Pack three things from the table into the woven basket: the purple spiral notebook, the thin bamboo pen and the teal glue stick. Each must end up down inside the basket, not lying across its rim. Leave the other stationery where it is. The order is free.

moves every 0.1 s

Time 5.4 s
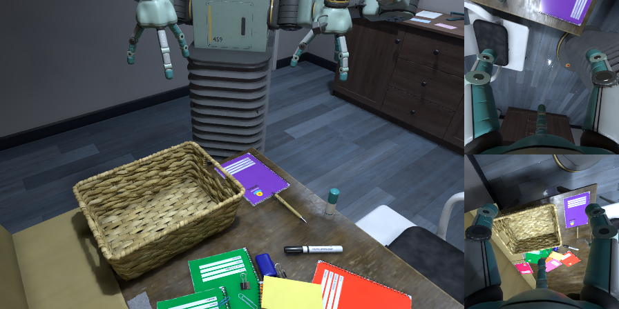C537 R456576446500600500599500485142t500418647i571541647m429541647e411534498 L563583460500600500401500515142t500582647i571459647m429459647e617549497

R499499502t500501500i499500500m501500500 L499499501t500499500i499500500m501500500
R499499503500499499500t500509500i492496500m508496500 L498499501t500491500i492505500m508505500
R499500505499496499500t500512500i490494500m510494500 L496501500500499500500t500488500i490506500m510506500
R499502508499492497500t500511500i491494500m509494500 L494503499500497500500t500489500i490506500m510506500
R499504511498488496500t500508499i491495499m509495499 L491506497500496500500t500492500i491505500m509505500
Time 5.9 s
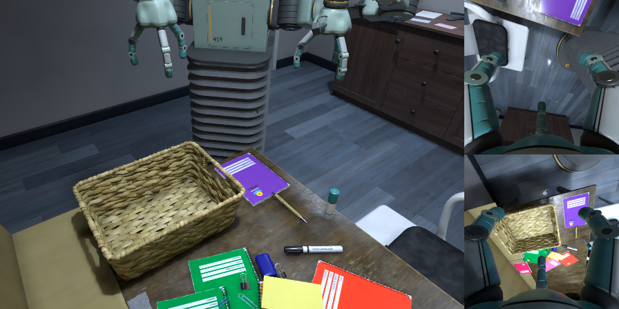C537 R456577447501600500599499488124t500430647i561535647m439535647e410535499 L562583460500600500401500514125t500570647i561465647m439465647e617550496

R498507512498485494500t500506500i491495500m509495500 L488508496500495500500t500494500i490506500m510506500
R497511513497481493500t500505500i491495500m509495500 L486510494500494500500t500495500i490506500m510505500
R497513514497479493500t500506500i490494500m510494500 L484511493500493500500t500495500i490505500m510505500
R497515515496477493500t500507500i490494500m510494500 L483513493500492500500t500493500i490506500m510506500
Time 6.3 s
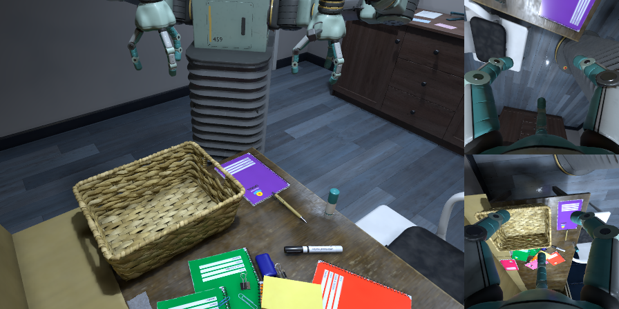C537 R456580450507600498600493506103t500437647i550529647m450529647e403539500 L559586458500600500400500508102t500563647i549472647m451471647e615552493

R497516515495477492500t500508500i490494500m510494500 L483513493499492500500t500492500i490506500m510506500
R497517515494477492500t500508500i490494500m510494500 L483513493499492500500t500492500i491505500m509506500
R496519515494477492500t500508500i490494500m510494500 L483513494499493500500t500492500i496502500m504502500
R496519516494477492500t500508500i496498500m504498500 L484513494500493500500t500491500i497502500m503502500
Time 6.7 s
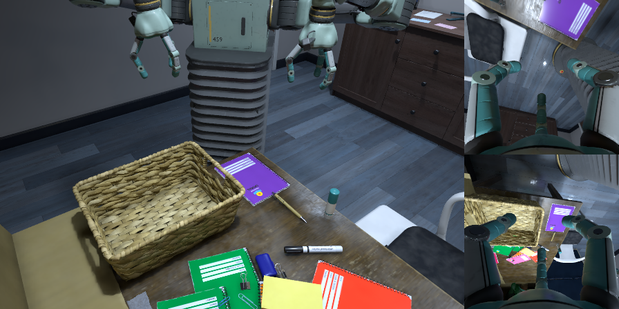C537 R456584454515599496595487527080t500446647i539523647m461523647e395545503 L555590456500600500400500501081t500554647i540477647m460477647e611554489

R496521516493478492500t500508500i495497500m505497500 L484513493500493500500t500492500
R497521516493478492500t500512500 L484513493500492500500t500498499i494503499m506504499
R497523516492478492500t500503500i494496499m506496499 L484514493500492500500t500488497i482510495m518510495
R497523516491478492500t500513497i481489494m519489494 L484514493500493500500t500496499i495503499m505503499
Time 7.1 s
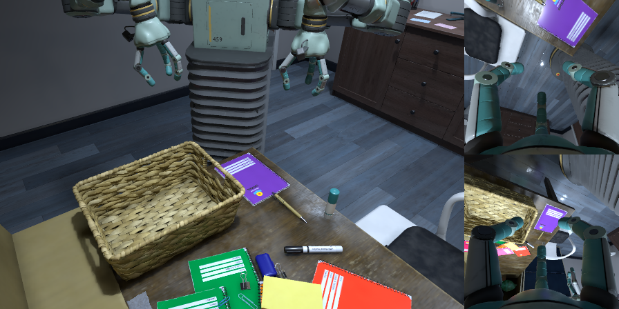C537 R455592459525596493583482553062t500459647i533519647m467519647e387553506 L549595453500600500400500492063t500545646i532481646m468482646e608557486

R497525516490478492500t500503499i497499499m503499499 L485515493500493500500t500498501i505497501m495497501
R497525517490479492500t500502500i505503501m495503501 L485515494500493500500
R498527517489479492500 L486515494500493500500
R498527516488479492500 L486515494499493500500
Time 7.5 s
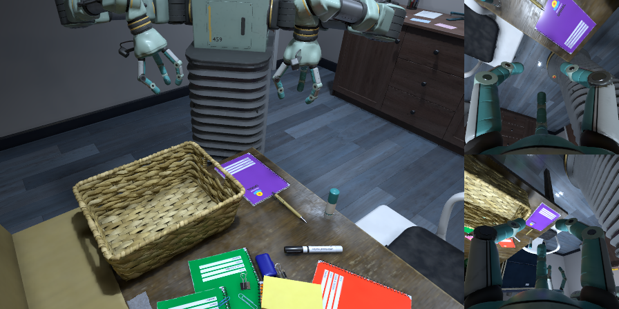C537 R454600463535593490567482572057t500462646i531518646m469518646e380562511 L545600451500600501401500485068t500543647i536479647m464479647e604561482

R499528516488480493500 L486515493499493500500
R500529517487480493500 L486515494499493500500
R501530517487481492500 L486516494500493500500
R502530518486481492500 L486516494500493500500
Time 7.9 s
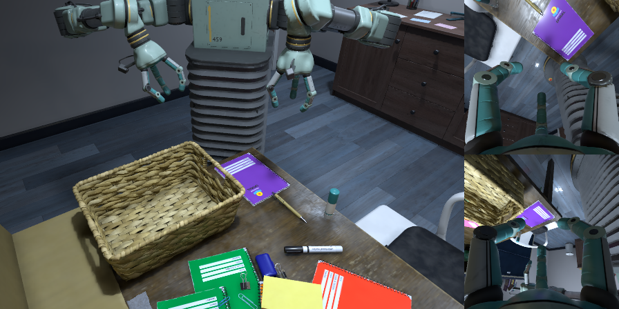C537 R454609468545588486549488586060t500462646i533519646m467519646e374572517 L540605449500600500403500477069t500543647i537479647m463479647e601564480

R503530517485482492500 L486516493500493500500
R503529517484482492500 L487516493500493500500
R504530517484483492500 L487516494500493500500
R504529517483483492500 L488517495500493500500
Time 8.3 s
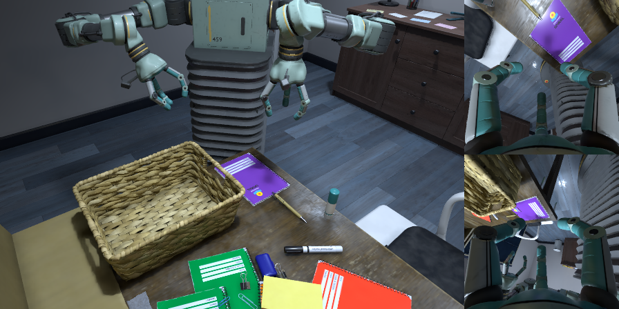C537 R456618472555582482531500595060t500462646i533519646m467519646e369581525 L536610446500600500405500470069t500543647i537479647m463479647e597568477

R505529517483484492500 L488517495499494500500
R506529516482485492500 L488518495499494500500e487518493
R507529516481486492500e492526527 L489518495499494500500
R508528514480487493500 L489518495500494500500
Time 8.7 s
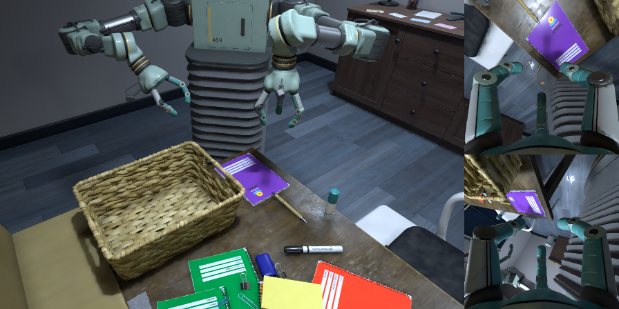C537 R457627477565573478516515598060t500462646i533519646m467519646e365591534 L532616444500600500407500464069t500543647i537479647m463479647e594572475

R508526513479488493500 L489517495500494500500
R508527513479489493500 L490518496500494501500
R508528512478490493500 L490520496500494501500
R508527511478491494500 L490519495500494500500
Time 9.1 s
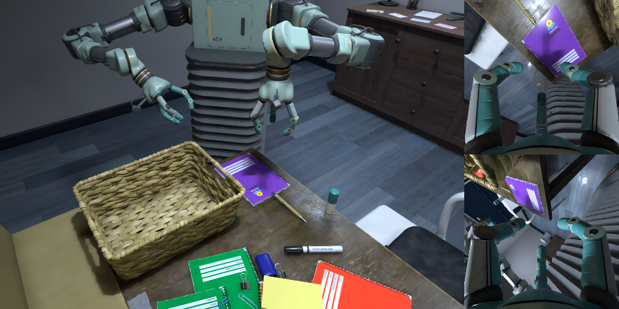C537 R460635480573562472506536593060t500462646i533519646m467519646e363597542 L529622443500600500409500458069t500543647i537479647m463479647e591576474

R508526509477492495500 L491519495500494500500e488518496
R508526508477492495500 L491519495500495500500
R508526507476493495500 L492519496499495500500
R508525506476494496500 L492519497499495500500
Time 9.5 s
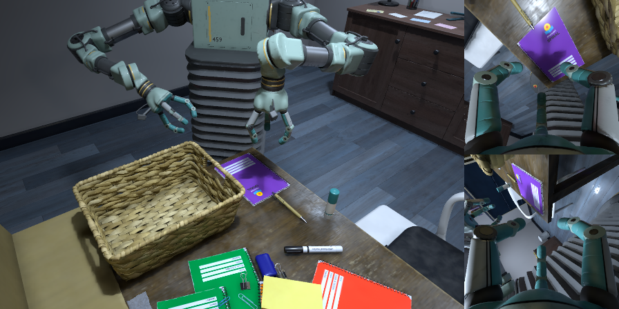C537 R462642482578552466501554584060t500462646i533519646m467519646e363603549 L526627441500600501412500453069t500543647i537479647m463479647e587581473

R508525506476496497500 L493520497499495500500
R509524506475497497500 L493520497500495500500
R509524506476497497500 L494520497500496500500
R509524505476498498500 L494520497500496500500
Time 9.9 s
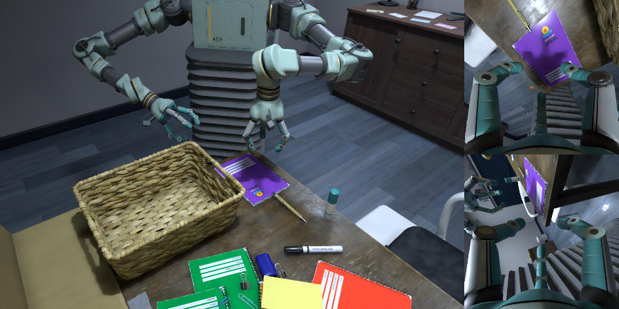C537 R465650484582537457499576565060t500462646i533519646m467519646e365610553 L524634440500600500414500448069t500543647i537479647m463479647e585585472

R508524504476499499500 L495520498500496500500
R510524504475500500500 L496521498500496500500
R510524505474501500500 L496521499500496501500
R510524506474501500500 L497521500
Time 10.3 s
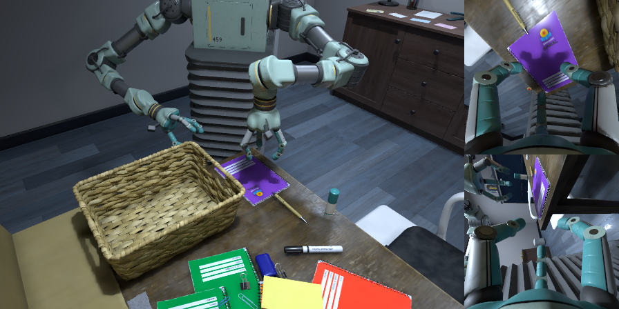C537 R468658484583525451500590545060t500462646i533519646m467519646e371625562 L522641439500600500417501445069t500543647i537479647m463479647e583590472

R510524506474502500500 L497521500499497500500
R511523506474503501500 L498521499499497500500
R512521505476504501500 L498521499
R512518505478504501500 L499519500500498500500
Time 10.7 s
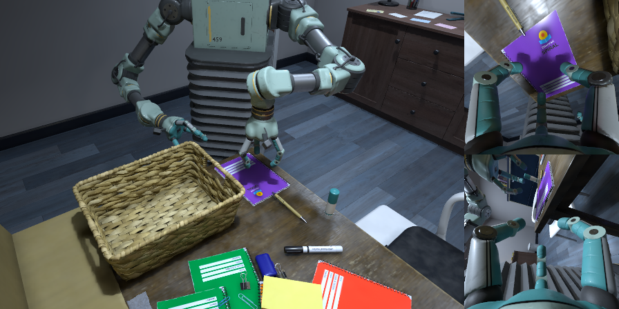C537 R471664485583512445500597523060t500462646i533519646m467519646e388643578 L521647438500600500418500442069t500543647i537479647m463479647e582594473

R511515504482504501500 L500516501
R509511504485503500500 L500512500500499500500
R507507503489502500500 L500508500e499502500
hold
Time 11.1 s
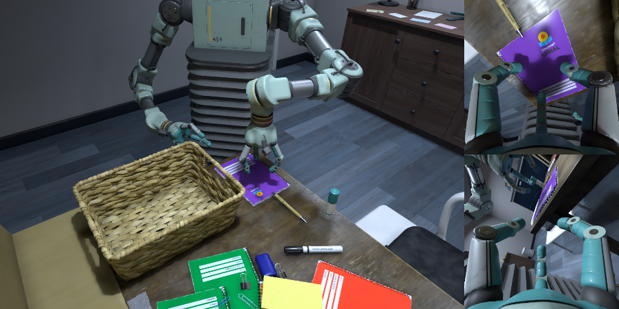C537 R474668486580501440500600502060t500462646i533519646m467519646e401652585 L521653438500600500419500441069t500543647i537479647m463479647e581597474

L500501501
hold
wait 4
R501498501 L501498502
hold
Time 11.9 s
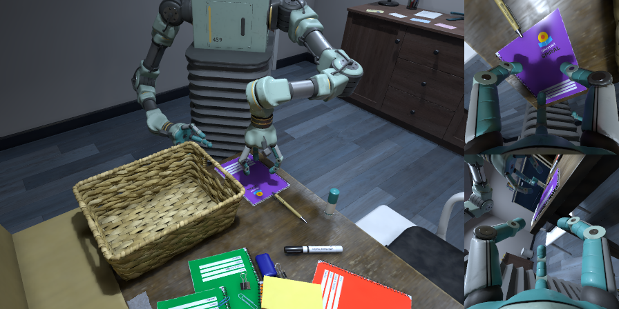C537 R474669487580499440500600500060t500462646i533519646m467519646e402653586 L521653438500600500419500441069t500543647i537479647m463479647e582596473

hold
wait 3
L500502501
L500504501
L500506501
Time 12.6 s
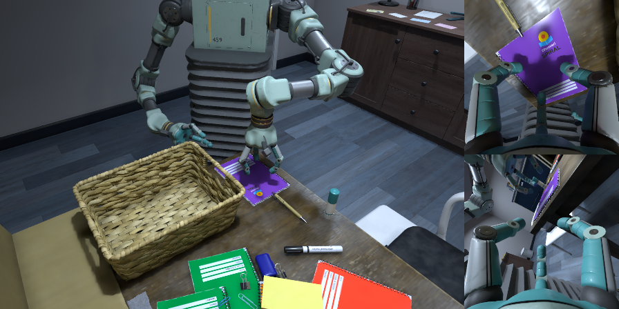C537 R475669487580499440500600500060t500462646i533519646m467519646e402653586 L521653438500600500419500441069t500543647i537479647m463479647e582596473

L500507501
L500507501
L500507501
L500507501
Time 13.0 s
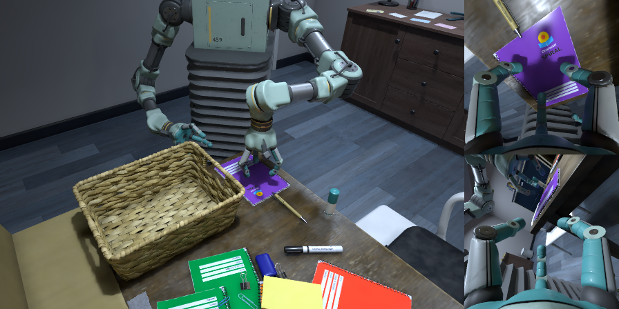C537 R475669487580499440500600500060t500462646i533519646m467519646e402653586 L521656438500600500419500441069t500543647i537479647m463479647e582598474

L500507501
L501507501
L501507501
L501507501
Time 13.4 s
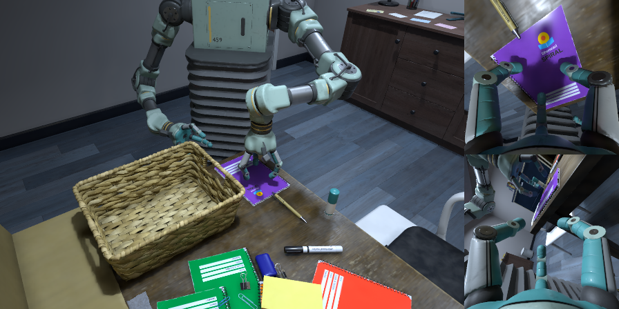C537 R475669487580499440500600500060t500462646i533519646m467519646e402653586 L521658438500600500419500441069t500543647i537479647m463479647e581599474

L501507501
L500507501
L500507501
L500506501
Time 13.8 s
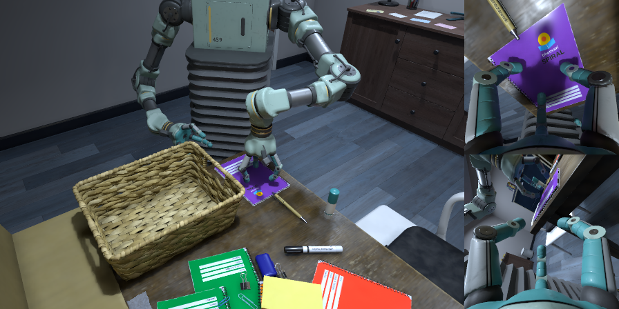C537 R475669487580499440500600500060t500462646i533519646m467519646e402653586 L521661438500600500419500441069t500543647i537479647m463479647e581601475

L500506501
L500505501
L500505501
L500504501
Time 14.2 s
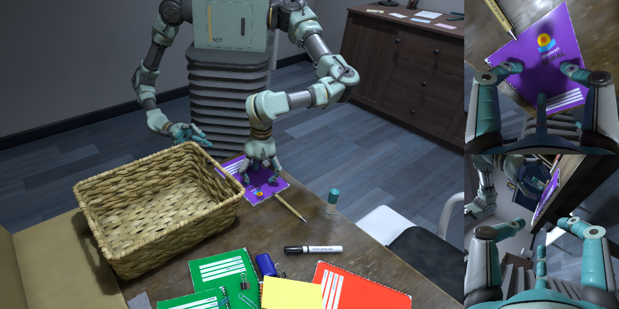C537 R475669487580499440500600500060t500462646i533519646m467519646e402653586 L521663438500600500419500441069t500543647i537479647m463479647e581602475

L500504501
L501503501
L501503501
L501503500
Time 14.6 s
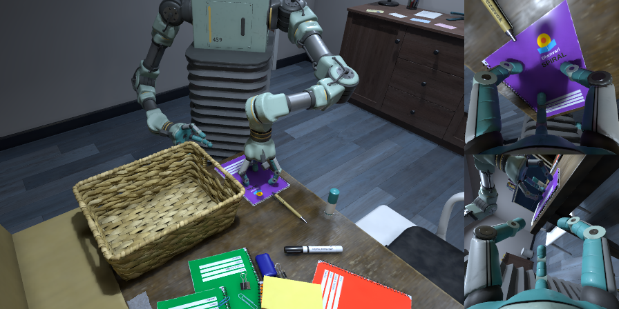C537 R475669487580499440500600500060t500462646i533519646m467519646e402653586 L521665438500600500419500441069t500543647i537479647m463479647e581603475

L500504500
L500499501
hold
hold
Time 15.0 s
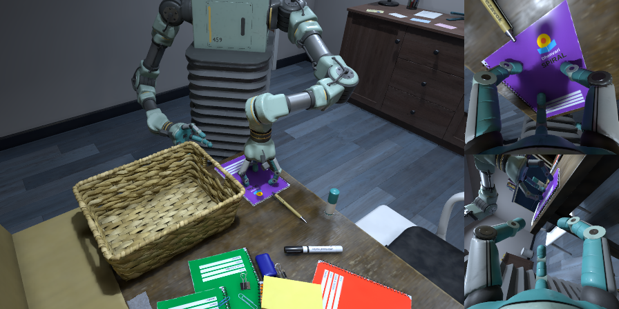C537 R475669487580499440500600500060t500462646i533519646m467519646e402653586 L521665438500600500419500441069t500543647i537478646m463478646e581603475

hold
Li501501500
Lm499500500
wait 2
L500500500
L500501500
L500501501
L499501502t500501500
L499501503i500500501
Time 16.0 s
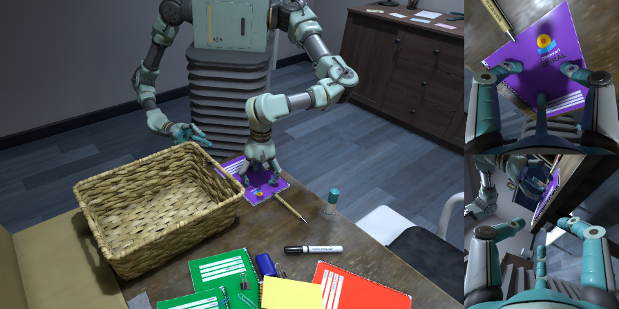C537 R475669487580499440500600500060t500462646i533519646m467519646e402653586 L521665438500600500419500441070t500542647i538479646m463478646e581603475

L497501505
L496501507m500501501
L494501510
L493501512
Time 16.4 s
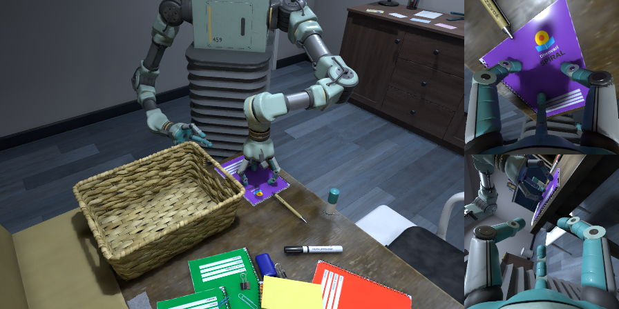C537 R475669487580499440500600500060t500462646i533519646m467519646e402653586 L520665439501600500419500441071t500543647i539479647m464479647e580603475

L492501513i497500500
L491501514
L490501515i497500500m497499501
L489501516
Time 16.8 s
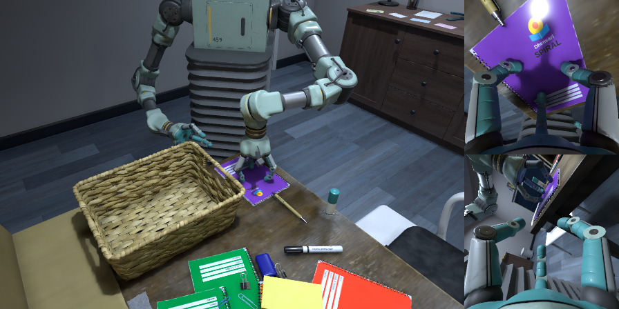C537 R475669487580499440500600500060t500462646i533519646m467519646e402653586 L517665443501600500419500441069t500543647i538478647m465479647e580604475

L489501516i497500499m497499500
L489501517m496498500
L489501517
L489501517i501500500
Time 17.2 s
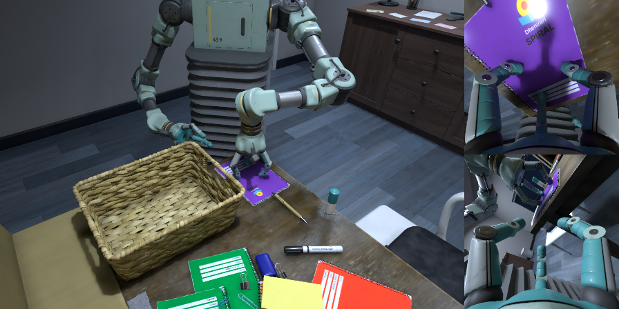C537 R475669487580499440500600500060t500462646i533519646m467519646e402653586 L514665447500600500419500441069t500543647i535478646m463479646e579605475

L489501516
L490501515
L490501514i501500501
L491501514m497499501
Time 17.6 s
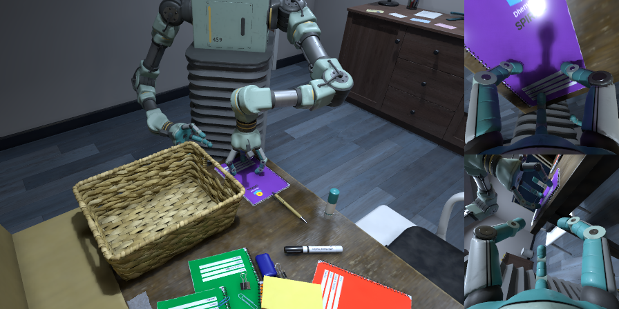C537 R475669487580499440500600500060t500462646i533519646m467519646e402653586 L511665451500600500419500441070t500543647i536479646m463478646e577605475

L492501514i501500501
L493502513
L493502511i499500500
L494501510m498500501
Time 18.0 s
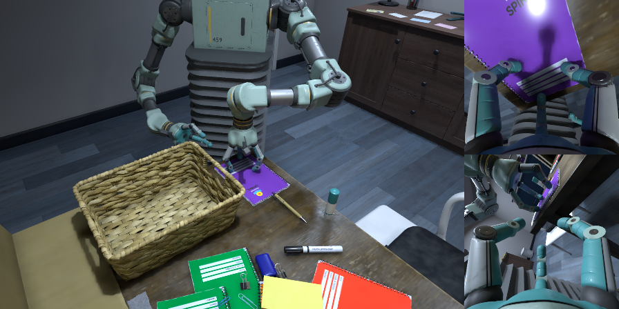C537 R475669487580499440500600500060t500462646i533519646m467519646e402653586 L509665455500600500419500441072t500543647i539479647m462478647e576606475

Lm498501500
Li498500500m498501500
hold
Li497500499
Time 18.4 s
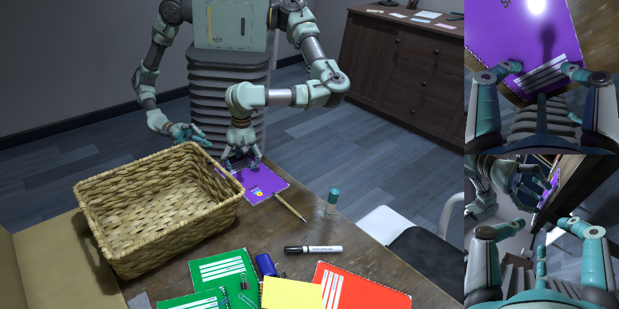C537 R475669487580499440500600500060t500462646i533519646m467519646e402653586 L508665456501600500419500441071t500543647i539479647m462479647e575606475

Lm499500500
hold
Li500500501
L501497500500499500500i501500501
L502493499500498500500m499500501e502492497
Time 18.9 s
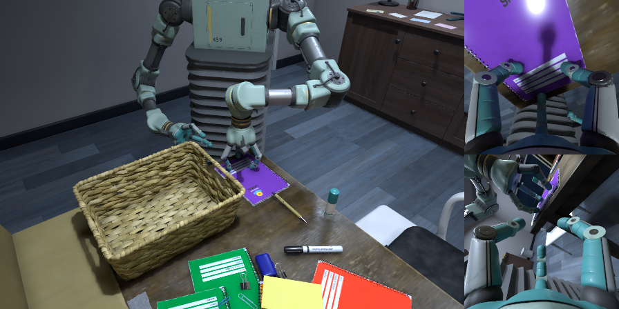C537 R475669487580499440500600500060t500462646i533519646m467519646e402653586 L508665456500600500419500441070t500543647i536478646m462479646e575606475

L505488495501497501500
L508483490502495501500m501500500
L512481485503492502500
L515481480504490502500
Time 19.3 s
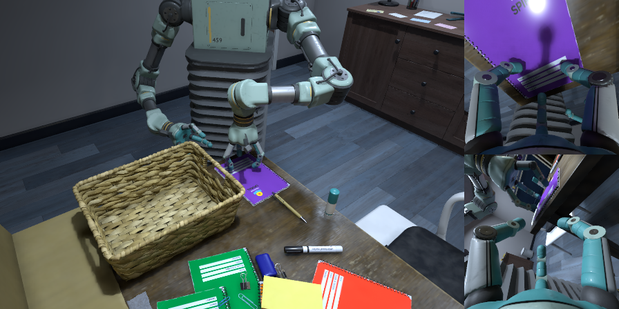C537 R475669487580499440500600500060t500462646i533519646m467519646e402653586 L509661454499600502422501438070t500543647i537478647m462479647e577603474

L518483477504488502500m501500500
L520485476505488502500
L520487474505487502500
L521488474505487502500
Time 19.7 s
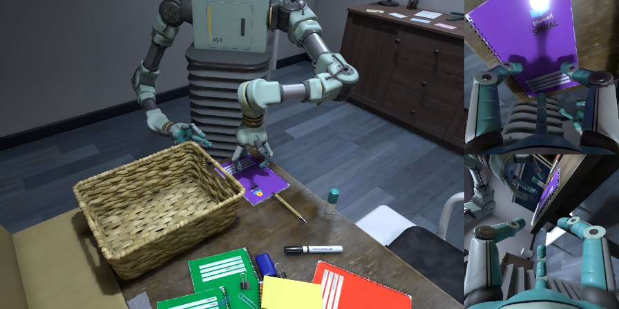C537 R475669487580499440500600500060t500462646i533519646m467519646e402653586 L515657447497600506430502428070t500543647i537478647m463479647e580600474

L522490473505486502500
L522491473505487503500
L522494473505487503500
L522496473505487503500
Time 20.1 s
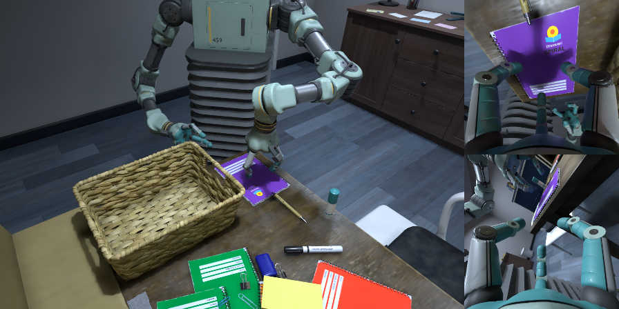C537 R475669487580499440500600500060t500462646i533519646m467519646e402653586 L521654438493599511441505419070t500543647i537478647m463479647e582598474

L522498472505487502500
L522501472505487502500
L521506473505487502500
L519511476504489502500
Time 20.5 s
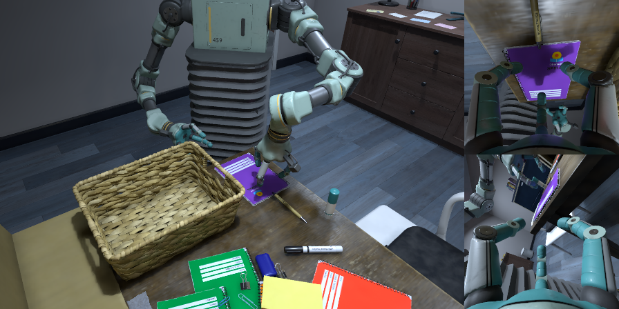C537 R475669487580499440500600500060t500462646i533519646m467519646e402653586 L528654430489598516452509413070t500543647i537478647m463479647e581596473

L515515481503491501500
L510518487
L506517493501497500500
L503514497
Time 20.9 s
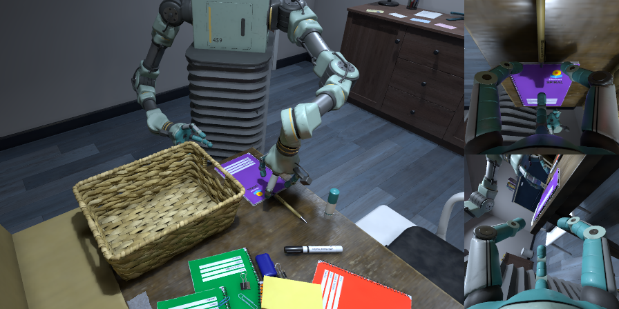C537 R475669487580499440500600500060t500462646i533519646m467519646e402653586 L531660425486597518459511409070t500543647i537478647m463479647e578598473

hold
L501504501
hold
hold
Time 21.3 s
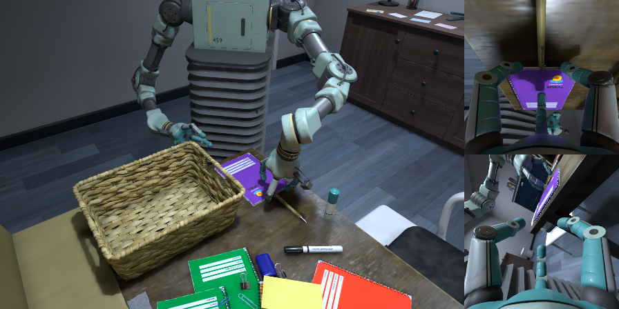C537 R475669487580499440500600500060t500462646i533519646m467519646e402653586 L532662424486597518459511409070t500543647i537478647m463479647e578599473

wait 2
L500500501
L500502501
L500504501
L500505501
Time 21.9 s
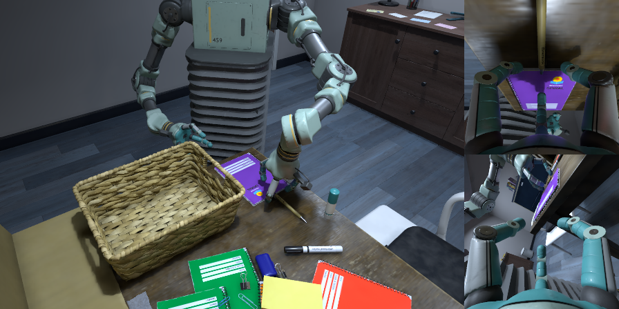C537 R475669487580499440500600500060t500462646i533519646m467519646e402653586 L532663424486597518459511409070t500543647i537478647m463479647e578600473

L500505501
L500505502
L500504502
L500503501
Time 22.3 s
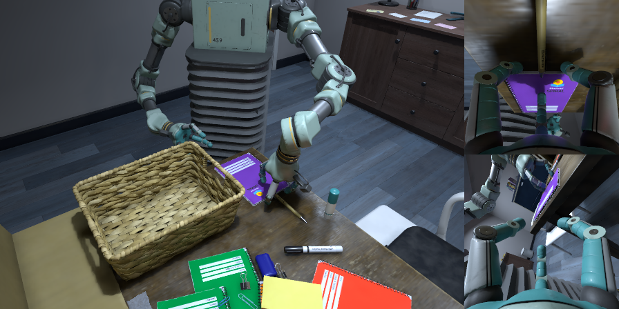C537 R475669487580499440500600500060t500462646i533519646m467519646e402653586 L532665424486597518459511409070t500543647i537478647m463479647e577601473

L500502501
L500498501
hold
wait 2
Li501501500
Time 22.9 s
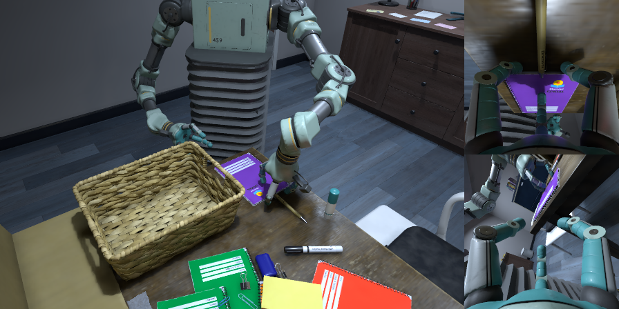C537 R475669487580499440500600500060t500462646i533519646m467519646e402653586 L532665424486597518459511409070t500543647i537478647m463479647e577601473

hold
L500499501
L499499502
L499500502i500499500
L498500504
L498501504i499499500
L497501506
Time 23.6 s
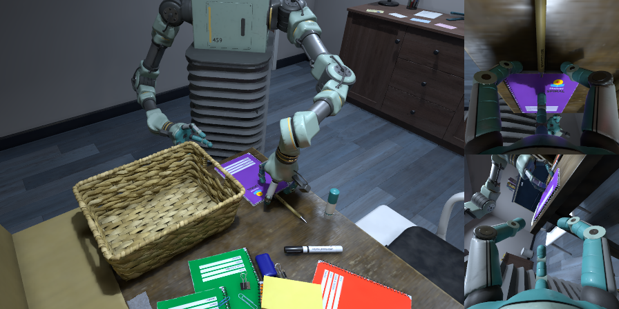C537 R475669487580499440500600500060t500462646i533519646m467519646e402653586 L531665425486597518459511409070t500543647i538479647m463479647e577601473

L496500506
L496500507
L496500508
L495500509
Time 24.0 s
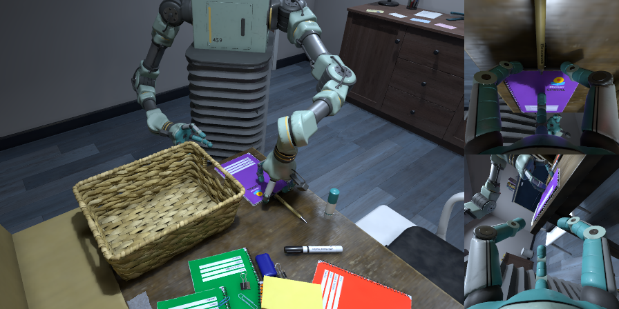C537 R475669487580499440500600500060t500462646i533519646m467519646e402653586 L530665426487597518459511409070t500543647i537479647m463479647e578601474

L495500509
L493500510
L493500511t500499500
L492500512
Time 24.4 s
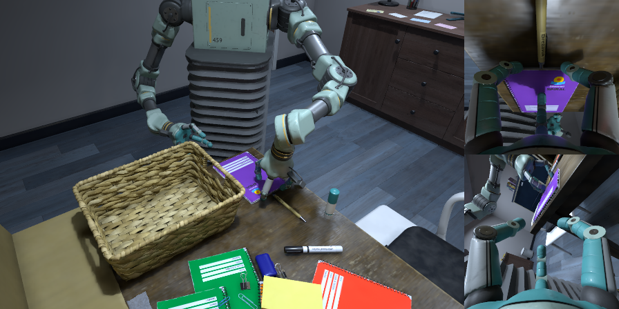C537 R475669487580499440500600500060t500462646i533519646m467519646e402653586 L528665428487597518459511409070t500543647i537479647m463479647e579602474

L491500513
L491500514i499499500
L491500514
L491500514
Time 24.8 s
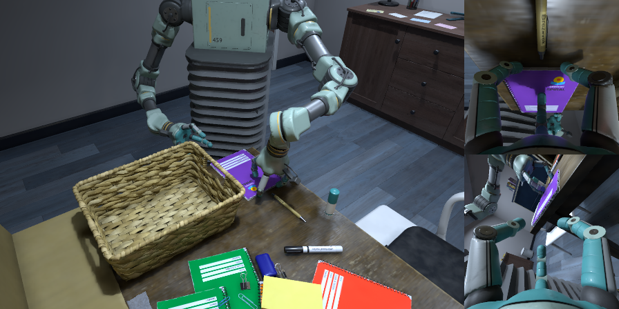C537 R475669487580499440500600500060t500462646i533519646m467519646e402653586 L526665432487597518459511409070t500543647i537479646m463479647e580603475

L491500514
L491500514
L491500514
L491500514
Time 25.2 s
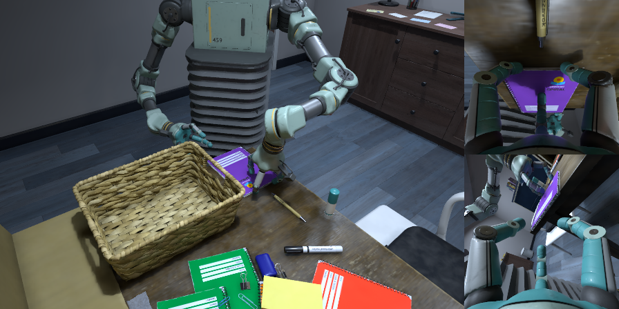C537 R475669487580499440500600500060t500462646i533519646m467519646e402653586 L523665435486597518459511409070t500543647i537478646m463479647e580604475

L491500514t500501500
L491500513
L492500513
L492500513i500499501
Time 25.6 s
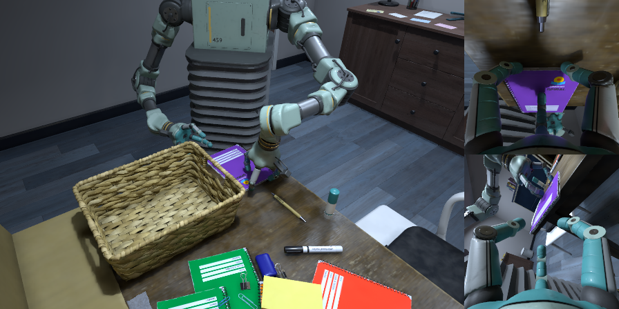C537 R475669487580499440500600500060t500462646i533519646m467519646e402653586 L521665439486597518459511409070t500543647i537478646m463479647e581605476

L492500513
L493500512t500499499
L493500511t500499500
L494500509
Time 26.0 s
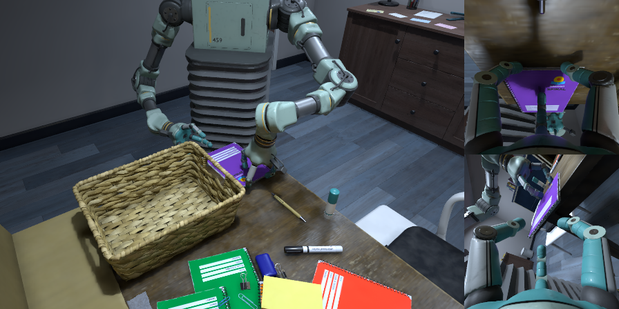C537 R475669487580499440500600500060t500462646i533519646m467519646e402653586 L518665442487597518459511409070t500543646i537478647m463479647e581606476

L495500508
Li500500499
hold
L499500503
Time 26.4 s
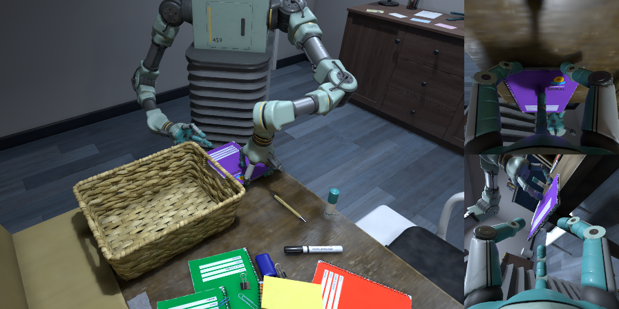C537 R475669487580499440500600500060t500462646i533519646m467519646e402653586 L517665444487597518459511409070t500543647i537478646m463479647e581607476

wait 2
Li500500501
Rt500501500i499499500m501499500
R501500500t500504500i496498500m504498500 L501497500
R502501499 L501493499
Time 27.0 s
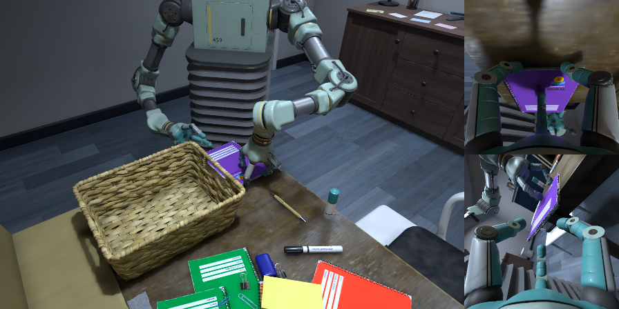C537 R475669487580499440500600500055t500464646i531518646m469518646e402653586 L517665444486597518459511409070t500543647i537479647m463479647e581607477

R504502498t500504500i496498500m504498500 L503487497
R506502497t500504500i496498500m504498500 L505480495499501500500
R509502495t500501500i498499500m502499500 L508474492498503500500
R511502493t500509498i488493496m512493496 L511470488497505499500
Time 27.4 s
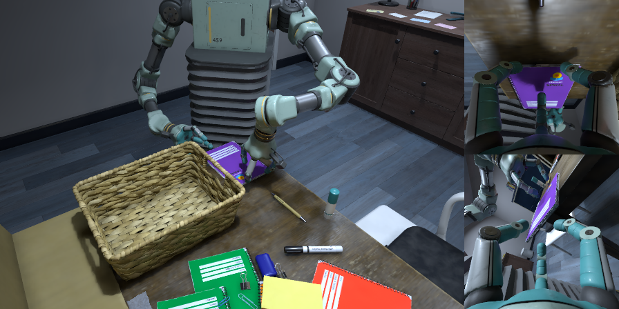C537 R476670485580499440500600500047t500468646i527516646m473516646e403654585 L518660442487598517458510410070t500543647i538478647m463479647e582604476

R512502492t500500501i499500500m501500500 L513468485497507499500
R513502492t500507498i491495497m509495497 L514468482497508498500
R513501492t500498501i505503502m495503502 L515468481496510498500
R513500492 L516470480495511498500
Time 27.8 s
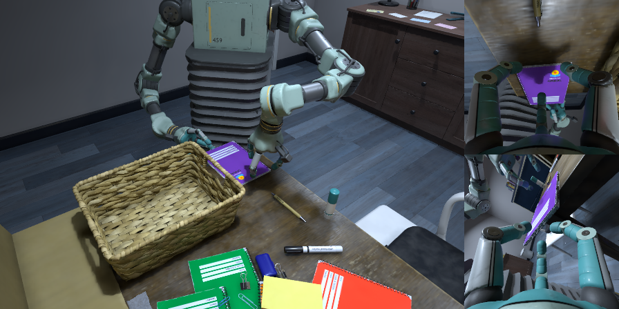C537 R480671483580499440501600500037t500472646i522513645m478513645e406656582 L522651437490598515451508413070t500543647i538478647m463479647e583596474

R513499491 L518471479495513498500
R513499491 L519473478494514498500
R513499491i501500500m499500500 L520474477494515498500
R513498491 L520475476494515497500
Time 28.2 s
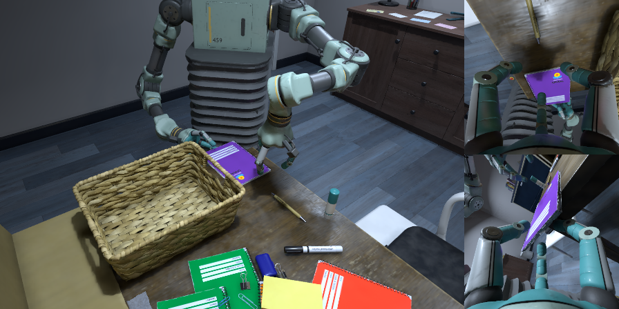C537 R484671480580499440501600500045t500470646i526515646m474515646e408657578 L528643430493599510439504421070t500543647i538478647m463479647e583588472

R513498491 L520476476494515497500
R513497491 L520477476493516497500
R512497492 L520479477493516497500
R511497493 L519482479493515497500
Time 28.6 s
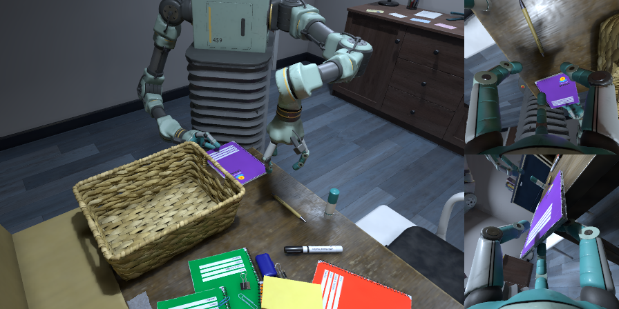C537 R488670477580499440501600500045t500470646i526515646m474515646e410658575 L535637422498600504426501432070t500543647i538478647m463479647e584581471

R509497494 L516485483495512498500
R507497495 L512488486496509498500
R505498497 L508491491497506499500
L504495495
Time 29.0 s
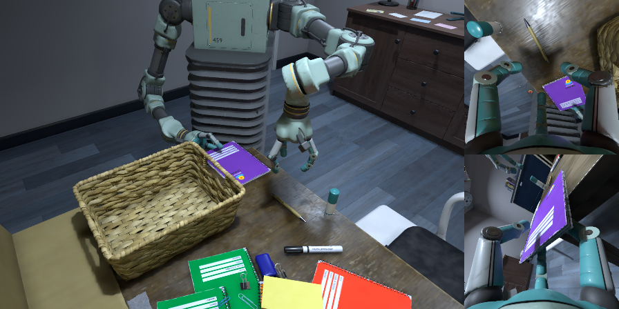C537 R490670475580499440500600500045t500470646i526515646m474515646e411658572 L538633417500600500420500440070t500543647i538478647m463479647e584577471

hold
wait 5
R499498501 L499498502
hold
hold
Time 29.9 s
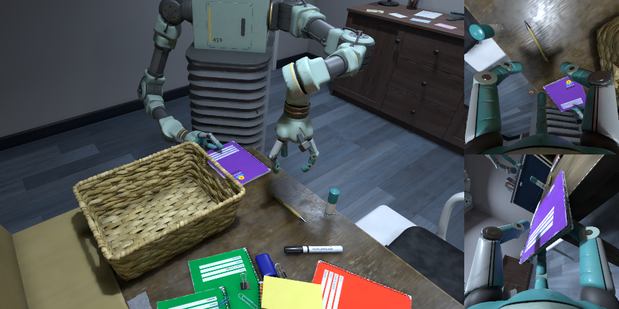C537 R490670475580499440500600500045t500470646i526515646m474515646e411658572 L539633417500600500420500440070t500543647i538478647m463479647e584577471

hold
Rt500501500i499499500m501499500
Rt500505500i496498500m504498500
hold
Rt500505500i496498500m504498500
Rt500505500i496498500m504498500
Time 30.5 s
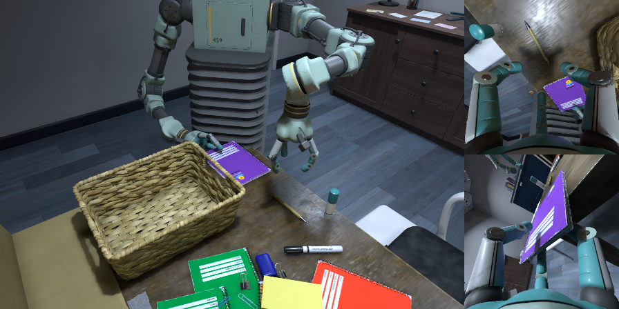C537 R490670475580499440500600500036t500475646i523513646m477513646e411658572 L538633417500600500420500440070t500543647i538478647m463479647e584576471

Rt500505500i496498500m504498500
Rt500505500i496498500m504498500
Rt500505500i496498500m504498500
Rt500505500i496498500m504498500
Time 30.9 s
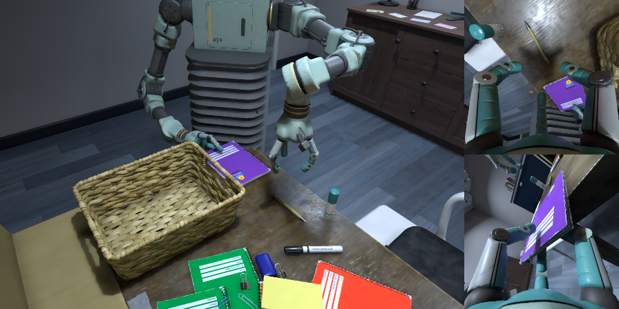C537 R490670475580500440500600500026t500481646i519511646m481511646e411658572 L538633417500600500420500440070t500543647i538478647m463479647e584576471

Rt500505500i496497500m504497500
Rt500505500i496497500m504497500
Rt500505500i496497500m502499500
Rt500505500i495497500m499500500
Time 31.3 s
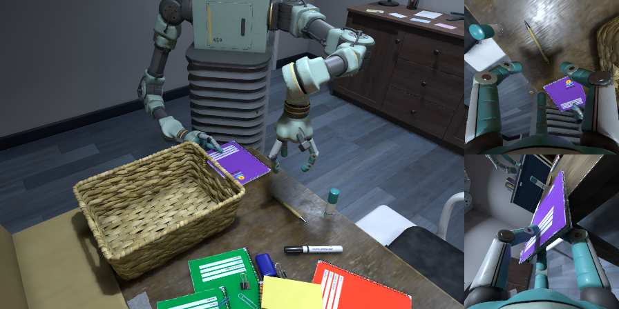C537 R490670475580500440500600500015t500487647i515509647m485509647e411658572 L538633417500600500420500440070t500543647i538478647m463479647e584576471

Rt500499500i495497500
Rt500502499i497497498m503497499
Rt500513493i485489490m518489491 L500499501
Rt500524486i474483479m529483480
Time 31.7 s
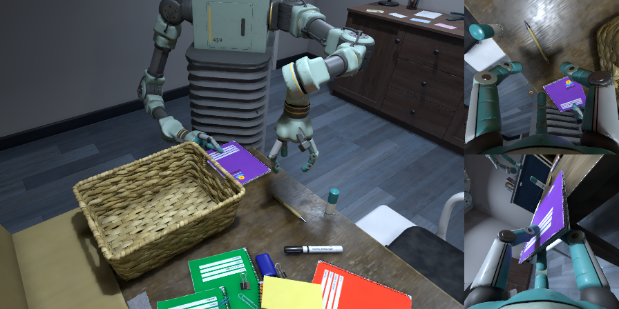C537 R490670475580500440500600500009t500488647i510508646m488508646e411658572 L538633417500600500420500440070t500543647i538478647m463479647e584576471

Rt500528481i471481473m530481475
Rt500528481i476481478m522482480
Rt500528480
Rt500527482i475482477m524482478
hold
Rm524482477
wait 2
R499497501
R499495501
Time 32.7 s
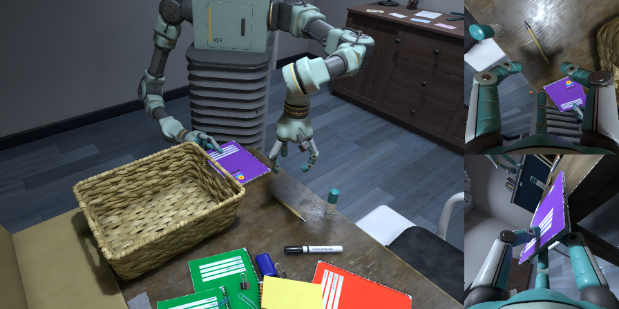C537 R490670475580499440500600500002t500490646i505507643m494507643e411658572 L538633417500600500420500440070t500543647i538478647m463479647e584577471

R499492501
R500489501
R500485501
R499482501
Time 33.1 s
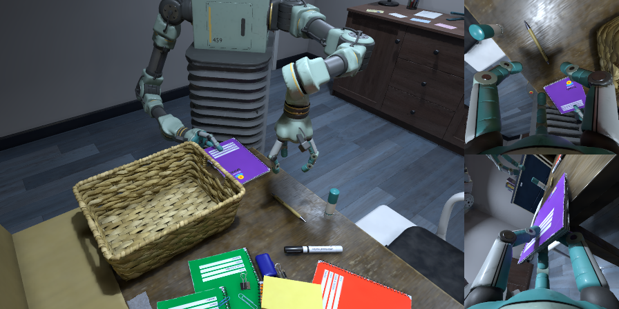C537 R490667475580500440500600500003t500490646i505507643m494507643e409657571 L538633417500600500420500440070t500543647i538478647m463479647e584577471

R499478500
R498474500
R498470500
R498466500
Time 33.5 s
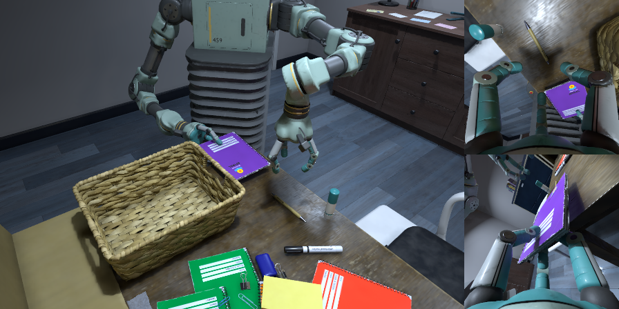C537 R490660475580500440500600500003t500490646i505507643m494507643e403654568 L538633417500600500420500440070t500543647i538478647m463479647e584577471

R499465500
R499464500
R499464500
R499465500
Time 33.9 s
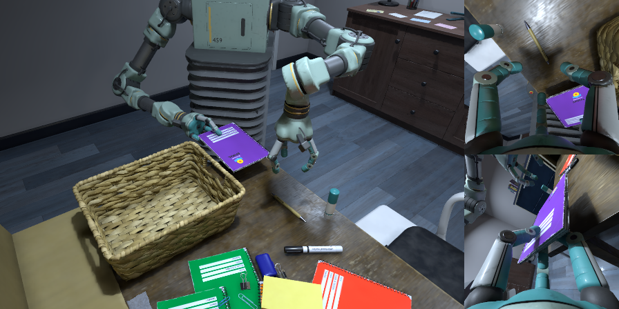C537 R489649474580500440500600500003t500490646i505507643m494507643e391645558 L538633417500600500420500440070t500543647i538478647m463479647e584577471

R498468500
R498472501
R498478501
R499483501
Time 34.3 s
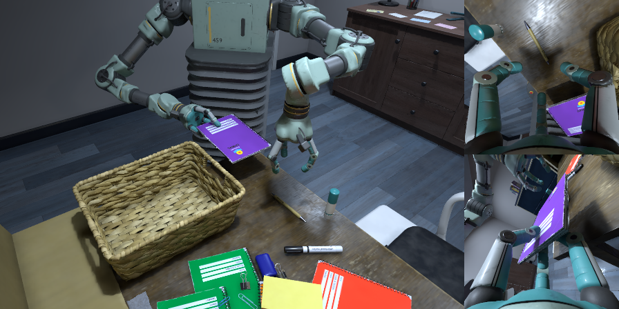C537 R488642474580500440500600500002t500490646i505507643m494507643e382632545 L538633417500600500420500440070t500543647i538478647m463479647e584577471

R500489501
hold
hold
hold
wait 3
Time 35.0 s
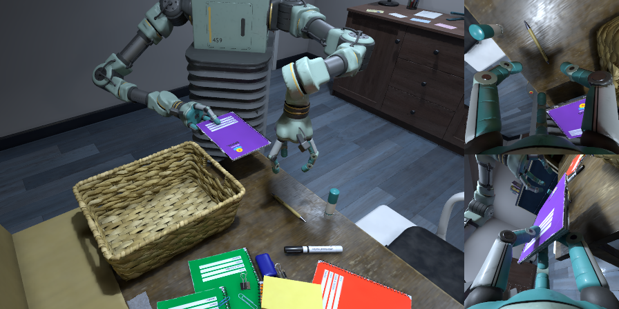C537 R488640474580500440500600500002t500490646i504507643m494507643e380630543 L538633417500600500420500440070t500543647i538478647m463479647e584577471

R502497501
hold
hold
hold
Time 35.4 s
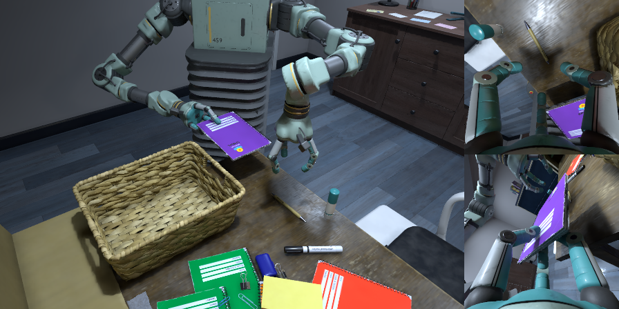C537 R489640474580500440500600500002t500490646i504507643m494507643e380630543 L538633417500600500420500440070t500543647i538478647m463479647e584577471

hold
R499494501
R498489501
R496482500499502500500
R494477500500503500500
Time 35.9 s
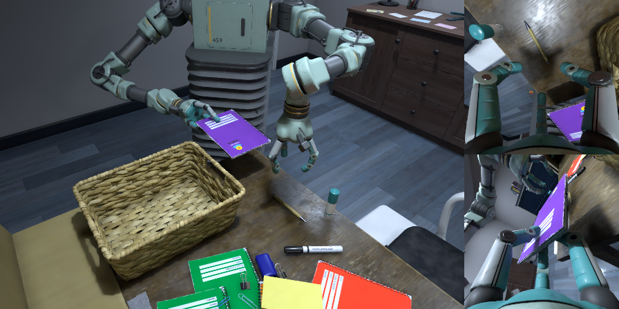C537 R488637474580500440500600500002t500490646i504507643m494507643e379628542 L538633417500600500420500440070t500543647i538478647m463479647e584577471

R492470498500505500500
R489466497500506499500
R487463494500509500500
R486464492500510500500
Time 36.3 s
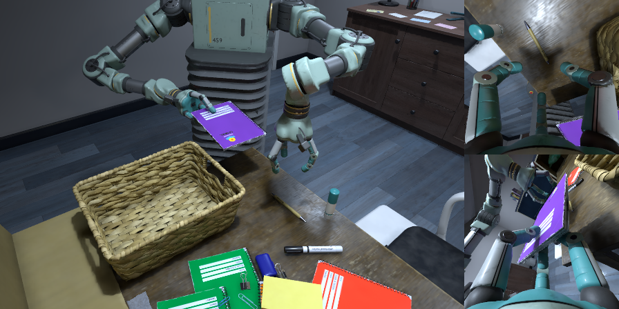C537 R485627472575500434500600500002t500490646i504507643m494507643e376620538 L538633417500600500420500440070t500543647i538478647m463479647e584577471

R485465489501513500500
R485468487501514500500
R486470485502515499500
R487473484502516500500
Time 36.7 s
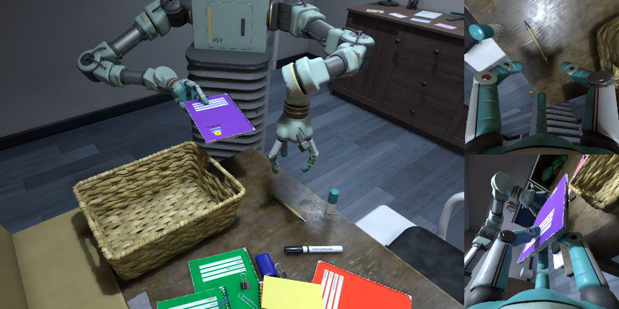C537 R480619468567501425500600501002t500490646i504507643m494507643e374614534 L538633417500600500420500440070t500543647i538478647m463479647e584577471

R488475482502516499500
R488477481502516500500
R489480481502516500500
R490482481502516500500
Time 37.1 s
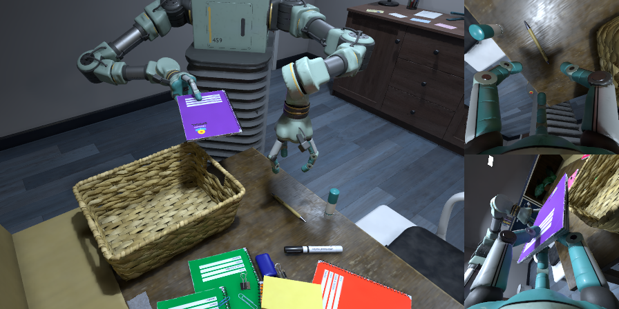C537 R476612461552503414501600504002t500490646i504507643m494507643e377613529 L538633417500600500420500440070t500543647i538478647m463479647e584577471

R490484481502516499500
R491485480502516499500
R491486480503516499500
R492486479503516499500e522503476
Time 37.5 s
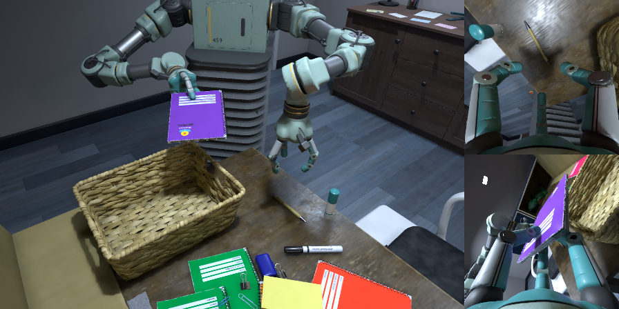C537 R472608455537505407503600507002t500490646i504507643m494507643e382614523 L538633417500600500420500440070t500543647i538478647m463479647e584577471

R492487478503516499500
R493488478503516499500
R494489478503516499500
R494490478503516499500
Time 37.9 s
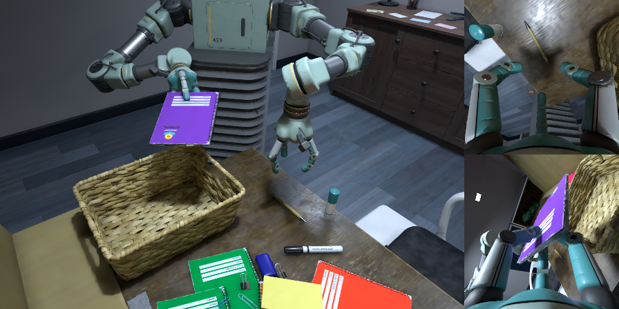C537 R470605448523508403505599509002t500490646i504507643m494507643e389616516 L538633417500600500420500440070t500543647i538478647m463479647e584577471

R494491478504516499500
R494491477504516499500
R495492477504516499500
R496493476504516498500
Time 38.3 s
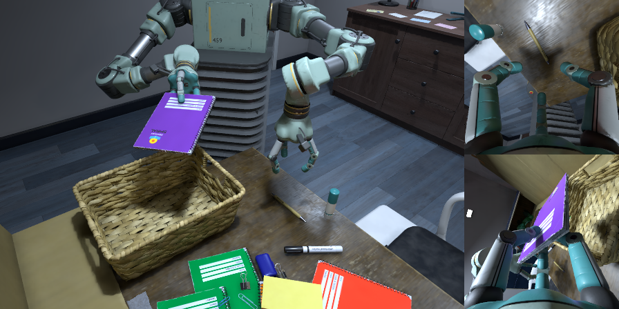C537 R467602440505513401508599513002t500490646i504507643m494507643e398618509 L538633417500600500420500440070t500543647i538478647m463479647e584577471

R496494476504516498500
R496495475504515498500
R496495475504515498500
R496496475504515498500
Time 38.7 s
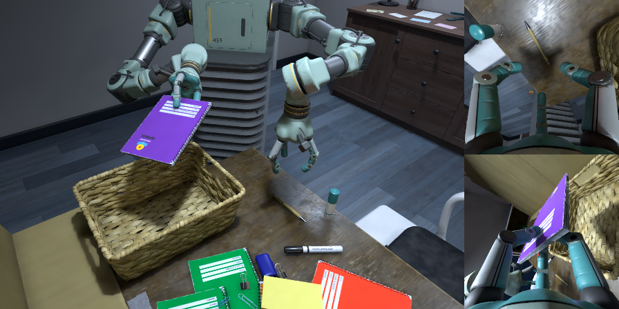C537 R466602433491517402512598516002t500490646i504507643m494507643e409620504 L539633417500600500420500440070t500543647i538478647m463479647e584576471

R497497475505515498500
R497498476505515498500
R497499475505515497500
R497500475505515497500
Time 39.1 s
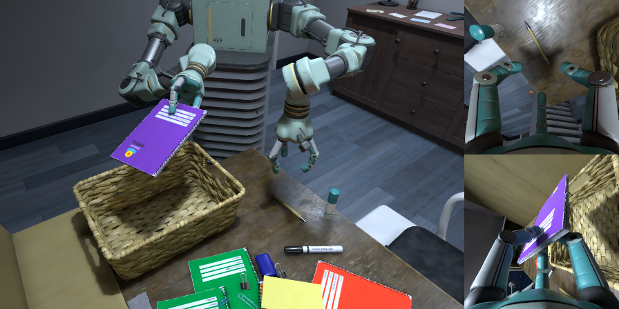C537 R464602424475523406518596519002t500490646i504507643m494507643e420621500 L539633417500600500420500440070t500543647i538478647m463479647e584576471

R496502474506515497500
R496504474506514496500
R496506474506514496500e528488486
R496508474506514495500
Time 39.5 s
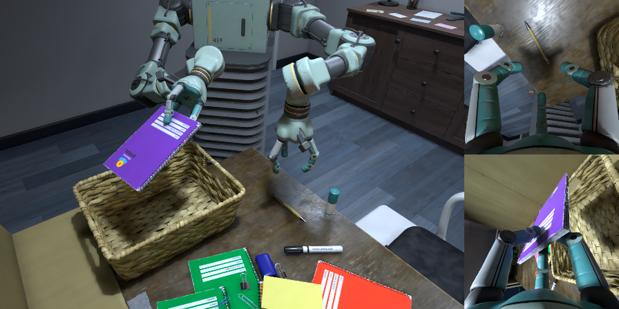C537 R463604416462531413525594522002t500490646i504507643m494507643e430620496 L539633417500600500420500440070t500543647i538478647m463479647e584576471

R496512475507513495500
R496516476508512494500
R495521477508511494500
R495526479508510493500
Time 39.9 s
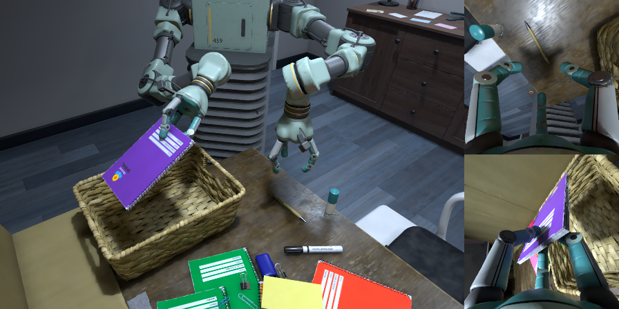C537 R462610408453540421534590526002t500490646i504507643m494507643e438616493 L539633417500600500420500440070t500543647i538478647m463479647e584577471

R496530483507508493500
R495532488506505493500
R497531493505503494500
R497529497504501495500
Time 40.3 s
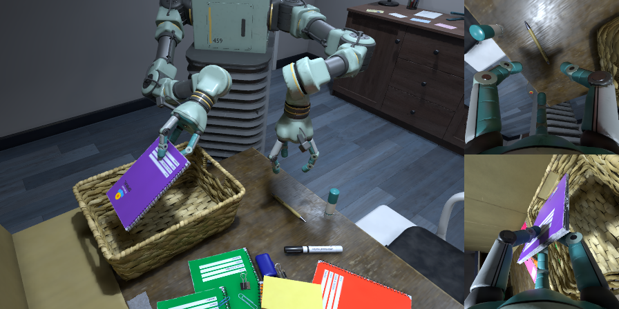C537 R460620404451549428542586530002t500490646i504507643m494507643e441615492 L539633417500600500420500440070t500543647i538478647m463479647e584577471

R497524499503501496500
R498518501
R498511501
R499505502
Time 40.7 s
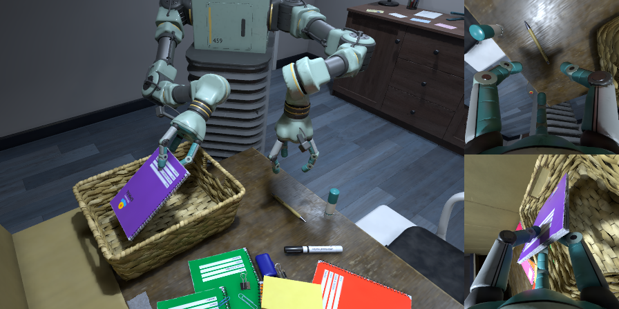C537 R460626403453552429544584532002t500490646i504507643m494507643e441617493 L539633417500600500420500440070t500543647i538478647m463479647e584577471

hold
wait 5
R498498502
hold
hold
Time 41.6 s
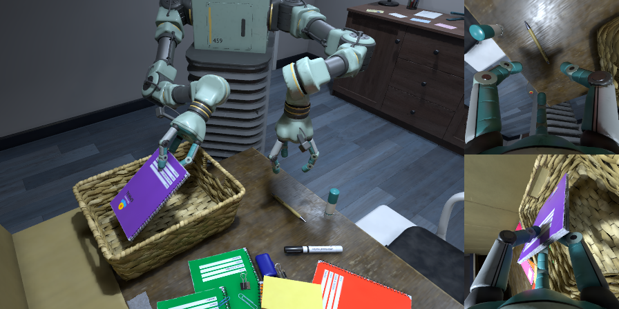C537 R460626403453552429544584532002t500490646i504507643m494507643e441617493 L539633417500600500420500440070t500543647i538478647m463479647e584577471

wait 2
R499499501
R498501501
R497503500
R496505500
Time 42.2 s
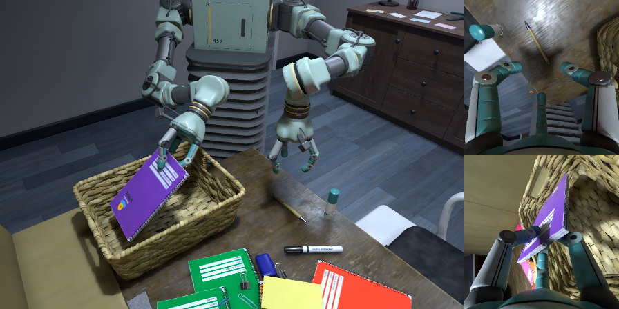C537 R459627403453552429544584532002t500490646i504507643m494507643e440617493 L539633417500600500420500440070t500543647i538478647m463479647e584577471

R496506499
R497506499
R497506499
R497506500
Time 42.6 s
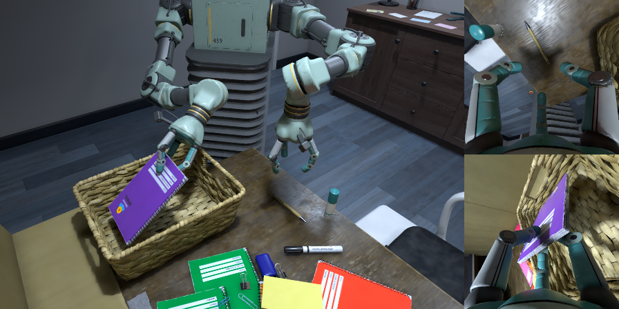C537 R459629402453552429544584532002t500490646i504507643m494507643e440618493 L539633417500600500420500440070t500543647i538478647m463479647e584577471

R496506500
R496505500
R496505500
R496505500
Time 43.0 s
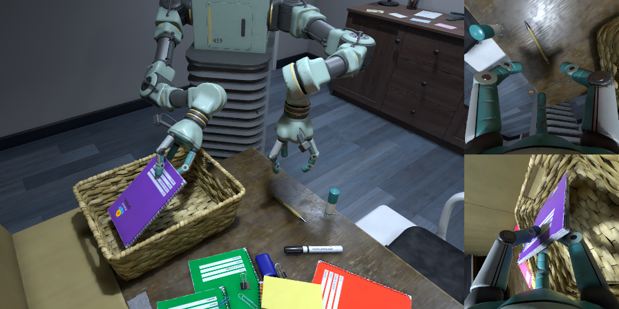C537 R458631402453552429544584532002t500490646i504507643m494507643e439618494 L539633417500600500420500440070t500543647i538478647m463479647e584577471

R496506500
R497506500
R497506500
R498506500
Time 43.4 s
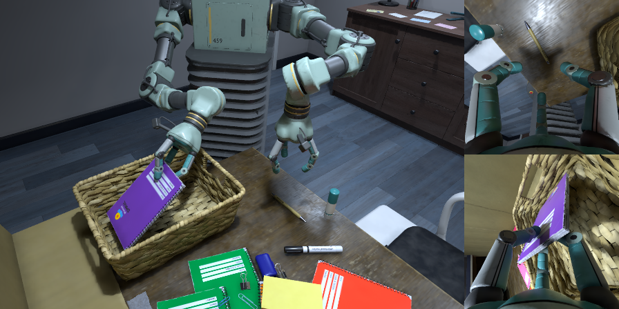C537 R457634401453552429544584532002t500490646i504507643m494507643e438619494 L539633417500600500420500440070t500543647i538478647m463479647e584577471

R497506500
R498506500
R498506500
R499506501
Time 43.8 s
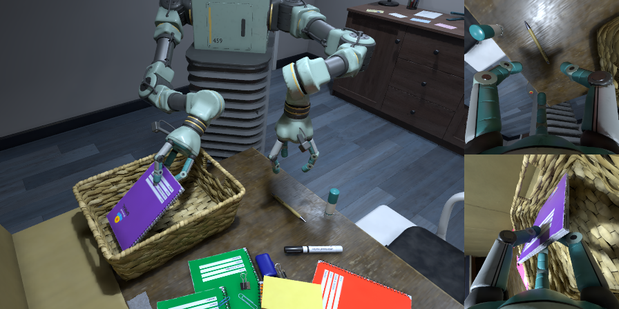C537 R456636401453552429544584532002t500490646i504507643m494507643e438619494 L539633417500600500420500440070t500543647i538478647m463479647e584577471

R499506501
R499506501
R499506501
R499506502
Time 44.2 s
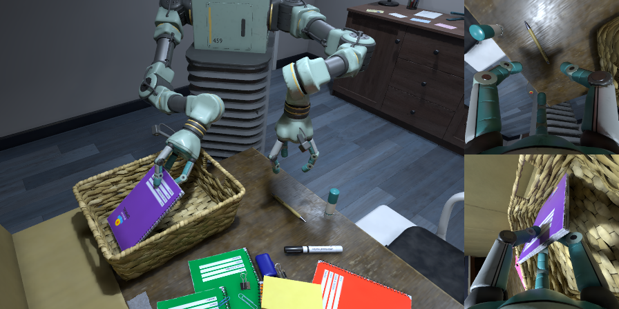C537 R456639401453552429544584532002t500490646i504507643m494507643e438620495 L539633417500600500420500440070t500543647i538478647m463479647e584577471

R499506502
R499505502
R500504502
R500503502
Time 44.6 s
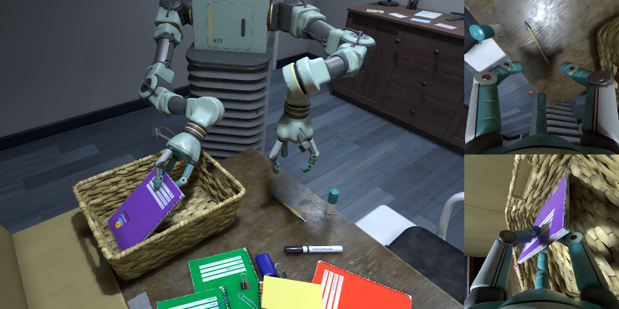C537 R456641401453552429544584532002t500490646i504507643m494507643e438620495 L539633417500600500420500440070t500543647i538478647m463479647e584577471

R500503502
R500503501
R499503501
R499503501
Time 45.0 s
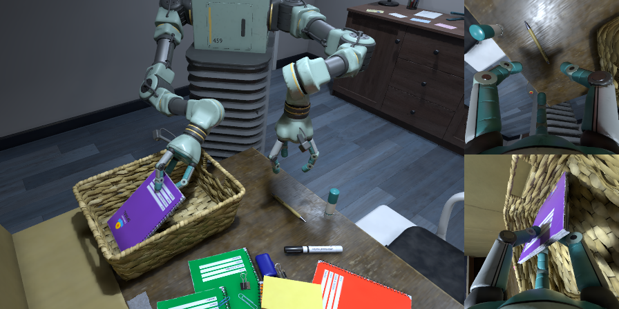C537 R456642401453552429544584532002t500490646i504507643m495507643e438621495 L539633417500600500420500440070t500543647i538478647m463479647e584577471

R499503502
hold
hold
hold
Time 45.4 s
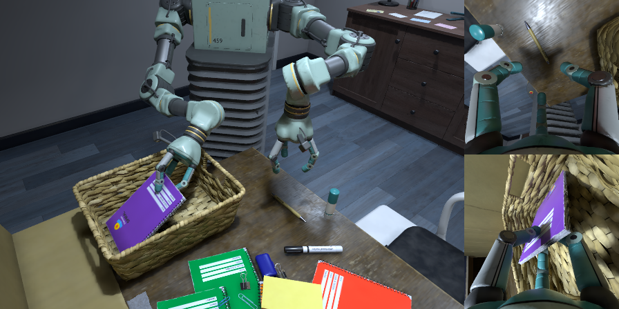C537 R456643401452552429544584532002t500490646i504507643m495507643e438621496 L539633417500600500420500440070t500543647i538478647m463479647e584577471

R499499501
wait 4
Rt500517491i484488488m516488488
Rt500503498i497498498m503498498
Rt500499500i501501500m499500500
Rt500498500i502501500m498501500
Rt500497500i502501500m498501500
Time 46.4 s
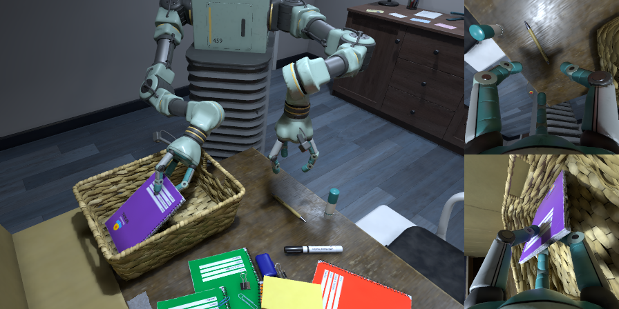C537 R456644401452552429544584532008t500487646i507509644m492509644e438621496 L539633417500600500420500440070t500543647i538478647m463479647e584577471

Rt500493499i506502500m494502500
Rt500484500i517506502m483507502
Rt500478500i524510502m471512501
Rt500474501i527512502m463517500
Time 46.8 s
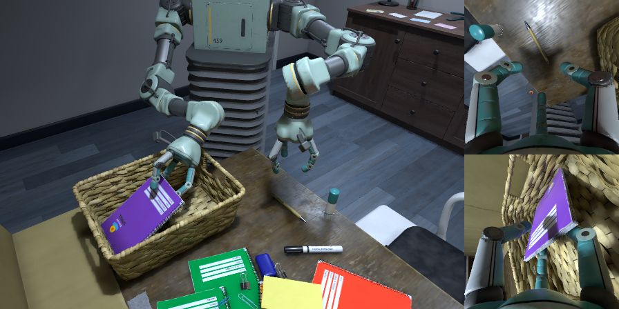C537 R456644401453552429544584532038t500472646i521514646m477515646e438621496 L539633417500600500420500440070t500543647i538478647m463479647e584577471

Rt500480501i521510501m465516497
Rt500488500i514506500m473512496
Ri509503499m497501500
Ri506501499m510496502
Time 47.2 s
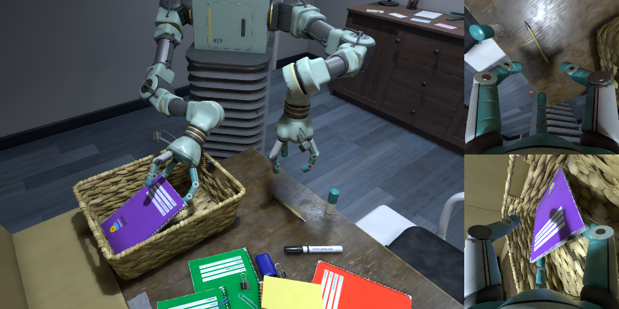C537 R456644401453552429544584532091t500452647i542525647m444530643e438621496 L539633417500600500420500440070t500543647i538478647m463479647e584577471

Rm514494503
Ri500499500m511495502
R500499502501500499500i497499501m508495502
R500500502502500498500m506496501
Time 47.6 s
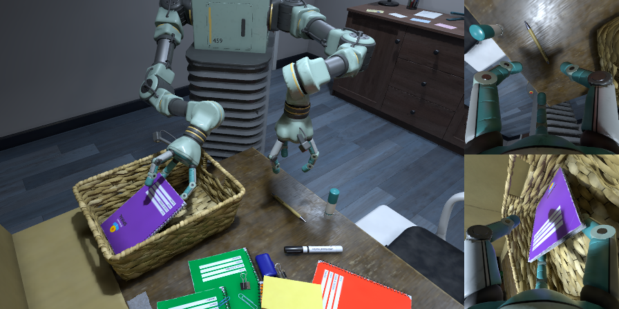C537 R456644401453552429544584532081t500452647i543524646m459524647e438621496 L539633417500600500420500440070t500543647i538478647m463479647e584577471

R501502502502500496500
R501503502503500495500
R502504502504500494500
R502504502505500493500m500499500e500494497
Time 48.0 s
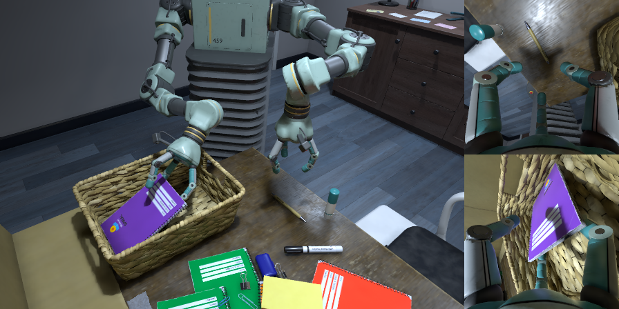C537 R457645401455557431548580535078t500452647i542524647m461523647e438621496 L539633417500600500420500440070t500543647i538478647m463479647e584577471

R503504502505500493500
R503504502505500493500m499499499
R503505503505500493500m498499499
R503505503504500494500
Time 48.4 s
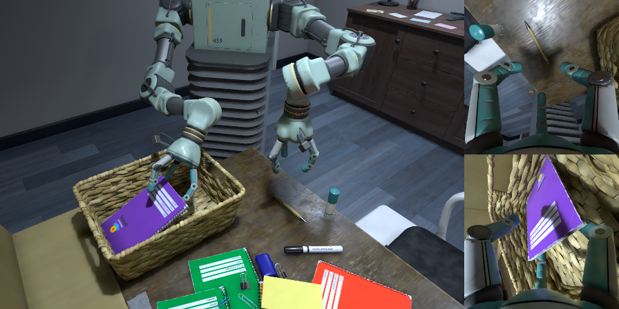C537 R458647401460564434554575539079t500452647i542524647m461523647e438620495 L539633417500600500420500440070t500543647i538478647m463479647e584577471

R503505503504500494500m497500500
R503505503504500494500
R503505503504500494500
R503504502504500494500m498500500
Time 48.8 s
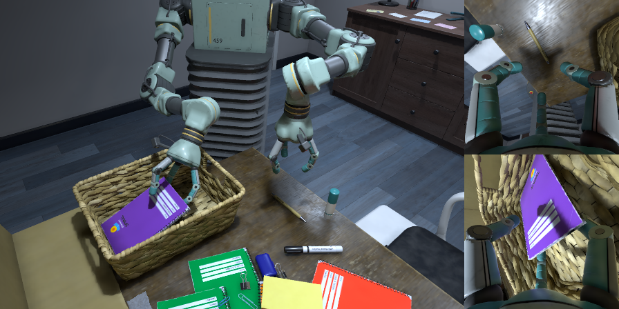C537 R459649402464569437558570542080t500452647i542524647m459523647e439620495 L539633417500600500420500440070t500543647i538478647m463479647e584577471

R503504502504500493500
R503504502505500493500
R503504503505499493500
R504504503505499494500
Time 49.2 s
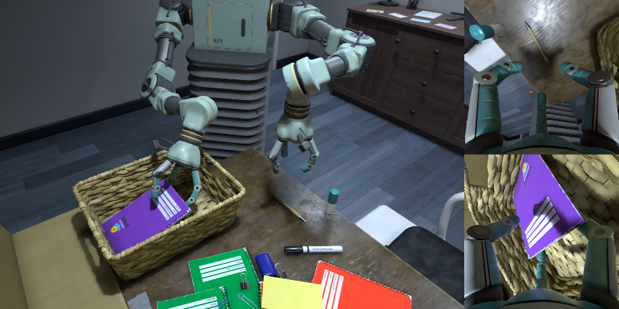C537 R460651402468573440562564545081t500452647i542524647m458524647e439619494 L539633417500600500420500440070t500543647i538478647m463479647e584577471

R504504503504500494500
R504505503504500494500
R504505503504500493500m500500499
R504505503505500493500
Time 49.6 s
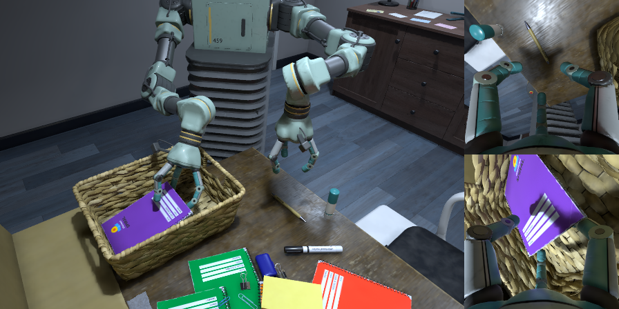C537 R462654403474578444566557548081t500452647i542524647m457524646e439619494 L539633417500600500420500440070t500543647i538478647m463479647e584577471

R504504503505500493500m501500500
R504503503505500493500
R504503503505500493500
R504503504505500493500
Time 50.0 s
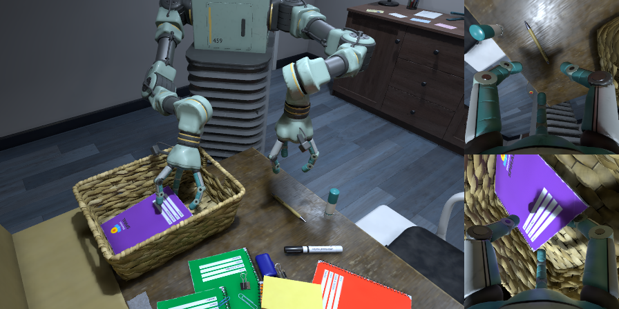C537 R464655403480583448570549551081t500452647i542525647m458524646e440618494 L539633417500600500420500440070t500543647i538478647m463479647e584577471

R504503504505500493500
R504503504505500493500i499499499
R504503503505500494500
R505502503504500494500
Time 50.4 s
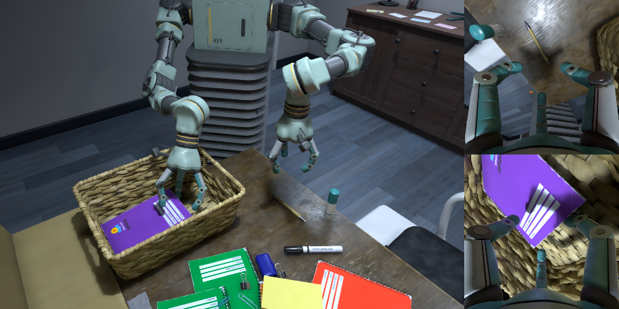C537 R466657404485587453574541554080t500452647i541525646m458524646e441618493 L539633417500600500420500440070t500543647i538478647m463479647e584577471

R506501504504500494500
R506501504504500494500i500499500
R506501505504500494500
R506500505504500494500
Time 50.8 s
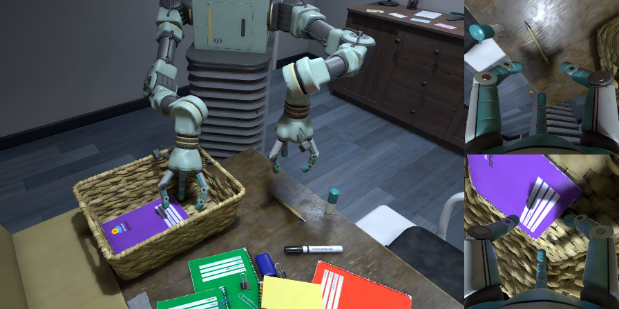C537 R468658405491590457576535555080t500452647i541524646m458524646e441617493 L539633417500600500420500440070t500543647i538478647m463479647e584577471

R506499506504500495500
R505498506504500495500
R504497506503500496500i500501500
R503497505502500496500
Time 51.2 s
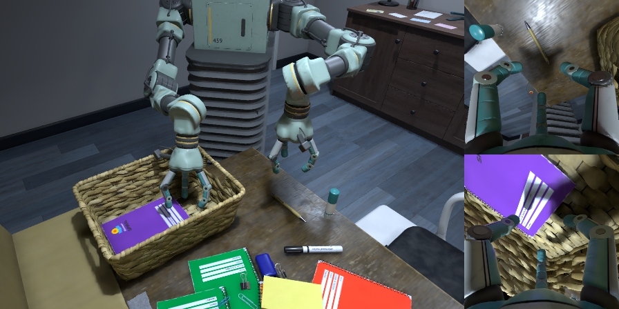C537 R470658406495592460577529556080t500452647i541524646m458524646e442616493 L539633417500600500420500440070t500543647i538478647m463479647e584577471

R502497504
hold
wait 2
Lt500501500
Lt500506501i505497501m495497501
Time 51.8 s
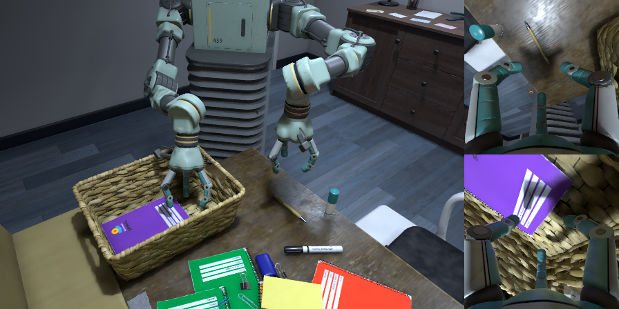C537 R470658407497592461578527557080t500452647i541524646m458524646e442616493 L539633417500600500420500440070t500543647i538478647m463479647e584577471

Lt500518503i515491503m484491503
Lt500530502i526485501m474485501
Lt500531498i527484498m473484498
Lt500520497i519489497m481489497
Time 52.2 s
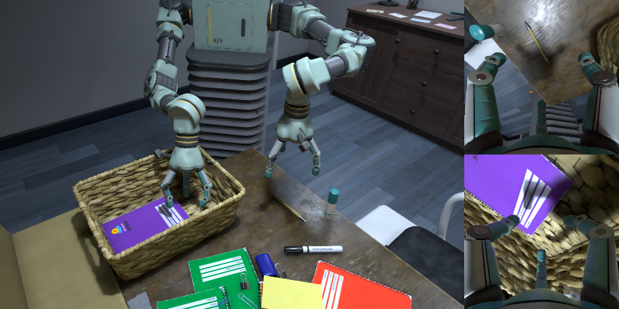C537 R470658407497592461578527557080t500452647i541524646m458524646e442616493 L539633417500600500420500440126t500572649i561464649m439465649e584577471

Lt500510498
Lt500504499
hold
R500497502 Lt500495500i497502500m503502500
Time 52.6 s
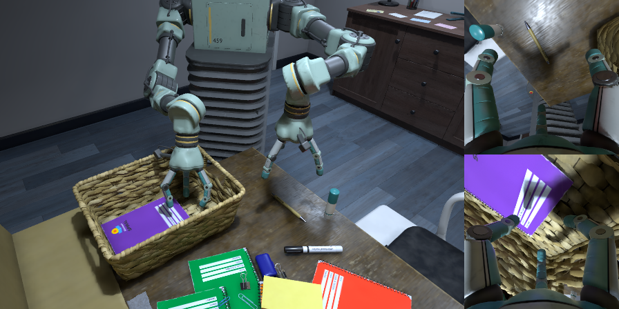C537 R470658407497592461578527557080t500452647i541524646m458524646e442616493 L539633417500600500420500440142t500582647i571459647m429459647e584577471

R500493502 Lt500487500i490506500m510506500
R500487502 Lm510506500
R499478502 L499499501t500491499i491505499m509505499
R499470503 L500499500t500494499i491505499m509505499
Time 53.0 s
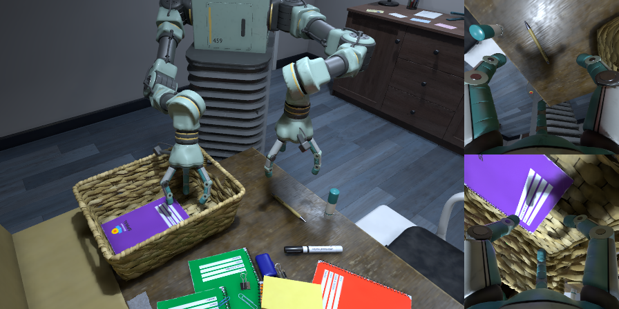C537 R470654407497592461578527557080t500452647i541524646m458524646e442616492 L539633417500600500420500440119t500568647i559466647m441466647e584577471

R498462503 L500500499t500495500i491506500m510505500
R497456505 Lt500495500i490506500m511506500
R496452506500499500500 L500500499t500494500i489506500m511506500
R494450507500499501500 L500500499t500492500i490506500m510506500
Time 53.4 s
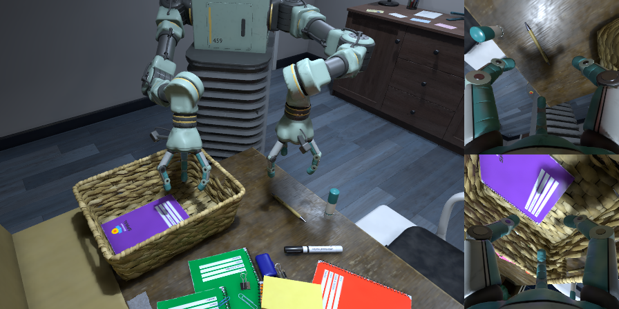C537 R470642407497592460578527557080t500452647i541524646m458524646e441612491 L539634416500600500420500440095t500561646i546473647m454473646e584577471

R492451509 L500500499t500492500i490506499m510506498
R490450510500499502500 L500500499t500492500i490506495m510506494
R488452513500498502500 L501500499t500492500i489506491m510506491
R486453515500497502500 L501500499t500491500i488507487m512507488
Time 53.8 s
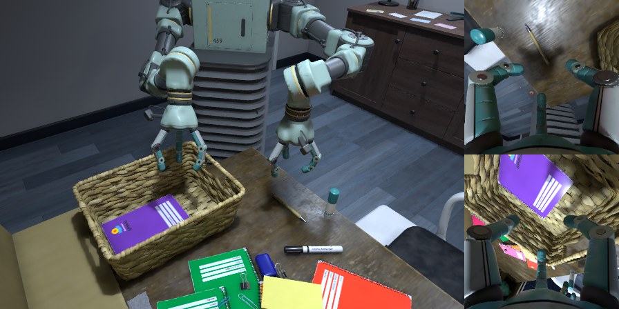C537 R467627410496592460576528558080t500452647i541524646m458524646e440607489 L539634415500600500420500440068t500550647i533481640m468481639e583577471

R483455518500497503500 L501500499t500489496i490506491m511506492
R480457520500496504500e482482496 L500500499t500488492i491505495m510506495
R477459522500496504500e468476496 L500500499t500488489i491505499m508505499
R475462524500495505500e453468498 L500500499t500488490i495503499
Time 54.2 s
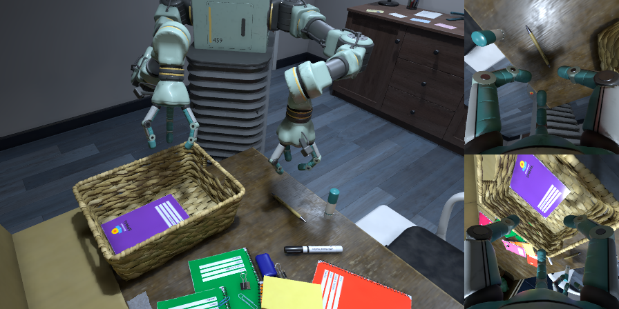C537 R461615415494591460573531561080t500452647i541524646m458524646e435603487 L540635415500600500420500440039t500535637i521488633m479488633e583577471

R473465527500494505500e443462501 L500500499t500490494i495503500m505503500
R471468530501494506500e439458505 L500500499t500493497i496502499
R469472533501493506500e439456510 L500500499t500495499i497502500
R468475534501493506500e442457514 L501500499t500495500i498501500
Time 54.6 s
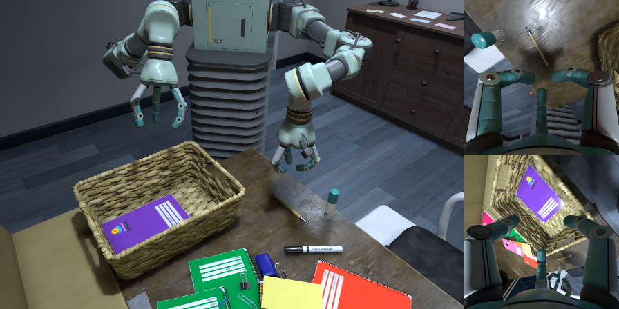C537 R454606422492591459568536565080t500452647i541524646m458524646e417591488 L540635414500600500420500440028t500526633i517490632m483490633e583577471

R467478534501492507500e445458518 L501500499t500495500
R466480534500492507500 L501501499t500497499i498501499m503501499
R465484535500492508500 L501501499t500495497i493504495m508504495
R465485535500492508500e459477524 L501500499t500499499i498501499m502501499
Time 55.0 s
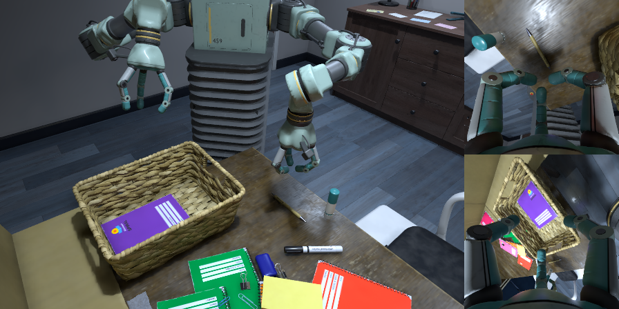C537 R442600433488590457558541570080t500452647i541524646m458524646e400579494 L540636413500600500420500440017t500520631i513492630m488492630e582578471

R465487535500491508500 L501499499t500496499i496503498m504503498e493503498
R465488535500491508500e462482527 L501500499t500500502i504498503m496498503
R465491535500491508500 L501501499m496498502
R465493535500491508500 L501502498
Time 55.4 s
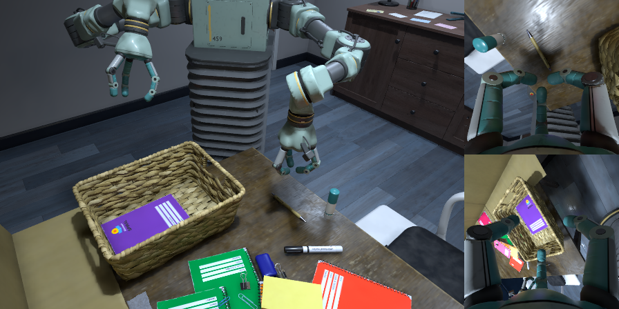C537 R432596444484588456547546575080t500452647i541524646m458524646e388573503 L540636412500600500420500440020t500519632i515491632m485491632e581578470

R468494532500491508500
R472495529500492507500 L501500499
R478496523500494506500
R483497518501496505500 L501499500
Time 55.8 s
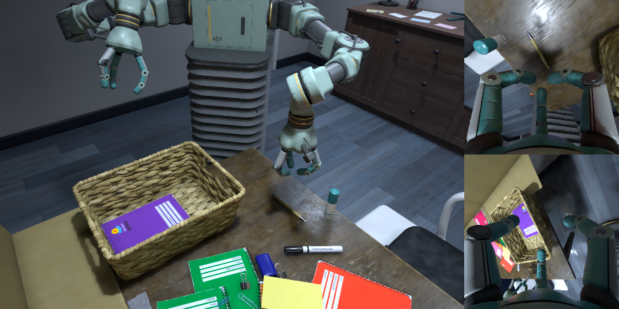C537 R423595452481587454538550578080t500452647i541524646m458524646e379571511 L541637412500600500420500440022t500519633i516491633m484491633e581579470

R490498512
hold
hold
hold
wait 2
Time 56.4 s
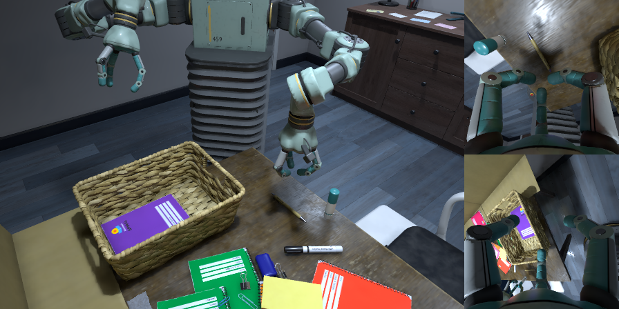C537 R421595454480587454535550579080t500452647i541524646m458524646e377571514 L541637411500600500420500440022t500519633i516491633m484491633e581579470

hold
hold
R501499501
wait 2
R501500501 L500501502
R501506501e501512498 L500507502e496509499
R501515501e501520498 L500516502e496516498
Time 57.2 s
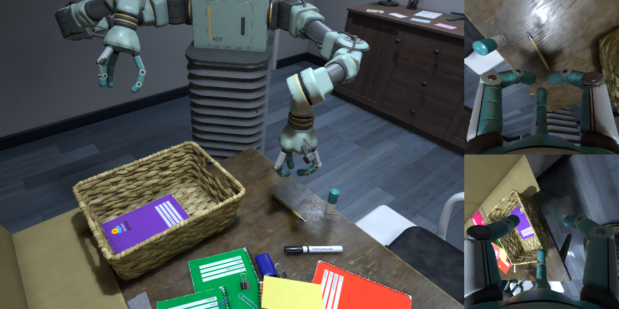C537 R421596454480587454535550579080t500452647i541524646m458524646e377571514 L541638411500600500420500440022t500519633i516491633m484491633e581579470

R501525501e501530499 L501525501e495526498
R500533501e501536499 L501533501e495533498
R500533501e501537499 L500533501e495534498
R500533501e501537499 L500533501e495534498
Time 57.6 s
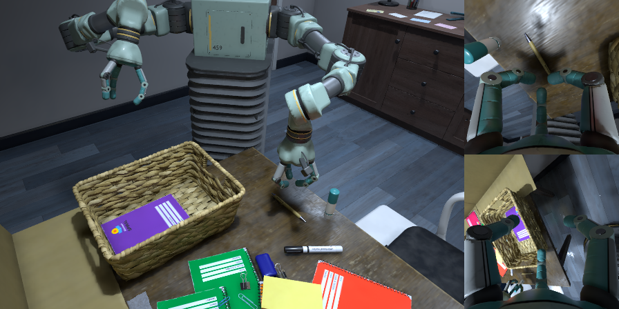C537 R421606454480587455535550579080t500452647i541524646m458524646e377580513 L541648411500600500420500440022t500519633i516491633m484491633e581588470

R500530501e501535499 L500530501e496533499
R501530501e501534499 L500529501e496533499
R501526501e501532499 L500526502e496530498
R501519501e501525498 L500520502e497524499
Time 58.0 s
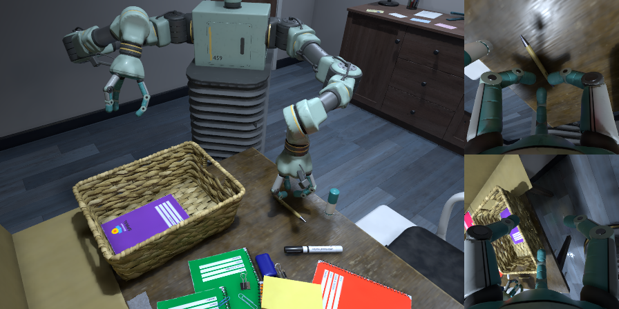C537 R421616454480587454535550579080t500452647i541524646m458524646e377590514 L541657411500600500420500440022t500519633i516491633m484491633e580597470

hold
hold
R500500502
hold
hold
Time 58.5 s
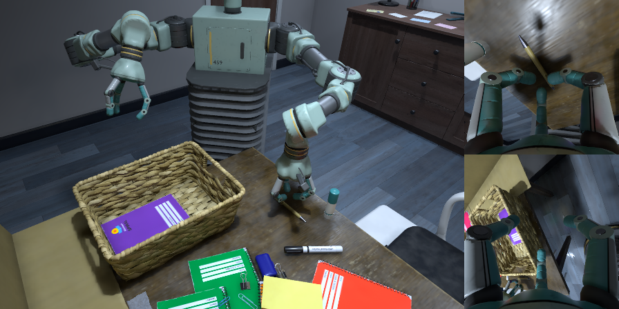C537 R421617454480587454535550579080t500452647i541524646m458524646e377593513 L541659412500600500420500440022t500519633i516491633m484491633e581601470

hold
hold
L501500501t500505500i504497500m495497500
L502502502
L502504502
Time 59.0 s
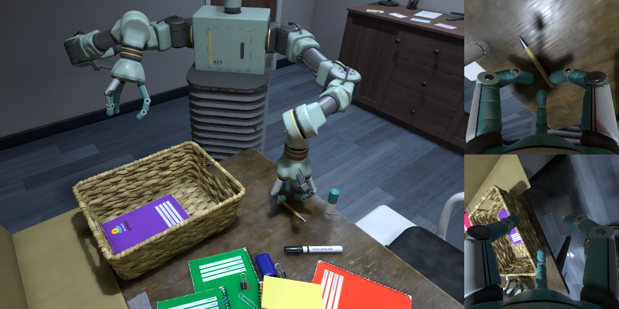C537 R421617454480587454535550579080t500452647i541524646m458524646e377593513 L541659412500600500420500440030t500524633i519489633m480488633e581601470

L502506502i502499500
L502506502
L503506503
L503506503
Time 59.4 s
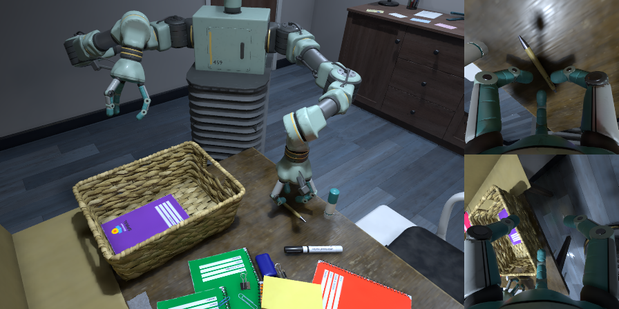C537 R421618454480587454535550579080t500452647i541524646m458524646e377593513 L541662412500600500420500440032t500524633i521488633m479488633e581602471

L502506503
L501507502
L501507501
L501507501
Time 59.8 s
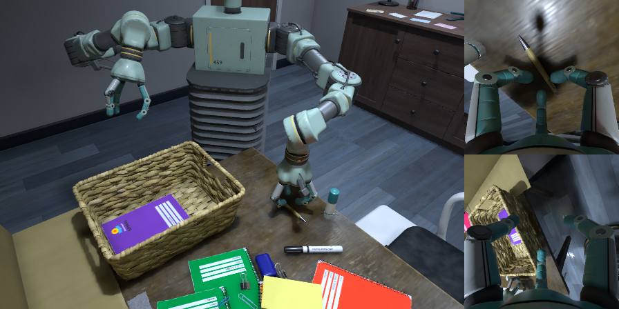C537 R421618454480587454535550579080t500452647i541524646m458524646e377593513 L542664412500600500420500440032t500524633i521488633m479488633e582604471

L500507501
L500507501
L500507501
L500507501
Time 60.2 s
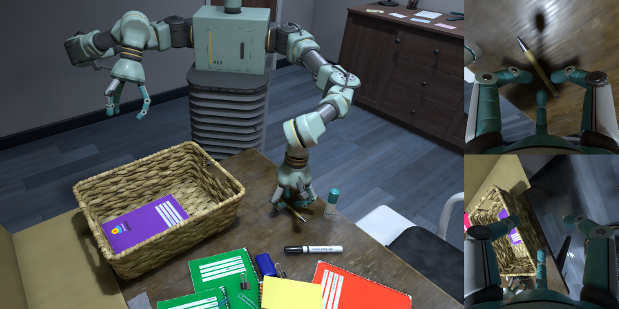C537 R421618454480587454535550579080t500452647i541524646m458524646e377593513 L542667412500600500420500440032t500524633i521488633m479488633e582605471

L500506501
L500505501
L500504501
L500504502
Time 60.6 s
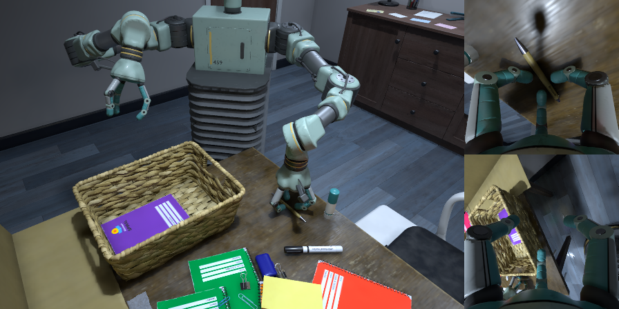C537 R421618454480587454535550579080t500452647i541524646m458524646e377593513 L542668412500600500420500440032t500524633i521488633m479488633e581606471

L500503502
L500503502
L500502501
L500502501
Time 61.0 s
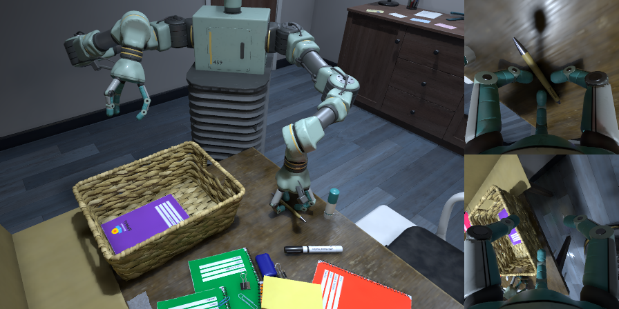C537 R421618454480587454535550579080t500452647i541524646m458524646e377593513 L542670412500600500420500440032t500524633i521488633m479488633e581607471

L500502500
L500502501
L500502501
L500502501
L500503501
L500499501
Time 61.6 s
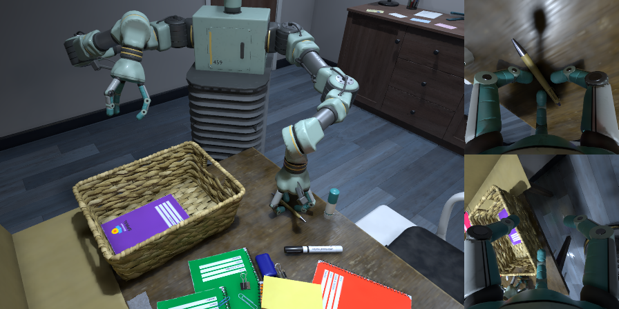C537 R421617454480587454535550579080t500452647i541524646m458524646e377593513 L542671412500600500420500440032t500524632i521488632m479488632e581608471

hold
hold
Lm500501501
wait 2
Lt500495500i496502500m504503500
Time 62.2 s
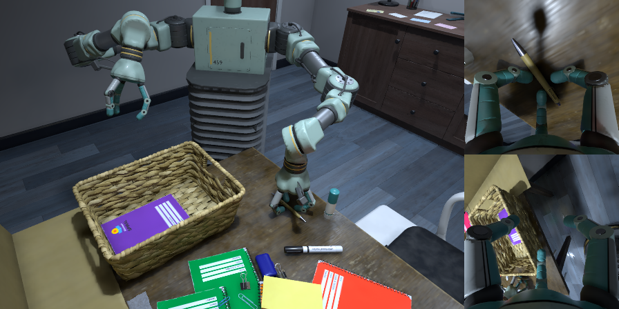C537 R421618454480587454535550579080t500452647i541524646m458524646e377593513 L542670412500600500420500440032t500524633i521488632m479488633e581608471

hold
Li496502500m504502500
Lt500497500i496503500m504502500
Lt500497500i496503500m504502500
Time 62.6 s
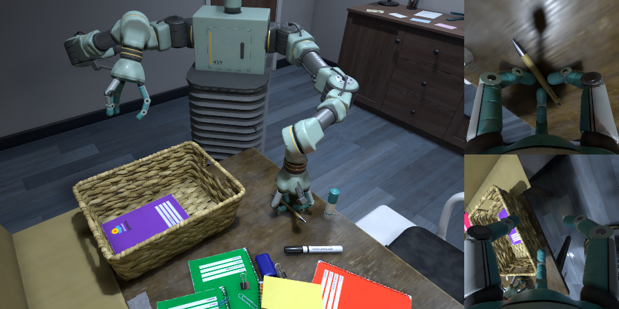C537 R421618454480587454535550579080t500452647i541524646m458524646e377593513 L542671412500600500420500440020t500519632i516491632m484491632e581608471

L501500502t500497500i496502500m504502500
Lt500496500i496502500m504502500
Lt500496500i496502500m504502500
Lt500501500i496502500m504502500
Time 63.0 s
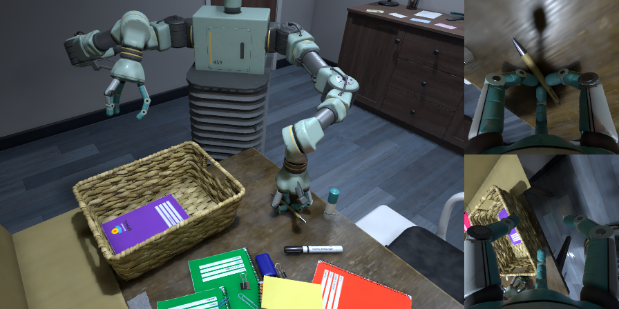C537 R421618454480587454535550579080t500452647i541524646m458524646e377593513 L542670412500600500420500440012t500515633i511493633m489493633e581608471

Li496503500m504503500
Li496503500m504503500
L500500501i496503500m504503500
Li496503500m504503500
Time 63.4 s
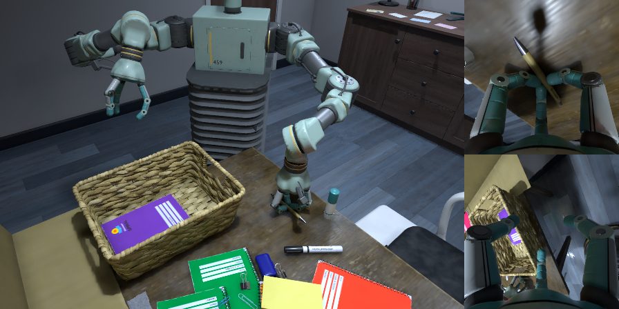C537 R421618454480587454535550579080t500452647i541524646m458524646e377593513 L542670412500600500420500440008t500518633i508495633m492495633e581608471

Li496503500m504503500
Lt500497499i498502498m502502498
Lt500495498i496503496m504503496
hold
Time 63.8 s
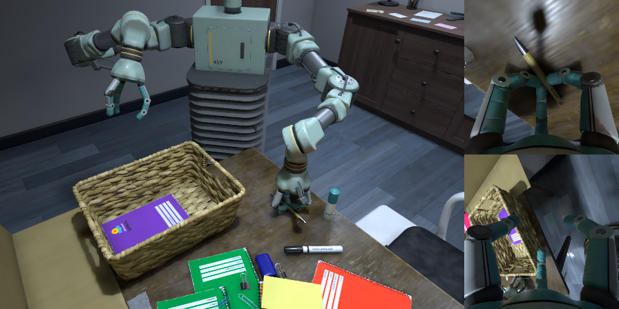C537 R421618454480587454535550579080t500452647i541524646m458524646e377593513 L542670412500600500420500440006t500517633i507496633m493496633e581608471

L500500501t500494497i495503496m505503496
Lt500495498
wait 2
L500497501
L500494501
L500491501
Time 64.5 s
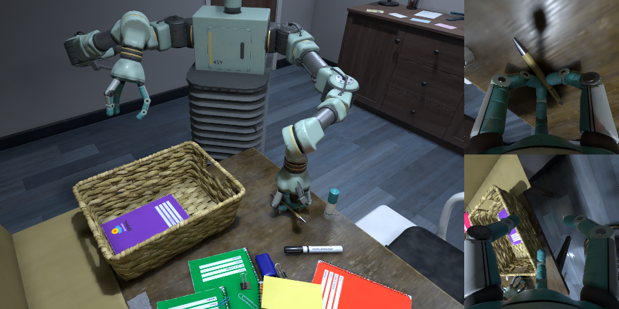C537 R421618454480587454535550579080t500452647i541524646m458524646e377593513 L542670412500600500420500440006t500517633i507495633m493496633e581607471

L500488501
L500486502
L501486502
L501485502
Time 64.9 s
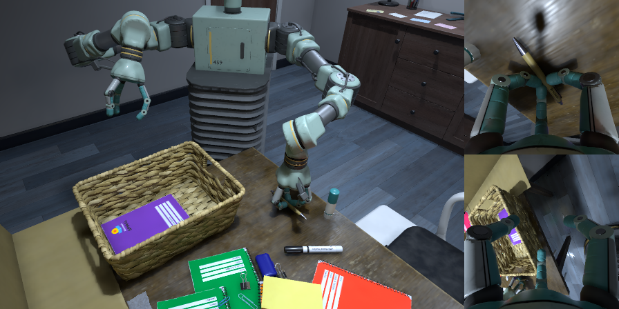C537 R421618454480587454535550579080t500452647i541524646m458524646e377593513 L542666412500600500420500440006t500517633i507495633m493496633e581605471

L501485501
L500485501
L500485501
L501486501
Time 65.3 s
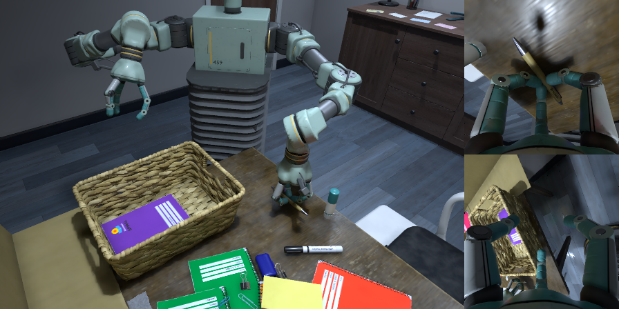C537 R421618454480587454535550579080t500452647i541524646m458524646e377593513 L542662412500600500420500440006t500517633i507495633m493496633e582603471

L501486501
L501489501
hold
hold
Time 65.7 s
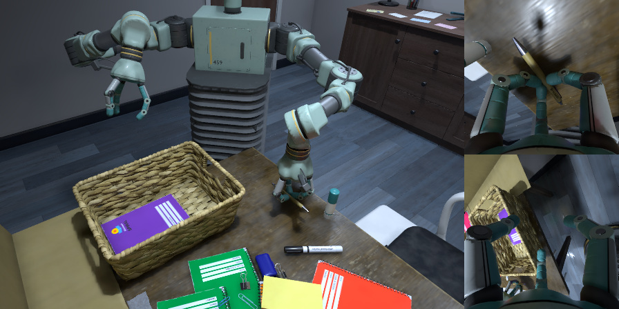C537 R421618454480587454535550579080t500452647i541524646m458524646e377593513 L542660412500600500420500440006t500517633i507495633m493496633e582601471

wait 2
L500493501
L499488501
L499479502
L498472502
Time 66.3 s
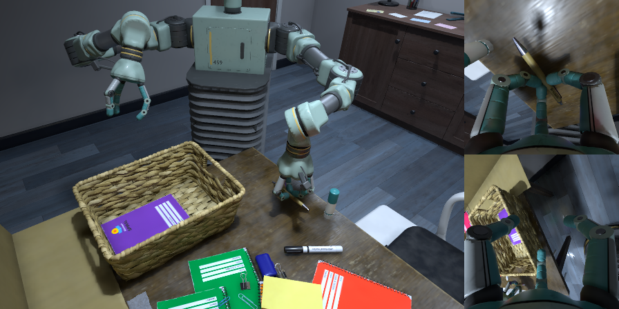C537 R421618454480587454535550579080t500452647i541524646m458524646e377593513 L542657412500600500420500440006t500517633i507495633m493496633e582599471

L496464502
L494458502499500501500
L491453503499500502500
L488452503498500503500
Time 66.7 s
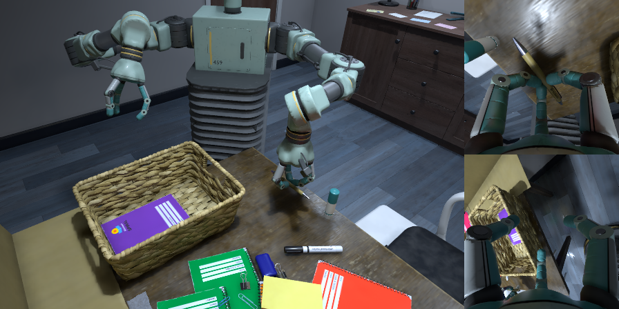C537 R421618454480587454535550579080t500452647i541524646m458524646e377593513 L540646412499600499420499440006t500517633i507495633m493496633e582592470

L485453503498500503500
L481455503497499504500
L477458503497499504500
L473460503496499505500
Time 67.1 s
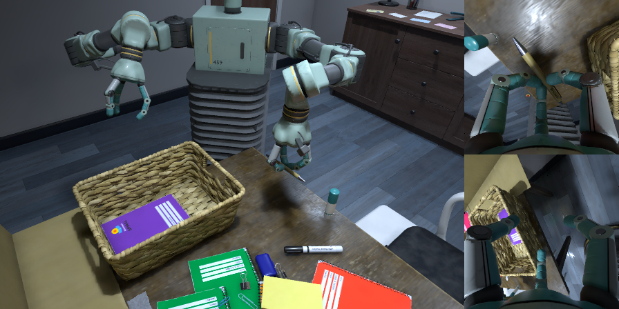C537 R421618454480587454535550579080t500452647i541524646m458524646e377593513 L535632412495600496420494440006t500517633i507495633m493496633e580585470

L469464503496499506500
L466466502495499507500e483492496
L462470501494499507500
L460474500494499507500
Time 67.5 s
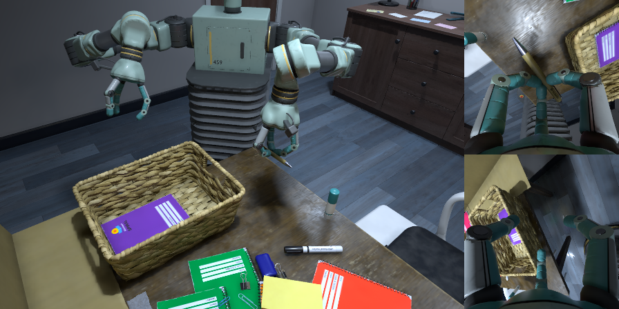C537 R421618454480587454535550579080t500452647i541524646m458524646e377593513 L526623413490599492421487440006t500517633i507495633m493496633e576581470

L459479499494499507500
L457483499494499508500
L456487498494498508500
L455491498493498509500
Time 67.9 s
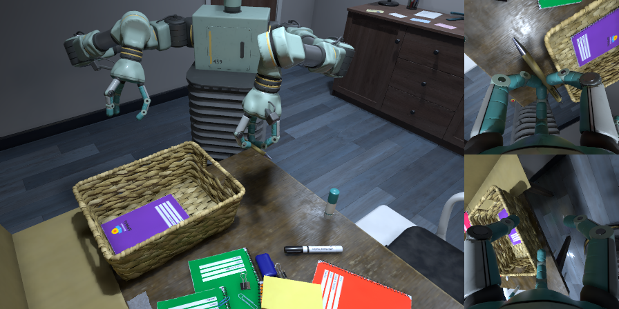C537 R421618454480587454535550579080t500452647i541524646m458524646e377593513 L512616412482597485424477440006t500517633i507495633m493496633e570580468

L454495497493498508500
L454498496493499508500
L454501495494499508500
L454504495494499508500
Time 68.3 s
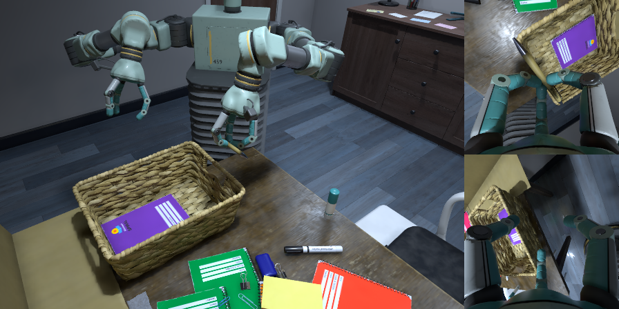C537 R421618454480587454535550579080t500452647i541524646m458524646e377593513 L499615410475595479427468440006t500517633i507495633m493496633e563583467

L455508495494499508500
L456511494494499507500
L457515493494499507500e469523498
L458518493495499507500
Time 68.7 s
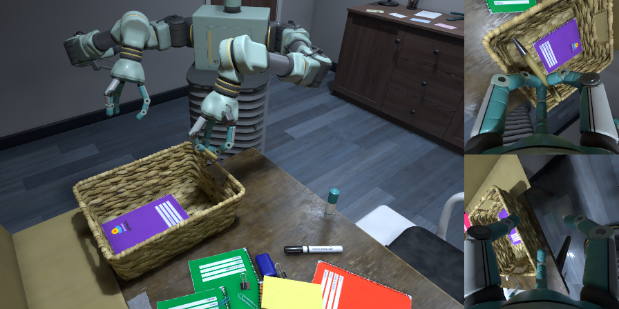C537 R421618454480587454535550579080t500452647i541524646m458524646e377593513 L483619408468591473430458442006t500517633i507495633m493496633e554587466

L459521492495499506500
L462523492495499506500
L464526491495499505500
L466529492496499505500
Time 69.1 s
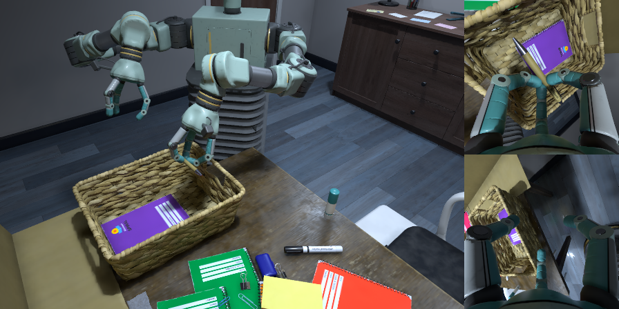C537 R421618454480587454535550579080t500452647i541524646m458524646e377593513 L471626405463587468434451443006t500517633i507495633m493496633e546594466

L468532492496499504500
L471534492497499504500
L475537492497499503500
L479539493497499503500
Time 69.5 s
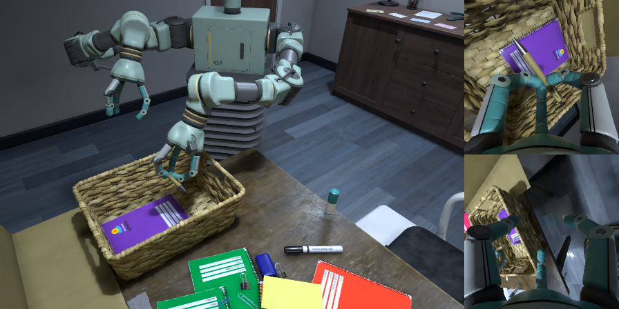C537 R421618454480587454535550579080t500452647i541524646m458524646e377593513 L461636402460585465436447444006t500517633i507495633m493496633e537601467

L483542494
L487543495498500502500
L491540496
L495536499
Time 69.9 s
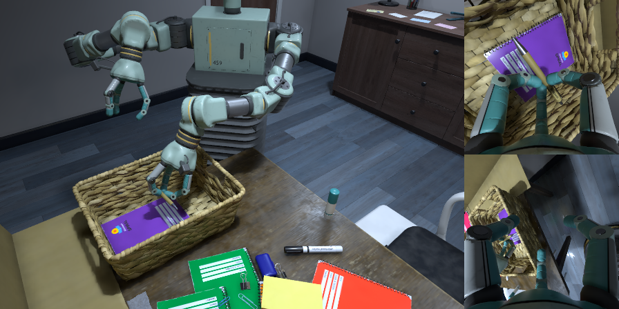C537 R421618454480587454535550579080t500452647i541524646m458524646e377593513 L456649399458583463437444445006t500517633i507495633m493496633e532609469

L498529500
L500522501
L500513501
hold
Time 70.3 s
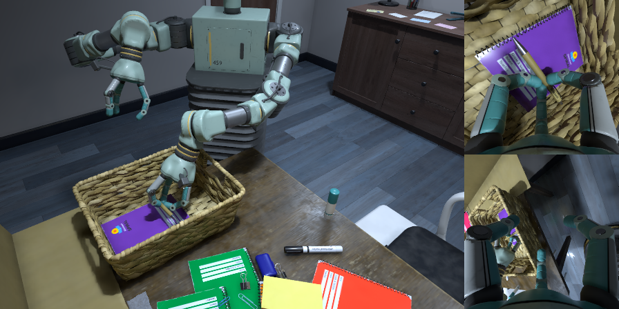C537 R421618454480587454535550579080t500452647i541524646m458524646e377593513 L455658399458583463438444445006t500517633i507495633m493496633e530613471

hold
hold
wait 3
L503498502
hold
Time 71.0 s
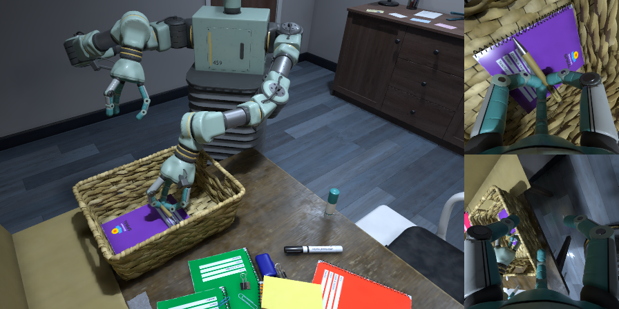C537 R421618454480587454535550579080t500452647i541524646m458524646e377593513 L455658399458583463438444446006t500517633i507495633m493496633e530613471

hold
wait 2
L502500501
L502502501
L502504501
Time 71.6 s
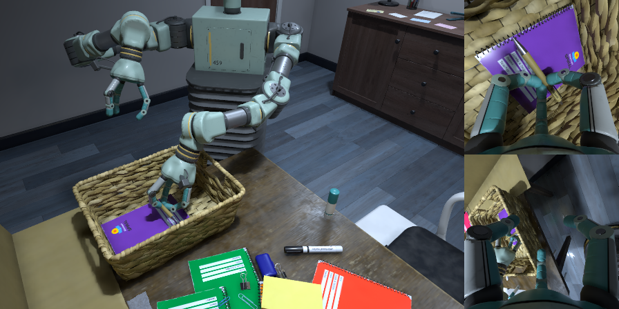C537 R421618454480587454535550579080t500452647i541524646m458524646e377593513 L455658399458583463438444446006t500517633i507495633m493496633e530614471

L501506502
L501506502
L501506502
L501505502
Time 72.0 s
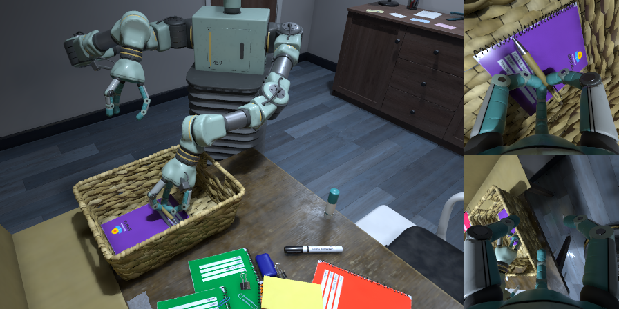C537 R421618454480587454535550579080t500452647i541524646m458524646e377593513 L455660399458583463438444446006t500517633i507495633m493496633e530615471

L501504502
L501503502
L501503501
L501503501
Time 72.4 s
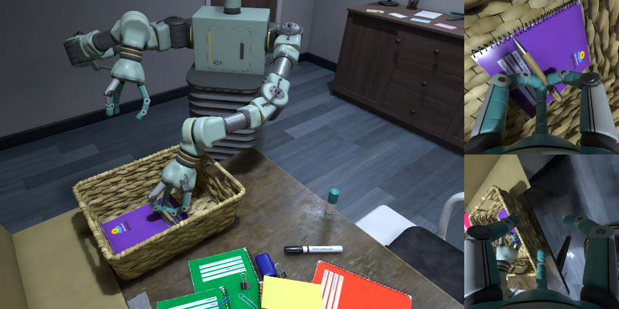C537 R421618454480587454535550579080t500452647i541524646m458524646e377593513 L455662399458583463438444446006t500517633i507495633m493496633e530616471

L501503501
L501502502
L502501502
L502501502
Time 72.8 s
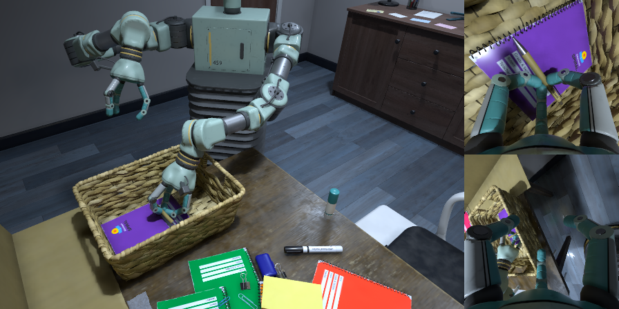C537 R421618454480587454535550579080t500452647i541524646m458524646e377593513 L455664399458583463438444446006t500517633i507495633m493496633e529616471

L502501502
L501502502
L501502502
L501502502
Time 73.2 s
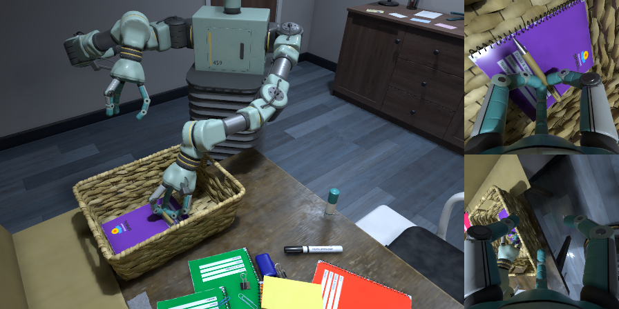C537 R421618454480587454535550579080t500452647i541524646m458524646e377593513 L455665399458583463438444445006t500517633i507495633m493496633e529617472

L501502502
L501498502
hold
hold
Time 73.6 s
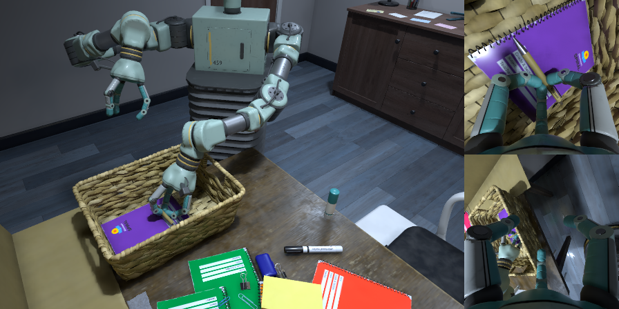C537 R421618454480587454535550579080t500452647i541524646m458524646e377593513 L455665399458583463437444446006t500517633i507496633m493496633e529617472

hold
hold
L502498501t500495497i496503497m505502497
hold
Lt500498499i498501499m502501499
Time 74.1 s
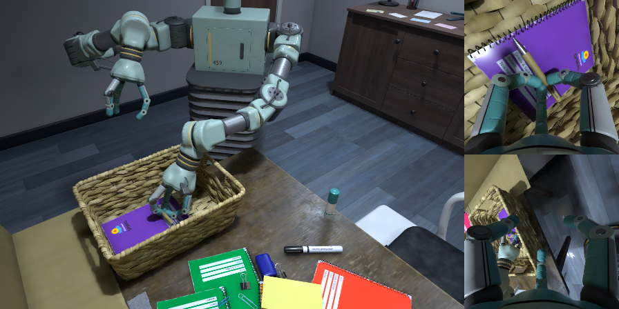C537 R421618454480587454535550579080t500452647i541524646m458524646e377593513 L455665399458583463438444446006t500517633i507495633m493496633e529617472

Lt500501500i501500500m499500500
L502497502t500502500i502499500m498499500
L502496502t500503500i503499500m497499500
Lt500504500i504498500m496498500
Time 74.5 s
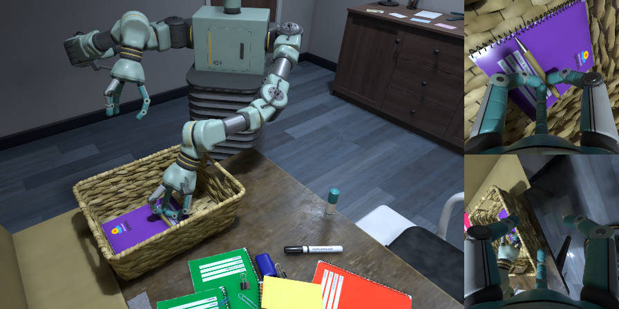C537 R421618454480587454535550579080t500452647i541524646m458524646e377593513 L455664399458583463438444445011t500519633i509494633m491495633e529617472

L501495502t500509500i511494500m489494500
Li513493500m488493500
L501496501t500503500m490494500
L501496501t500500499
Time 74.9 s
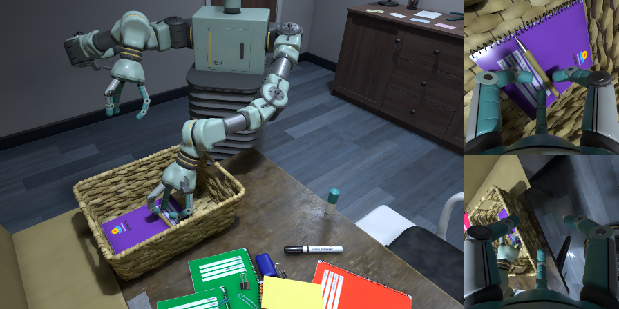C537 R421618454480587454535550579080t500452647i541524646m458524646e377593513 L455664399458583463438444446034t500526633i521488633m479488633e530616471

L501496502i502499500
L501496502t500499500
hold
hold
hold
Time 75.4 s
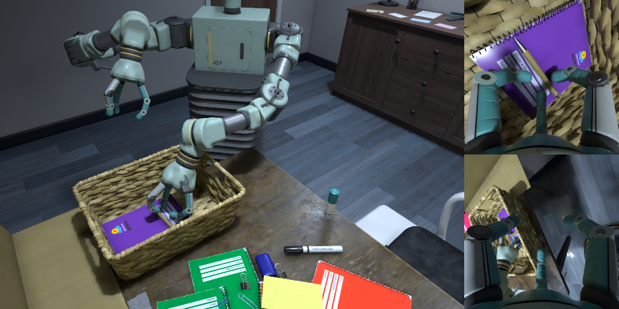C537 R421618454480587454535550579080t500452647i541524646m458524646e377593513 L455663399458583463438444446035t500525633i522487633m478487633e530616471

L502493503
L504487504
L506478505
L509471505
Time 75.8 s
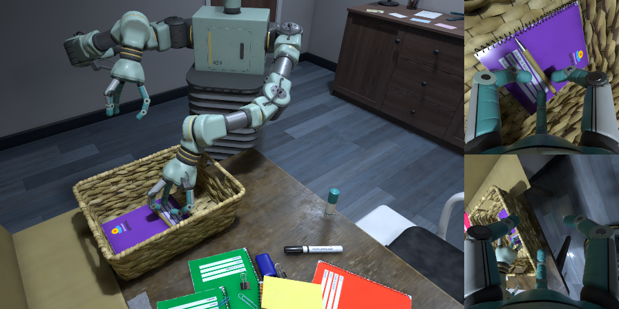C537 R421618454480587454535550579080t500452647i541524646m458524646e377593513 L456660400458583463438444446035t500525633i522487633m478487633e531615471

L512463506
L516458506
L519454507500501499500
L522454507
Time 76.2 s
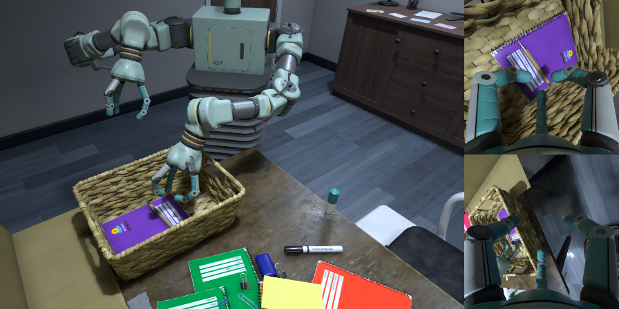C537 R421618454480587454535550579080t500452647i541524646m458524646e377593513 L460648401458583463437444446035t500525633i522487633m478487633e538610468

L525455507500502498500
L528457508501502498500
L531459507501503497500
L534461507501503496500
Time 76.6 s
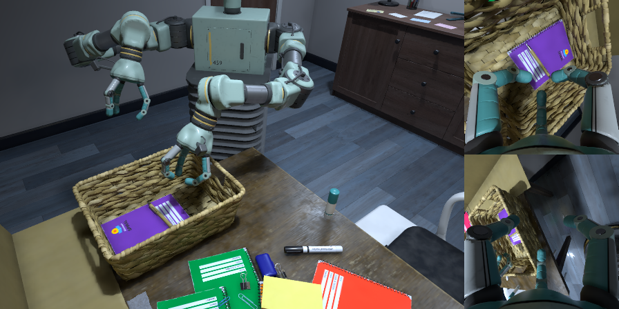C537 R421618454480587454535550579080t500452647i541524646m458524646e377593513 L468635403459584464435446447035t500525633i522487633m478487633e546602466

L536464506500504496500
L538465506500504496500
L541468506500504496500
L542471506501504495500e527483501
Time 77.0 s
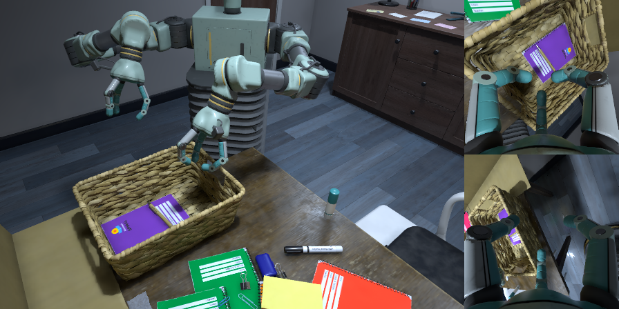C537 R421618454480587454535550579080t500452647i541524646m458524646e377593513 L480625404462586465431449450035t500525633i522487633m478487633e555595466

L544474506501505495500
L545476505501505495500
L547479505500505494500
L548481504500505494500
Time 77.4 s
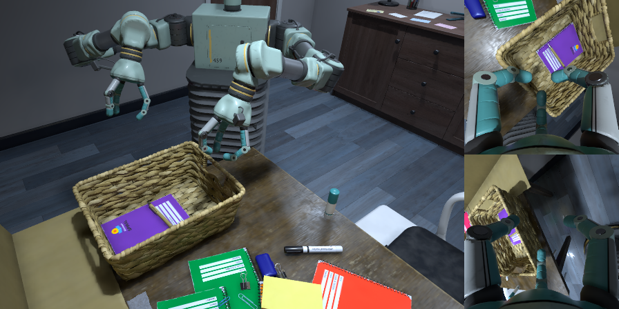C537 R421618454480587454535550579080t500452647i541524646m458524646e377593514 L491619406464588468426452453035t500525633i522487633m478487633e565590467

L549483504500505494500
L549486503501505494500
L549488503501506494500
L549491502501506494500
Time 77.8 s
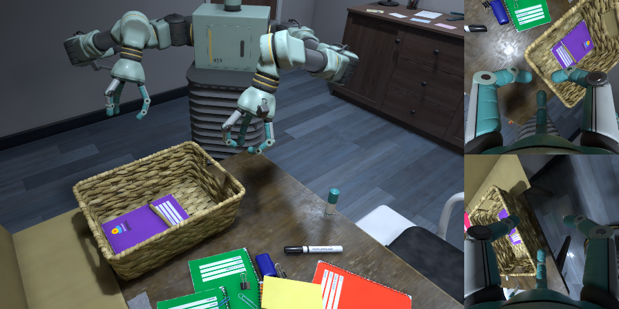C537 R421618454480587454535550579080t500452647i541524646m458524646e377593514 L508614406469590470420458457035t500525633i522487633m478487633e574585469

L550493503500506494500
L550495503500505494500
L551497503500505494500
L551499502500505494500
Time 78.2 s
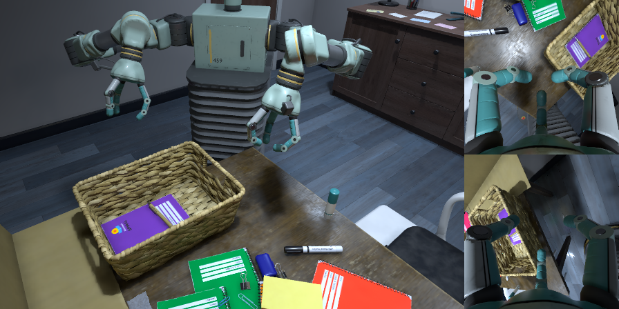C537 R421618454480587454535550579080t500452647i541524646m458524646e377593514 L523613407473592472415463462035t500525633i522487633m478487633e584583472

L551501502500505494500e523499510
L550504502501505494500
L549506501501505494500
L549507501500505494500
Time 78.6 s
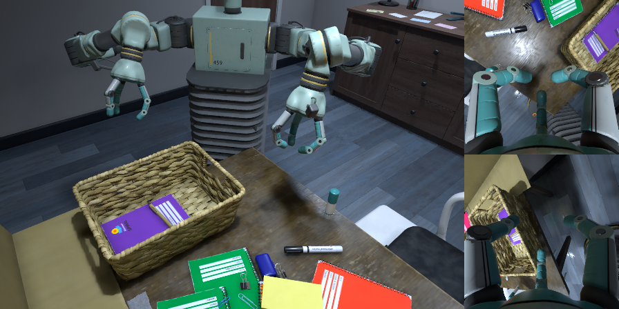C537 R421618454480587454535550579080t500452647i541524646m458524646e377593513 L538615407477594474411469467035t500525633i522487633m478487633e592582475

L549509501500505495500
L549512501500505495500
L547516500500504495500
L546518500500504495500
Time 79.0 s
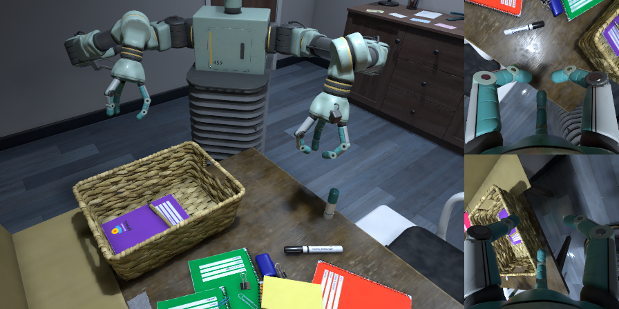C537 R421617454480587454535550579080t500452647i541524646m458524646e377593513 L553619407480595475408473471035t500525633i522487633m478487633e599583479

L544522499500503496500
L541525499500503497500
L534528499500502498500
L527528499500502498500
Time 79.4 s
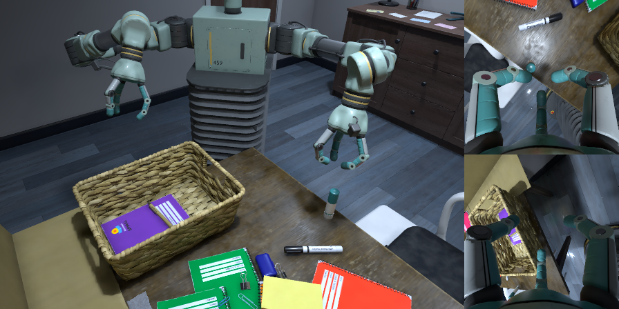C537 R421618454480587454535550579080t500452647i541524646m458524646e377593513 L565627406483595475406476474035t500525633i522487633m478487633e605586482

L517525500
L510520500
L504513501
hold
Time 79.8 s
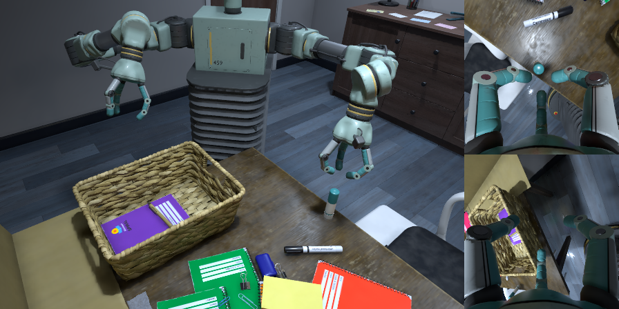C537 R421618454480587454535550579080t500452647i541524646m458524646e377593513 L569633406483596476406477475035t500525633i522487633m478487633e607590484

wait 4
L499498501
L498498501
hold
hold
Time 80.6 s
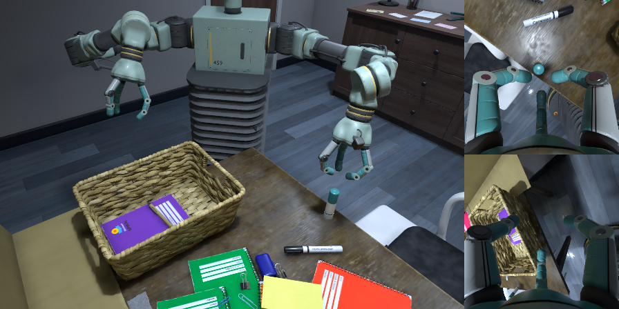C537 R421618454480587454535550579080t500452647i541524646m458524646e377593513 L569634406483596476406477475035t500525633i522487633m478487633e607590484

hold
L499499501
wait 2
Lt500502502i502499502m498499502
Lt500514509i512493510m488493510
Lt500530515i530483516m470483516
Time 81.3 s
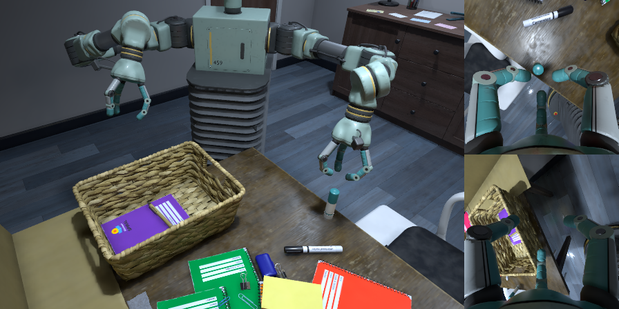C537 R421618454480587454535550579080t500452647i541524646m458524646e377593513 L569634406483596476406477475037t500527634i523487634m477487634e607590484

Lt500548512i540477512m460477512
Lt500537504i536480503m465480503
Lt500525498i522487498m478487498
Lt500511497
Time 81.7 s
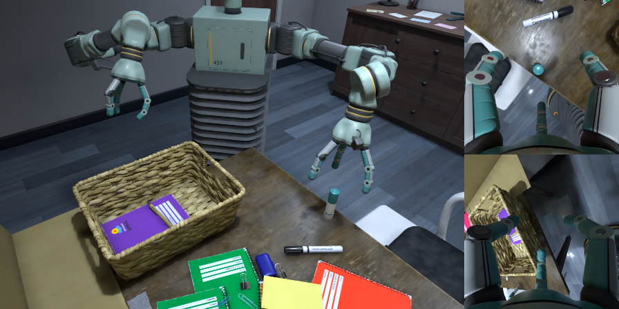C537 R421618454480587454535550579080t500452647i541524646m458524646e377593513 L569634406483596476406477475133t500574649i565463648m435463648e607590484

Lm496498499
Lt500503500
L500499501t500487501i493504500m507504500
L500501501t500485500i489506500m510506500
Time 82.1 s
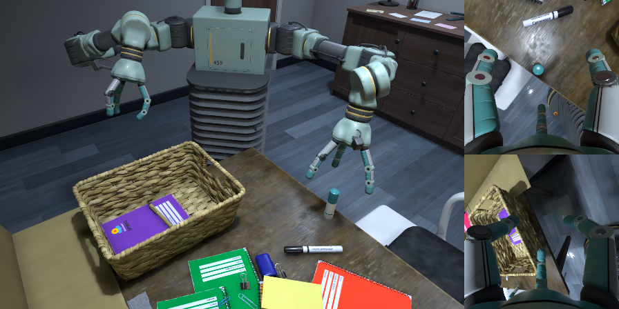C537 R421618454480587454535550579080t500452647i541524646m458524646e377593513 L569634406483596476406477475142t500579648i569460647m431460647e607590484

L500504501t500489499m509505499
L499508501t500495499i492505499m508505499
L499511501t500496499i491505499m509505499
L499514502t500495500i491506500m510506500
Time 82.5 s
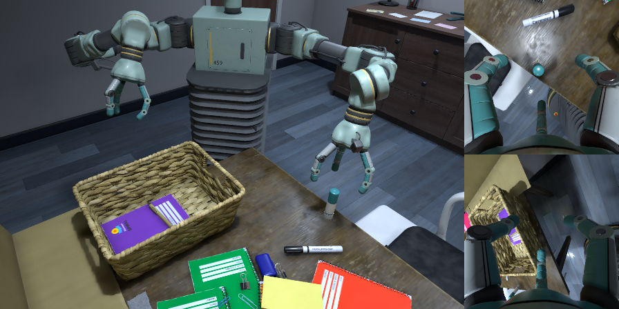C537 R421618454480587454535550579080t500452647i541524646m458524646e377593513 L568636406483596475406477475115t500566647i556467647m443467646e607592484

L499517502t500494500i490506500m511506500
L500518501t500493500i489506500m511506500
L500519501t500493500i490506500m511506500
L500519501t500492500i490506500m511506500
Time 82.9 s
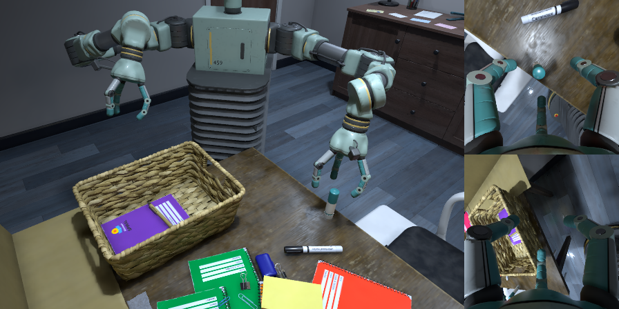C537 R421618454480587454535550579080t500452647i541524646m458524646e377593513 L568642406483596476406477475090t500558647i544474647m456475646e608595484

L500518501t500492500i490506500m510506500
L499519501t500492500i490506500m510506500
L500518501t500492500i496502500m504503500
L500516501t500488500i496503500m504502500
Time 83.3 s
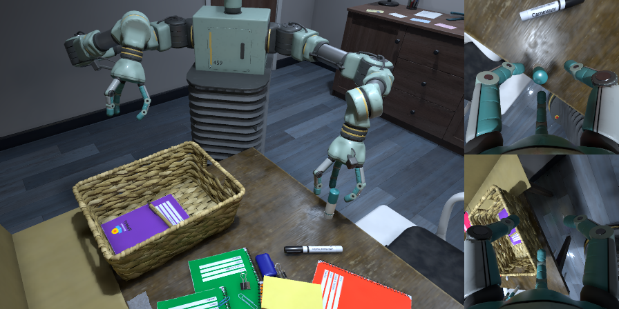C537 R421618454480587454535550579080t500452647i541524646m458524646e377593513 L568648406483596476406477475067t500548647i534481647m467481647e608598484

L500513501t500488500i497502500m502501500
L499510501t500499499i496503499m504502499
L499507501t500497499i491505498m508505498
Lt500498500i498501500m501501500
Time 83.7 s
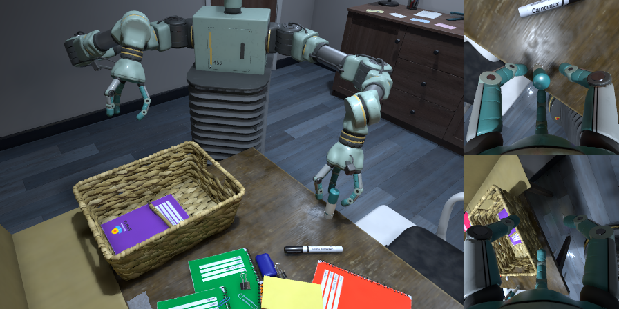C537 R421618454480587454535550579080t500452647i541524646m458524646e377593513 L568652406483596476406477475055t500540646i529484646m471483646e608600484

Lt500493499i496502499m503502499
L500499501t500498500i504497501m496498501
Lt500499501
hold
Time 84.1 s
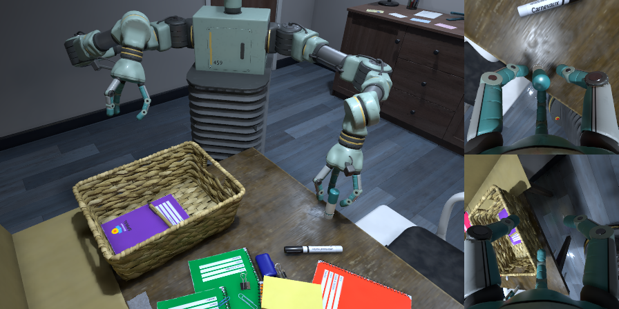C537 R421618454480587454535550579080t500452647i541524646m458524646e377593513 L568652406483596476406477475051t500535646i528484646m472484646e608600484

hold
L500498500t500495500i496502500m504502500
L501498500t500494499
Lt500494499i496503500
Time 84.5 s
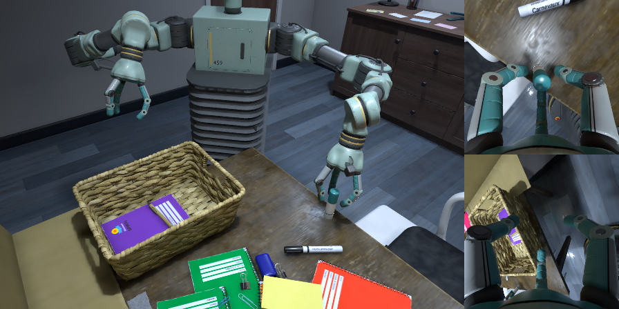C537 R421618454480587454535550579080t500452647i541524646m458524646e377593513 L569652405483596476406477475048t500532647i528484646m472484646e608600484

Lt500495500i496503500m504502500
Lt500496500i496502500
Lt500496500i496502500m504502500
Lt500496500i496502500m504502500
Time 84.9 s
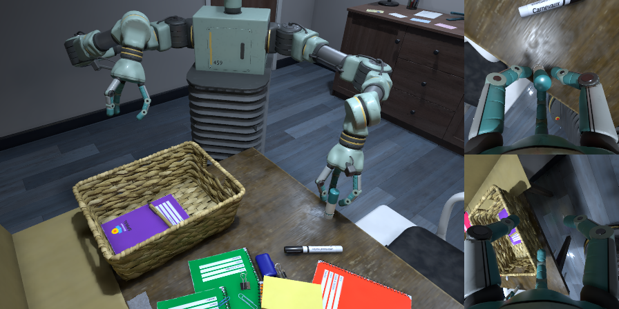C537 R421618454480587454535550579080t500452647i541524646m458524646e377593513 L569652405483596476406477475037t500525646i523487646m477486646e608600484

Lt500496500i496502500m504502500
Lt500496500i496502500m504502500
Lt500496500i496502500m504502500
Lt500496500i496503500m504502500
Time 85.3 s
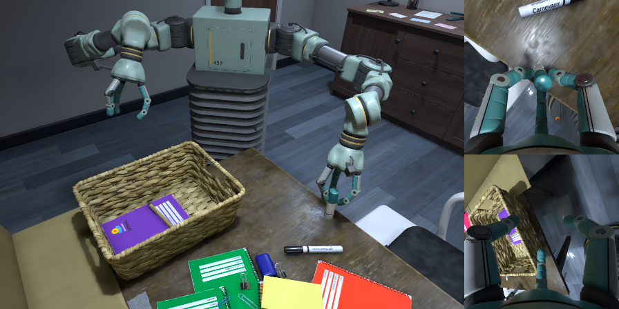C537 R421618454480587454535550579080t500452647i541524646m458524646e377593513 L569652405483596476406477475027t500521646i519489647m481489646e608600484

Lt500496500i496503500m504502500
Lt500501500i500501500m504502500
Lt500501500i501500500m504502500
Lm504503500
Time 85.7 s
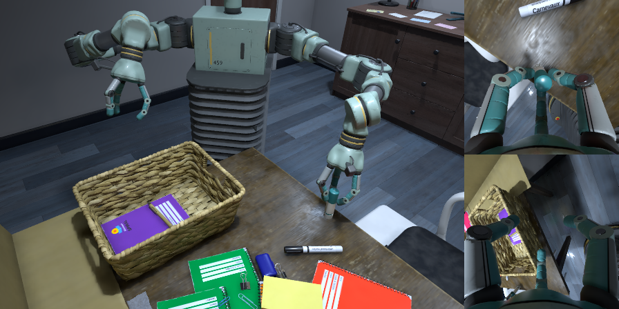C537 R421618454480587454535550579080t500452647i541524646m458524646e377593513 L569652405483596475406477475024t500521647i519489647m485491646e608600484

Lm504503500
Lt500498499i496502498m501501499
Lt500494498i492504497m505503497
Li491505496
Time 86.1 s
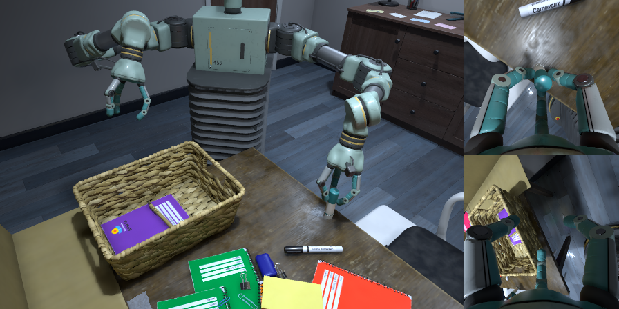C537 R421618454480587454535550579080t500452647i541524646m458524646e377593513 L569652405483596476406477475021t500520646i518490647m486492646e608600484

Lm506503497
Li493505497
L499497501
L500494500
L500491500
L500489501
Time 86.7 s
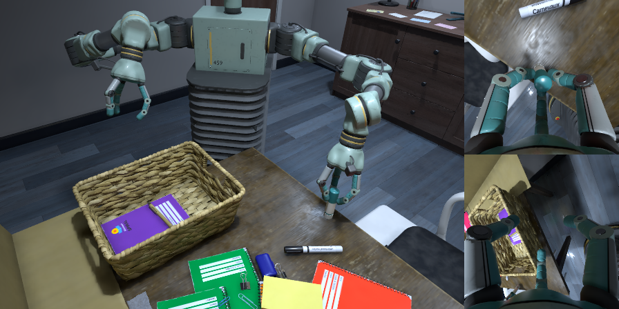C537 R421618454480587454535550579080t500452647i541524646m458524646e377593513 L569652405483596476406477475021t500520646i517490646m487492646e608600484

L499487501
L499485502
L500483501
L500482501
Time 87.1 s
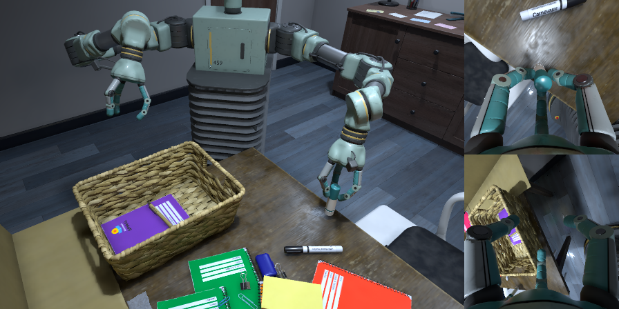C537 R421618454480587454535550579080t500452647i541524646m458524646e377593513 L569648405483596476406477475021t500520646i517490646m487492646e607598484

L500482501
L500483502
L500487502
L500491502
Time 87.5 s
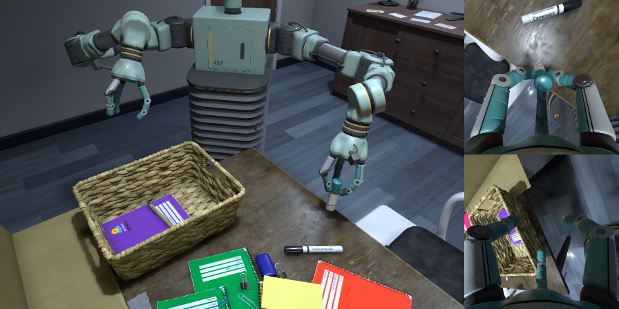C537 R421618454480587454535550579080t500452647i541524646m458524646e377593513 L569643405483595475406477475021t500520646i517490646m487492646e607595484

hold
hold
hold
L499493501
L499487501
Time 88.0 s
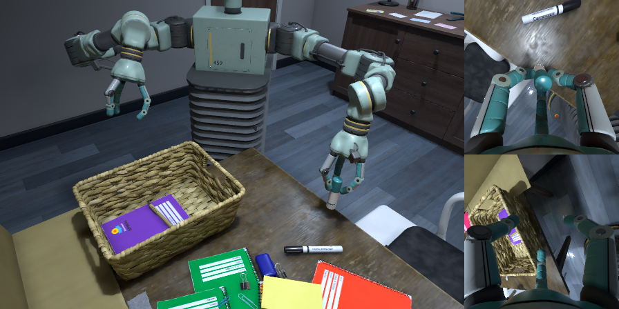C537 R421618454480587454535550579080t500452647i541524646m458524646e377593513 L569642405483596476406477475021t500520646i517490646m487492646e607595484

L498479501
L496472502
L493465503
L489459505
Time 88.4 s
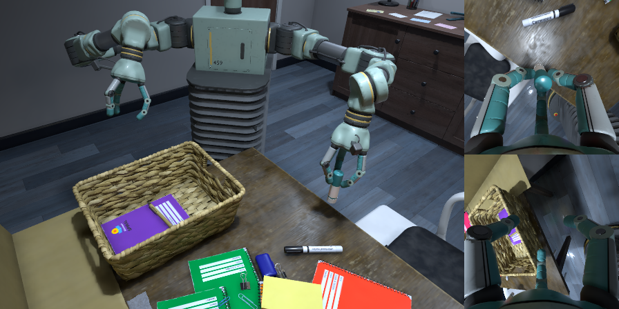C537 R421618454480587454535550579080t500452647i541524646m458524646e377593513 L568636405483595475406477475021t500520646i517490646m487492646e607591483

L483457506499500501500
L478457507
L473459508498500501500e487484493
L470462509
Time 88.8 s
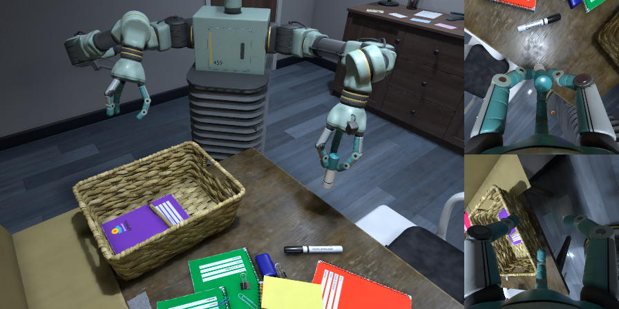C537 R421618454480587454535550579080t500452647i541524646m458524646e377593513 L562623407482595475406476475021t500520646i517490646m487492646e605585482

L466465509498500501500
L464468509
L461471509498500501500i494505497m506502497
L460474509498500501500
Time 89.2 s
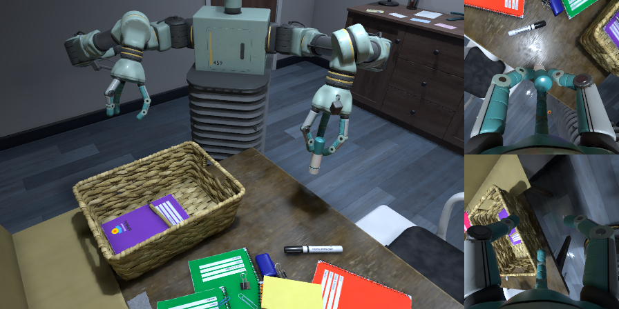C537 R421618454480587454535550579080t500452647i541524646m458524646e377593513 L552613409482594473406475476021t500520646i518490646m487492646e600580480

L458477509
L456480509498500502500
L455482509
L454485509
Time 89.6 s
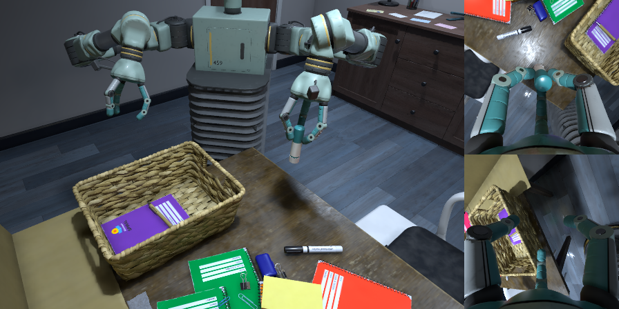C537 R421618454480587454535550579080t500452647i541524646m458524646e377593513 L539607411481594471407473476021t500520646i518490647m487492646e594577478

L453487509498500501500
L452489509
L452491509498500501500
L452492508
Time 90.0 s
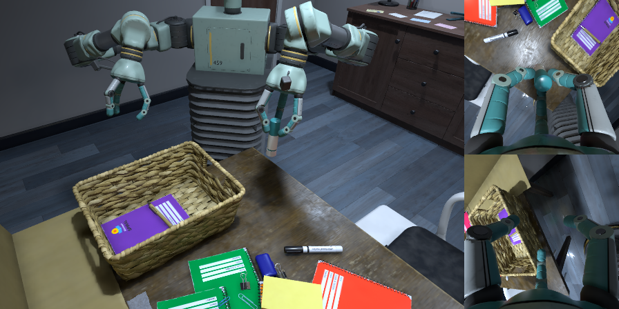C537 R421618454480587454535550579080t500452647i541524646m458524646e377593513 L525604414480593470407472476021t500520646i518490646m487492646e586574475

L452494507499500502500
L452496506
L453499505498500501500e463503489
L453501505
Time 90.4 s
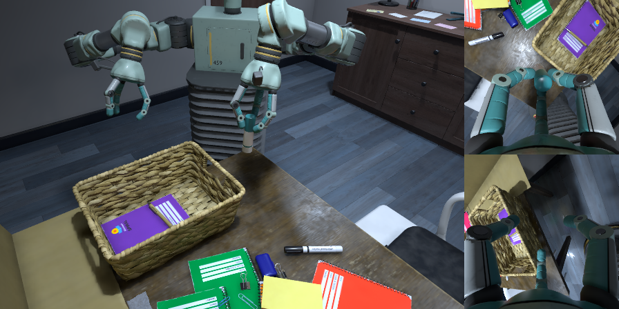C537 R421618454480587454535550579080t500452647i541524646m458524646e377593513 L510603415479593469407471476021t500520646i518490646m487492646e576573472

L453503505
L453504504499500501500t500494498m505502498
L453507504
L454509503
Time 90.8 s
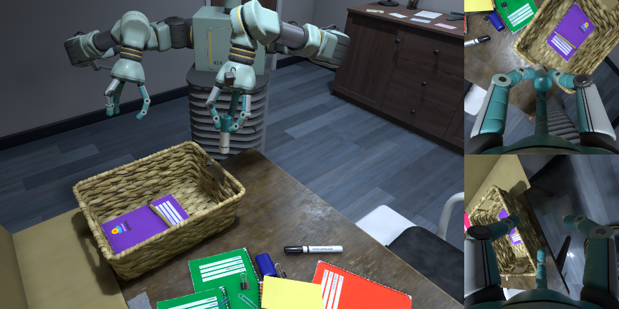C537 R421618454480587454535550579080t500452647i541524646m458524646e377593513 L495604416478592468407470477021t500519646i518490647m487492646e565574469

L455512502
L456514502
L457516501500500500500
L458519501
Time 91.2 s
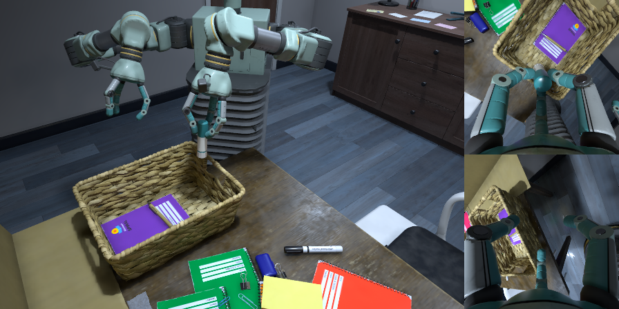C537 R421618454480587454535550579080t500452647i541524646m458524646e377593513 L481609416478592468408470477021t500519646i518490647m487492646e553575468

L459522500501500499500
L461526499
L464529498502500499500
L468531497
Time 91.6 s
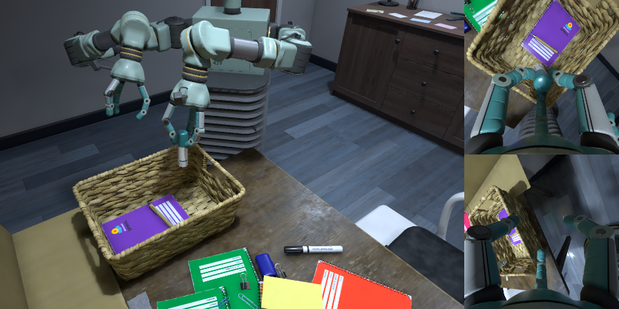C537 R421618454480587454535550579080t500452647i541524646m458524646e377593513 L469616416479593469407471476021t500519646i518490647m487492646e540579468

L472535496502500499500i493504497
L475537496502500498500
L479540496503500498500
L482541496503500498500
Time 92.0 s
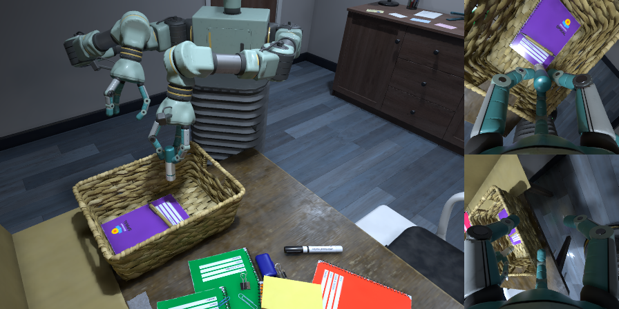C537 R421618454480587454535550579080t500452647i541524646m458524646e377593513 L460628414481594472407474476020t500519646i518489647m487492646e529584470

L487539496503500498500
L491536497
L495529498502500499500
L498522499
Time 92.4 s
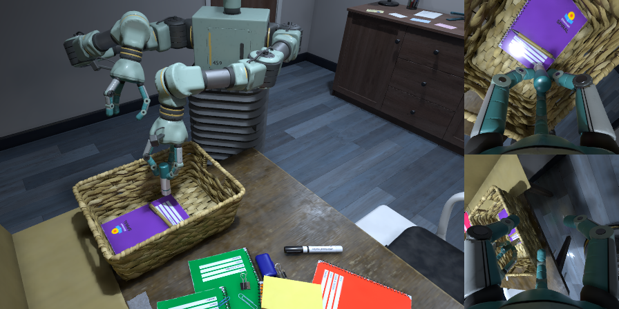C537 R421618454480587454535550579080t500452647i541524646m458524646e377593513 L457638413483595475406476475020t500519646i518489647m487492646e522591471

L500513500
hold
hold
hold
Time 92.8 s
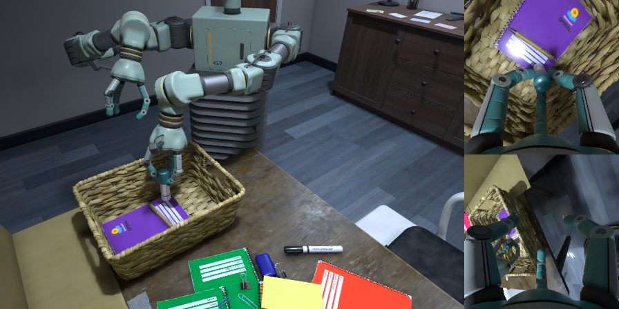C537 R421618454480587454535550579080t500452647i541524646m458524646e377593513 L456643412483595475406477475020t500519646i518489647m487492646e520593472

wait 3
L503498502
hold
hold
L503498502500500499500
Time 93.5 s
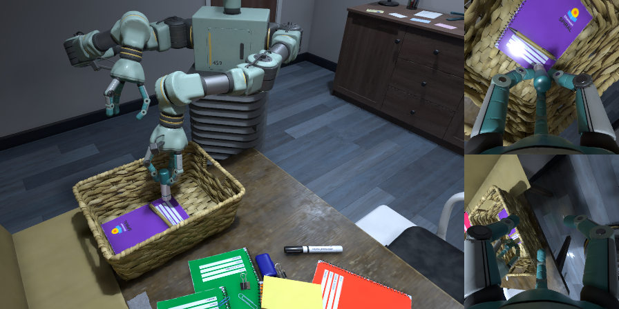C537 R421618454480587454535550579080t500452647i541524646m458524646e377593513 L456643412483595475406477475020t500519646i518489647m487492646e521593472

hold
hold
L501498502
hold
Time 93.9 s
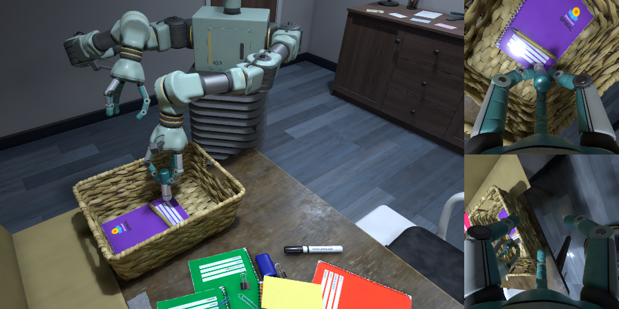C537 R421618454480587454535550579080t500452647i541524646m458524646e377593513 L456643412484596476406478475020t500519646i518489647m487492646e521592472

L501500501
L501502500
L501504499
L501505498
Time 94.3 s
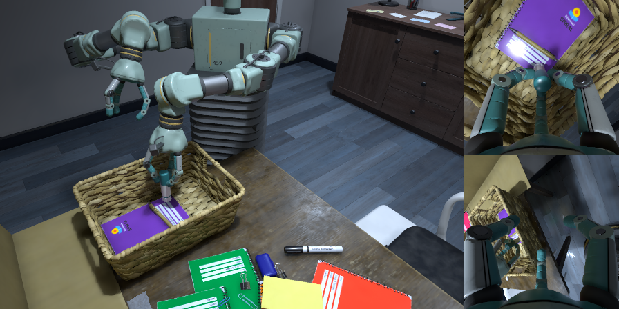C537 R421618454480587454535550579080t500452647i541524646m458524646e377593513 L456644412484596475406478475020t500519646i518489647m487492646e520593472

L501505499
L501505500
L501505501
L501504502
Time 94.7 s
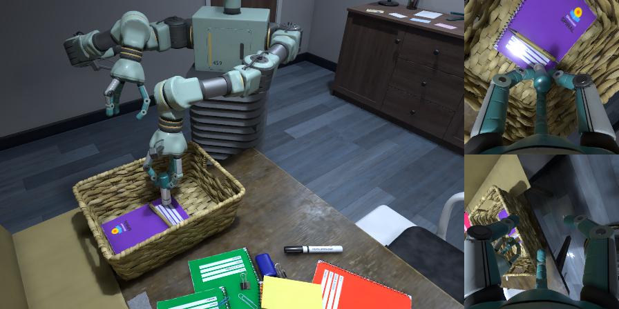C537 R421618454480587454535550579080t500452647i541524646m458524646e377593513 L456646411484596476406478475020t500519646i518489647m487492646e519594472

L502504502
L502503502
hold
L502501502
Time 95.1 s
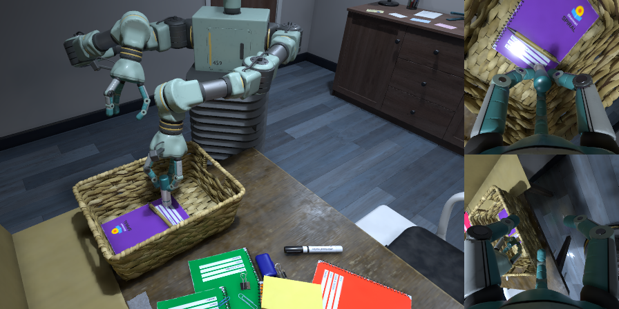C537 R421618454480587454535550579080t500452647i541524646m458524646e377593513 L456647411484596476406478475020t500519646i518489647m487492646e519595472

hold
L502501502
hold
L502501502
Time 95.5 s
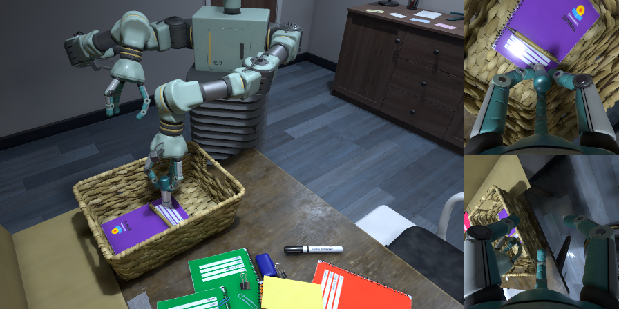C537 R421618454480587454535550579080t500452647i541524646m458524646e377593513 L456648411484596475406478475020t500519646i518489647m487492646e519595472

L502501502
L501501502
L502498502
hold
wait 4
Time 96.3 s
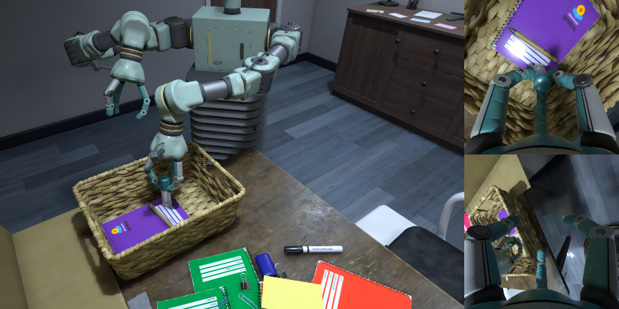C537 R421618454480587454535550579080t500452647i541524646m458524646e377593513 L456648411484596476406478475020t500519646i518490647m487492646e519595472

L501499502t500496498i495503498
Lt500498499i498501499m502501499
Lt500501500i501500500m499500500
Lt500502500i502499500m498499500
Lt500503500i502499500m497498500
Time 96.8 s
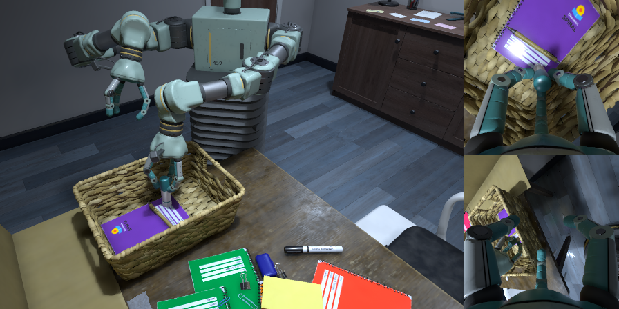C537 R421618454480587454535550579080t500452647i541524646m458524646e377593513 L456648411484596475406478475023t500520647i519489647m486491646e519595472

Lt500504500i503498500m496498500
Lt500511500i509495500m488493500
Lt500518500i516491500m482490500
L502498502i512493500m484491500
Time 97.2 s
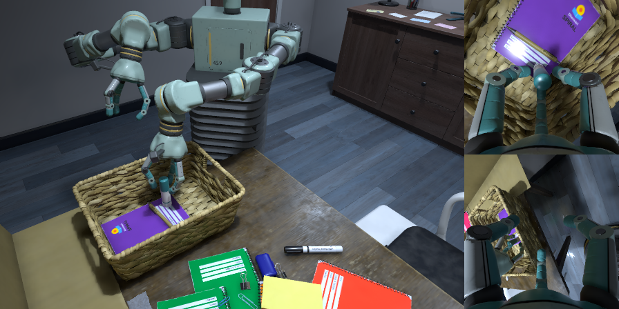C537 R421618454480587454535550579080t500452647i541524646m458524646e377593513 L456648411484596475406478475045t500532647i527484647m476485646e519595472

hold
hold
hold
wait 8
L501496502
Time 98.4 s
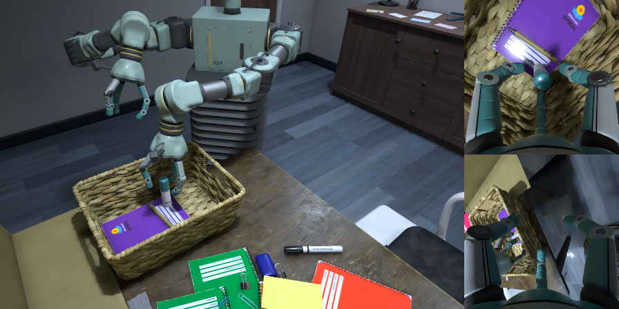C537 R421618454480587454535550579080t500452647i541524646m458524646e377593513 L456648411484596475406478475064t500540647i535480647m466480646e519595472

L501494502
L501491502
L502489502
L502486502
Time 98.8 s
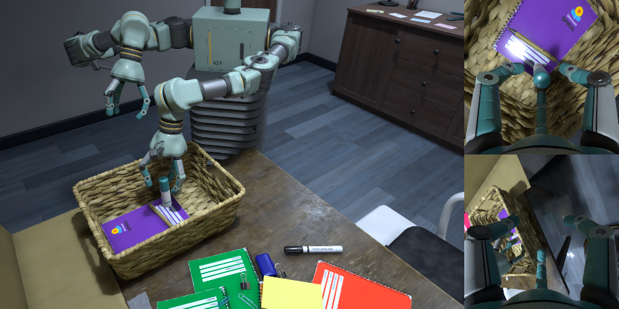C537 R421618454480587454535550579080t500452647i541524646m458524646e377593513 L456646411484596475406478475064t500540647i535480647m466480646e519594472

L502484502
L502482502
L502480502
L502479502
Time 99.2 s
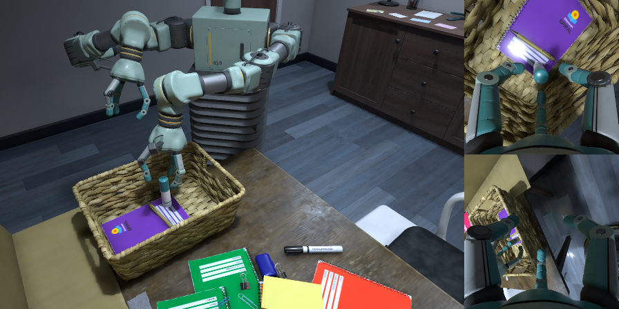C537 R421618454480587454535550579080t500452647i541524646m458524646e377593513 L456642411484596475406478475064t500540647i535480647m466480646e518591473

L502478502
L503479502
L504480503
L507478506
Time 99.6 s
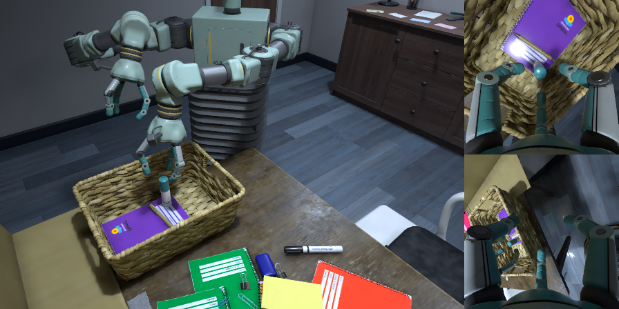C537 R421618454480587454535550579080t500452647i541524646m458524646e377593513 L456636411484596475406478475064t500540647i535480647m466480646e518587473

L510475509
L515469513
L520466516501500500500
L525466519
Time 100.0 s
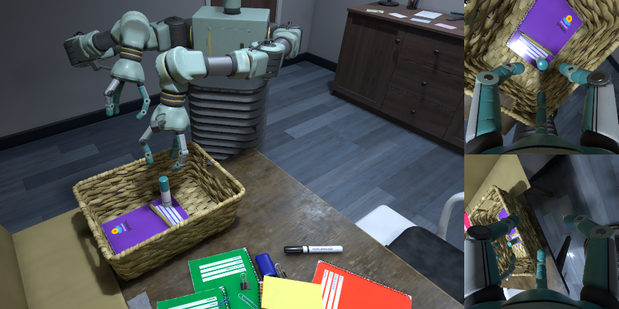C537 R421618454480587454535550579080t500452647i541524646m458524646e377593513 L459629413484596475406478475064t500540647i535480647m466480646e524582471

L528468521
L531471522502500499500
L533474523
L535476522503500499500
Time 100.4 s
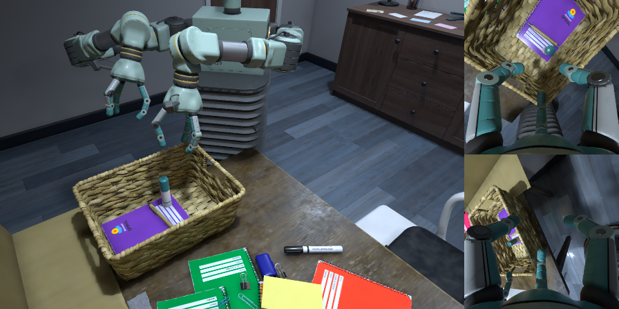C537 R421618454480587454535550579080t500452647i541524646m458524646e377593513 L468619420484596476406478474064t500540647i535480647m466480646e537577469

L537479522503500498500
L539480521503500498500
L540482520503500498500e535492500
L540484519504500498500
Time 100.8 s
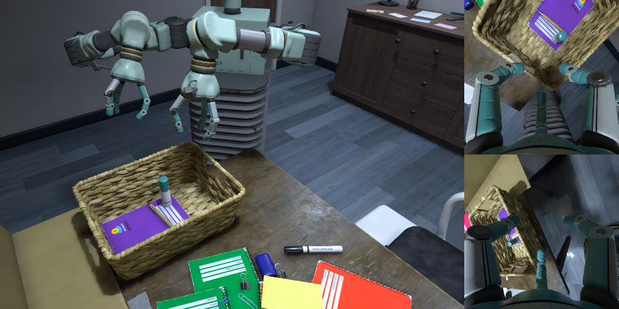C537 R421618454480587454535550579080t500452647i541524646m458524646e377593513 L479613426486597479405481474064t500540647i535480647m466480646e549572469

L541486518504500498500
L542487518504500498500
L543489518504500497500
L544490517504500497500
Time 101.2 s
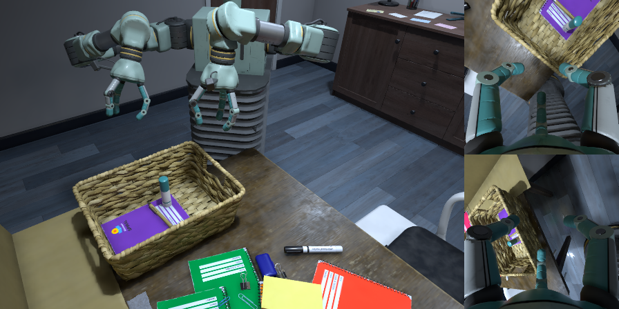C537 R421618454480587454535550579080t500452647i541524646m458524646e377593513 L491609431488598482405483473064t500540647i535480647m466480646e560570470

L544491517505500497500
L544492515505500497500
L544493515505500497500
L544493514505500497500
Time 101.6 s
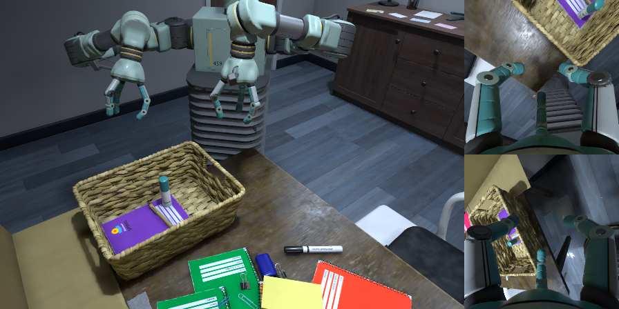C537 R421618454480587454535550579080t500452647i541524646m458524646e377593513 L505607436491599487405488472064t500540647i535480647m466480646e571568472

L544494513505500497500
L544495512505500497500
L545496512505500496500
L545498511505500496500
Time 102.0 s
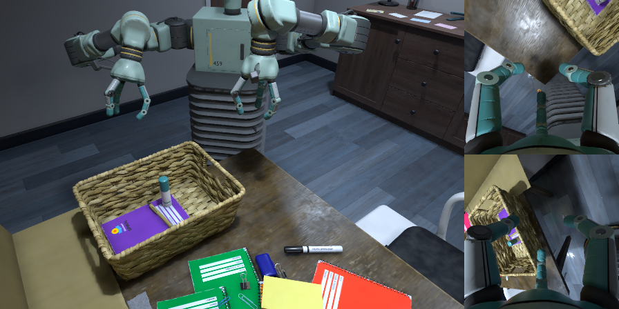C537 R421618454480587454535550579080t500452647i541524646m458524646e377593513 L518606440494599492404492472064t500540647i535480647m466480646e582566476

L545498511505500496500e528500510
L541499510505500497500
L537500508505500497500
L529501507
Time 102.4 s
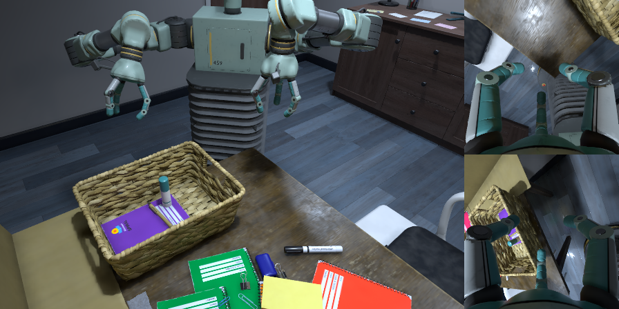C537 R421617454480587454535550579080t500452647i541524646m458524646e377593513 L531606443497600497404497472064t500540647i535480647m466480646e590566479

L523500505503500498500
hold
hold
hold
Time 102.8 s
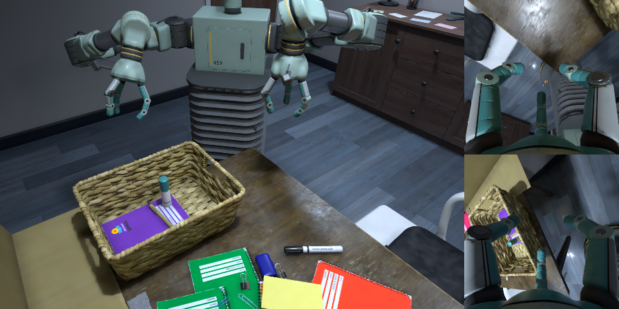C537 R421618454480587454535550579080t500452647i541524646m458524646e377593513 L537606444499600500404499472064t500540647i535480647m466480646e594566481

L501499501
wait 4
L499499501
hold
hold
hold
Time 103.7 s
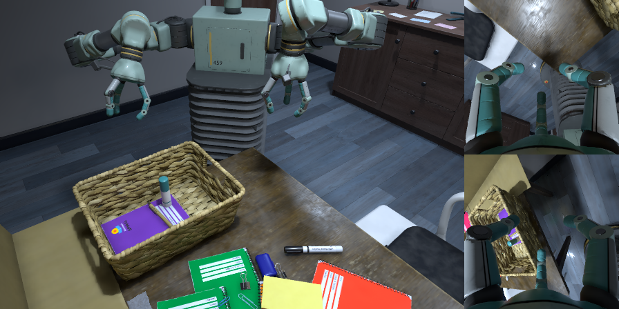C537 R421618454480587454535550579080t500452647i541524646m458524646e377593513 L537606444499600500404499472064t500540647i535480647m466480646e594566481

hold
L500499501
hold
hold
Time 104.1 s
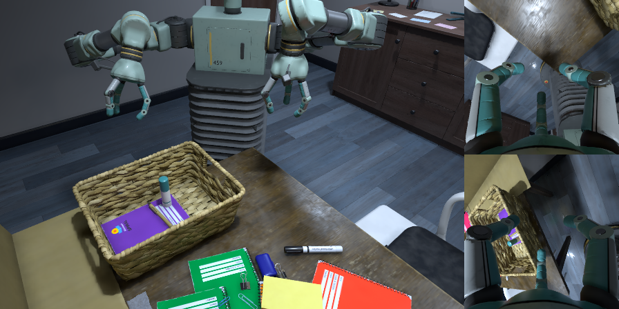C537 R421618454480587454535550579080t500452647i541524646m458524646e377593513 L536606444499600500404499472064t500540647i535480647m466480646e594566481

hold
hold
hold
hold
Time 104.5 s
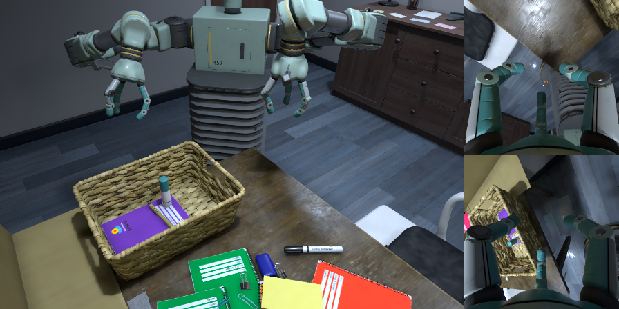C537 R421618454480587454535550579080t500452647i541524646m458524646e377593513 L536606444499600500404499472064t500540647i535480647m466480646e594566481

done
